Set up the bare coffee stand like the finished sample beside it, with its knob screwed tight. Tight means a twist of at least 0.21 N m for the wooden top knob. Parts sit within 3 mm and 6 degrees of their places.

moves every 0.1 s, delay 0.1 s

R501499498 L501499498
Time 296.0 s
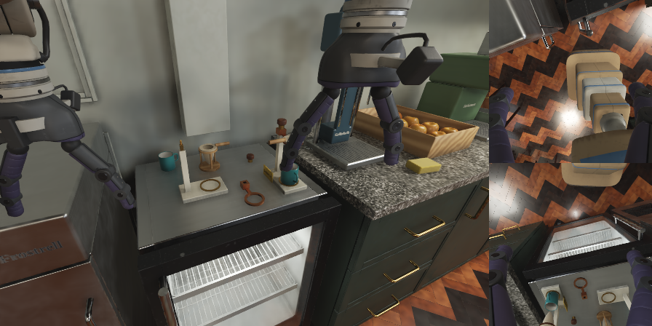C529 R533536317500600500400500491126t500426646i500574647e554481265 L440551312500600501599500510126t500575646i500426647e419486261 E494529

R501498498 L500498498
R501494498e500496501 L500494499e502496501
R500489498e501490501 L500488499e502490501
R500484499e501484501 L501483498e502485501
R501480499e500482501 L501480498e503482501
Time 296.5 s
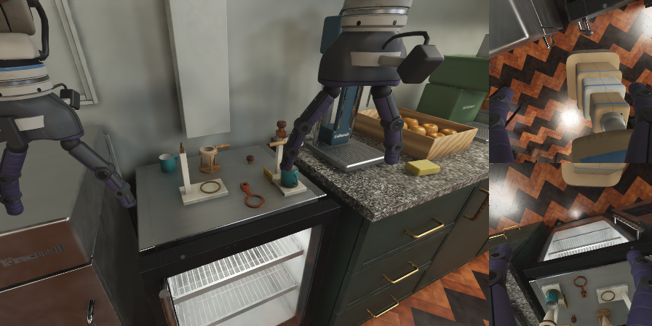C529 R533535317500600500400500491126t500426646i500574647e554481265 L440551312500600501599500511126t500575646i500426647e420486261 E494529

R501475499e497479499 L501476498e505479500
R501472498e499477496 L501472498e508477499
R500473498e501477497 L500473499e507478500
R501474499e501477500 L501474499e505478501
R501476499e500479502 L501477499e503478501
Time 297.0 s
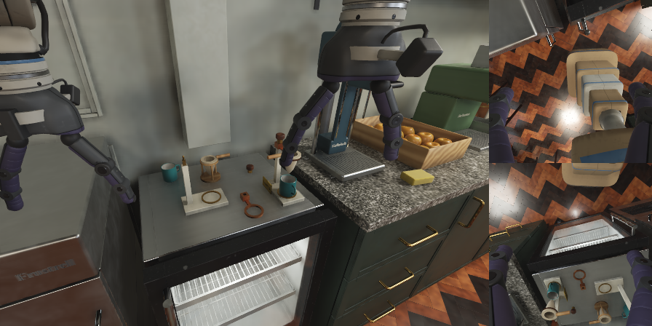C529 R533534318500600500400500491126t500426646i500574647e554481264 L440549313500600501599500510126t500575646i500426647e422486261 E494529

R501476499e500478501 L500476499e503478500
R500476499e500478501 L500476498e503478501
R500476499e499479502 L501476498e502478501
R501476499e499480502 L501477498e502479501
R501476499e499479502 L500476499e502478501
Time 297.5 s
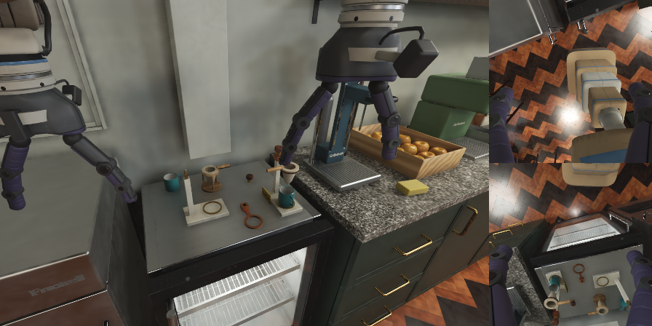C529 R533534319499600501400499491126t500426646i500574647e554481264 L440549314500600500599500511126t500575646i500426647e422486262 E494529

R501475499e500478500 L500475499e503478501
R500476498e500478501 L501476499e503478501
R501475498e499478501 L501475498e503478500
R501475499e499479501 L500476498e503478500
R500476499e499479502 L500477498e502479501
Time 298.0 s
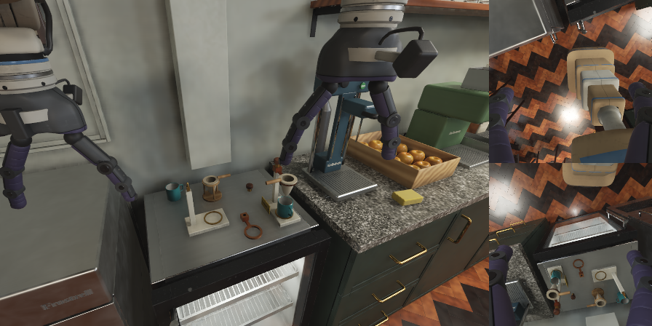C529 R533534319499600501400499491126t500426646i500574647e554481264 L440549314500600500599500511126t500575646i500426647e423486262 E494529

R500476499e498479502 L501477498e502479501
R501476499e499479502 L501476498e503478501
R501476499e499479502 L500476498e503478501
R501478499e497480504 L500478498e500478501
R501482499e499481507 L501483498e496480503
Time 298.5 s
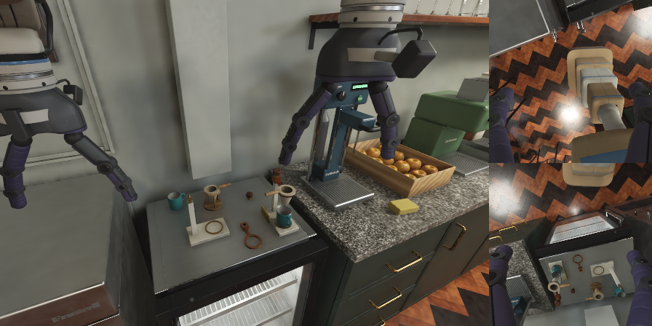C529 R533535319499600501400499491126t500426646i500574647e555481264 L440550315500600500599500510126t500575646i500426647e423486261 E494529

R500487498e499487505 L501488499e498486503
R500493498e499494503 L500493499e501494501
Re498500501
hold
hold
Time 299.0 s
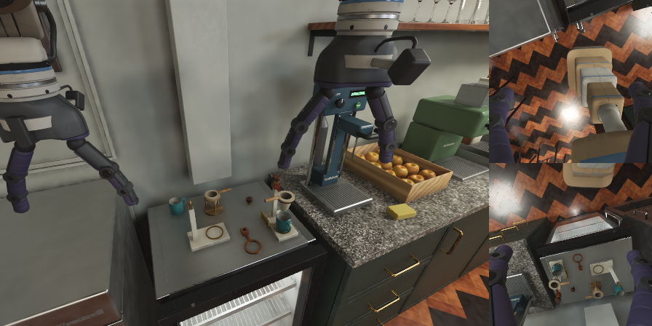C529 R533536319500600500400500491126t500426646i500574647e555480265 L440551315500600500599500511126t500575646i500426647e421485261 E494529

hold
hold
B501500497
B505501489
B510503478
B515504466
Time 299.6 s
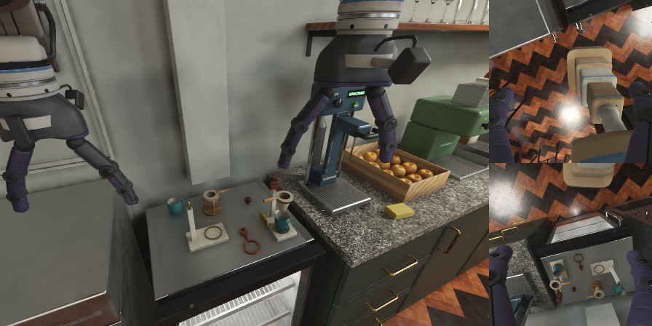C529 R533536320500600500400500491126t500426646i500574647e555480266 L440551315500600501599500511126t500575646i500426647e421485262 E494529

B520505455
B525506445
B529507437
B533507429
B534507425
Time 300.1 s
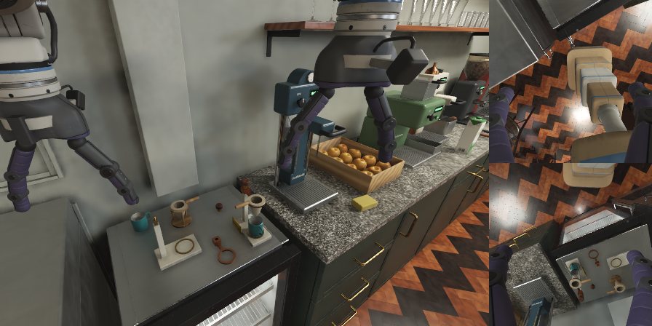C529 R533536320500600500400500491126t500426646i500574647e555480266 L440551315500600500599500510126t500575646i500426647e422485262 E494529

B535507423
B536508421
B536508421
B534507425
B533507428
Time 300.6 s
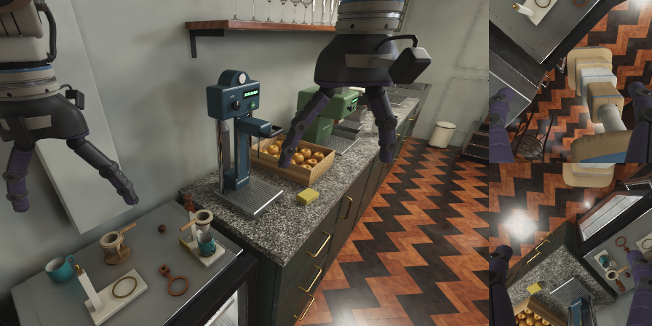C529 R533536319500600500400500491126t500426646i500574647e555480265 L440551315500600500599500510126t500575646i500426647e422485261 E494529

B530507434
B526506443
B522505452
B518504462
B512503474
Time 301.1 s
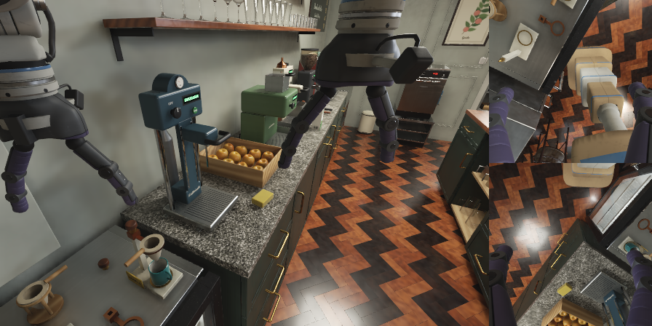C530 R533536319500600500400500491126t500426646i500574647e555480264 L440551314500600500599500510126t500575646i500426647e421485260 E494529

B506502485
hold
hold
hold
hold
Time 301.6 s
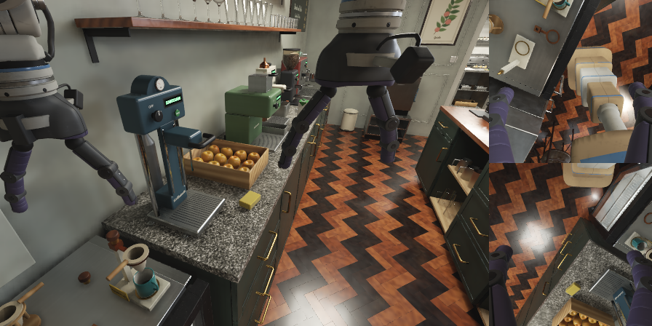C529 R533536319500600500400500491126t500426646i500574647e555480265 L440551314500600501599500510126t500575646i500426647e421485261 E494529

hold
E508502
E530508
E562518
E596527
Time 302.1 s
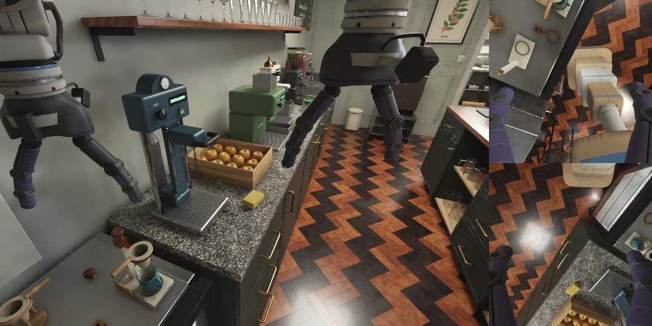C530 R536536318500600500400500494126t500426646i500574647e556480263 L443551317500600500600500507126t500575646i500426647e423485264 E496530

E621535
E635538
E633538
E616533
E585524
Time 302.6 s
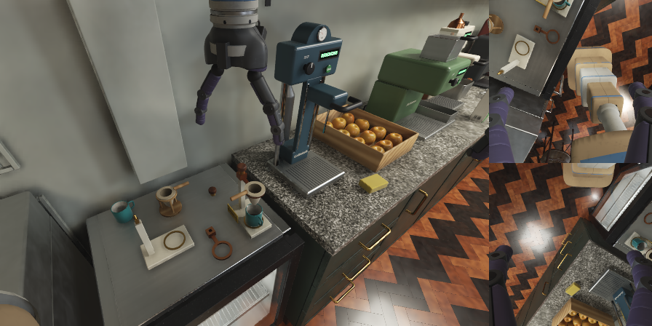C540 R582532283500600500415500552126t500426646i500574647e567476226 L505547335500600500586500449126t500575646i500426647e458481303 E531539

E550514
hold
R499499498
hold
hold
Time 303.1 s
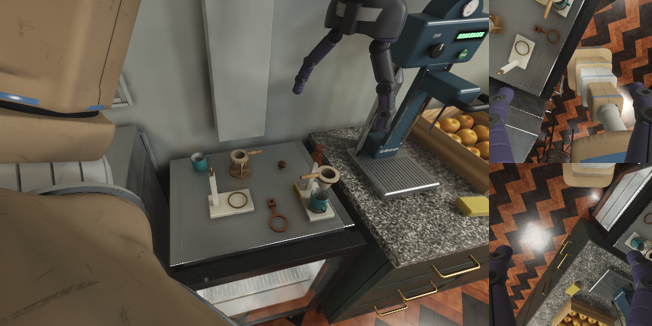C545 R594530257500600500434500575126t500426646i500574647e563474207 L536545330500600500567500426126t500575646i500426647e482479313 E548544

hold
hold
L496503502t500492500i500508500
L492509507t500488500i500512500e492501509
L485520514500500499500t500489500i500511500e483505521
L478530519500499498500t500491500i500511500e475511532
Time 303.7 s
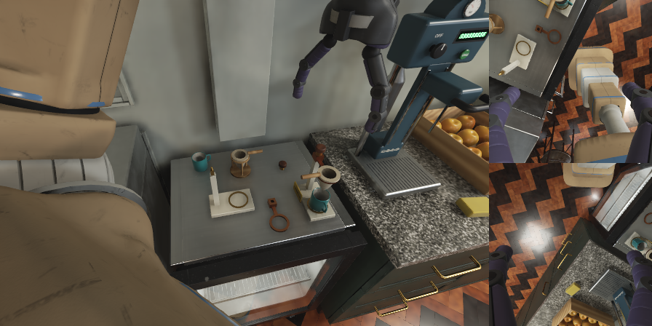C545 R594530257500600500434500575126t500426646i500574647e563474207 L534548332500600500567500426113t500565646i500435647e480479315 E548544

L472537524500497497500t500493500i500511500e469520541
L470538526500495496500i500511500
L471539525500494495500t500495500i500504500
L473539522501494494500t500494500i500504500
L471537521501493494500t500501500i500505500
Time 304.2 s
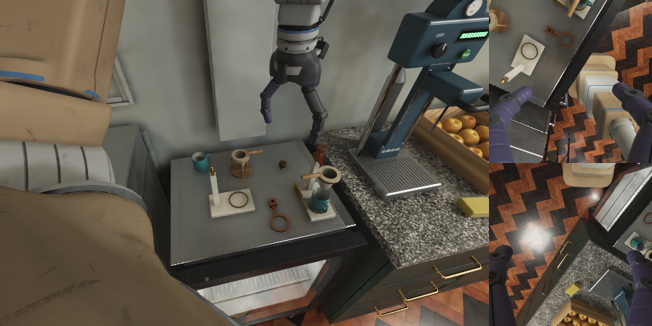C545 R594530257500600500434500575126t500426646i500574647e563474207 L520569345507600500572495431091t500555646i500448647e464489334 E548544

L469533521501492494500t500493501i500519499e462535526
L467533523501492494500t500498500i500501500e460540523
L467534524501492495500t500495500i500503500e462538516
L467535524501491496500t500500499i500491500e466539512
L468535525501491497500
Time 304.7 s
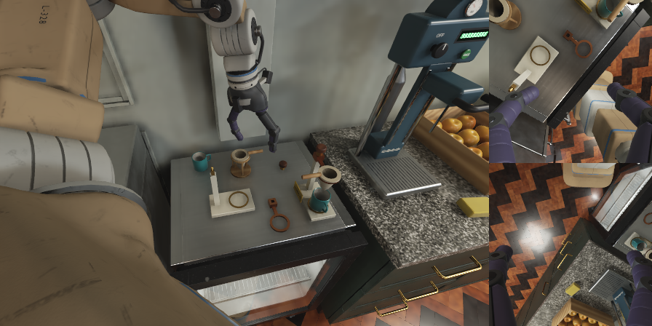C545 R594530257500600500434500575126t500426646i500574647e564474207 L504589358518598503580487442078t500550647i500456647e442507346 E548544

L468533526502491498500
L468532526503491499500e476533501
L468532525503491501500e480531500
L468533525503491502500e484527499
L469532526504491503500e489521499
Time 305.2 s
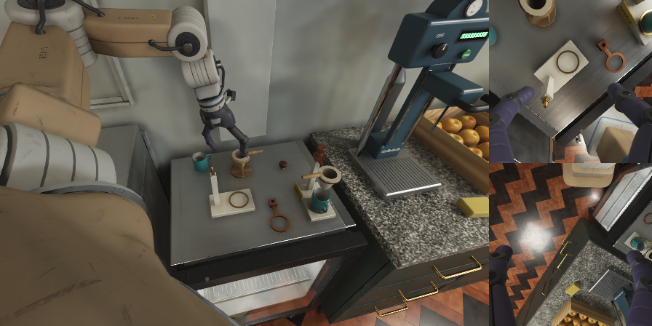C545 R595530257500600500434500575126t500426646i500574647e564474207 L487607373519598508589487456083t500550646i500451647e427526348 E548544

L469533527505491504500e494519500
L471531527505492504500e499516501
L472530528505493505500e503515503
L473529530505494505500
L473528532505494505500
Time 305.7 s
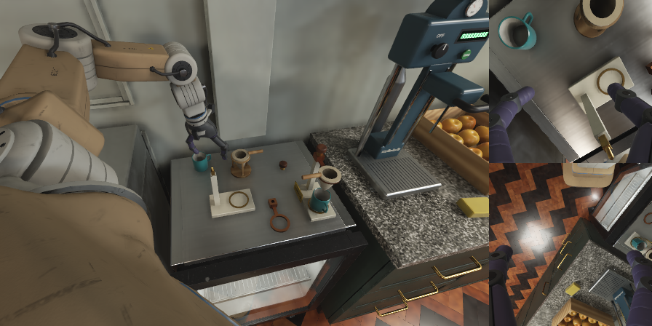C545 R595530257500600500434500575126t500426646i500574647e564474207 L471626389509598517595496469083t500550646i500450647e424536348 E548544

L474527536505496504500
L475528537504498504500
L479525535503499503500
L484521531502500502500
L490515525502500501500
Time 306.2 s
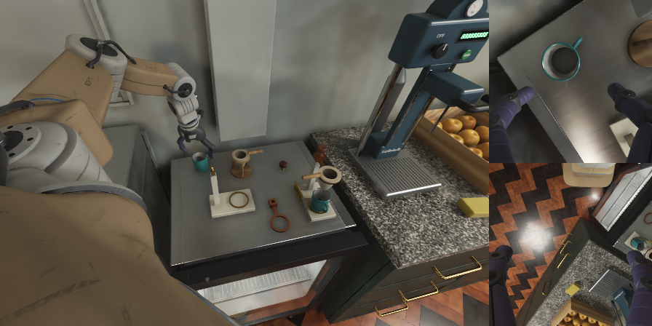C545 R595530256500600500434500575126t500426646i500574647e564474206 L457641408501598522597505474083t500550646i500450647e433542351 E548544

L495511519
L498506513
L500503507
L501500502
L501499499
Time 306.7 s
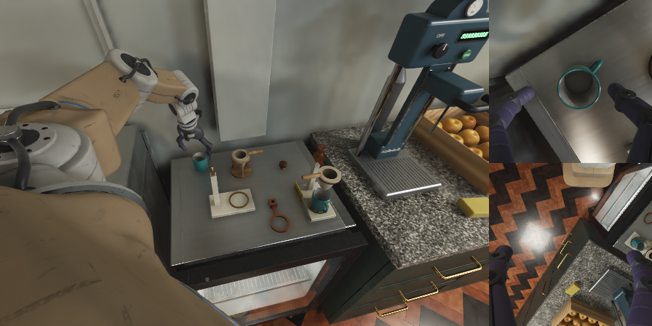C545 R595530256500600500434500575126t500426646i500574647e564474206 L454647416500597523596506474083t500550646i500450647e444549353 E548544

hold
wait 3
L501497497
L501496496
hold
L500497497
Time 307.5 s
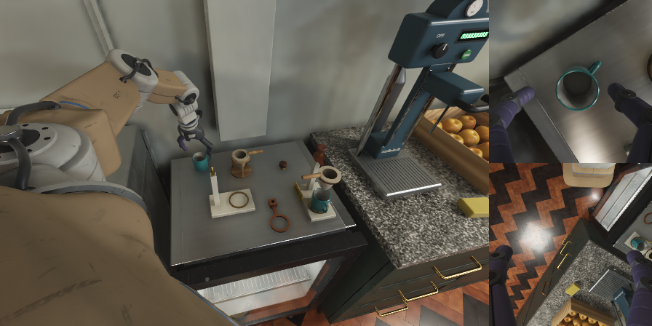C545 R595530256500600500434500575126t500426646i500574647e564474206 L455646416501597523596506474083t500550646i500450647e444549353 E548544

hold
hold
L503504495500497500500
L505511492500494500500
L504516493500495500500
L502518496
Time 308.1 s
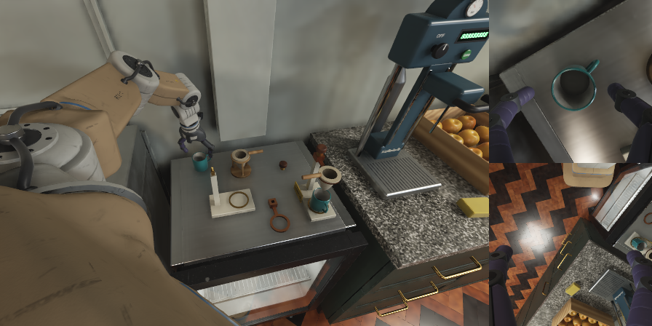C545 R595530256500600500434500575126t500426646i500574647e564474206 L456649415500597523597506478083t500550646i500450647e445550353 E548544

L501516497
L500511498
hold
L500499497
L500498497
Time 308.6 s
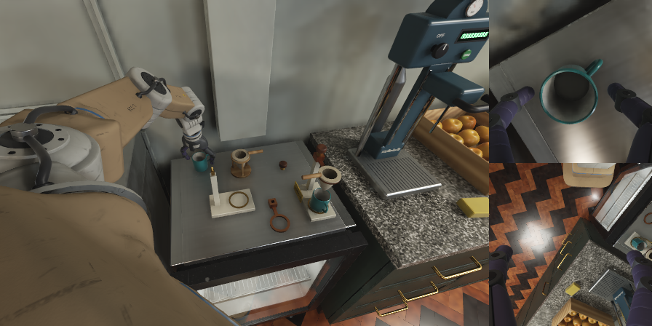C545 R595530256500600500434500575126t500426646i500574647e564474206 L456657414499597523598505480083t500550646i500450647e449556352 E548544

hold
Lt500492500i500506500
Lt500486500i500512500
Li500512500
Lt500493500i500512500
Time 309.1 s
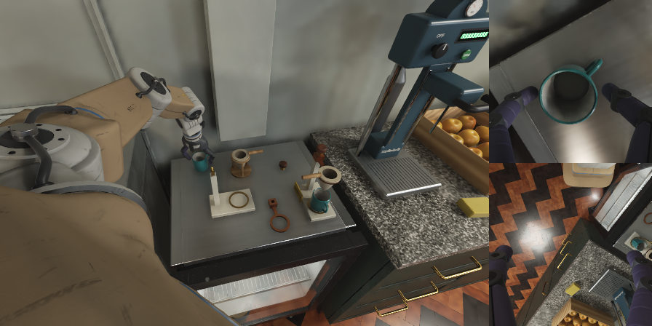C545 R595530256500600500434500575126t500426646i500574647e564474206 L456657414499597523598505480067t500541646i500457647e449556352 E548544

Lt500496500i500505500
Lt500501500i500501500
Lt500492499i500510498
Lt500483496i500524494
L500496498t500475493i500534489
L500491498t500480495i500529492
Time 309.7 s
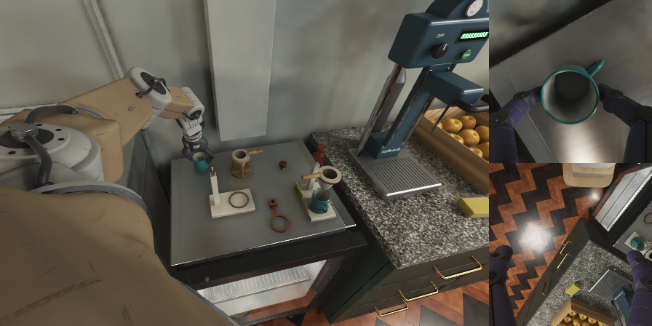C545 R595530256500600500434500575126t500426646i500574647e564474206 L456657414499597523598505480051t500534646i500466646e449556352 E548544

L499485498t500483496i500524494
L499480497t500487498i500520496
L499479497t500489498i500516497
L500485497t500491499i500514498
Lt500492499i500512498
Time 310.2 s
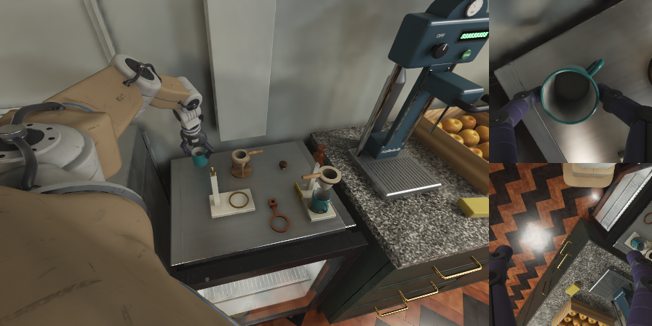C545 R595530256500600500434500575126t500426646i500574647e564474206 L456649414499597523598505480052t500534646i500466646e445551353 E548544

Li500511498
Lt500493499
L500497497i500510499
L501493492i500509499
L503488485t500493499
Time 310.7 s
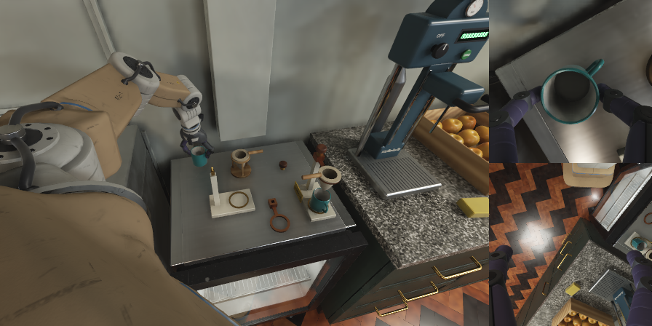C545 R595530256500600500434500575126t500426646i500574647e564474206 L456649414499597523598506480052t500535646i500466647e445550353 E548544

L507485475500502500500
L513483467500504500500
L524485464500507500500
L535488464500509500500t500494499
L544493469499510500500
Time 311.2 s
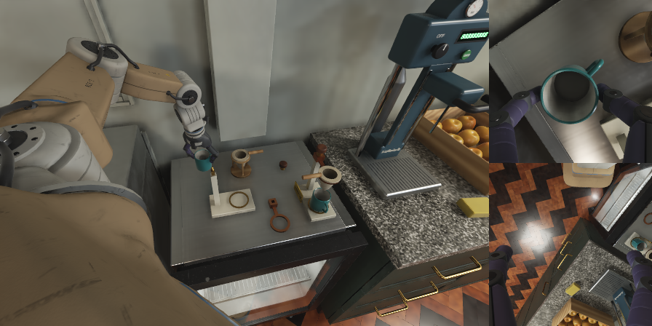C545 R595530256500600500434500575126t500426646i500574647e564474207 L464642400501597524596506473052t500534646i500465647e434543351 E548544

L550497474499511500500
L551501477499511500500
L551502475499511499500
L542501468500510499500
L531500461500509499500
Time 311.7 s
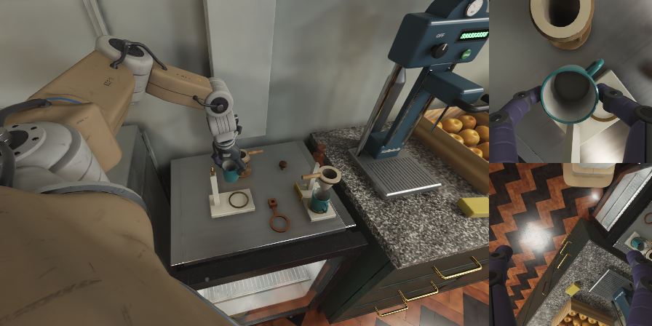C545 R595530256500600500434500575126t500426646i500574647e564474207 L490642386506597522589505454053t500534646i500465647e444543354 E548544

L515502460500507499500
L501505466500504500500
L496507478499502500500
L498507489
L500504496
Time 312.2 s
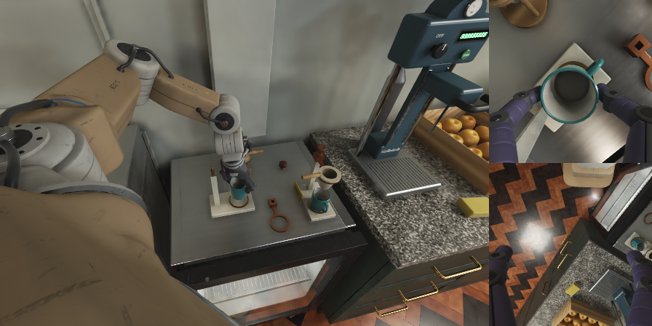C545 R594530257500600500434500575126t500426646i500574647e564474207 L495645371508597522584505447053t500534646i500465647e447545354 E548544

L500501498
hold
hold
hold
hold
L500498499501500500500
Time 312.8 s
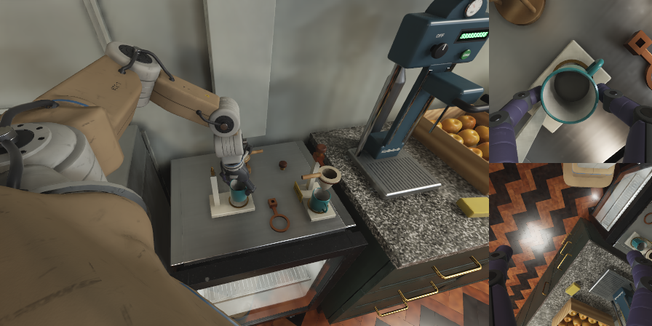C545 R595530257500600500434500575126t500426646i500574647e564474207 L495647370508597521584505446053t500534646i500465647e447545354 E548544

L500498500
hold
hold
hold
L499503497
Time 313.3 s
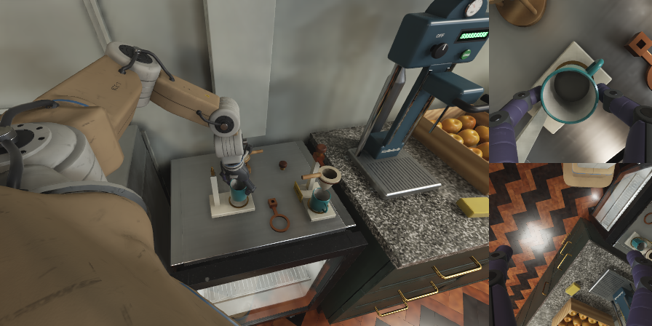C545 R595530257500600500434500575126t500426646i500574647e564474207 L495647371508597522584505446053t500534646i500465647e447545354 E548544

L499508497500499500500
L499511497
L500510498
L500507499
L500504498
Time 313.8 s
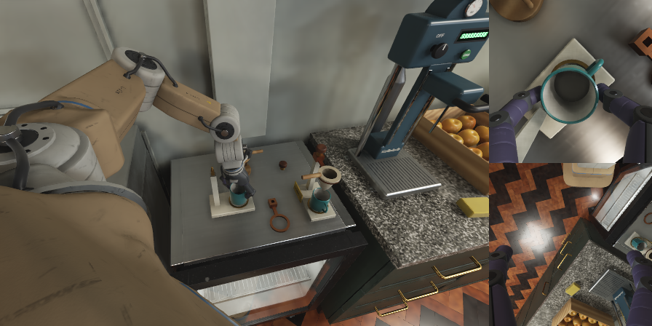C545 R595530257500600500434500575126t500426646i500574647e564474207 L495651370508597522585505447053t500534646i500465647e448548354 E548544

hold
L500499499
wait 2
Lt500496499i500507499
Lt500499500i500502500
Lt500501500i500499500
Lt500503500i500497500
Lt500505500i500495500
Lt500512500i500488500
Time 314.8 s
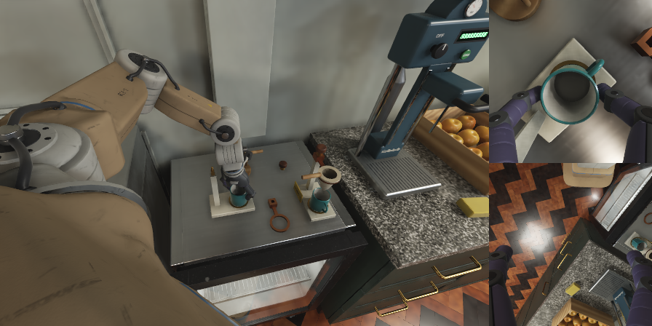C545 R595530257500600500434500575126t500426646i500574647e564474207 L495653371508597522585505447056t500536646i500464647e449549354 E548544

Lt500510500i500491500
Lt500506500
hold
hold
L500497498
L500490498
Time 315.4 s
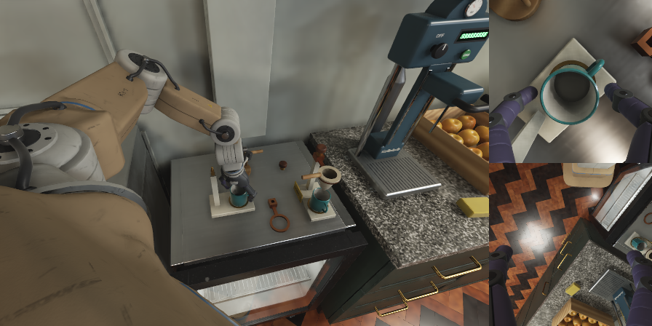C545 R595530257500600500434500575126t500426646i500574647e564474207 L495653370508597522585505447076t500547646i500454647e449549354 E548544

L501481498499500500500
L504470498496500500500
L508462499494500500500
L512460496495500501500e506480502
L516464491497500501500e512482503
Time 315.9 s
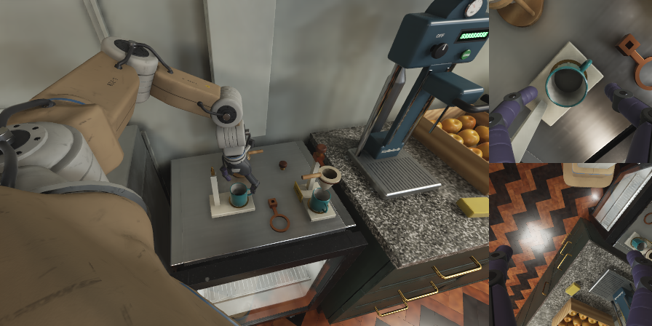C545 R595530257500600500434500575126t500426646i500574647e564474207 L497640370508598516585502447076t500547646i500454647e447543354 E548544

L520476481500500501500e518488500
L524487472503500500500e525494501
L524496468505500500500
L521501471505500500500
L515503479503500500500
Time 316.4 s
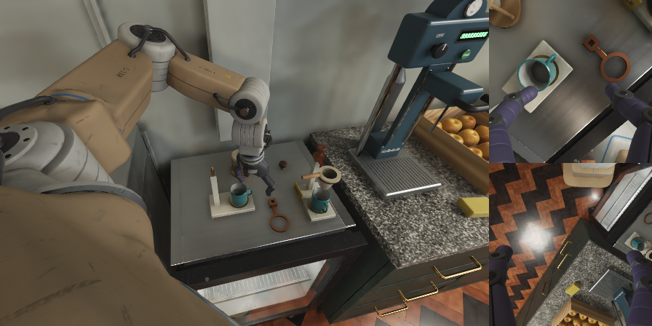C545 R595530257500600500434500575126t500426646i500574647e564474207 L508632359508598520585504447076t500547646i500454647e456538355 E548544

L510503487
L505501493
hold
hold
hold
B503498504
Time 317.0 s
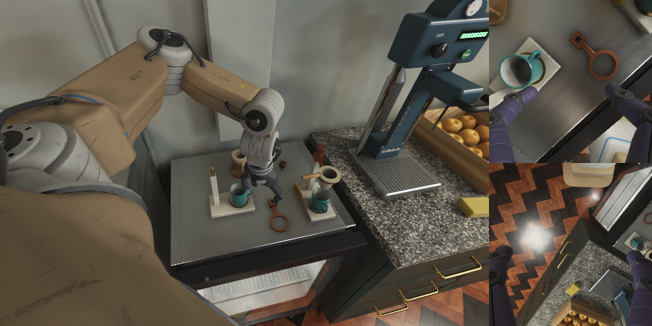C545 R594530257500600500434500575126t500426646i500574647e563474207 L512633354508597522585505447076t500547646i500454647e464539354 E548544

B509492515
B518483532
B526476547
B533471558
B538466566
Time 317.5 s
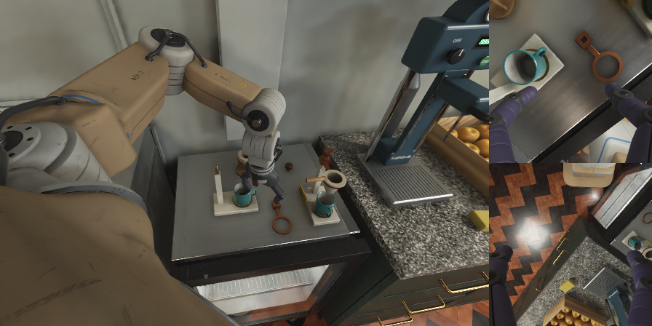C545 R596530257500600500434500575126t500426646i500574647e565474207 L513633354508597522585505447076t500547646i500454647e466539354 E548544

B537467566
B535469563
B532472556
B524478543
B515486527
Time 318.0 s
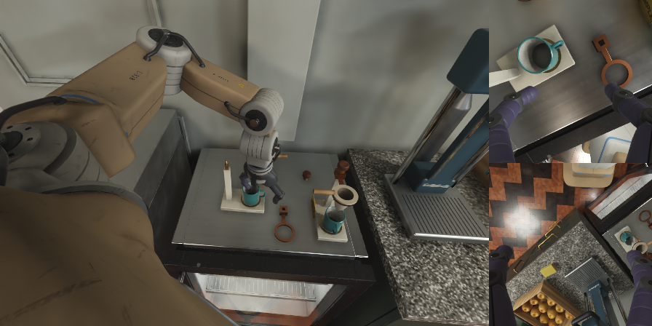C545 R594530257500600500434500575126t500426646i500574647e563474207 L512633354508597522585505447076t500547646i500454647e463539354 E548544

hold
hold
hold
hold
hold
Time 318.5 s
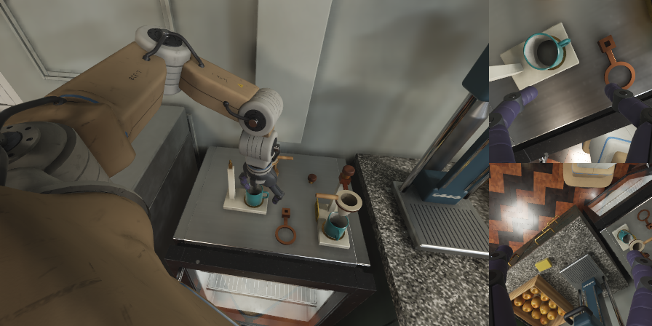C545 R594529256500600500434500575126t500426646i500574647e564474206 L512633354508597522585505447076t500547646i500454647e463539354 E548544

hold
hold
hold
hold
hold
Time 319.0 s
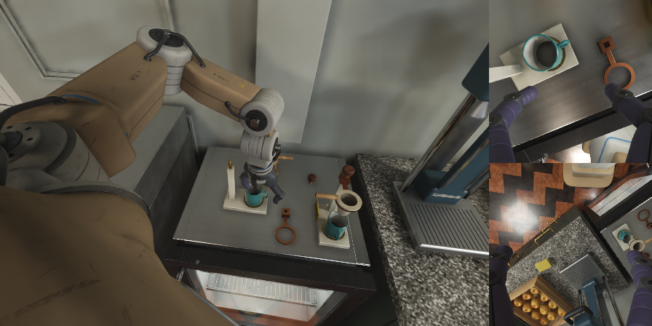C545 R594530257500600500434500575126t500426646i500574647e563474207 L512633354508597522585505447076t500547646i500454647e463539354 E548544

L504501500499494499500t500491500i500508500
L509504501497487498500t500488500i500512500
L513508502495478498500t500488500i500512500
L515510502493470497500t500498500i500504500
L514509502493466497500t500489498i500516497
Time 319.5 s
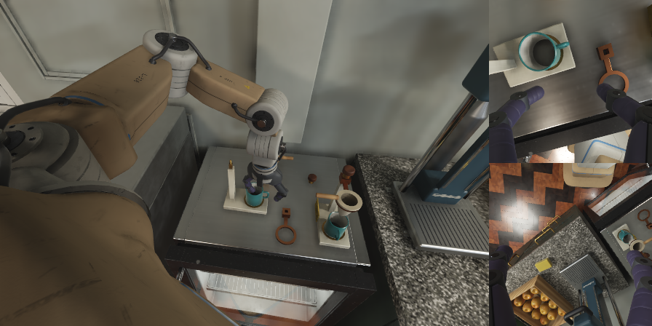C545 R594530257500600500434500575126t500426646i500574647e564474207 L515636355506598519593501463056t500536646i500464647e467541354 E548544

L513508502493465498500t500496499i500506499
L512508501494465498500t500486497i500519495
L512508500494464499500t500502501i500496501
L511509500495464499500
L512509500496463499500
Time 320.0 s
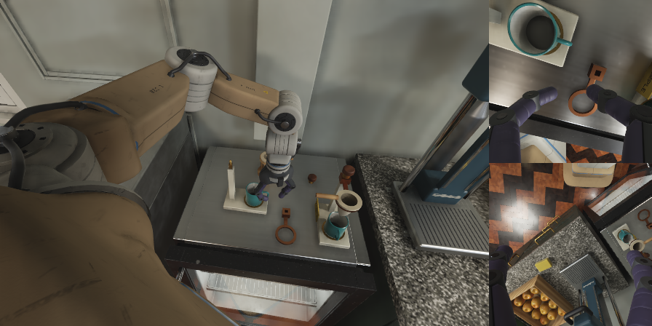C545 R594530257500600500434500575126t500426646i500574647e563474207 L523641356501600508596497527030t500525644i500478644e475547351 E548544

L513509501498463499500
L513509501498463499500
L513509501499464499500
L514510501500464499500
L513511501500467499500
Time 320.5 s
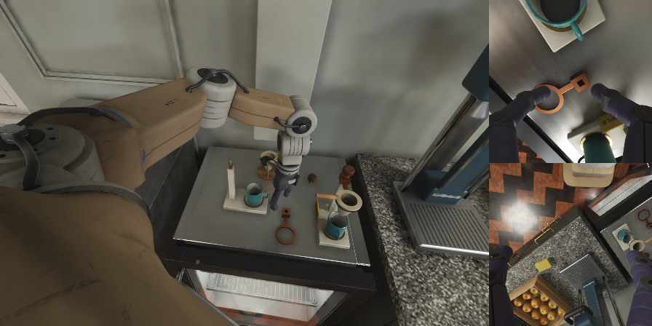C545 R594530257500600500434500575126t500426646i500574647e563474207 L530647357499600502557499582046t500531646i500469646e483554347 E548544

L512512500499471499500
L508509499499480499500
L504506498500488500500
L501502498501494500500
hold
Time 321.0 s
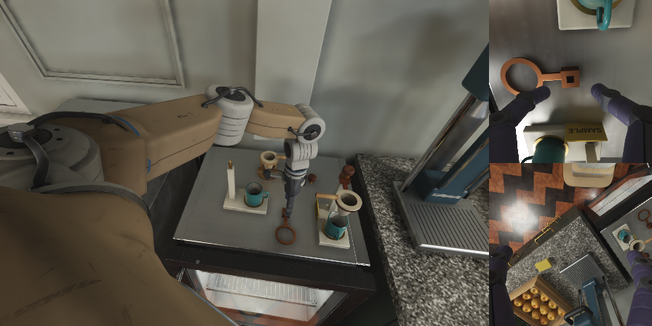C545 R594530257500600500434500575126t500426646i500574647e563474207 L536653358499600500515501599046t500531646i500469646e491559342 E548544

L499498498
hold
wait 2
L499498497
L498498497
hold
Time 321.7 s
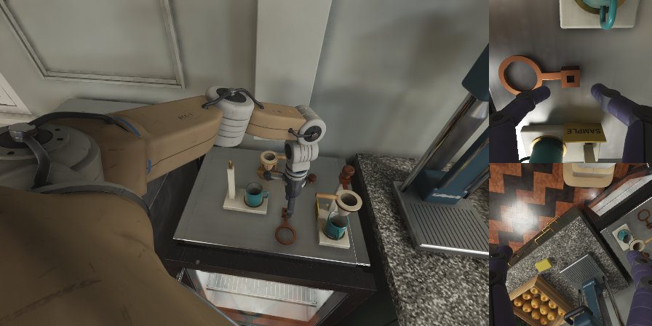C545 R594530257500600500434500575126t500426646i500574647e563474207 L536653358499600500513500599046t500531646i500469646e491560342 E548544

hold
hold
L500504498
L500511499
L499515499
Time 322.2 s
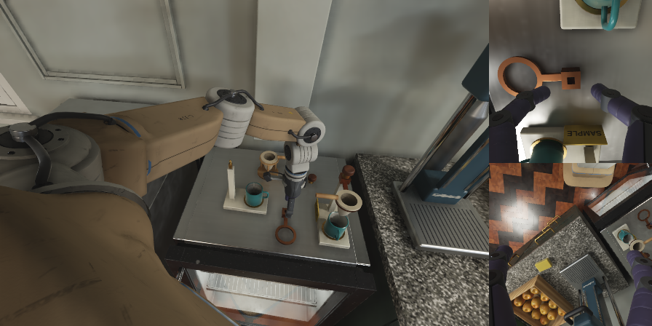C545 R594530257500600500434500575126t500426646i500574647e563474207 L536655358499600500513500599046t500531646i500469646e491560341 E548544

L498515499500500500500
L499512498
L499508498
hold
L498500498
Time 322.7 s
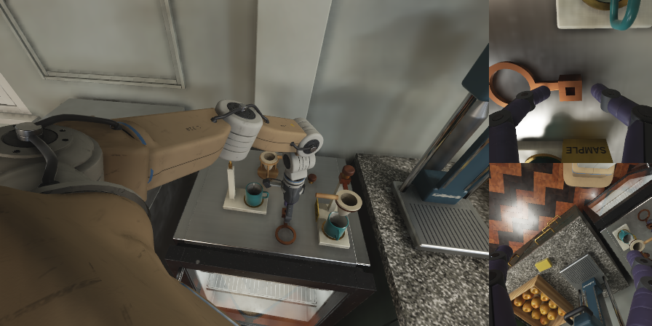C545 R594530257500600500434500575126t500426646i500574647e563474207 L536662358499600500513500599046t500531646i500469646e494565337 E548544

hold
hold
Lt500494500i500505500
Lt500488500i500512500
Lt500488500
Lt500497499i500503499
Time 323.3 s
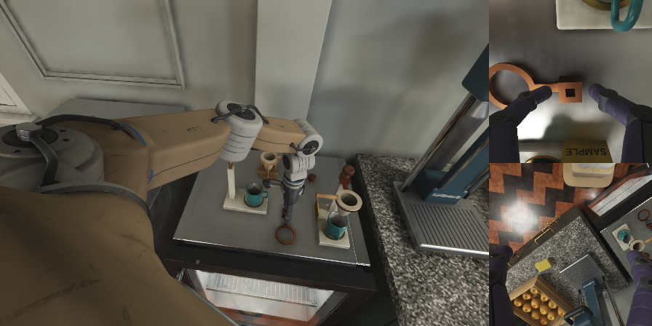C545 R594530257500600500434500575126t500426646i500574647e563474207 L536663358499600500513500599036t500526646i500473646e494565337 E548544

Lt500490496i500514495
Lt500482492i500526489
L499496498t500475489i500534483
L499489497t500477490i500532484
L499481497
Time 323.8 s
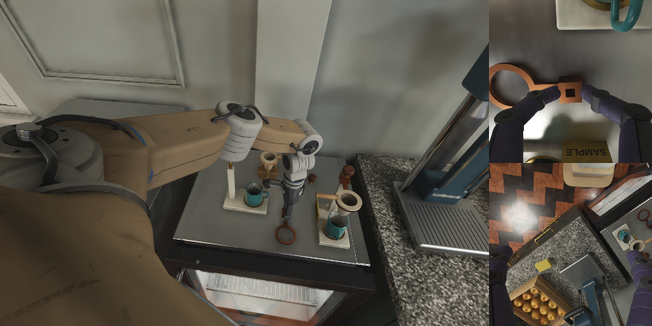C545 R594530257500600500434500575126t500426646i500574647e563474207 L536662358499600500513500599020t500518645i500482645e494565337 E548544

L499476497
L499476498
L500484498
L500493498
hold
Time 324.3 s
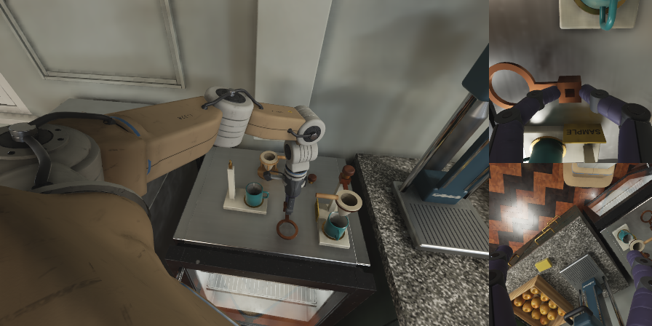C545 R594530257500600500434500575126t500426646i500574647e563474207 L536653358499600500513500599019t500518645i500481645e491560342 E548544

hold
L497489498
L494480499500499500500
L490469500500494500500e487482512
L485461500499487500500e483474515
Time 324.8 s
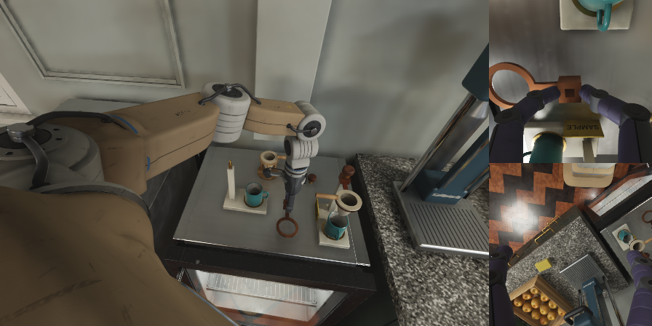C545 R594530257500600500434500575126t500426646i500574647e563474207 L535650358499600500513500599019t500518645i500481645e488558344 E548544

L481455501499477500500e478469515
L478454503499470500500e477466513
L475457505499467500500e475467511
L471461507498464501500e475468508
L468466508498463501500e473470506
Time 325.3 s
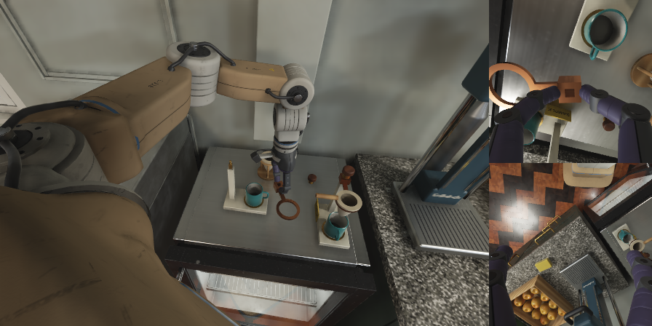C545 R594530257500600500434500575126t500426646i500574647e563474207 L526628361500600500470500596019t500517645i500481645e475542352 E548544

L467468510499462500500e470471504
L465473512499464500500e472474501
L463475514499463500500e470475499
L461479514499465500500e469481498
L461483514499468500500e470491498
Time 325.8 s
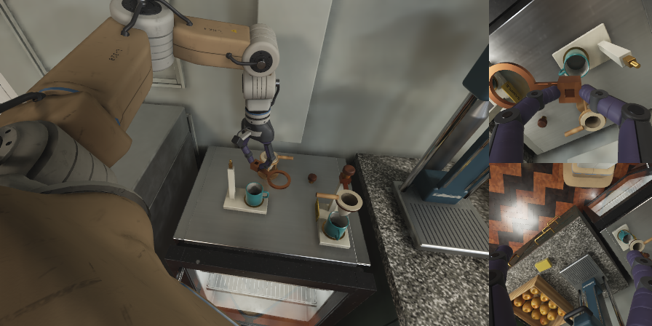C545 R594529257500600500434500575126t500426646i500574647e563474207 L508613368501600499417502555019t500517645i500481645e457527354 E548544

L464489511499475500500e473499498
L470495507500482500500e477503498
L481501503500489500500
L490504501500494501500
L496502499
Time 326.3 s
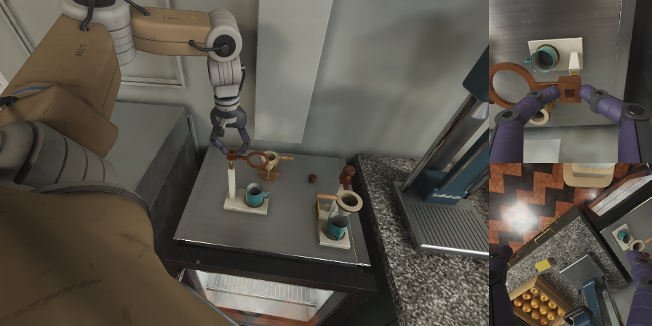C545 R595530256500600500434500575126t500426646i500574647e564474207 L491610374502600498401503517019t500517645i500481645e443526352 E548544

hold
hold
L500498498
hold
hold
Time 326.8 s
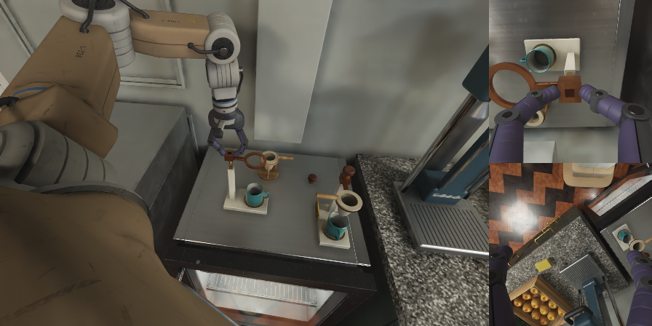C545 R595530256500600500434500575126t500426646i500574647e564474207 L490611374501600498401502515019t500517645i500481645e442526353 E548544

hold
L501498498
hold
hold
hold
L499503499500500498500
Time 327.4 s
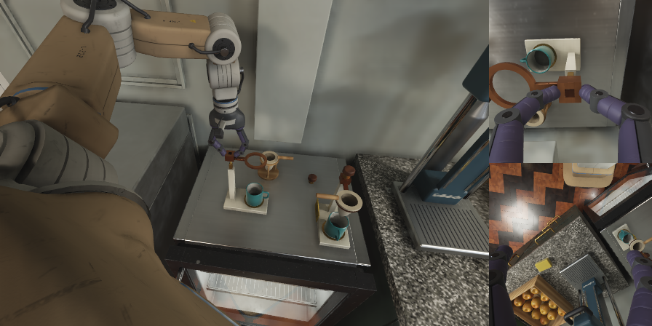C545 R595530256500600500434500575126t500426646i500574647e564474207 L491611374501600498401502515019t500517645i500481645e443526353 E548544

L499507499
L499510498
L499510497501500499500
L499508498
L499505499
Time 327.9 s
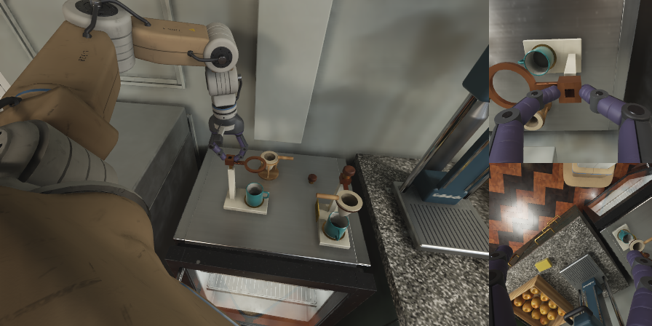C545 R595530256500600500434500575126t500426646i500574647e564474207 L490616374503600499401503515019t500517645i500481645e442529353 E548544

L499502499
hold
L499499498
hold
L499499498
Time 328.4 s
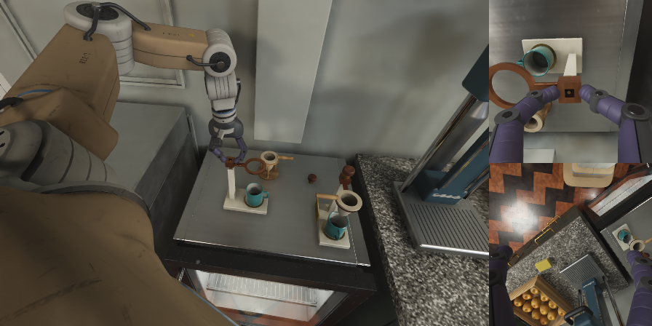C545 R595530257500600500434500575126t500426646i500574647e564474207 L490618375504600499401504515019t500517645i500481645e441530353 E548544

L500502498499500501500
L501506498498499502500
L501507498
L501505498
L500502497
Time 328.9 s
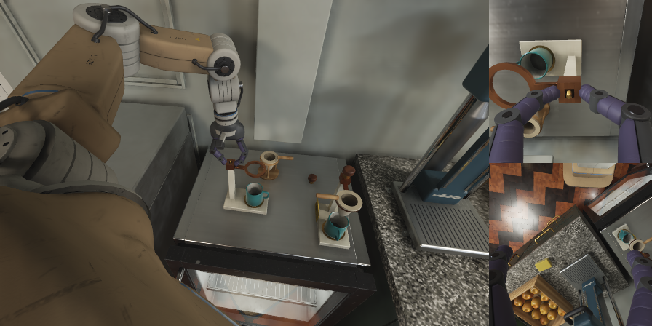C545 R595530257500600500434500575126t500426646i500574647e564474207 L490621375502600497401502514019t500517645i500481645e444531353 E548544

hold
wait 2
Lt500489496i500518493
Lt500499500i500501500
Lt500502500i500498500
Lt500504500i500496500
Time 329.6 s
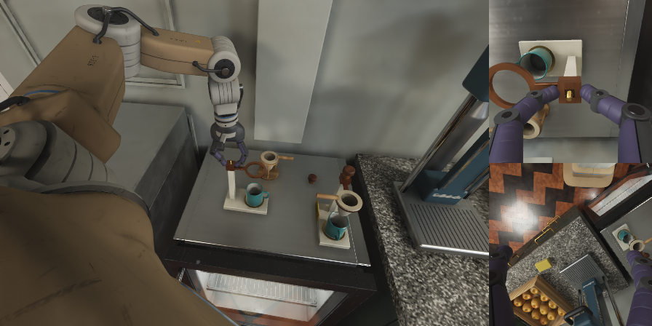C545 R595530256500600500434500575126t500426646i500574647e564474207 L491622375502600497401502514022t500519645i500480646e444531353 E548544

Lt500509500i500492500
Lt500510501i500491501
Lt500507501i500494501
hold
L500493499
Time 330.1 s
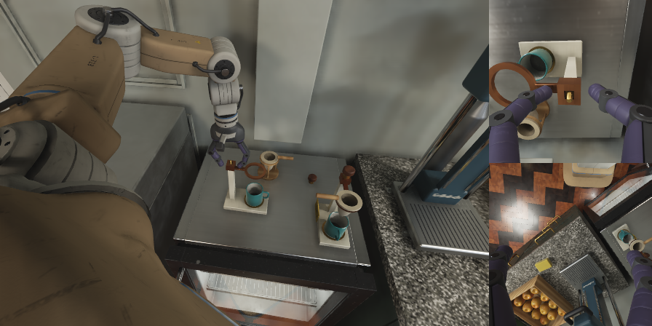C545 R595530257500600500434500575126t500426646i500574647e564474207 L491622374502600497401502514041t500529646i500471646e444531353 E548544

L499485499
L498476499
L499469498
L499467497e501482497
L500469497e504481497
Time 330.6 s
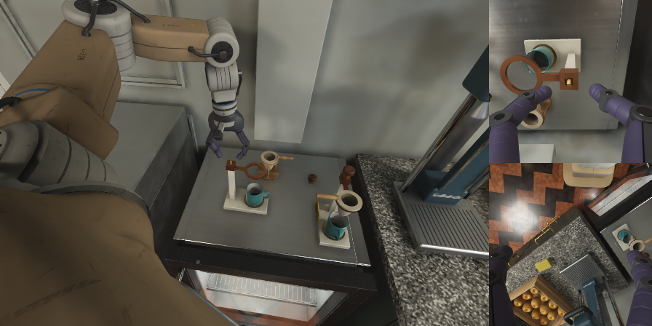C545 R595530256500600500434500575126t500426646i500574647e564474207 L490611375503600497401503514042t500529646i500471646e442528353 E548544

L500477498e503484497
L500489498e505493499
hold
hold
hold
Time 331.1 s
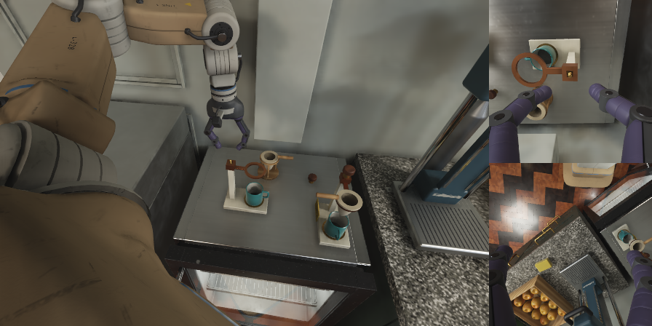C545 R595530257500600500434500575126t500426646i500574647e563474207 L490604374502600497401503514042t500529646i500471646e442522351 E548544

B502498495
B506494481
B510488464
B514483450
B516481445
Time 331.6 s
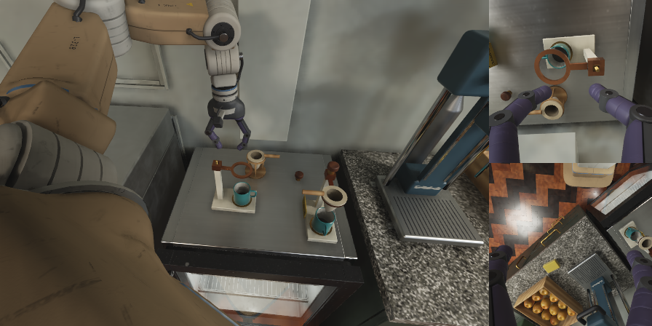C545 R596529256500600500434500575126t500426646i500574647e565474208 L491604374502600497401503514042t500529646i500471646e441521350 E548544

B516482447
B513486458
B507493477
B505497485
B510498478
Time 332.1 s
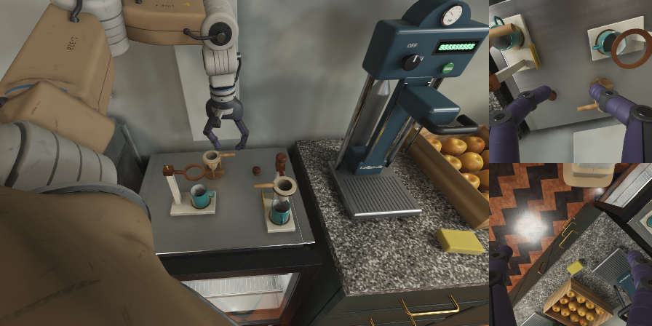C545 R594530256500600500434500575126t500426646i500574647e561474207 L489604374502600497401502514042t500529646i500471646e439522351 E548544

B518497462
B524496449
B527496445
B526497448
B519497460
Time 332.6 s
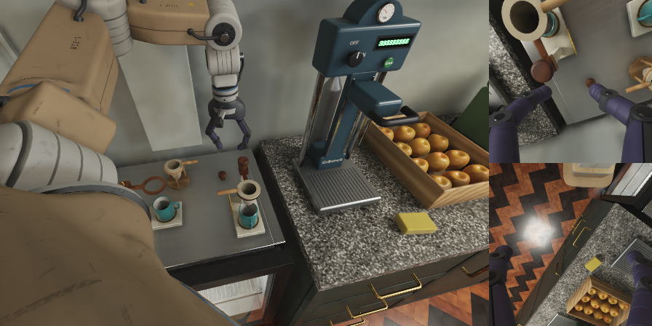C545 R595530257499600500434500575126t500426646i500574647e563474207 L491604374501600497401502514042t500529646i500471646e439521349 E548544

B511498477
hold
hold
hold
hold
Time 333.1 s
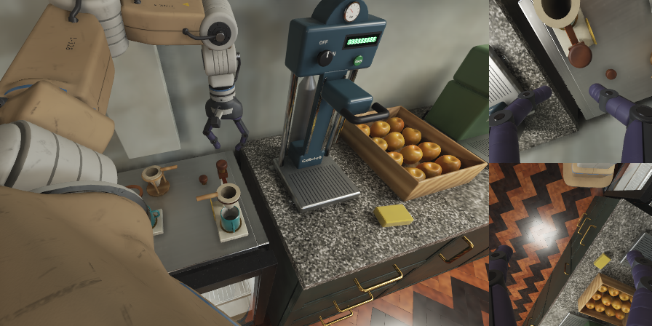C545 R594529256500600500434500575126t500426646i500574647e564474207 L490604374502600497401503514042t500529646i500471646e442522352 E548544

hold
hold
hold
R498499497
E512501
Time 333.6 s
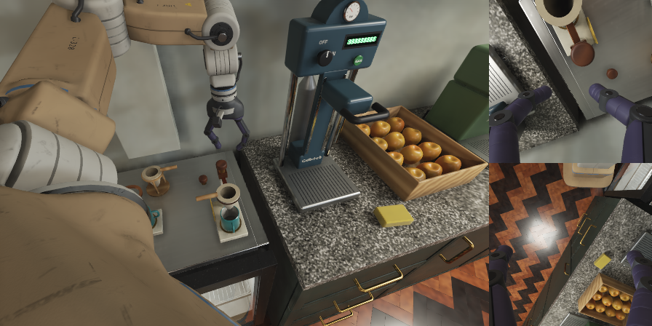C545 R594530256500600500434500575126t500426646i500574647e563474207 L490604374502600497401502514042t500529646i500471646e442522351 E548544

E538502
E569503
E590503
E589503
E567502
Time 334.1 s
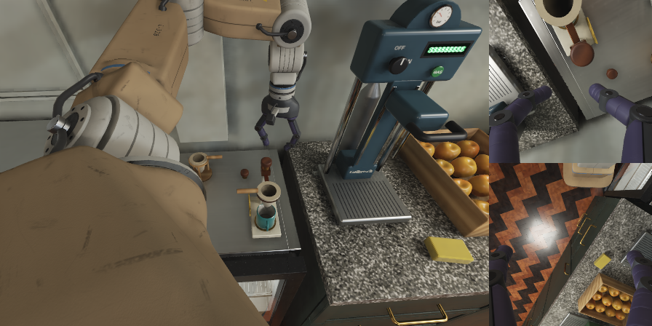C545 R599529229500600500458500591126t500426646i500574647e555474190 L531604371501600497409502541042t500529646i500471646e479521363 E564545

hold
hold
hold
hold
hold
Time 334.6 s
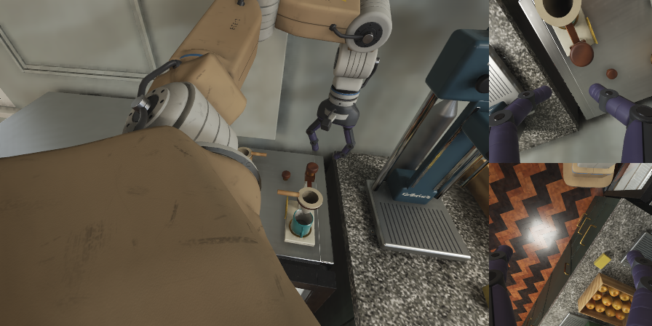C546 R597529212500600500475500597126t500426646i500574647e547474181 L556604364501600496418502557042t500529646i500471646e503521365 E574545

hold
L499499499t500502500i500499500
L498501501t500508500i500492500
L496506505
L493519513498501499500
L489532521495502498500
L487541526494503497500
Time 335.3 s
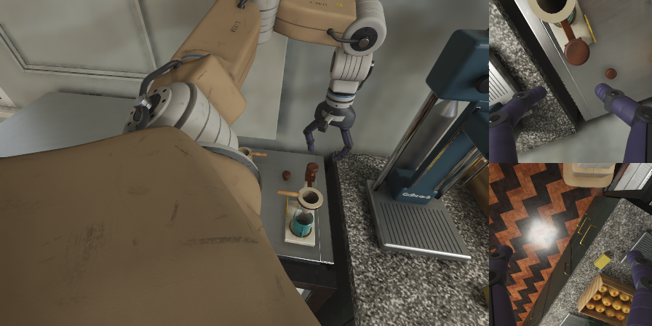C546 R597529212500600500475500597126t500426646i500574647e547474181 L555608367501600495418503557056t500537646i500464646e502524366 E574545

L487543528494503496500
L488540527497504497500e502528502
L488537527501504498500
L485536527506504501500
L483536526509504502500
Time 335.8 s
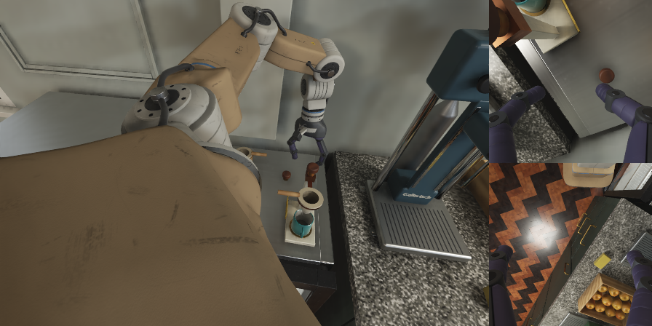C546 R597529211500600500475500597126t500426646i500574647e547474181 L549630381504599487422511562057t500537646i500463646e501536367 E574545

L482536521509503502500
L484532515507502502500
L489524509505502501500
L494516504
L497507501
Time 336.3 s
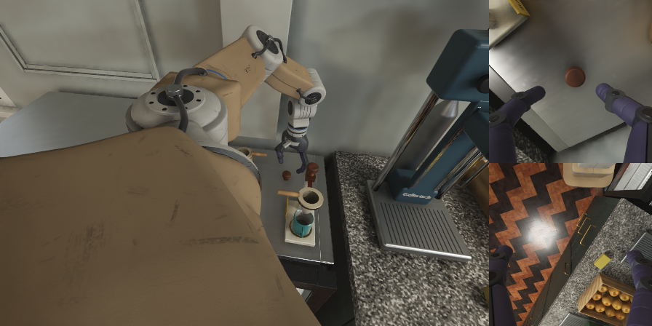C546 R597529211500600500475500597126t500426646i500574647e547474181 L541648392499600499426500567057t500537646i500463646e504545366 E574545

hold
hold
hold
hold
L498505499
L497512500
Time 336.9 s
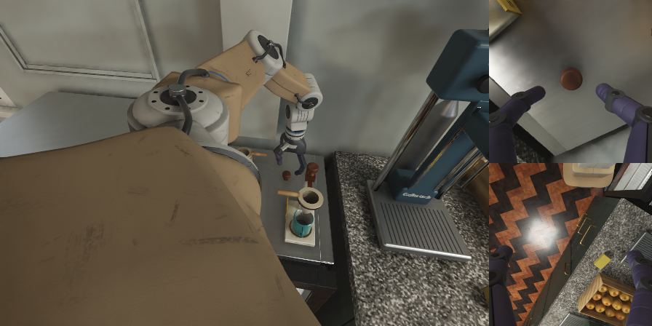C546 R597529211500600500475500597126t500426646i500574647e547474181 L541651393500600500426500567057t500537646i500463646e504547366 E574545

L498515500
L498516499
L498513498
L498509498
L499504498
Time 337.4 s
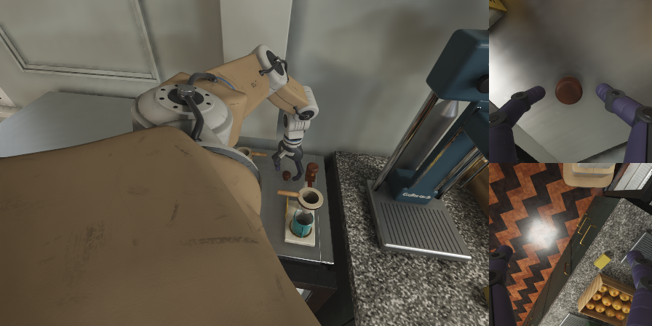C546 R597529211500600500475500597126t500426646i500574647e547474181 L540660394499600499426500567057t500537646i500463646e507552364 E574545

hold
hold
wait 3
L499497499
hold
hold
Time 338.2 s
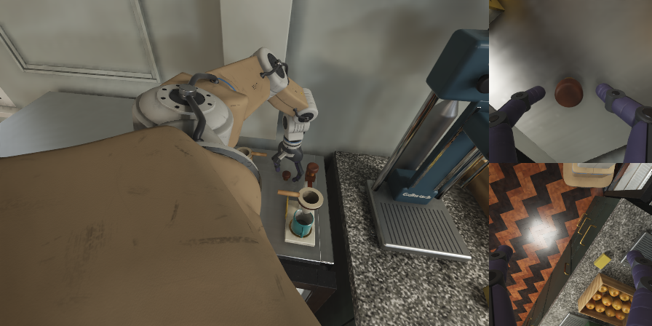C546 R597529211500600500475500597126t500426646i500574647e547474181 L540660394500600500426500567057t500537646i500463646e508554364 E574545

hold
Lt500488500i500512500
hold
Lt500488500i500512500
Lt500497499i500503499
Lt500489497i500515496
Lt500497499i500504499
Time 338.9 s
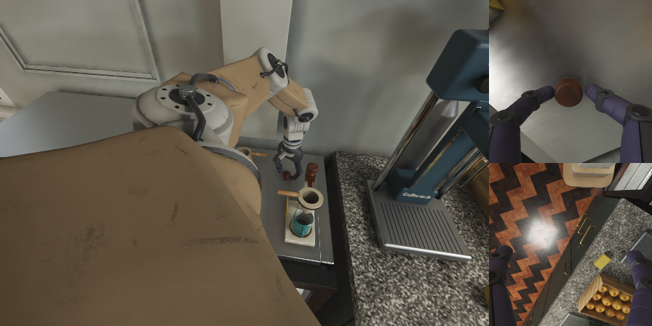C546 R597529211500600500475500597126t500426646i500574647e547474181 L540660394500600500426500567033t500524646i500475646e508554364 E574545

Lt500489497i500516495
Lt500482493i500526489
Lt500477490i500532485
Lt500478491
L499494498i500530486
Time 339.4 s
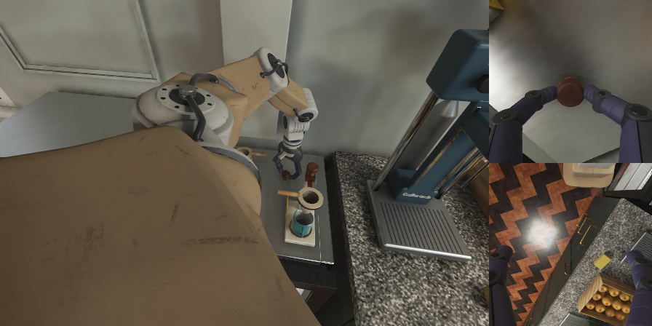C546 R597529211500600500475500597126t500426646i500574647e547474181 L540660394500600500426500567024t500520645i500480645e508554364 E574545

L499486499t500480492i500529487
L499479499t500481492i500528488
L498476499t500482493i500526489
L498481499
Lt500483494i500525490
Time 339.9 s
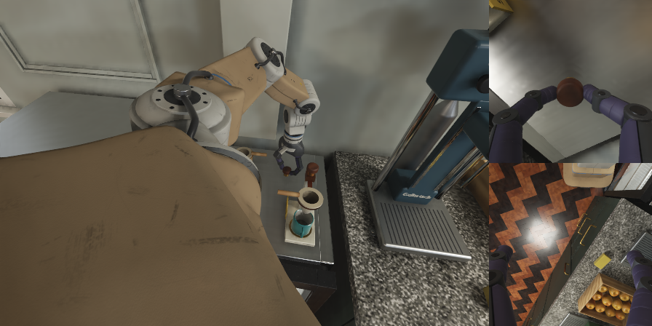C546 R597529211500600500475500597126t500426646i500574647e547474181 L540654394500600500426500567024t500520645i500480645e505549366 E574545

L499496498
Li500524491
Lt500484494i500523491
L499491498t500486495i500522492
L500478498t500487495i500521492
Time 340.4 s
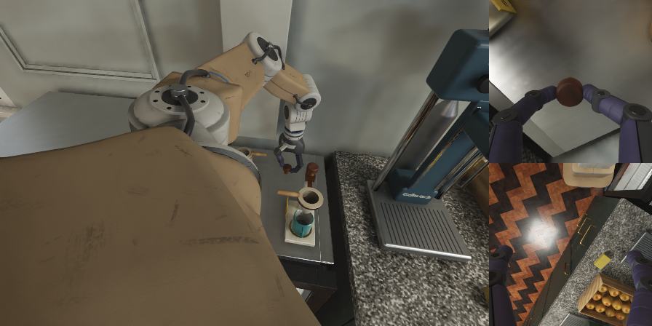C546 R597529211500600500475500597126t500426646i500574647e547474181 L540652394500600500426500567024t500520645i500479646e504547366 E574545

L500466498i500520493
L498459498t500488495i500519493
L498462498t500488496
L499471498i500518494
L500483498
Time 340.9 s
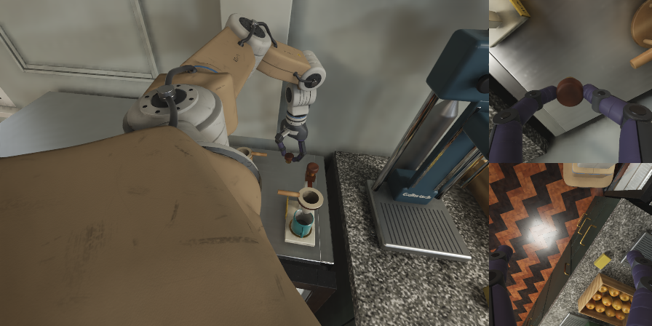C546 R597529211500600500475500597126t500426646i500574647e547474181 L540636394500600500426500567024t500520645i500479646e498539368 E574545

hold
hold
L499498498
Lt500489496i500516494
Lt500490496 B498500505
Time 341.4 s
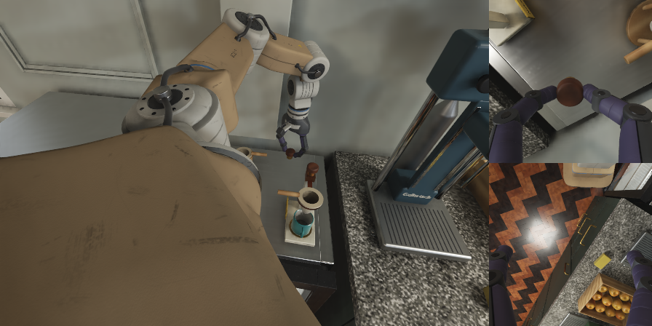C546 R597529211500600500475500597126t500426646i500574647e547474181 L540632394500600500426500567025t500520645i500479646e497538368 E574545

Li500516495 B491501519
B481501536
B474501550
Lt500488496i500517494 B472501555
B474501552
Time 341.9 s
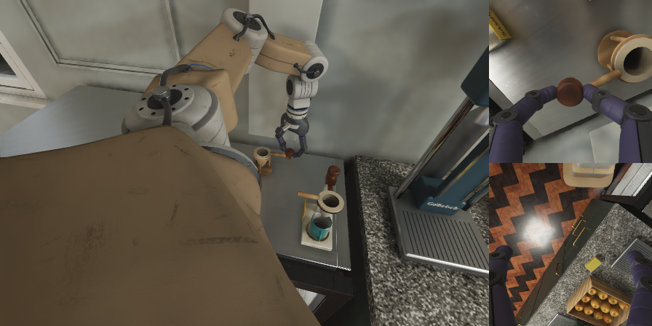C546 R596529211500600500475500597126t500426646i500574647e545473180 L539632394499600500426500567025t500520645i500479646e495538368 E574545

B479501540
B489501521
Lt500490496i500516494 B495502514
B493507524
B488512539
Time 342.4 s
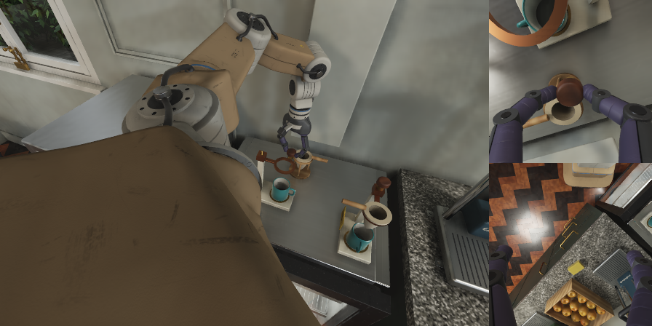C546 R598529211500600500475500597126t500426646i500574647e548474181 L541632394500600500426500567025t500520645i500479646e499538368 E574545

B484516551
Lt500488496i500518494 B483517556
B483516553
B487512540
B493507523
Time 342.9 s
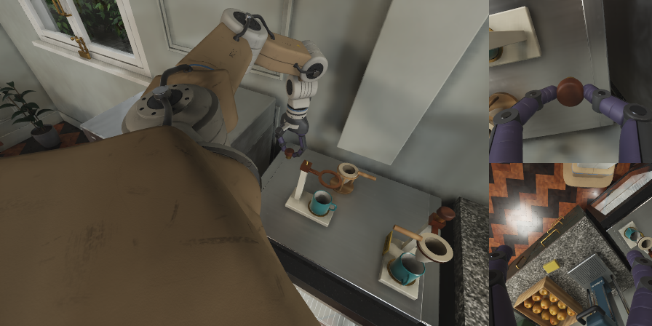C546 R597529211501600500475500597126t500426646i500574647e548473180 L540632393500600499426501567025t500521645i500479646e498538367 E574545

Li500517494
hold
hold
hold
Lt500489496i500516494
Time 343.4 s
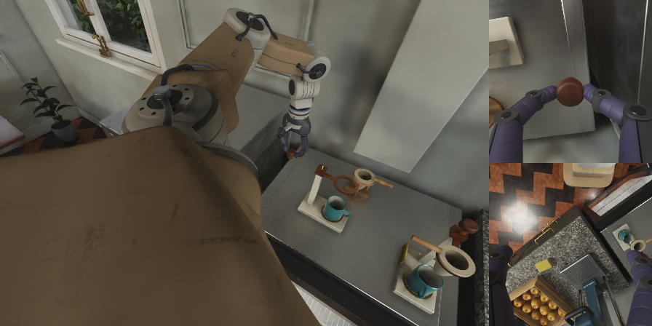C546 R597530211500600500475500597126t500426646i500574647e547474181 L540632394499600500426500567025t500521645i500479646e497538368 E574545

hold
hold
R500500497 L500498498
L499498498 E487500
E461500
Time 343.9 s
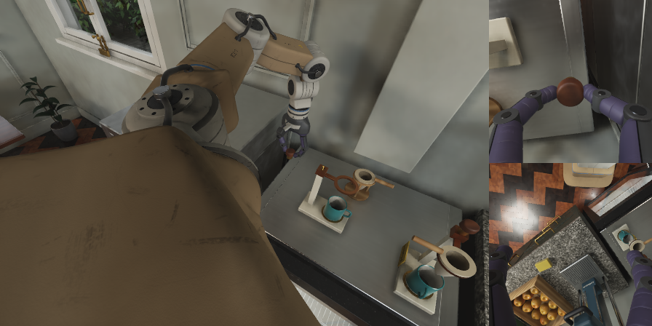C546 R597529211500600500475500597126t500426646i500574647e547474181 L540632394500600500426500567025t500521645i500479646e498538368 E574545

E429500
E405499
E399499
E414499
E445499
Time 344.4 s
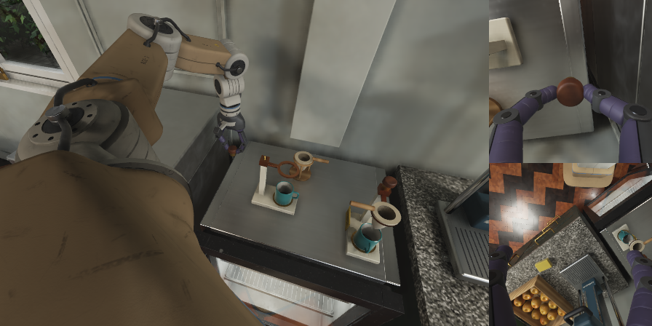C546 R597529246500600500443500582126t500426646i500574647e561474200 L482632397500600499407500538025t500521645i500479646e450538359 E555545

hold
hold
hold
hold
hold
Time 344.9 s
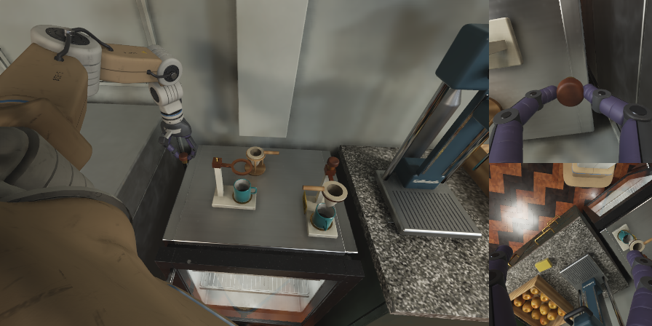C545 R592529264500600500429500570126t500426646i500574647e565474212 L450632391500600499402500519025t500521645i500479646e426538347 E544545

hold
L509492496500493500500
L519485493500485500500
L527481492500477500500
L531481493500470500500
L532482495500465500500
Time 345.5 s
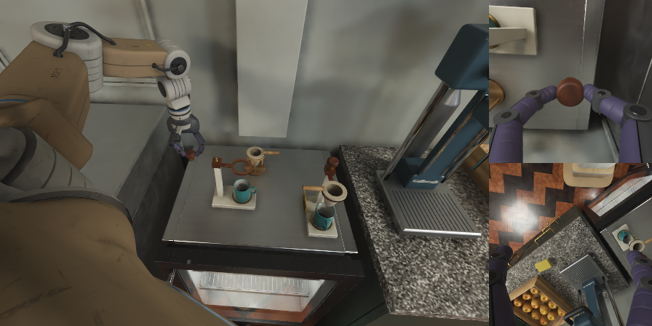C545 R592529264500600500429500570126t500426646i500574647e565474212 L458626389500600500400500493025t500521645i500479646e428537347 E544545

L530483498500464500500e523494506
L527482499499464500500e525489505
L526481498499464500500e525487504
L525480496500464500500e522487502
L523479493500464500500e518486501
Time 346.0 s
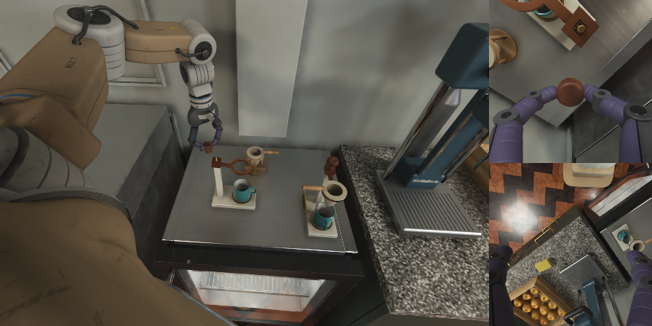C545 R592529264500600500429500570126t500426646i500574647e565474212 L473617389500600499425500433025t500521645i500479646e439532350 E544545

L519479486500465500500e509485499
L513480480500468500500e501486498
L506484474500472500500e493489497
L501489472500476500500e488494497
L498494476500483500500
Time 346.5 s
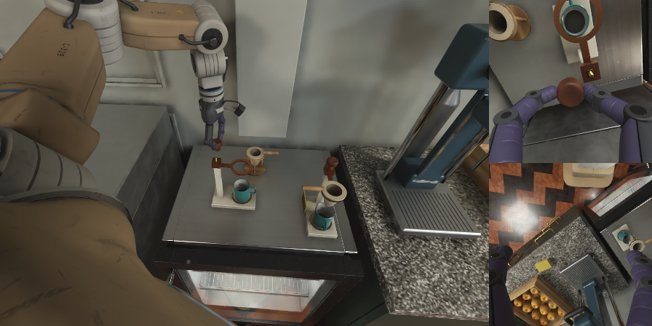C545 R592529264500600500429500570126t500426646i500574647e565474212 L480609380500600500474500403025t500521645i500479646e440525349 E544545

L498497483499489500500
L500498490
hold
L500498498500500500500
hold
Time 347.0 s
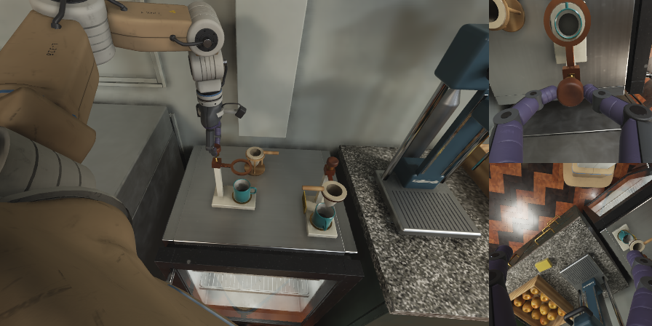C545 R592530264500600500429500570126t500426646i500574647e565474212 L480608375500600500487500401025t500521645i500479646e436525348 E544545

L499499498
L499503497
L499506495
L499507496
L500506497500499499500
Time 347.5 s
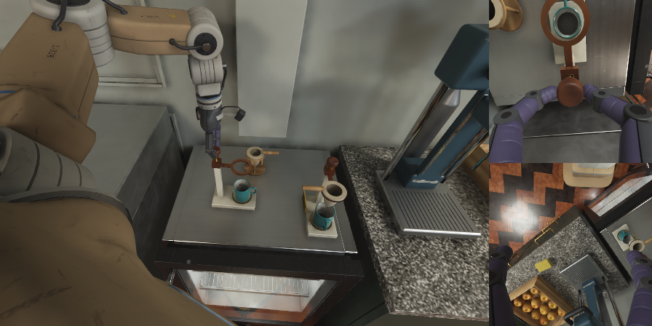C545 R592529264500600500429500570126t500426646i500574647e565474212 L479610374500600500487500401025t500521645i500479646e436525348 E544545

hold
hold
Lt500487496i500519493
Li500520493
Lt500486495
L499499498
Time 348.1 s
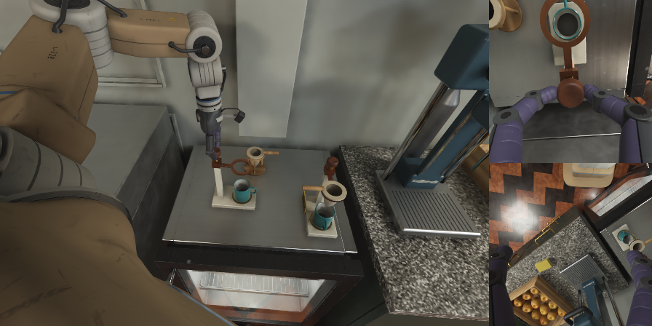C545 R592530264500600500429500570126t500426646i500574647e565474212 L479611374501600500488500401024t500521645i500480645e435526349 E544545

L499497499
L500497499
hold
L500499498t500487495i500518493
L500500499
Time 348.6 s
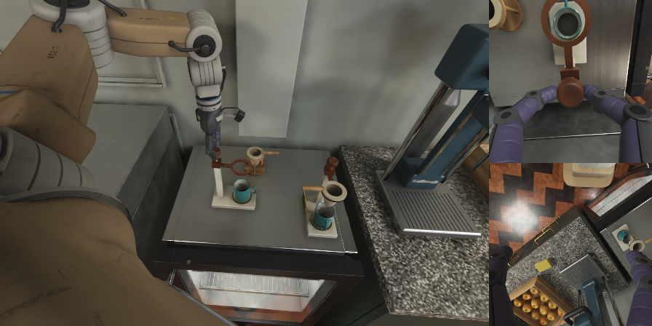C545 R592529264500600500429500570126t500426646i500574647e565474212 L479611374501600499488500401024t500521645i500480646e435526348 E544545

L500501499t500488496i500517494
L500501498
hold
hold
hold
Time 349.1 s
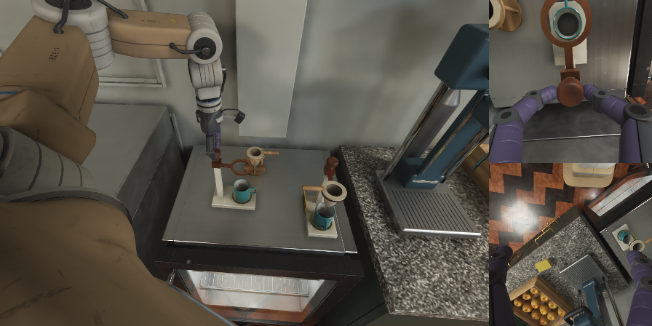C545 R592529264500600500429500570126t500426646i500574647e565474212 L479612374501600500488500401025t500521645i500480646e435527349 E544545

hold
Lt500489496
L499499497i500516494
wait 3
L499500498
L499502498500502500500
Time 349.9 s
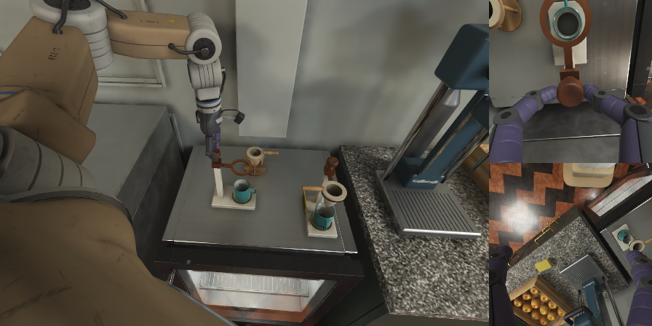C545 R592529264500600500429500570126t500426646i500574647e565474212 L479612374501600500488500401025t500521645i500479646e435527348 E544545

L499502498500511500500
L499501498500523501500t500488496i500518494
L498501497501538500500i500519493
L498501497500550500500t500487496i500520493e504496500
L498501498500555500500
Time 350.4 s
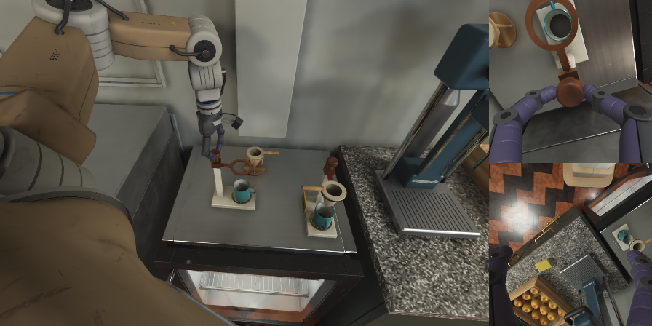C545 R592529264500600500429500570126t500426646i500574647e565474212 L479613374501600500457500410024t500520645i500479646e434527349 E544545

L498501498500556500500t500488496i500520493
L498501498500557501500
L498501498500556501500t500489496i500519493e506493500
L498501498500557500500
L498501498500557500500
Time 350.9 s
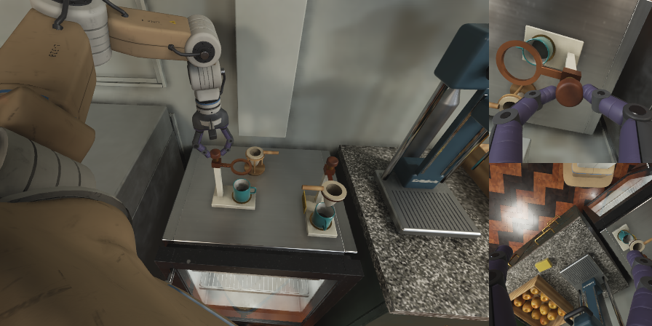C545 R592529264500600500429500570126t500426646i500574647e565474212 L479613374500600499401500488024t500520645i500479646e435524348 E544545

L498501497500556500500
L498501498500557501500
L498501498500556501500
L498501498501556500500e502503501
L498501498500556500500
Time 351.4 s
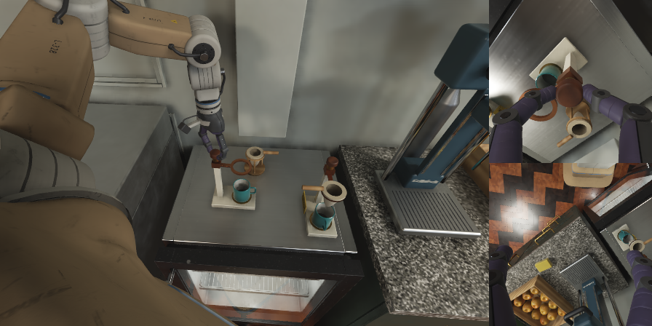C545 R592529264500600500429500570126t500426646i500574647e565474212 L479613374499600499439500580024t500520645i500479646e436522348 E544545

L498501498500557500500
L498501498500557501500t500487495i500520492e504505502
L499501498501556501500
L499501498500556500500
L499501498500557500500t500485495i500522492
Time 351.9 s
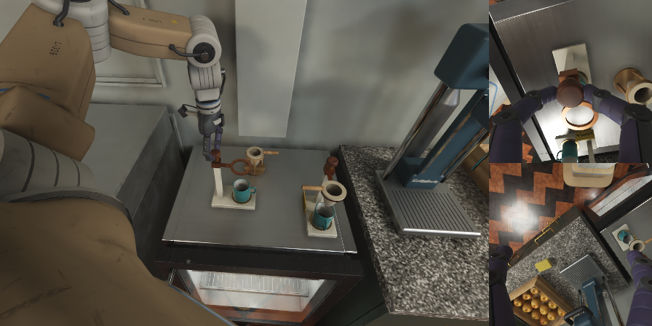C545 R592529264500600500429500570126t500426646i500574647e564474212 L479613373499600500536500593024t500520645i500480645e436523348 E544545

L498501498500556500500t500484494i500523491
L499500497500556501500
L499501497500557501500e501503501
L499501497500557500500i500521492
L498501497500556500500
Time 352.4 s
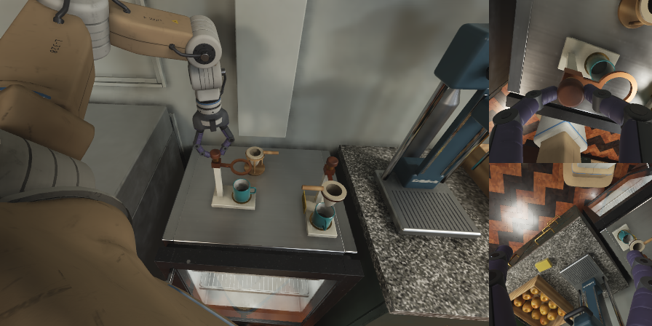C545 R592529264500600500429500570126t500426646i500574647e564474212 L479613374500600501599500516024t500521645i500480645e436523348 E544545

L498501497500557501500e501503501
L498501497500556501500
L498501497500552501500
L498501497500535500500
hold
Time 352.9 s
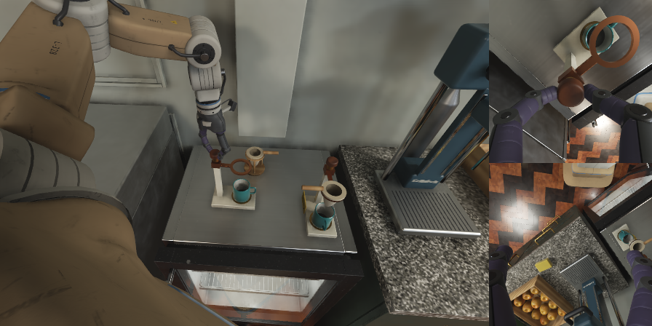C545 R592529264500600500429500570126t500426646i500574647e565474212 L478614374501600501567500426024t500521645i500480645e436523348 E544545

hold
hold
L498501497500499501500t500489496i500516495
L498501497500498501500t500496499i500506499
L498501498500494501500t500501500i500499500
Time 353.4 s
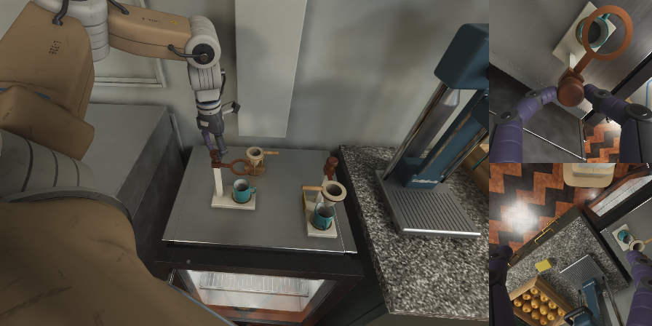C545 R592529264500600500429500570126t500426646i500574647e564474212 L479614374501600501559500419024t500521645i500480645e436523348 E544545

L499501498500488500500t500503500i500497500
L499501497500471500500t500505500i500495500
L500499497500454500500t500506500i500493500
L500498498500445500500t500506501i500494501
L500498498500444500500t500503501
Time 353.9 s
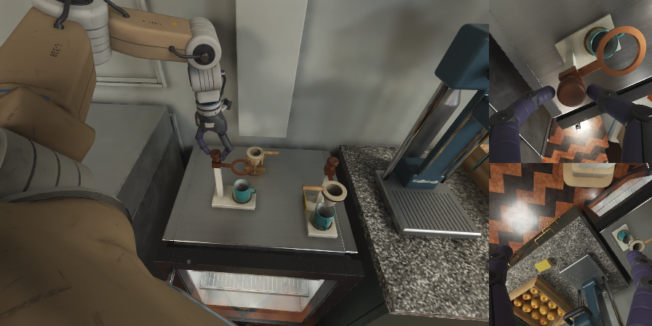C545 R592529264500600500429500570126t500426646i500574647e565474212 L479614373501600501591500459037t500528646i500474646e436524348 E544545

L500499497500443500500t500501500e503503501
L500499497500444501500
L501498498500444500500
L501498498500443500500
L500498499500444500500
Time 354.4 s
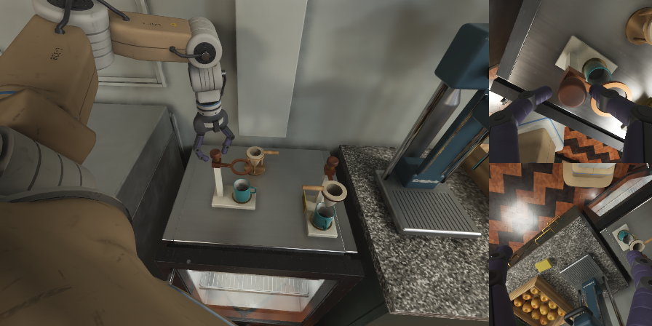C545 R592529264500600500429500570126t500426646i500574647e565474212 L479614373500600500581500558042t500529646i500471646e435527349 E544545

L499498499500444500500e504500501
L500499498500443500500
L501499498500444500500e503499500
L499499498500442500500
L499497498500444500500e502497500
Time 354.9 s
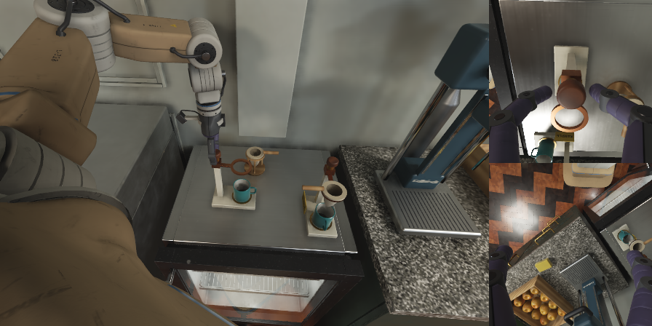C545 R592529264500600500429500570126t500426646i500574647e565473212 L480614373499600500491500600042t500529646i500471646e435527349 E544545

L499498498500443500500
L500498498500444500500
L500499498500443500500e504502501
L500499498500442500500e503497500
L500498498500443500500
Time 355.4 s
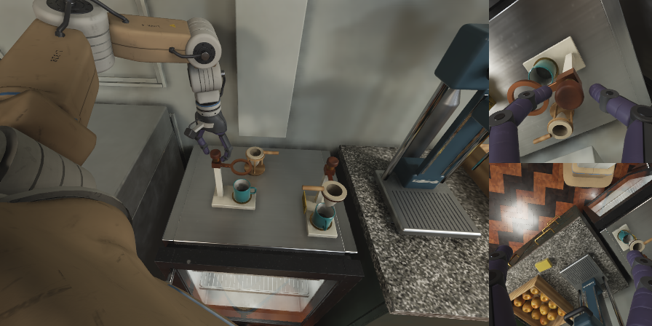C545 R592529264500600500429500570126t500426646i500574647e565474212 L480614374500600499409500542042t500529646i500471646e435528349 E544545

L499498497500444500500
L499498497500444500500e501498500
L500499498500443500500
L501498498500443500500
L500499498500443500500e502503501
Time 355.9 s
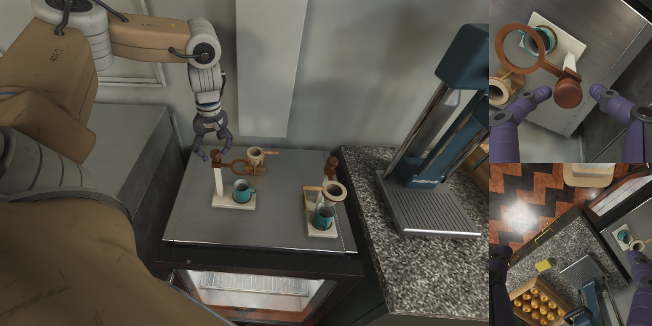C545 R592529264500600500429500570126t500426646i500574647e565474212 L479614374500600499418500442042t500529646i500471646e435527349 E544545

L500499499500444500500e502496500
L500498499500447500500
L500498498500467500500
L500498498
L500498498500498500500
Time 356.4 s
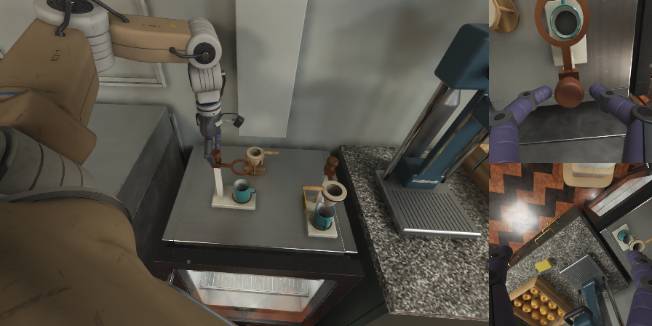C545 R592529264500600500429500570126t500426646i500574647e565474212 L479615374501600500486500401042t500529646i500471646e435528349 E544545

hold
hold
Lt500496500i500505500
L500499499501504500500
L500499499501524500500t500496500
L500499498500545500500t500496500i500505500
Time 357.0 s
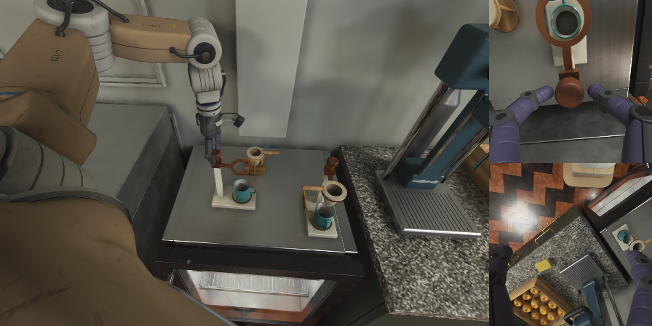C545 R592529264500600500429500570126t500426646i500574647e565474212 L479615374501600500484500401036t500527646i500474646e435528349 E544545

L500499497500555500500t500496500i500504500e504494500
L500499497500557500500t500500501i500501500
L500498498500558500500t500495499i500510497
L500498498500559500500t500487495i500522492
L500498498500557500500t500481492i500531486e506494500
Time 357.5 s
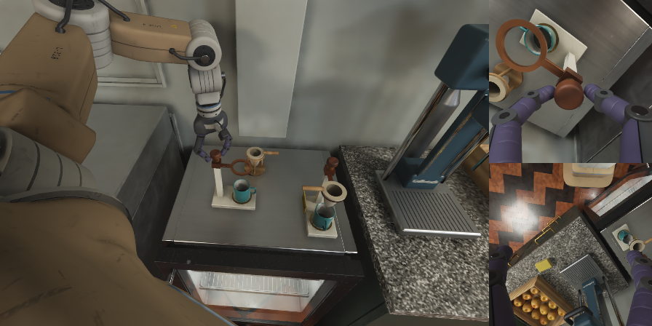C545 R592530264500600500429500570126t500426646i500574647e565474212 L479615374500600499410500456030t500523646i500476647e435526348 E544545

L499498497500558500500t500484493i500527488
L500497497500558500500t500483494i500527489
L500497497500558500500t500484494i500526489
L500497497500557500500i500525490
L500497496500559500500t500485495i500524491e502503501
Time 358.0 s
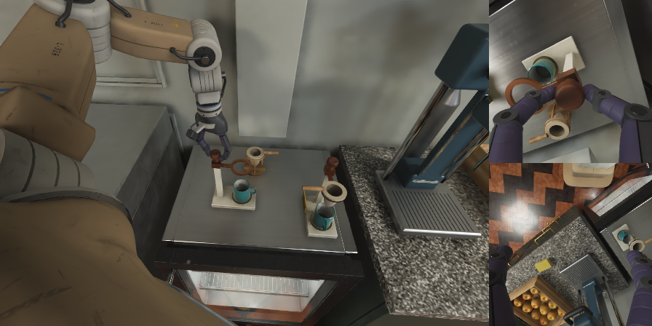C546 R592529264500600500429500570126t500426646i500574647e565474211 L480615373500600499417500556025t500521645i500479646e436524348 E544545

L499497496500558500500t500486495i500523491
L499498497500558500500i500522492
L499498497500558500500t500487495i500520492
L499498497500557500500i500518493e502502501
L499498497500558500500t500488496i500517494
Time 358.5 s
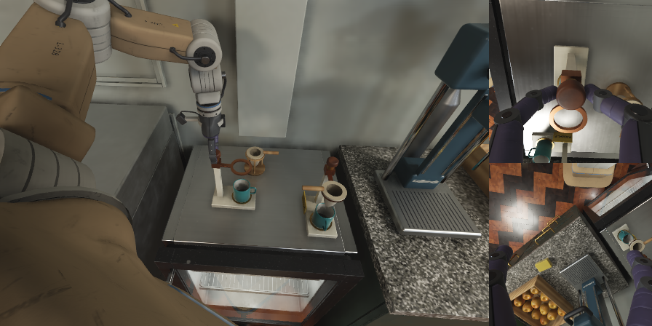C545 R592529264500600500429500570126t500426646i500574647e565474211 L480615373499600500509500600026t500522646i500480646e436523348 E544545

L499499497500558500500
L500498497500559500500e504502501
L500498498500558500500i500516494
L499498498500557500500
L500498497500557500500
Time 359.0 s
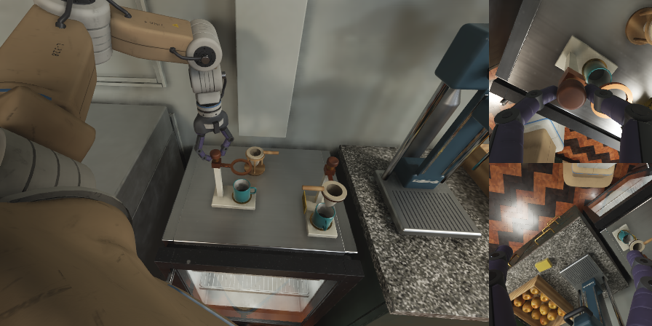C545 R592529264500600500429500570126t500426646i500574647e565474211 L479615373500600500592500540026t500523646i500480646e436524348 E544545

L500498497500558500500
L500498497500558500500e501504501
L500498497500558500500
L499498497500555500500
L499498497500534500500
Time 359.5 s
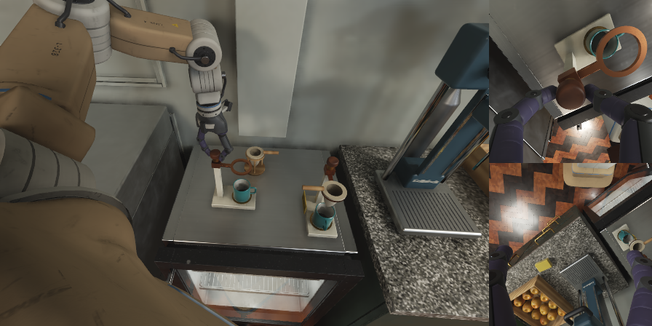C545 R592529264500600500429500570126t500426646i500574647e565474211 L479615373500600501580500440026t500522646i500479646e436524348 E544545

L499498497500512500500
hold
hold
L499498497500498500500t500491498i500513496
L500498497500496500500t500497499i500505499
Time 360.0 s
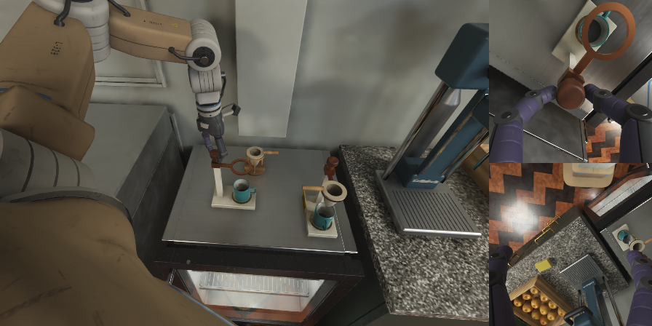C545 R592529264500600500429500570126t500426646i500574647e565474211 L479615374501600500557500418026t500522646i500479646e436523348 E544545

L500498497500493500500t500501500i500499500
L500498498500487500500t500504500i500497500
L499498498500470500500t500505500i500496500
L500498498500453500500t500507500i500494499
L500498499500445501500t500504500i500495500
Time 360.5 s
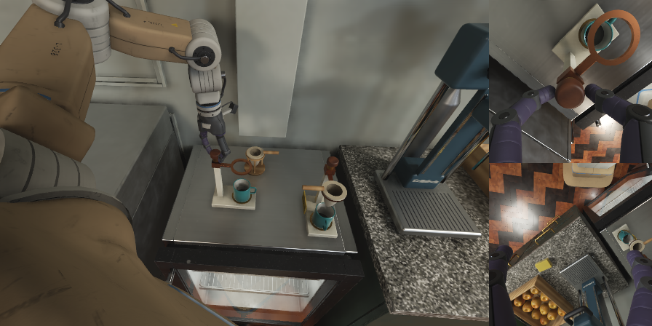C545 R592529264500600500429500570126t500426646i500574647e565474212 L479615373501600500575500434033t500525646i500475647e436524348 E544545

L500498499500443501500i500497500
L500498498500443500500
L499498497500443500500e501504501
L499498497500444500500
L500498498501444500500
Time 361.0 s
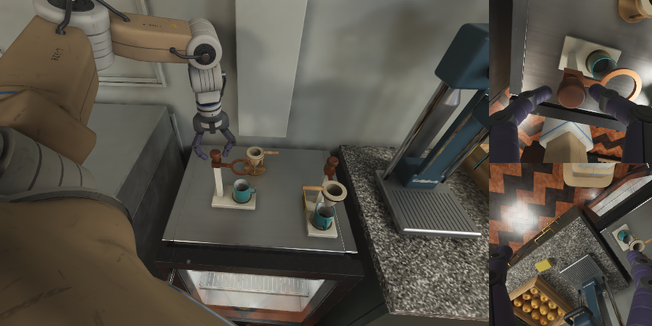C545 R592529264500600500429500570126t500426646i500574647e565474212 L479615373500600500595500531041t500529646i500471647e435527349 E544545

L500498498500444500500
L500498498500443500500e505497500
L500498499500443501500
L500497498500443500500
L500498497500444500500e503500501
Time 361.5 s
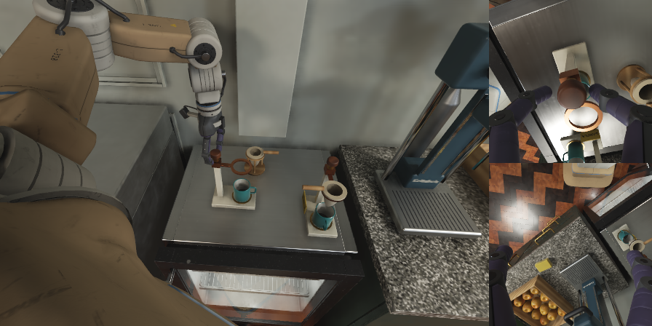C545 R592529264500600500429500570126t500426646i500574647e565474212 L479614373499600500521500598041t500529646i500471647e436527349 E544545

L500499497500444500500
L500498498500443500500e503499500
L499499499500443500500
L500498499500443500500e502497500
L500498498500443500500
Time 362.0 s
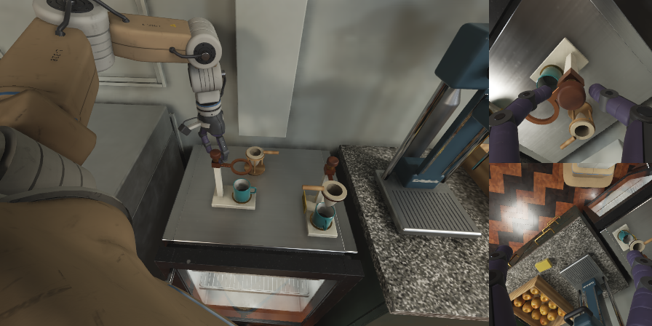C545 R592529264500600500429500570126t500426646i500574647e565474212 L480614373499600499426500568041t500529646i500471647e435528349 E544545

L500498498500444500500
L500499498500444500500e502500500
L500499498500445500500
L500498498500444500500e503501501
L500498498500443500500
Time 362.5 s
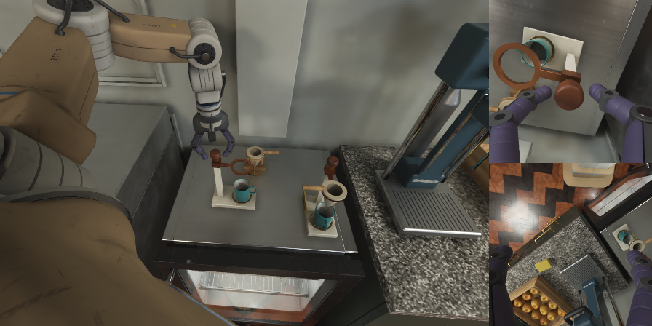C545 R592529264500600500429500570126t500426646i500574647e565474212 L480614374500600499404500471041t500529646i500471647e435527349 E544545

L500498498500444500500e502497500
L500498498500444500500
L500497498501448500500
L500497498501467500500
L500498498500488500500
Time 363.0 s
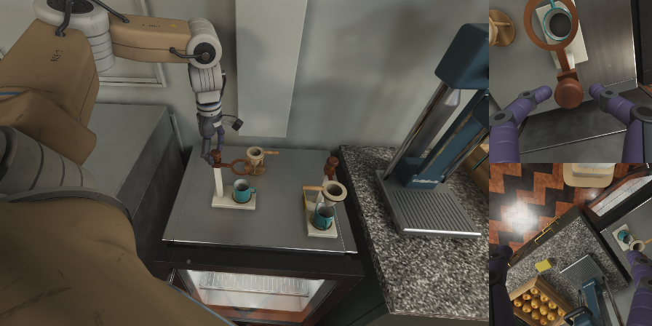C545 R592529264500600500429500570126t500426646i500574647e565474212 L479614374501600500476500403041t500529646i500471647e435528349 E544545

L500498498500498500500
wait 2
L500498499t500495500i500505500
L500498499500504500500
L500498499500524500500i500505500e503495500
L500498499500545500500t500496500i500505500
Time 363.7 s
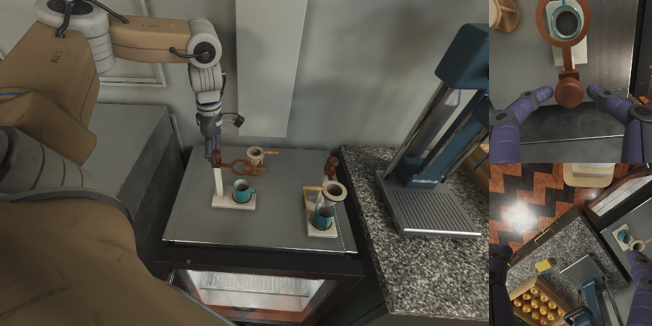C545 R592529264500600500429500570126t500426646i500574647e565474212 L479614374501600500484500401035t500526646i500474647e435528349 E544545

L501499498500555500500i500505499
L500500498500557500500t500490497i500516495
L499499498500558500500t500482493i500527488e505494500
L499499498500557500500t500480491i500530486
L500498498500558500500t500481493i500528488
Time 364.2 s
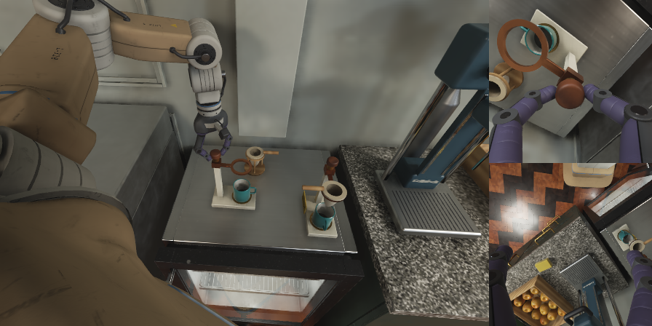C545 R592529264500600500429500570126t500426646i500574647e565474212 L480615374500600499410500455026t500521645i500479646e436526348 E544545

L500498498500557500500t500483493i500527489
L500499498500557500500
L500499498500558500500t500483494i500526490
L500499498500558500500
L501499498500557500500t500484494i500525490
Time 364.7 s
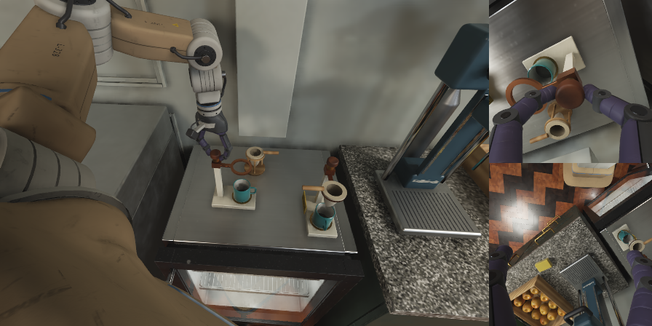C545 R592529264500600500429500570126t500426646i500574647e565474212 L480615374500600499418500557025t500521645i500479646e437524348 E544545

L501499498501557500500e503502501
L501499498501558500500t500484494i500523491
L500499498500559500500t500485495i500522492
L500498498500558500500e503502501
L500498498500557500500
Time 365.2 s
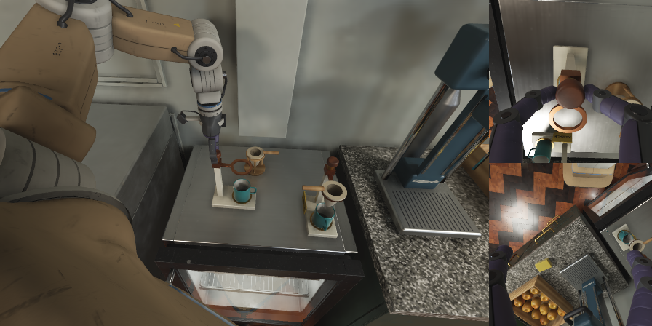C545 R592529264500600500429500570126t500426646i500574647e565474212 L480615373499600500510500600025t500521645i500479646e437524348 E544545

L500498498500558500500t500486495i500521492
L500498498500558500500i500520492
L500499498500558500500t500487495i500519493
L499499498500558500500e500504501
L499499498500558500500
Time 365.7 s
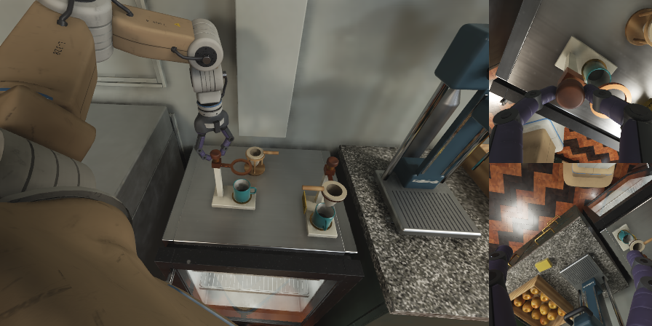C545 R592529264500600500429500570126t500426646i500574647e565474212 L479615373499600501591500540026t500521645i500479646e437523348 E544545

L499499497500557500500
L499498497500558500500
L499498497500556500500e500501500
L499499498500553500500
L499498498500534500500
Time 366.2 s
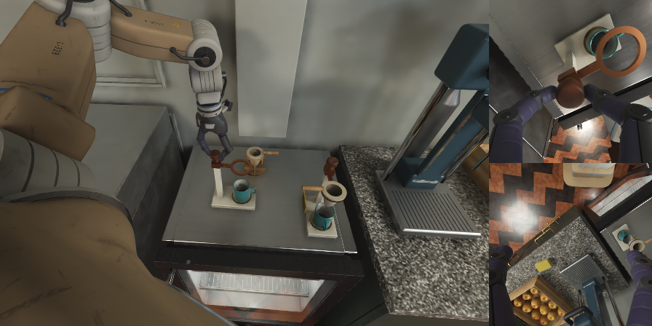C545 R592529264500600500429500570126t500426646i500574647e565474212 L478615373500600501580500440026t500521645i500479646e436523348 E544545

L499498498500513500500
L499499498500502500500
hold
Lt500490497i500515495
L499498498500498500500t500496499i500505499
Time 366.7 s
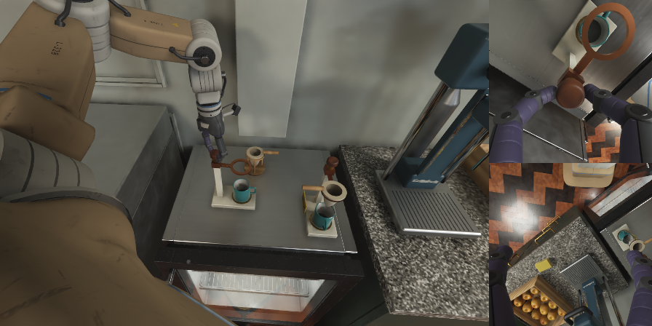C545 R592529264500600500429500570126t500426646i500574647e565474212 L479615374501600501558500418026t500521645i500479646e436523348 E544545

L499498498500497500500t500501500i500499500
L500498498500493500500t500503500i500497500
L500499498500487500500t500505500i500495500
L500498499500471500500t500506500i500493500
L500498499500454500500i500495500
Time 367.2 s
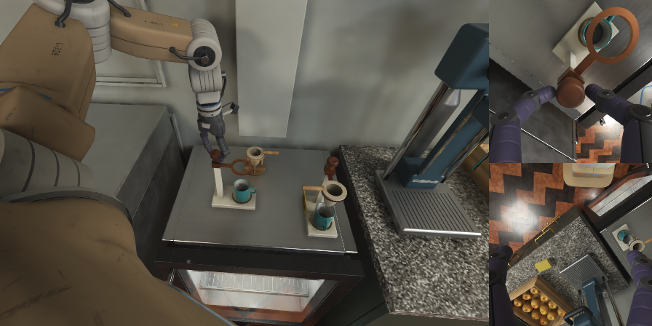C545 R592529264500600500429500570126t500426646i500574647e565474212 L479615374501600500569500428034t500526646i500475646e436524348 E544545

L500498498500445500500
L500498498500443500500
L499498498500443500500
L499498498500443500500
L500498498500444501500e503501501
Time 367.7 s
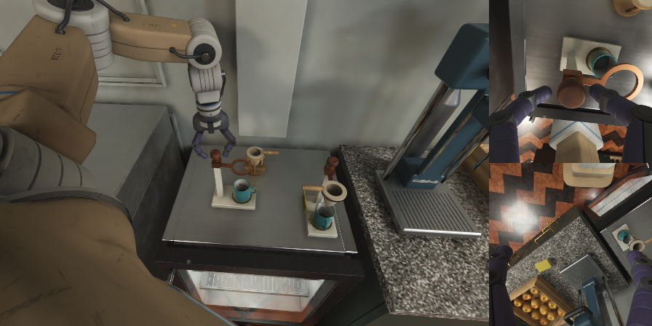C545 R592529264500600500429500570126t500426646i500574647e565474212 L479615373500600500598500520042t500529646i500471646e435527349 E544545

L500498498500443501500
L500498498500443500500
L500499498500443500500e501498500
L500499498500444500500
L500498498500444501500
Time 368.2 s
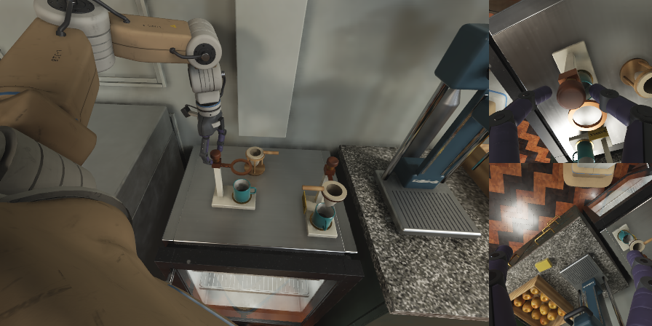C545 R592529264500600500429500570126t500426646i500574647e565474212 L479615373499600500531500595042t500529646i500471646e435528349 E544545

L500498498500444501500e504500501
L500498498500443500500
L500498498501443500500e500500500
L499499498500443500500
L501498499500443500500e502497500
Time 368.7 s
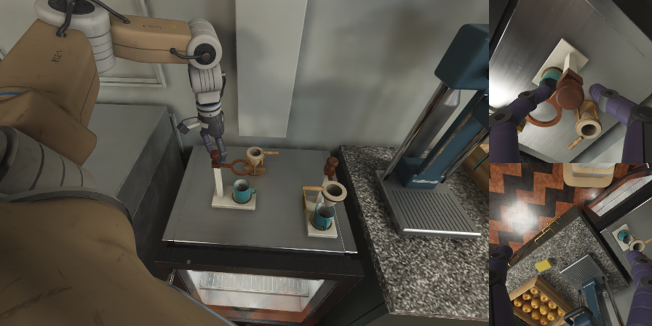C545 R592529264500600500429500570126t500426646i500574647e565474212 L480615374499600500434500575042t500529646i500471646e435528349 E544545

L500498499500444500500
L500498498500445500500
L500498498500443500500e501498500
L500498498500443500500
L500498498500444500500
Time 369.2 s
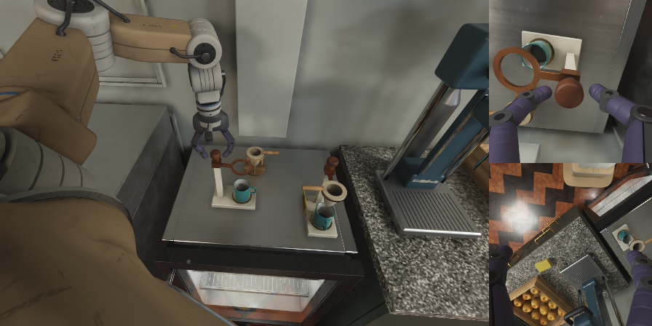C545 R592529264500600500429500570126t500426646i500574647e565474212 L480615374500600499402500481042t500529646i500471646e435528349 E544545

L499499498500443500500e502503501
L500499498500443500500e502497500
L501498498500444500500
L500498497500448500500
L500498498501466500500
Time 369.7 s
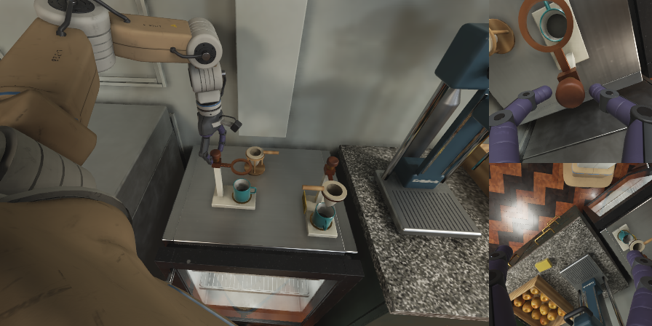C545 R592529264500600500429500570126t500426646i500574647e565474212 L479615374501600499466500406042t500529646i500471646e435528349 E544545

L500498498
L500498498500498500500
hold
hold
Lt500496500i500505500
hold
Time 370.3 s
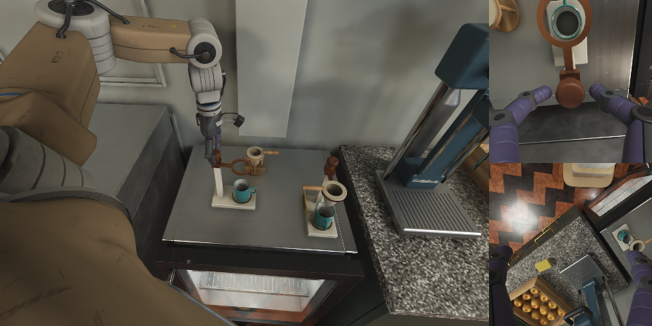C545 R592529264500600500429500570126t500426646i500574647e565474212 L479615374501600500486500401042t500529646i500471646e435529349 E544545

Lt500496500
Lt500496500i500505500
Lt500496500i500504500
Lt500498500
Lt500491497i500515495
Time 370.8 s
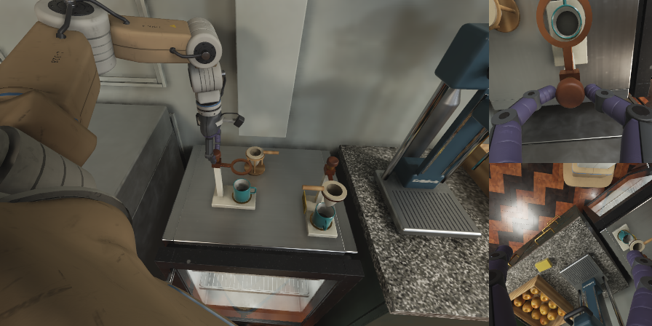C545 R592529264500600500429500570126t500426646i500574647e565474212 L479615374501600500486500401029t500523646i500477647e435529349 E544545

Lt500482493i500527488
L499498498500504500500t500479491i500531485
L500498498500524500500t500482493i500528488e502495500
L500498498500545500500t500481493
L500498498500555500500t500482493
L499498498500558500500i500527489
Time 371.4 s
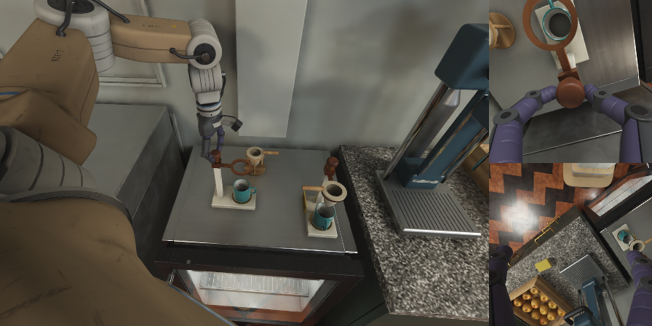C545 R592529264500600500429500570126t500426646i500574647e565474212 L479615374501600499455500411025t500521645i500479646e435528349 E544545

L500499498500558500500t500484494i500526489e504494500
L500499498500558500500i500525490
L500499498500558500500t500485494
L500499498500557500500i500524490
L500499497500557500500t500485495e506495500
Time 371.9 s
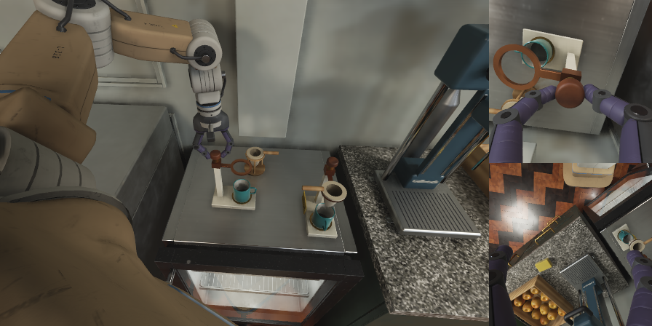C545 R592530264500600500429500570126t500426646i500574647e565474212 L480615374500600499400500496025t500521645i500479646e436526349 E544545

L500499497500558500500
L500499498500557500500
L500499498501558500500
L500499498501557500500e501504501
L499499498500558500500t500485495i500523491
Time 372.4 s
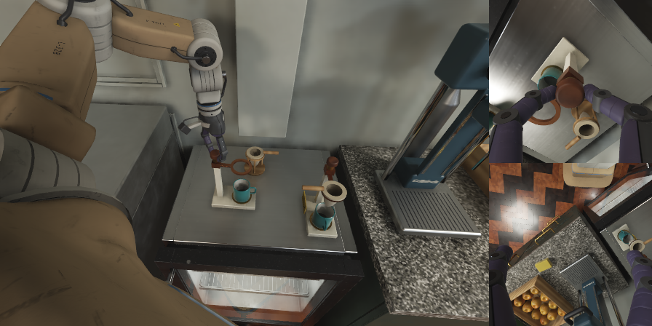C545 R592529264500600500429500570126t500426646i500574647e565474212 L480615374499600499448500585025t500521645i500479646e437523348 E544545

L499499498500558500500t500486495
L499499498500558500500i500522492e503501501
L499499498500559500500
L499499498500558500500
L499499498500557500500e502503501
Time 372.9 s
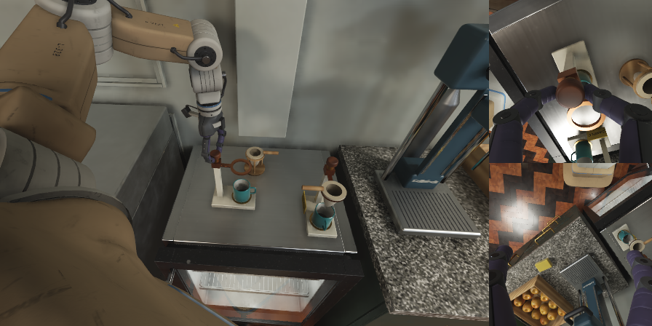C545 R592529264500600500429500570126t500426646i500574647e565474212 L479615373499600500549500587025t500521645i500479646e437524348 E544545

L499499499501557500500
L499499498501558500500
L499499498500557500500
L499500498500557500500t500487495i500520492
L499500498500558500500e502502501
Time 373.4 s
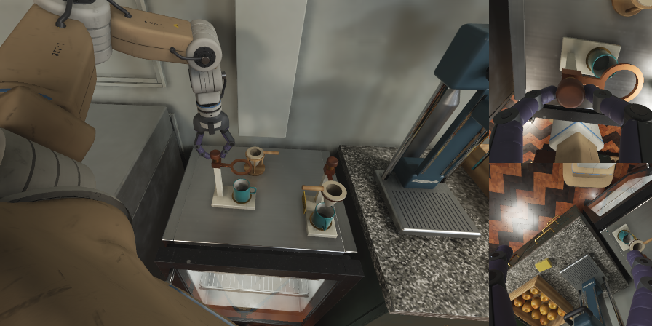C545 R592529264500600500429500570126t500426646i500574647e565474212 L479615373500600501600500500025t500521645i500479646e437524348 E544545

L499500498500557500500
L500499498500555500500t500486495i500521492
L500499498501535500500t500484495i500522492
L500499498501512500500t500484494i500523491
L500499497500502500500
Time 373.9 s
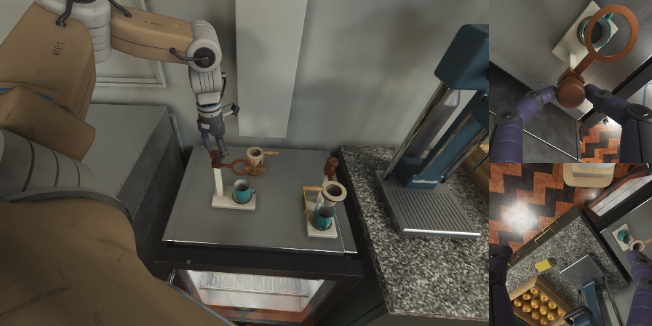C545 R592530264500600500429500570126t500426646i500574647e565474212 L479615374501600501560500420025t500522645i500479646e436523348 E544545

hold
hold
L500499498500498500500t500489496i500517494
L500499498500497500500t500496499i500506499
L500499498500494500500t500501500i500499500
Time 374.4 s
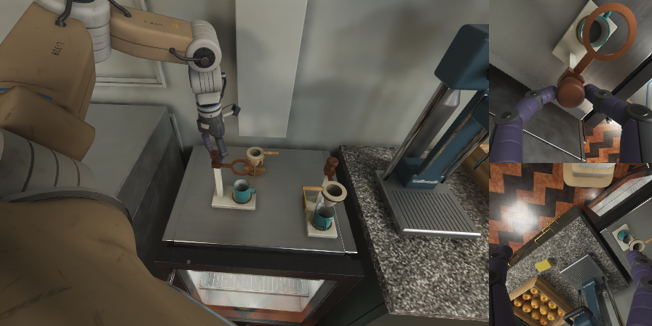C545 R592530264500600500429500570126t500426646i500574647e565474212 L479615374501600501560500420026t500521645i500479646e437523348 E544545

L499499498500487500500t500503500i500497500
L499500498500469500500t500505500i500495500
L500499499500450500500t500507500i500494500
L500498499500442500500
L500498498500440500500t500503500
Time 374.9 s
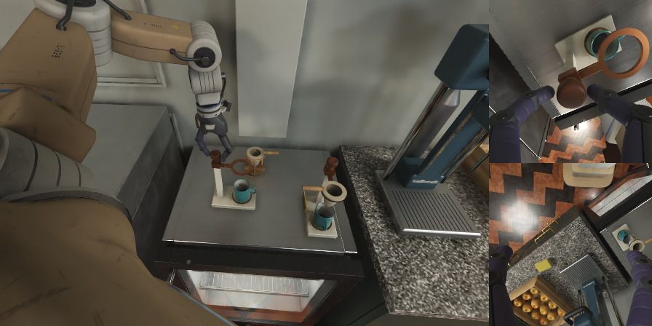C545 R592530264500600500429500570126t500426646i500574647e565474212 L478616373500600500592500462038t500528645i500473646e436525348 E544545

L500498498500439500500
L501498498500440501500
L500498498500441501500
L500498498501441500500
L500498498501440500500e503498500
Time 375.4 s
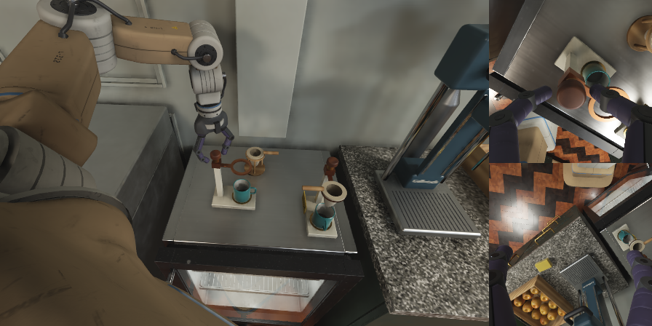C545 R592530264500600500429500570126t500426646i500574647e565474212 L479615373499600500575500566042t500530645i500471646e436529349 E544545

L500498498500440500500
L501498499500440500500
L500499498500439500500e505499501
L500498498500439500500
L500497498500439500500
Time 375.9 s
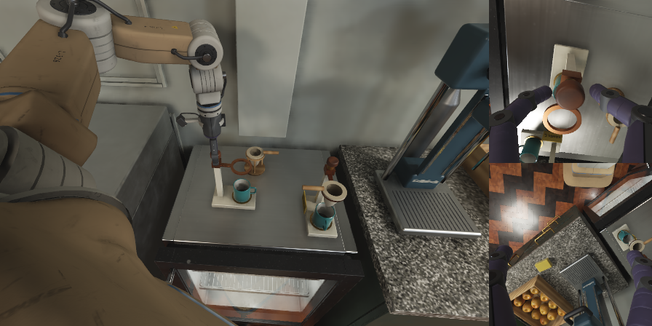C545 R592529264500600500429500570126t500426646i500574647e565474212 L480615373499600500475500597042t500530645i500471646e436528349 E544545

L499498498500440500500e502498500
L500498498500440500500
L500498498500441500500
L500499498500441500500e503502501
L500499498500440500500e502496500
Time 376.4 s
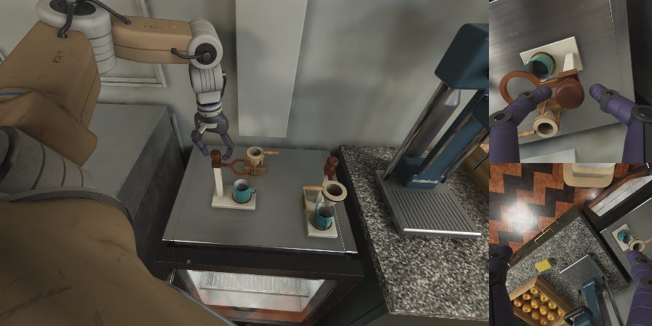C545 R592529264500600500429500570126t500426646i500574647e565474212 L480615374500600499402500521042t500530645i500471646e435529349 E544545

L500498498500440500500
L500498498500439500500
L499498498500441500500e501498500
L499498498501440500500
L500498498501445500500
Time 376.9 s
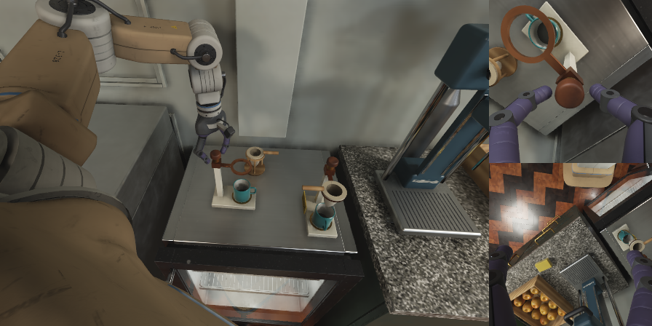C545 R592529264500600500429500570126t500426646i500574647e565474212 L479615374501600499437500422042t500530645i500471646e435528349 E544545

L499499498500464500500
L500498498
L500498498
hold
Lt500495500i500505500
L500498498t500489500i500511500
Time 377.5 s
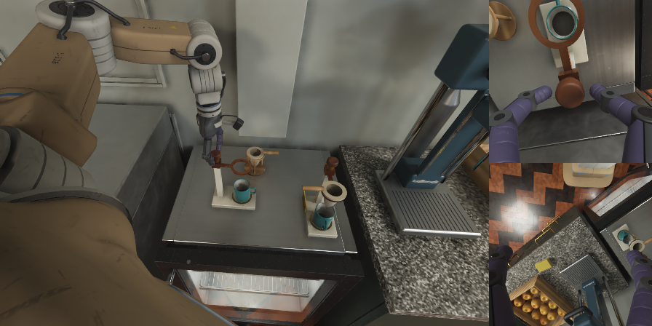C545 R592529264500600500429500570126t500426646i500574647e565474212 L479615374501600500475500403042t500530645i500471646e435529349 E544545

Lt500492500i500507500
L501498498t500495499i500509498
Lt500488496i500521492
Lt500479491i500533484
L500498498500504500500t500478490i500534483
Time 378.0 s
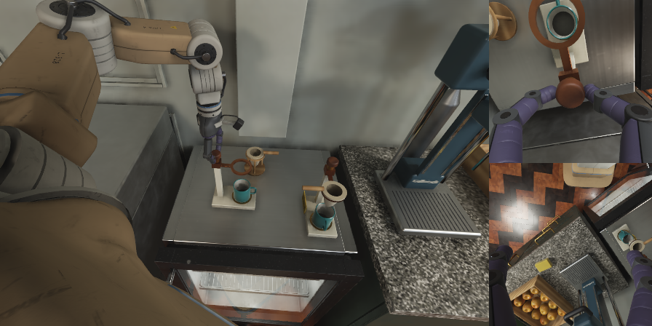C545 R592529264500600500429500570126t500426646i500574647e565474212 L479615374501600500474500403026t500522645i500479646e435529349 E544545

L500498497500524500500t500476490i500534483e503496500
L500499498500545500500t500477490
L500499498500555500500
L500499498500557500500e504495500
L500499498500559500500
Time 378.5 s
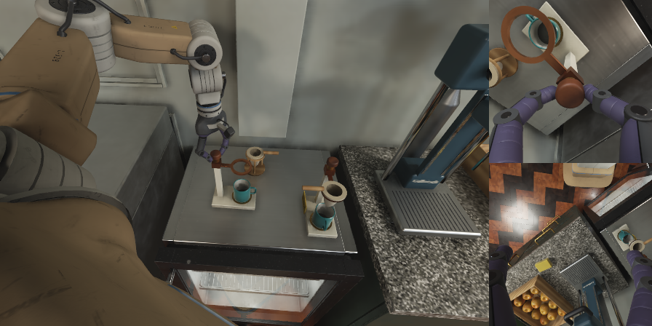C545 R592529264500600500429500570126t500426646i500574647e565474212 L479615374500600499421500438025t500521645i500479646e436528349 E544545

L500499498500560500500
L500499497500559500500
L500499497500558500500e506494500
L500499497500559500500
L501499497500559500500
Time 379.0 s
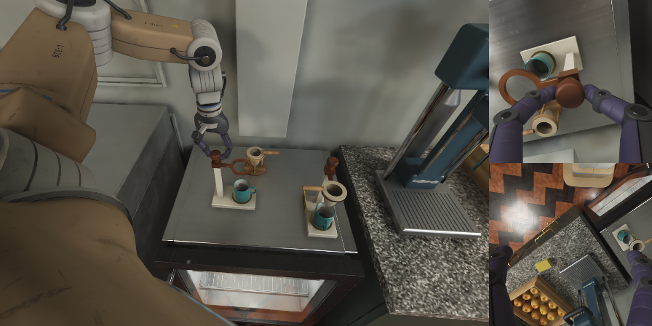C545 R592529264500600500429500570126t500426646i500574647e565474212 L480615374500600499409500541025t500521645i500479646e436525348 E544545

L501499497500559500500
L500499497500558500500e503501501
L500499497500558500500
L500499498500559500500
L499499498500559500500e502503501
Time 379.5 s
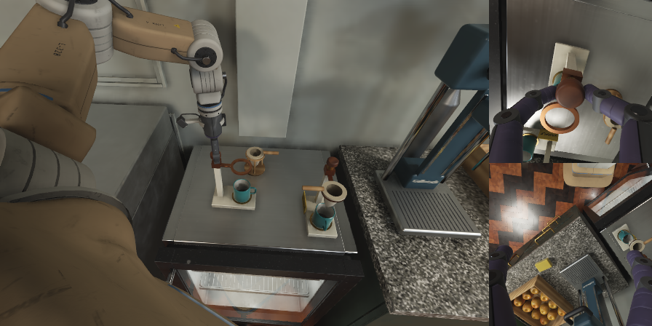C545 R592529264500600500429500570126t500426646i500574647e565474212 L480615373499600499492501600025t500521645i500479646e437524348 E544545

L499499498501558500500
L499499498501551500500
L499499498500544500500
L499499498500534500500
L499499498500523500500
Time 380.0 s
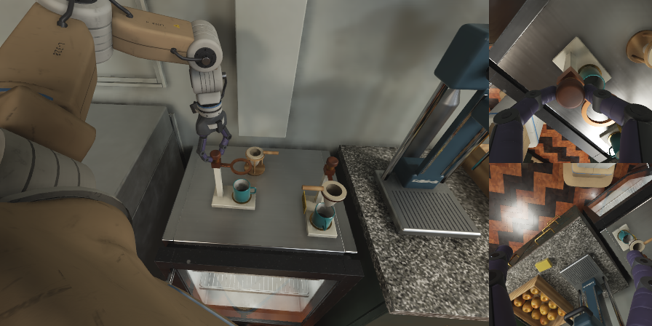C545 R592529264500600500429500570126t500426646i500574647e565474212 L479615373499600500575500566025t500521645i500479646e437524348 E544545

L499499498500512500500e502504501
hold
hold
hold
L499499498500524500500
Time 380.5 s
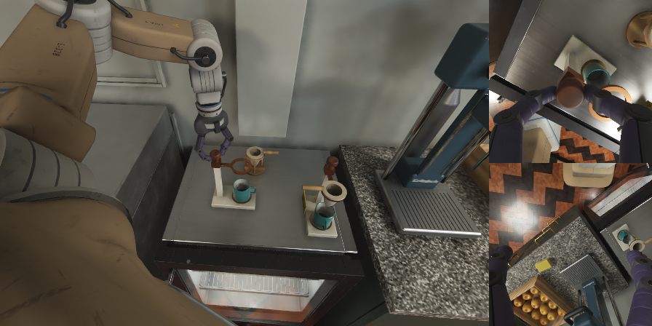C545 R592529264500600500429500570126t500426646i500574647e564474212 L479615373500600500585500553025t500521645i500479646e437524348 E544545

L499499498500544500500e502502501
L499499498501534500500
hold
hold
hold
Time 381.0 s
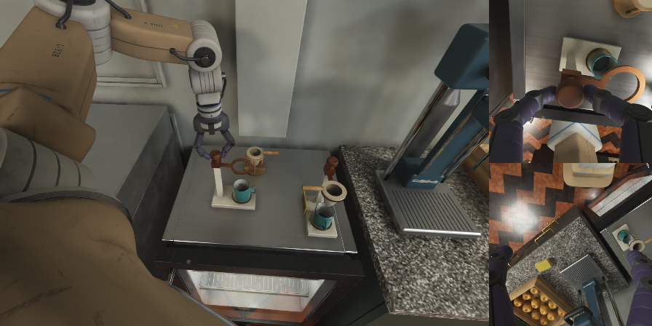C545 R592529264500600500429500570126t500426646i500574647e565474212 L479615373500600501599500512025t500521645i500480646e436524348 E544545

L500499498500524500500
L500499498500544500500
L500499498500535500500
hold
hold
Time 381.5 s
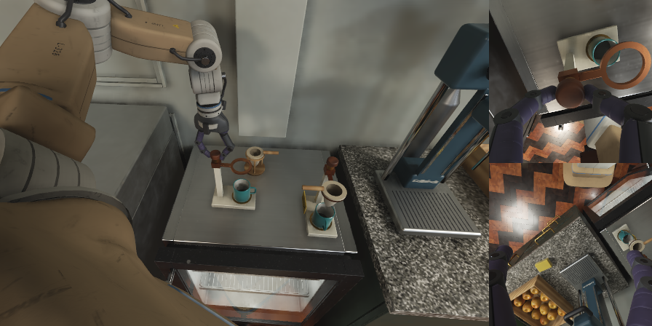C545 R592529264500600500429500570126t500426646i500574647e565474212 L479615373500600501595500470025t500521645i500479646e437524348 E544545

hold
L500499498500524500500
L500499498500544500500e501504501
L500499499500534500500
L500499499500513500500
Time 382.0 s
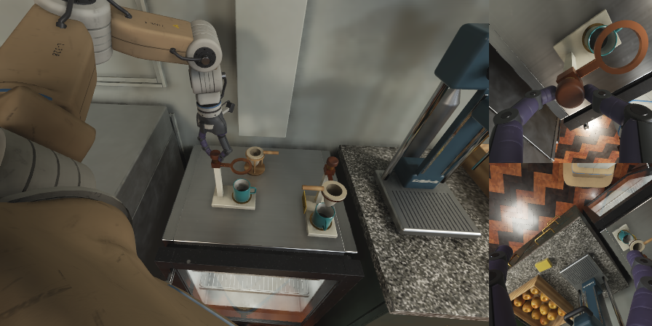C545 R592529264500600500429500570126t500426646i500574647e565474212 L479615374500600501577500436025t500521645i500479646e437524348 E544545

hold
hold
L500499499500521500500
L500499499500539500500
L500499499500531500500
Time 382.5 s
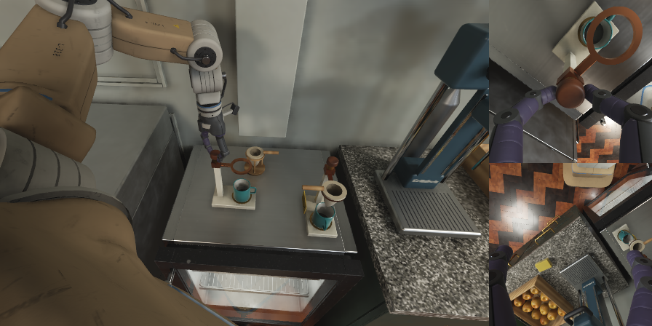C545 R592529264500600500429500570126t500426646i500574647e565474212 L479615374500600500559500419025t500521645i500479646e437524349 E544545

hold
hold
hold
L500499498501499499500t500488496i500518494
L500499498501497499500t500499500i500501500
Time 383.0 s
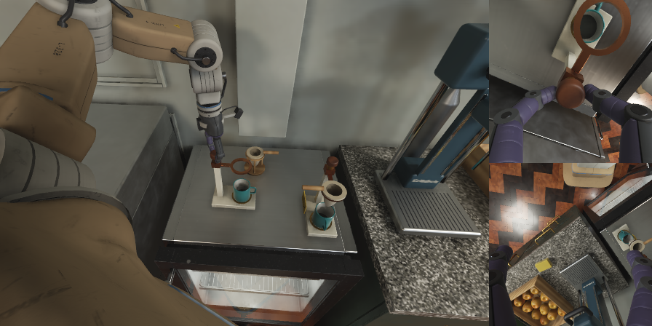C545 R592529264500600500429500570126t500426646i500574647e565474212 L479615374500600500543500410025t500521645i500479646e437524349 E544545

L500499499500494500500t500502500i500498500
L500500499500488500500t500504500i500496500
L501499498500472500500t500506500i500494500
L501498498500455500500t500507500i500494500
L500497498500446500500t500504500
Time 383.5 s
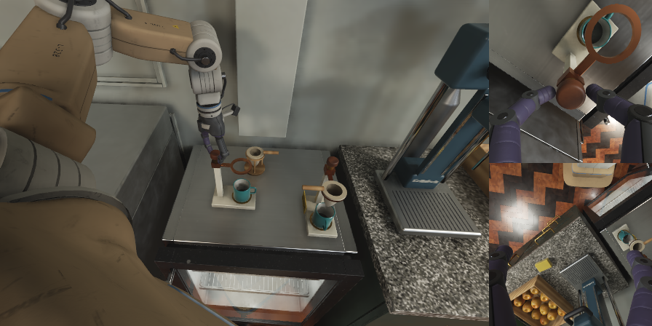C545 R592529264500600500429500570126t500426646i500574647e565474212 L479616374501600500568500427036t500527645i500474646e436524348 E544545

L500497498500444500500
L500497497500445500500t500500501
L500497498500446500500e503502501
L500498498500445500500
L500497499501446500500
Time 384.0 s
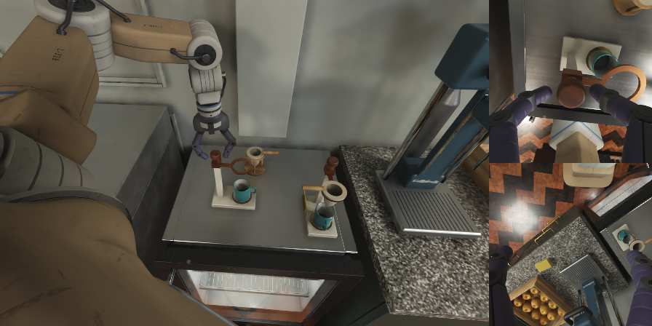C545 R592529264500600500429500570126t500426646i500574647e565474212 L479615373500600500598500520042t500530646i500471646e436527349 E544545

L500498498500445501500
L500498497500449501500e506498501
L501498498500467500500
hold
L499498498500498500500
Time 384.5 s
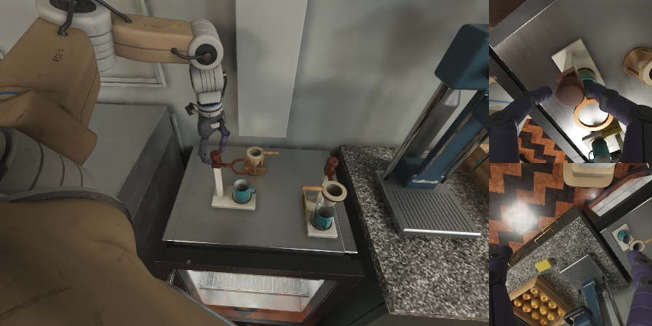C545 R592529264500600500429500570126t500426646i500574647e565474212 L480615373499600500554500584042t500530646i500471646e436528349 E544545

hold
L500498498
Lt500493500i500505501
Lt500497499i500502500
Lt500489497i500515496
Lt500495500i500505500
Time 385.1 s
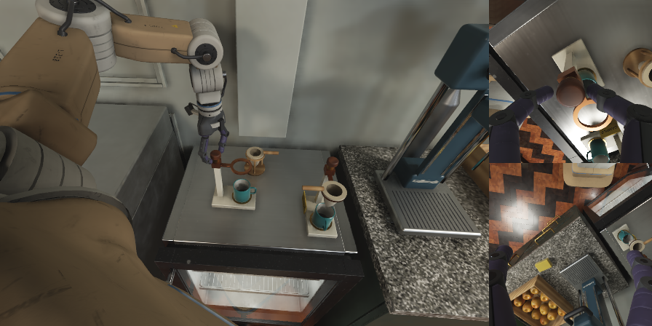C545 R592529264500600500429500570126t500426646i500574647e565474212 L480615373499600500554500584035t500526646i500474647e436528349 E544545

Lt500497501
Lt500496499i500506499
Lt500487495i500521492
Lt500478490i500533484
Lt500478490i500532484
Lt500476490i500534484
L499498499500504500500
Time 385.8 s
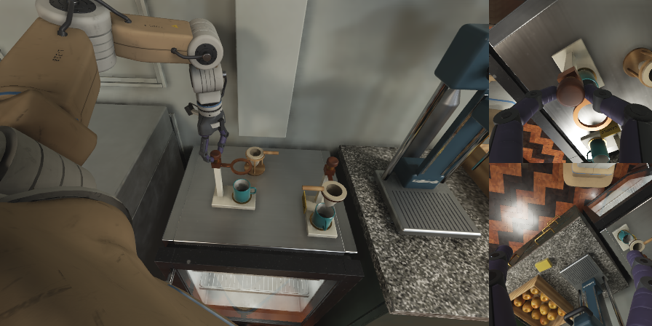C545 R592529264500600500429500570126t500426646i500574647e565474212 L480615373499600500554500584025t500521645i500480645e436528349 E544545

L499498498500524500500
L499499498500542500500e504495500
L499499499500533500500
hold
hold
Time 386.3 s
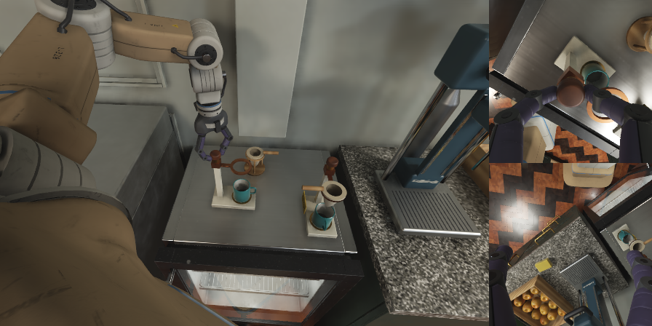C545 R592529264500600500429500570126t500426646i500574647e565474212 L479615373499600500583500555024t500521645i500480646e436526349 E544545

hold
L500499498501515500500
L500499498501528500500
L500499498500521500500
L500499498500509500500
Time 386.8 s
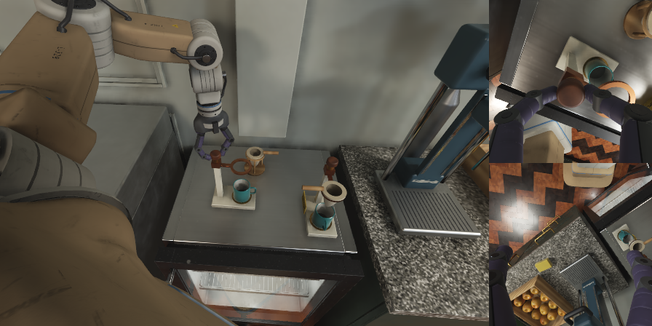C545 R592529264500600500429500570126t500426646i500574647e565474212 L479615373499600501593500537024t500521645i500480646e436526349 E544545

hold
hold
Lt500482493i500526489
Lt500494498i500509497
Lt500501500i500499500
Lt500503500i500497500
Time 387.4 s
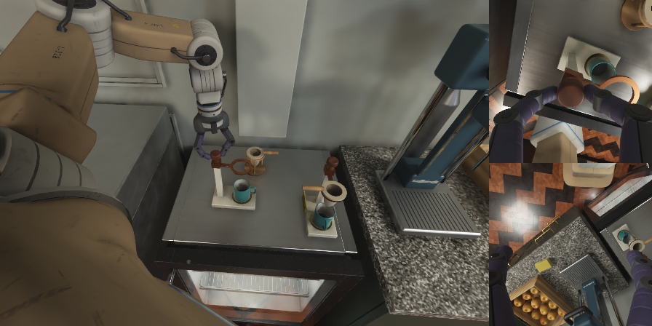C545 R592529264500600500429500570126t500426646i500574647e565474212 L479615373499600501595500530026t500522645i500480646e436526349 E544545

Lt500505500i500495500
Lt500512500i500488500
hold
Lt500506501i500493501
hold
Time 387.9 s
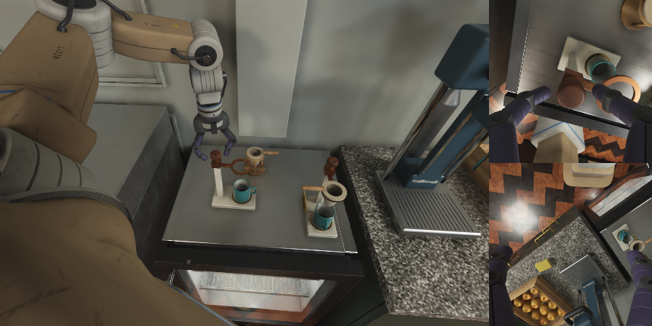C545 R592529264500600500429500570126t500426646i500574647e565474212 L479615373499600501596500529049t500534645i500468646e436526349 E544545

hold
L500497498
L500493498
L500487498
L499483498
L501480500500499500500
L507482506501496499500
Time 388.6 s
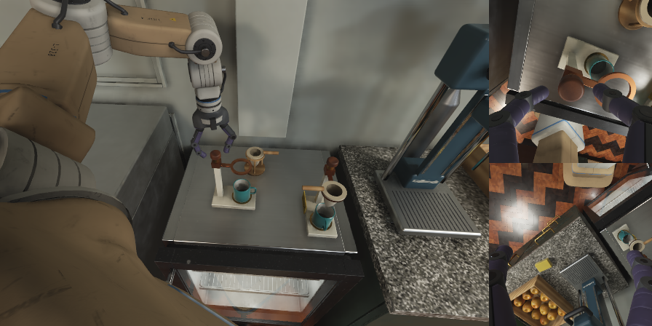C545 R592529264500600500429500570126t500426646i500574647e565474212 L479611373500600501596500529050t500534646i500467647e435524348 E544545

L516484514503491498500
L525491522506484497500
L533497528508479495500
L536503528509476492500
L535507525509473491500
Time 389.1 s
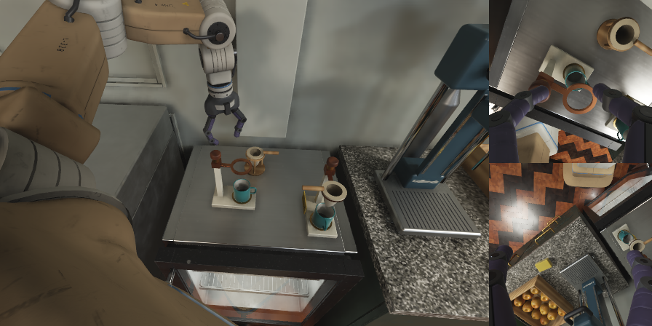C545 R592529264500600500429500570126t500426646i500574647e565474212 L489605383504600508587493549050t500534646i500467647e444522349 E544545

L534514522509472490500
L533521520508472489500
L532525518507472488500e523520502
L532528518506471487500
L531532517505473488500
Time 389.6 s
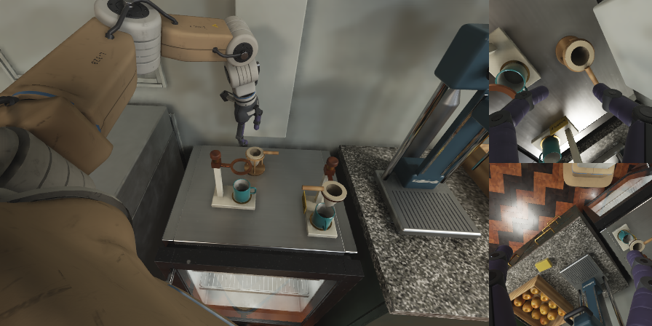C545 R592529264500600500429500570126t500426646i500574647e565474212 L508615396512596525550472582050t500534646i500467647e456530351 E544545

L528533517504476488500
L522530515503481490500
L514525513503487492500
L507518508503492495500
L502511504502495497500
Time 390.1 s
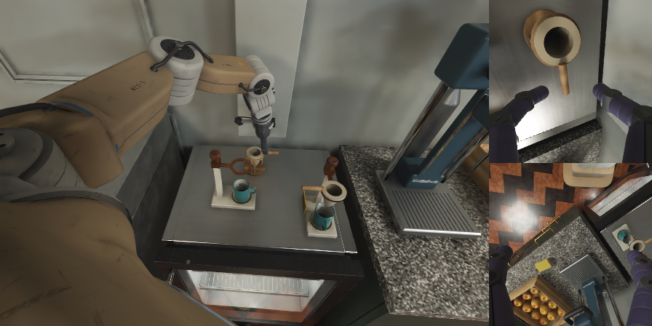C545 R592529264500600500429500570126t500426646i500574647e564474212 L521631405517592536509463592050t500534646i500467647e469544349 E544545

L500505501
hold
hold
L499506498t500499500i500501500
L499513498t500493498i500509498
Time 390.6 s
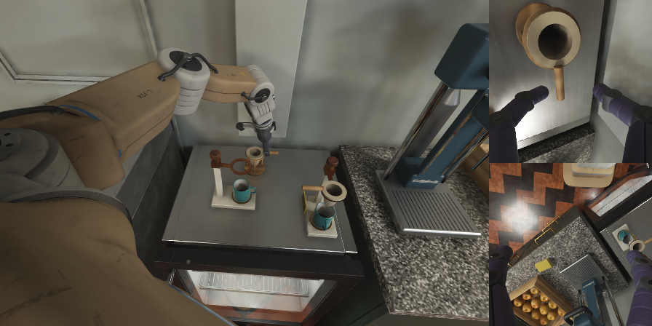C545 R592529264500600500429500570126t500426646i500574647e565474212 L522634407518591538504461592050t500534646i500467647e471547348 E544545

L499516498t500499500i500501500
L498516498t500492498i500511497
L499513498501500499500t500501501i500498501
L499510497
L499505497t500503501
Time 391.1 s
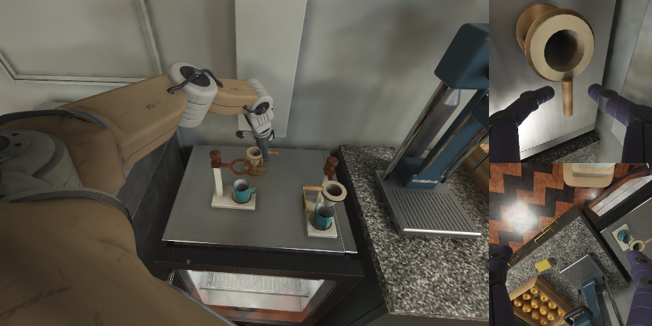C545 R592529264500600500429500570126t500426646i500574647e564474212 L522643408518591538504461592036t500527645i500475645e473553346 E544545

hold
Li500499500
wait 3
L499497497
hold
hold
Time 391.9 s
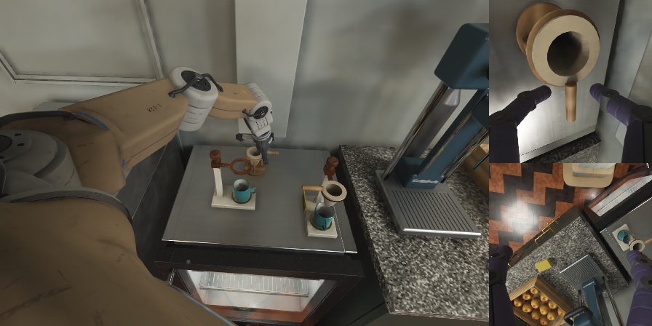C545 R592529264500600500429500570126t500426646i500574647e564474212 L522645407519591538503461592044t500530646i500470647e473555346 E544545

hold
Lt500488500i500512500
hold
Lt500487500i500513500
Lt500492500i500509500
Lt500493498i500510497
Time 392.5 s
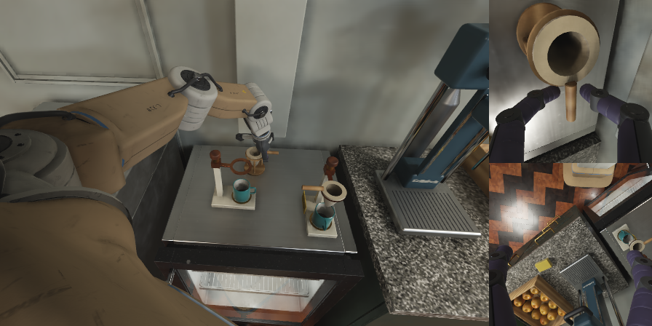C545 R592529264500600500429500570126t500426646i500574647e564474212 L522645407519591538503461592019t500517646i500482647e473555346 E544545

Lt500495500i500505500
Lt500493497i500511496
Lt500485493i500522490
Lt500478488i500532481
Lt500482490i500528484
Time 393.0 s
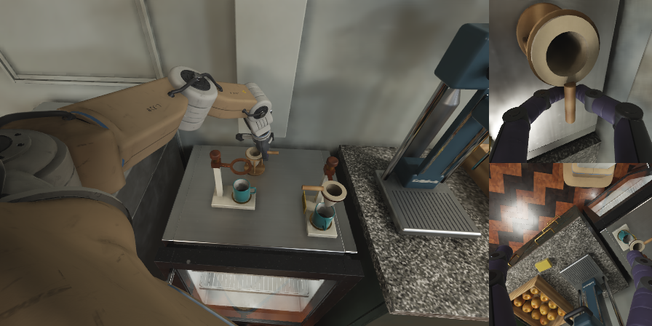C545 R592529264500600500429500570126t500426646i500574647e564474212 L522645407519591538503461592006t500511645i500488646e473555346 E544545

L499494497t500482492i500527486
L499487498t500483492i500526486
L499479498t500482491i500527485
L500471496i500527486
L500467496t500483492i500526486
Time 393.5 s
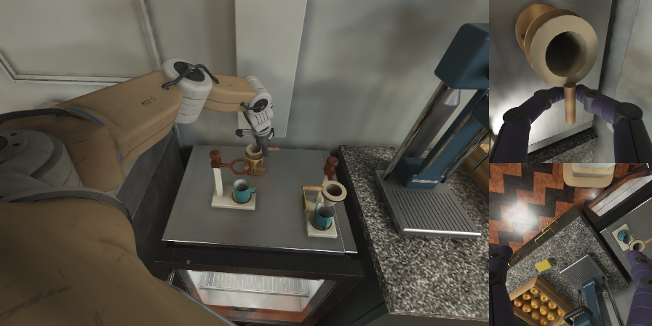C545 R592529264500600500429500570126t500426646i500574647e564474212 L521639407519590538503460592005t500511645i500489645e471551347 E544545

L500466496
L499468497t500484492i500525487
L499471498
L500479498i500524487
L500489498
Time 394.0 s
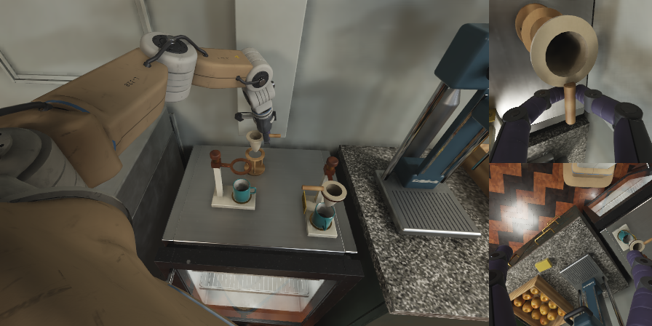C545 R592529264500600500429500570126t500426646i500574647e565474212 L522623407519590539503460592005t500511645i500489645e466541349 E544545

hold
hold
hold
hold
L497488493500505500500
L493477489500512501500
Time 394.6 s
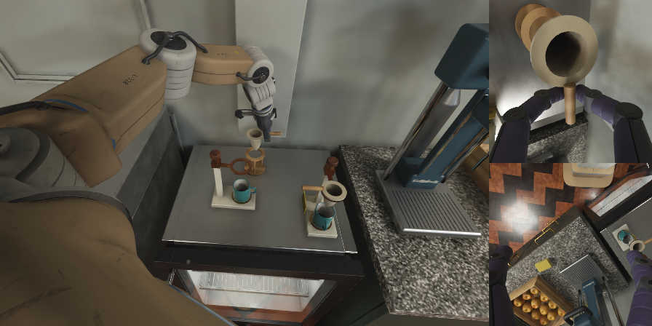C545 R592529264500600500429500570126t500426646i500574647e564474212 L521622407519591538504461592005t500511645i500489645e466540349 E544545

L490469484500519501500e472478502
L488466479500525500500
L488469476500528500500
L489474475500529501500
L489481474500529501500
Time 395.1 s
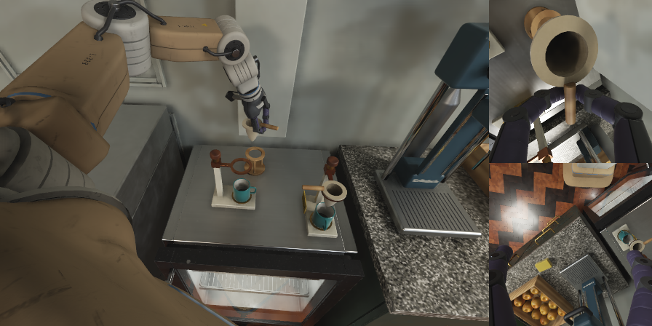C545 R592529264500600500429500570126t500426646i500574647e564474212 L516607397532590529540460582005t500511645i500489645e450530351 E544545

L487485473499529501500
L484488472499529501500
L483490472500529500500
L483493471500529500500
L483496470500530500500
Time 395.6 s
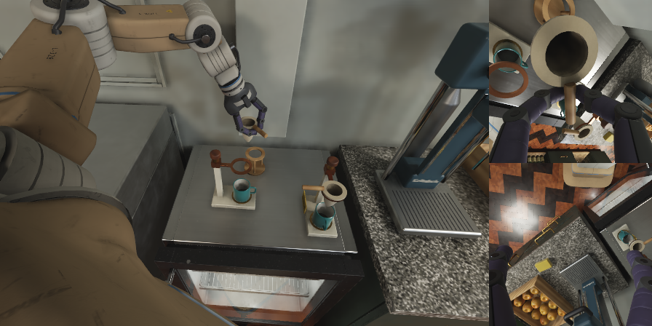C545 R592529264500600500429500570126t500426646i500574647e565474212 L509601384541591510576460550005t500511645i500489645e435527349 E544545

L483498468500530500500
L482500466500529500500e488499496
L482502466500526501500e489497496
L484503469500523500500
L488503476499516500500
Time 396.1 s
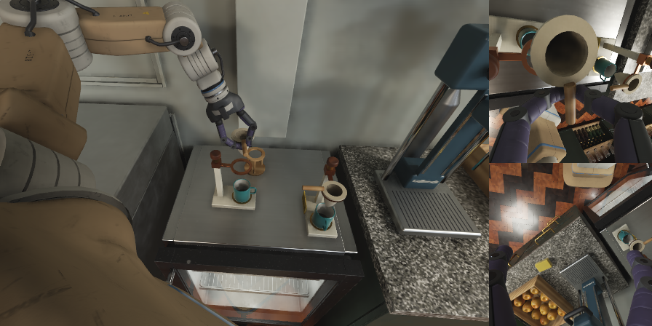C545 R592529264500600500429500570126t500426646i500574647e565474212 L499602367541591490591460507005t500511645i500489645e426527346 E544545

L492503483499510500500
L496502490500505501500
hold
hold
hold
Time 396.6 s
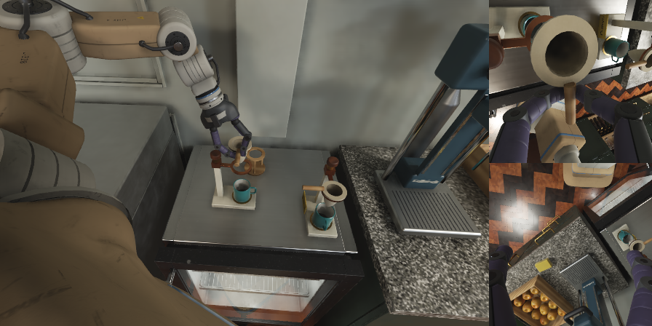C545 R592529264500600500429500570126t500426646i500574647e565474212 L496603361539591484592460494005t500511645i500489645e423528345 E544545

hold
hold
hold
L500499498
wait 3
L502504498500500499500
L503511497
L502517497501500499500
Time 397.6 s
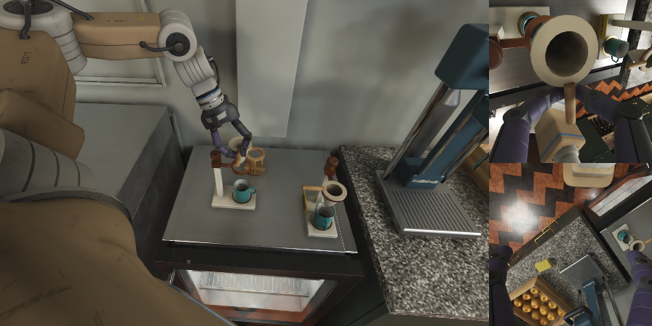C545 R592529264500600500429500570126t500426646i500574647e565474212 L497604361539591484591460495005t500511645i500489645e424528345 E544545

L501522497
L500525498
L500525499
L499521499
L499516499
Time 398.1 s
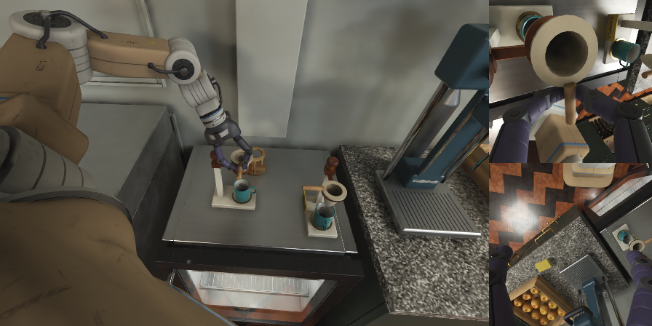C545 R592529264500600500429500570126t500426646i500574647e565474212 L497617361540590484591459494005t500511645i500489645e425533346 E544545

L500512498
L501507498
L501502498
L500500499
L500499499
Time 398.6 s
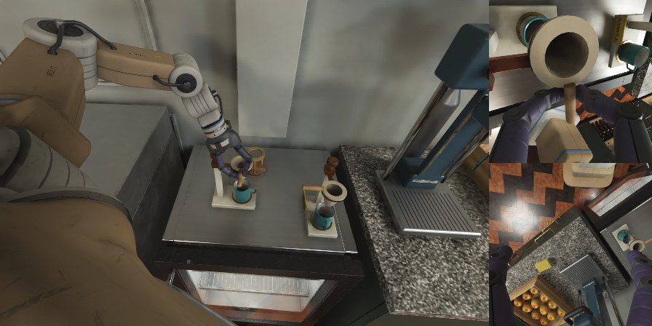C545 R592529264500600500429500570126t500426646i500574647e565474212 L497623361540590485591459494005t500511645i500489645e426535347 E544545

hold
hold
L500499498498501501500
L499500498497501501500
L499500498497501501500
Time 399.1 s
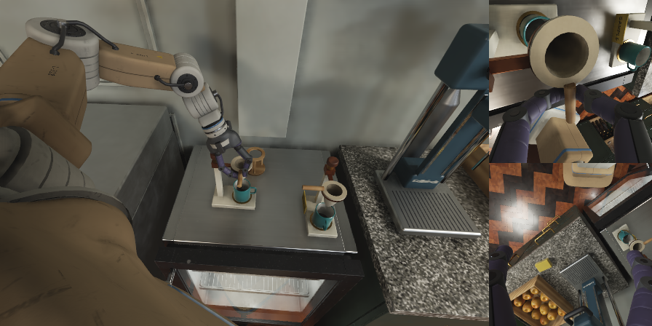C545 R592529264500600500429500570126t500426646i500574647e565474212 L497623361539590483591459494005t500511645i500489645e427535347 E544545

hold
Lt500483492i500525487
hold
Lt500487494i500519491
Lt500495498i500507497
Lt500501500i500499500
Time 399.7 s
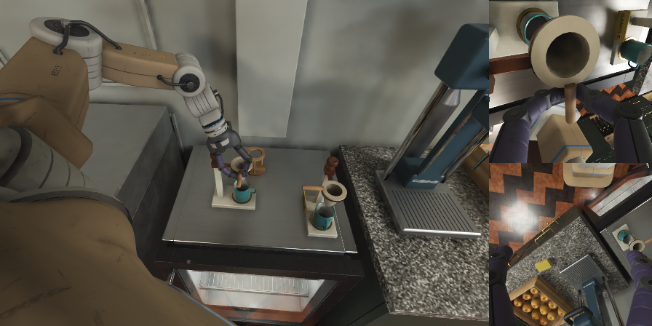C545 R592529264500600500429500570126t500426646i500574647e565474212 L497624361538590481591460494005t500511645i500489645e428535348 E544545

Lt500503500i500497500
Lt500505500i500495500
Lt500514500i500486501
hold
Lt500508501i500491501
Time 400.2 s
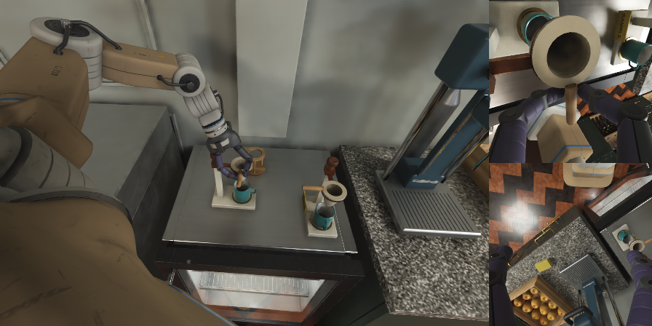C545 R592529264500600500429500570126t500426646i500574647e565474212 L497624361538590481591460495018t500518645i500483646e428535348 E544545

hold
hold
L500496498i500499500
L500488498
L500479498
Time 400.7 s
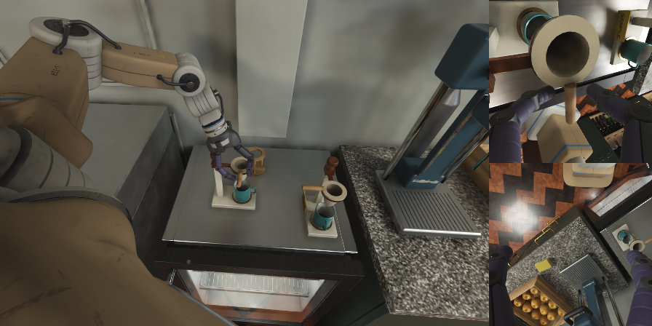C545 R592529264500600500429500570126t500426646i500574647e565474212 L497623361538590481591460495035t500526646i500474646e428535348 E544545

L499469497
L499463497
L501466497
L502472498e503487499
L502480499
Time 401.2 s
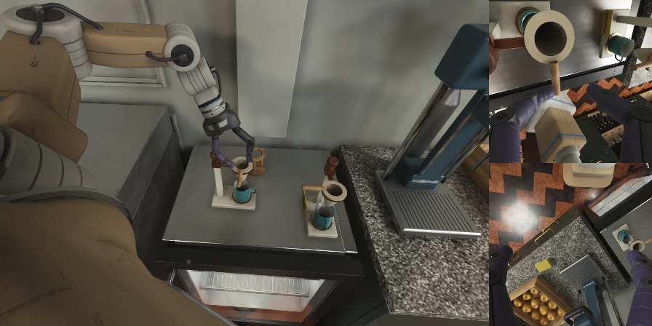C545 R592529264500600500429500570126t500426646i500574647e565474212 L497607361539590481591460495036t500526646i500474646e425531346 E544545

L501486499
L501492498
L500496498
hold
hold
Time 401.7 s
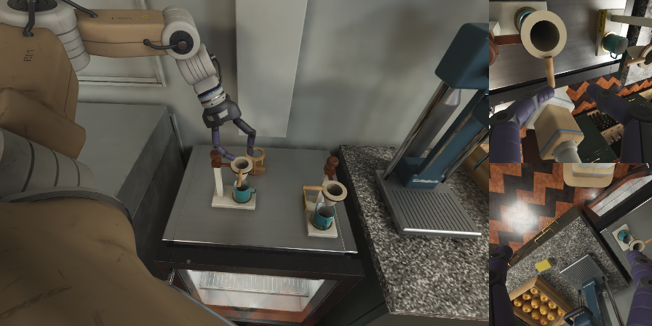C545 R592529264500600500429500570126t500426646i500574647e565474212 L497602361538590481591460495036t500526646i500474646e425527346 E544545

hold
hold
hold
hold
hold
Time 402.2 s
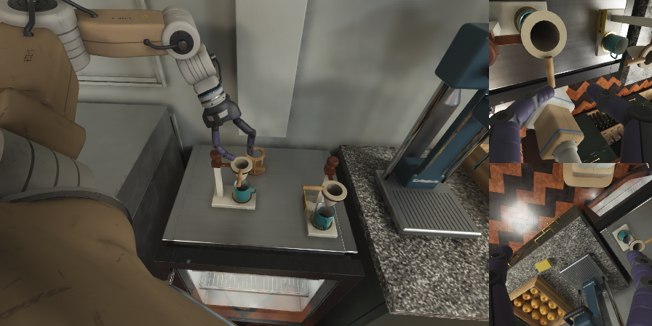C545 R592529264500600500429500570126t500426646i500574647e565474212 L497603361538590481591460495036t500526646i500474646e425527346 E544545

done
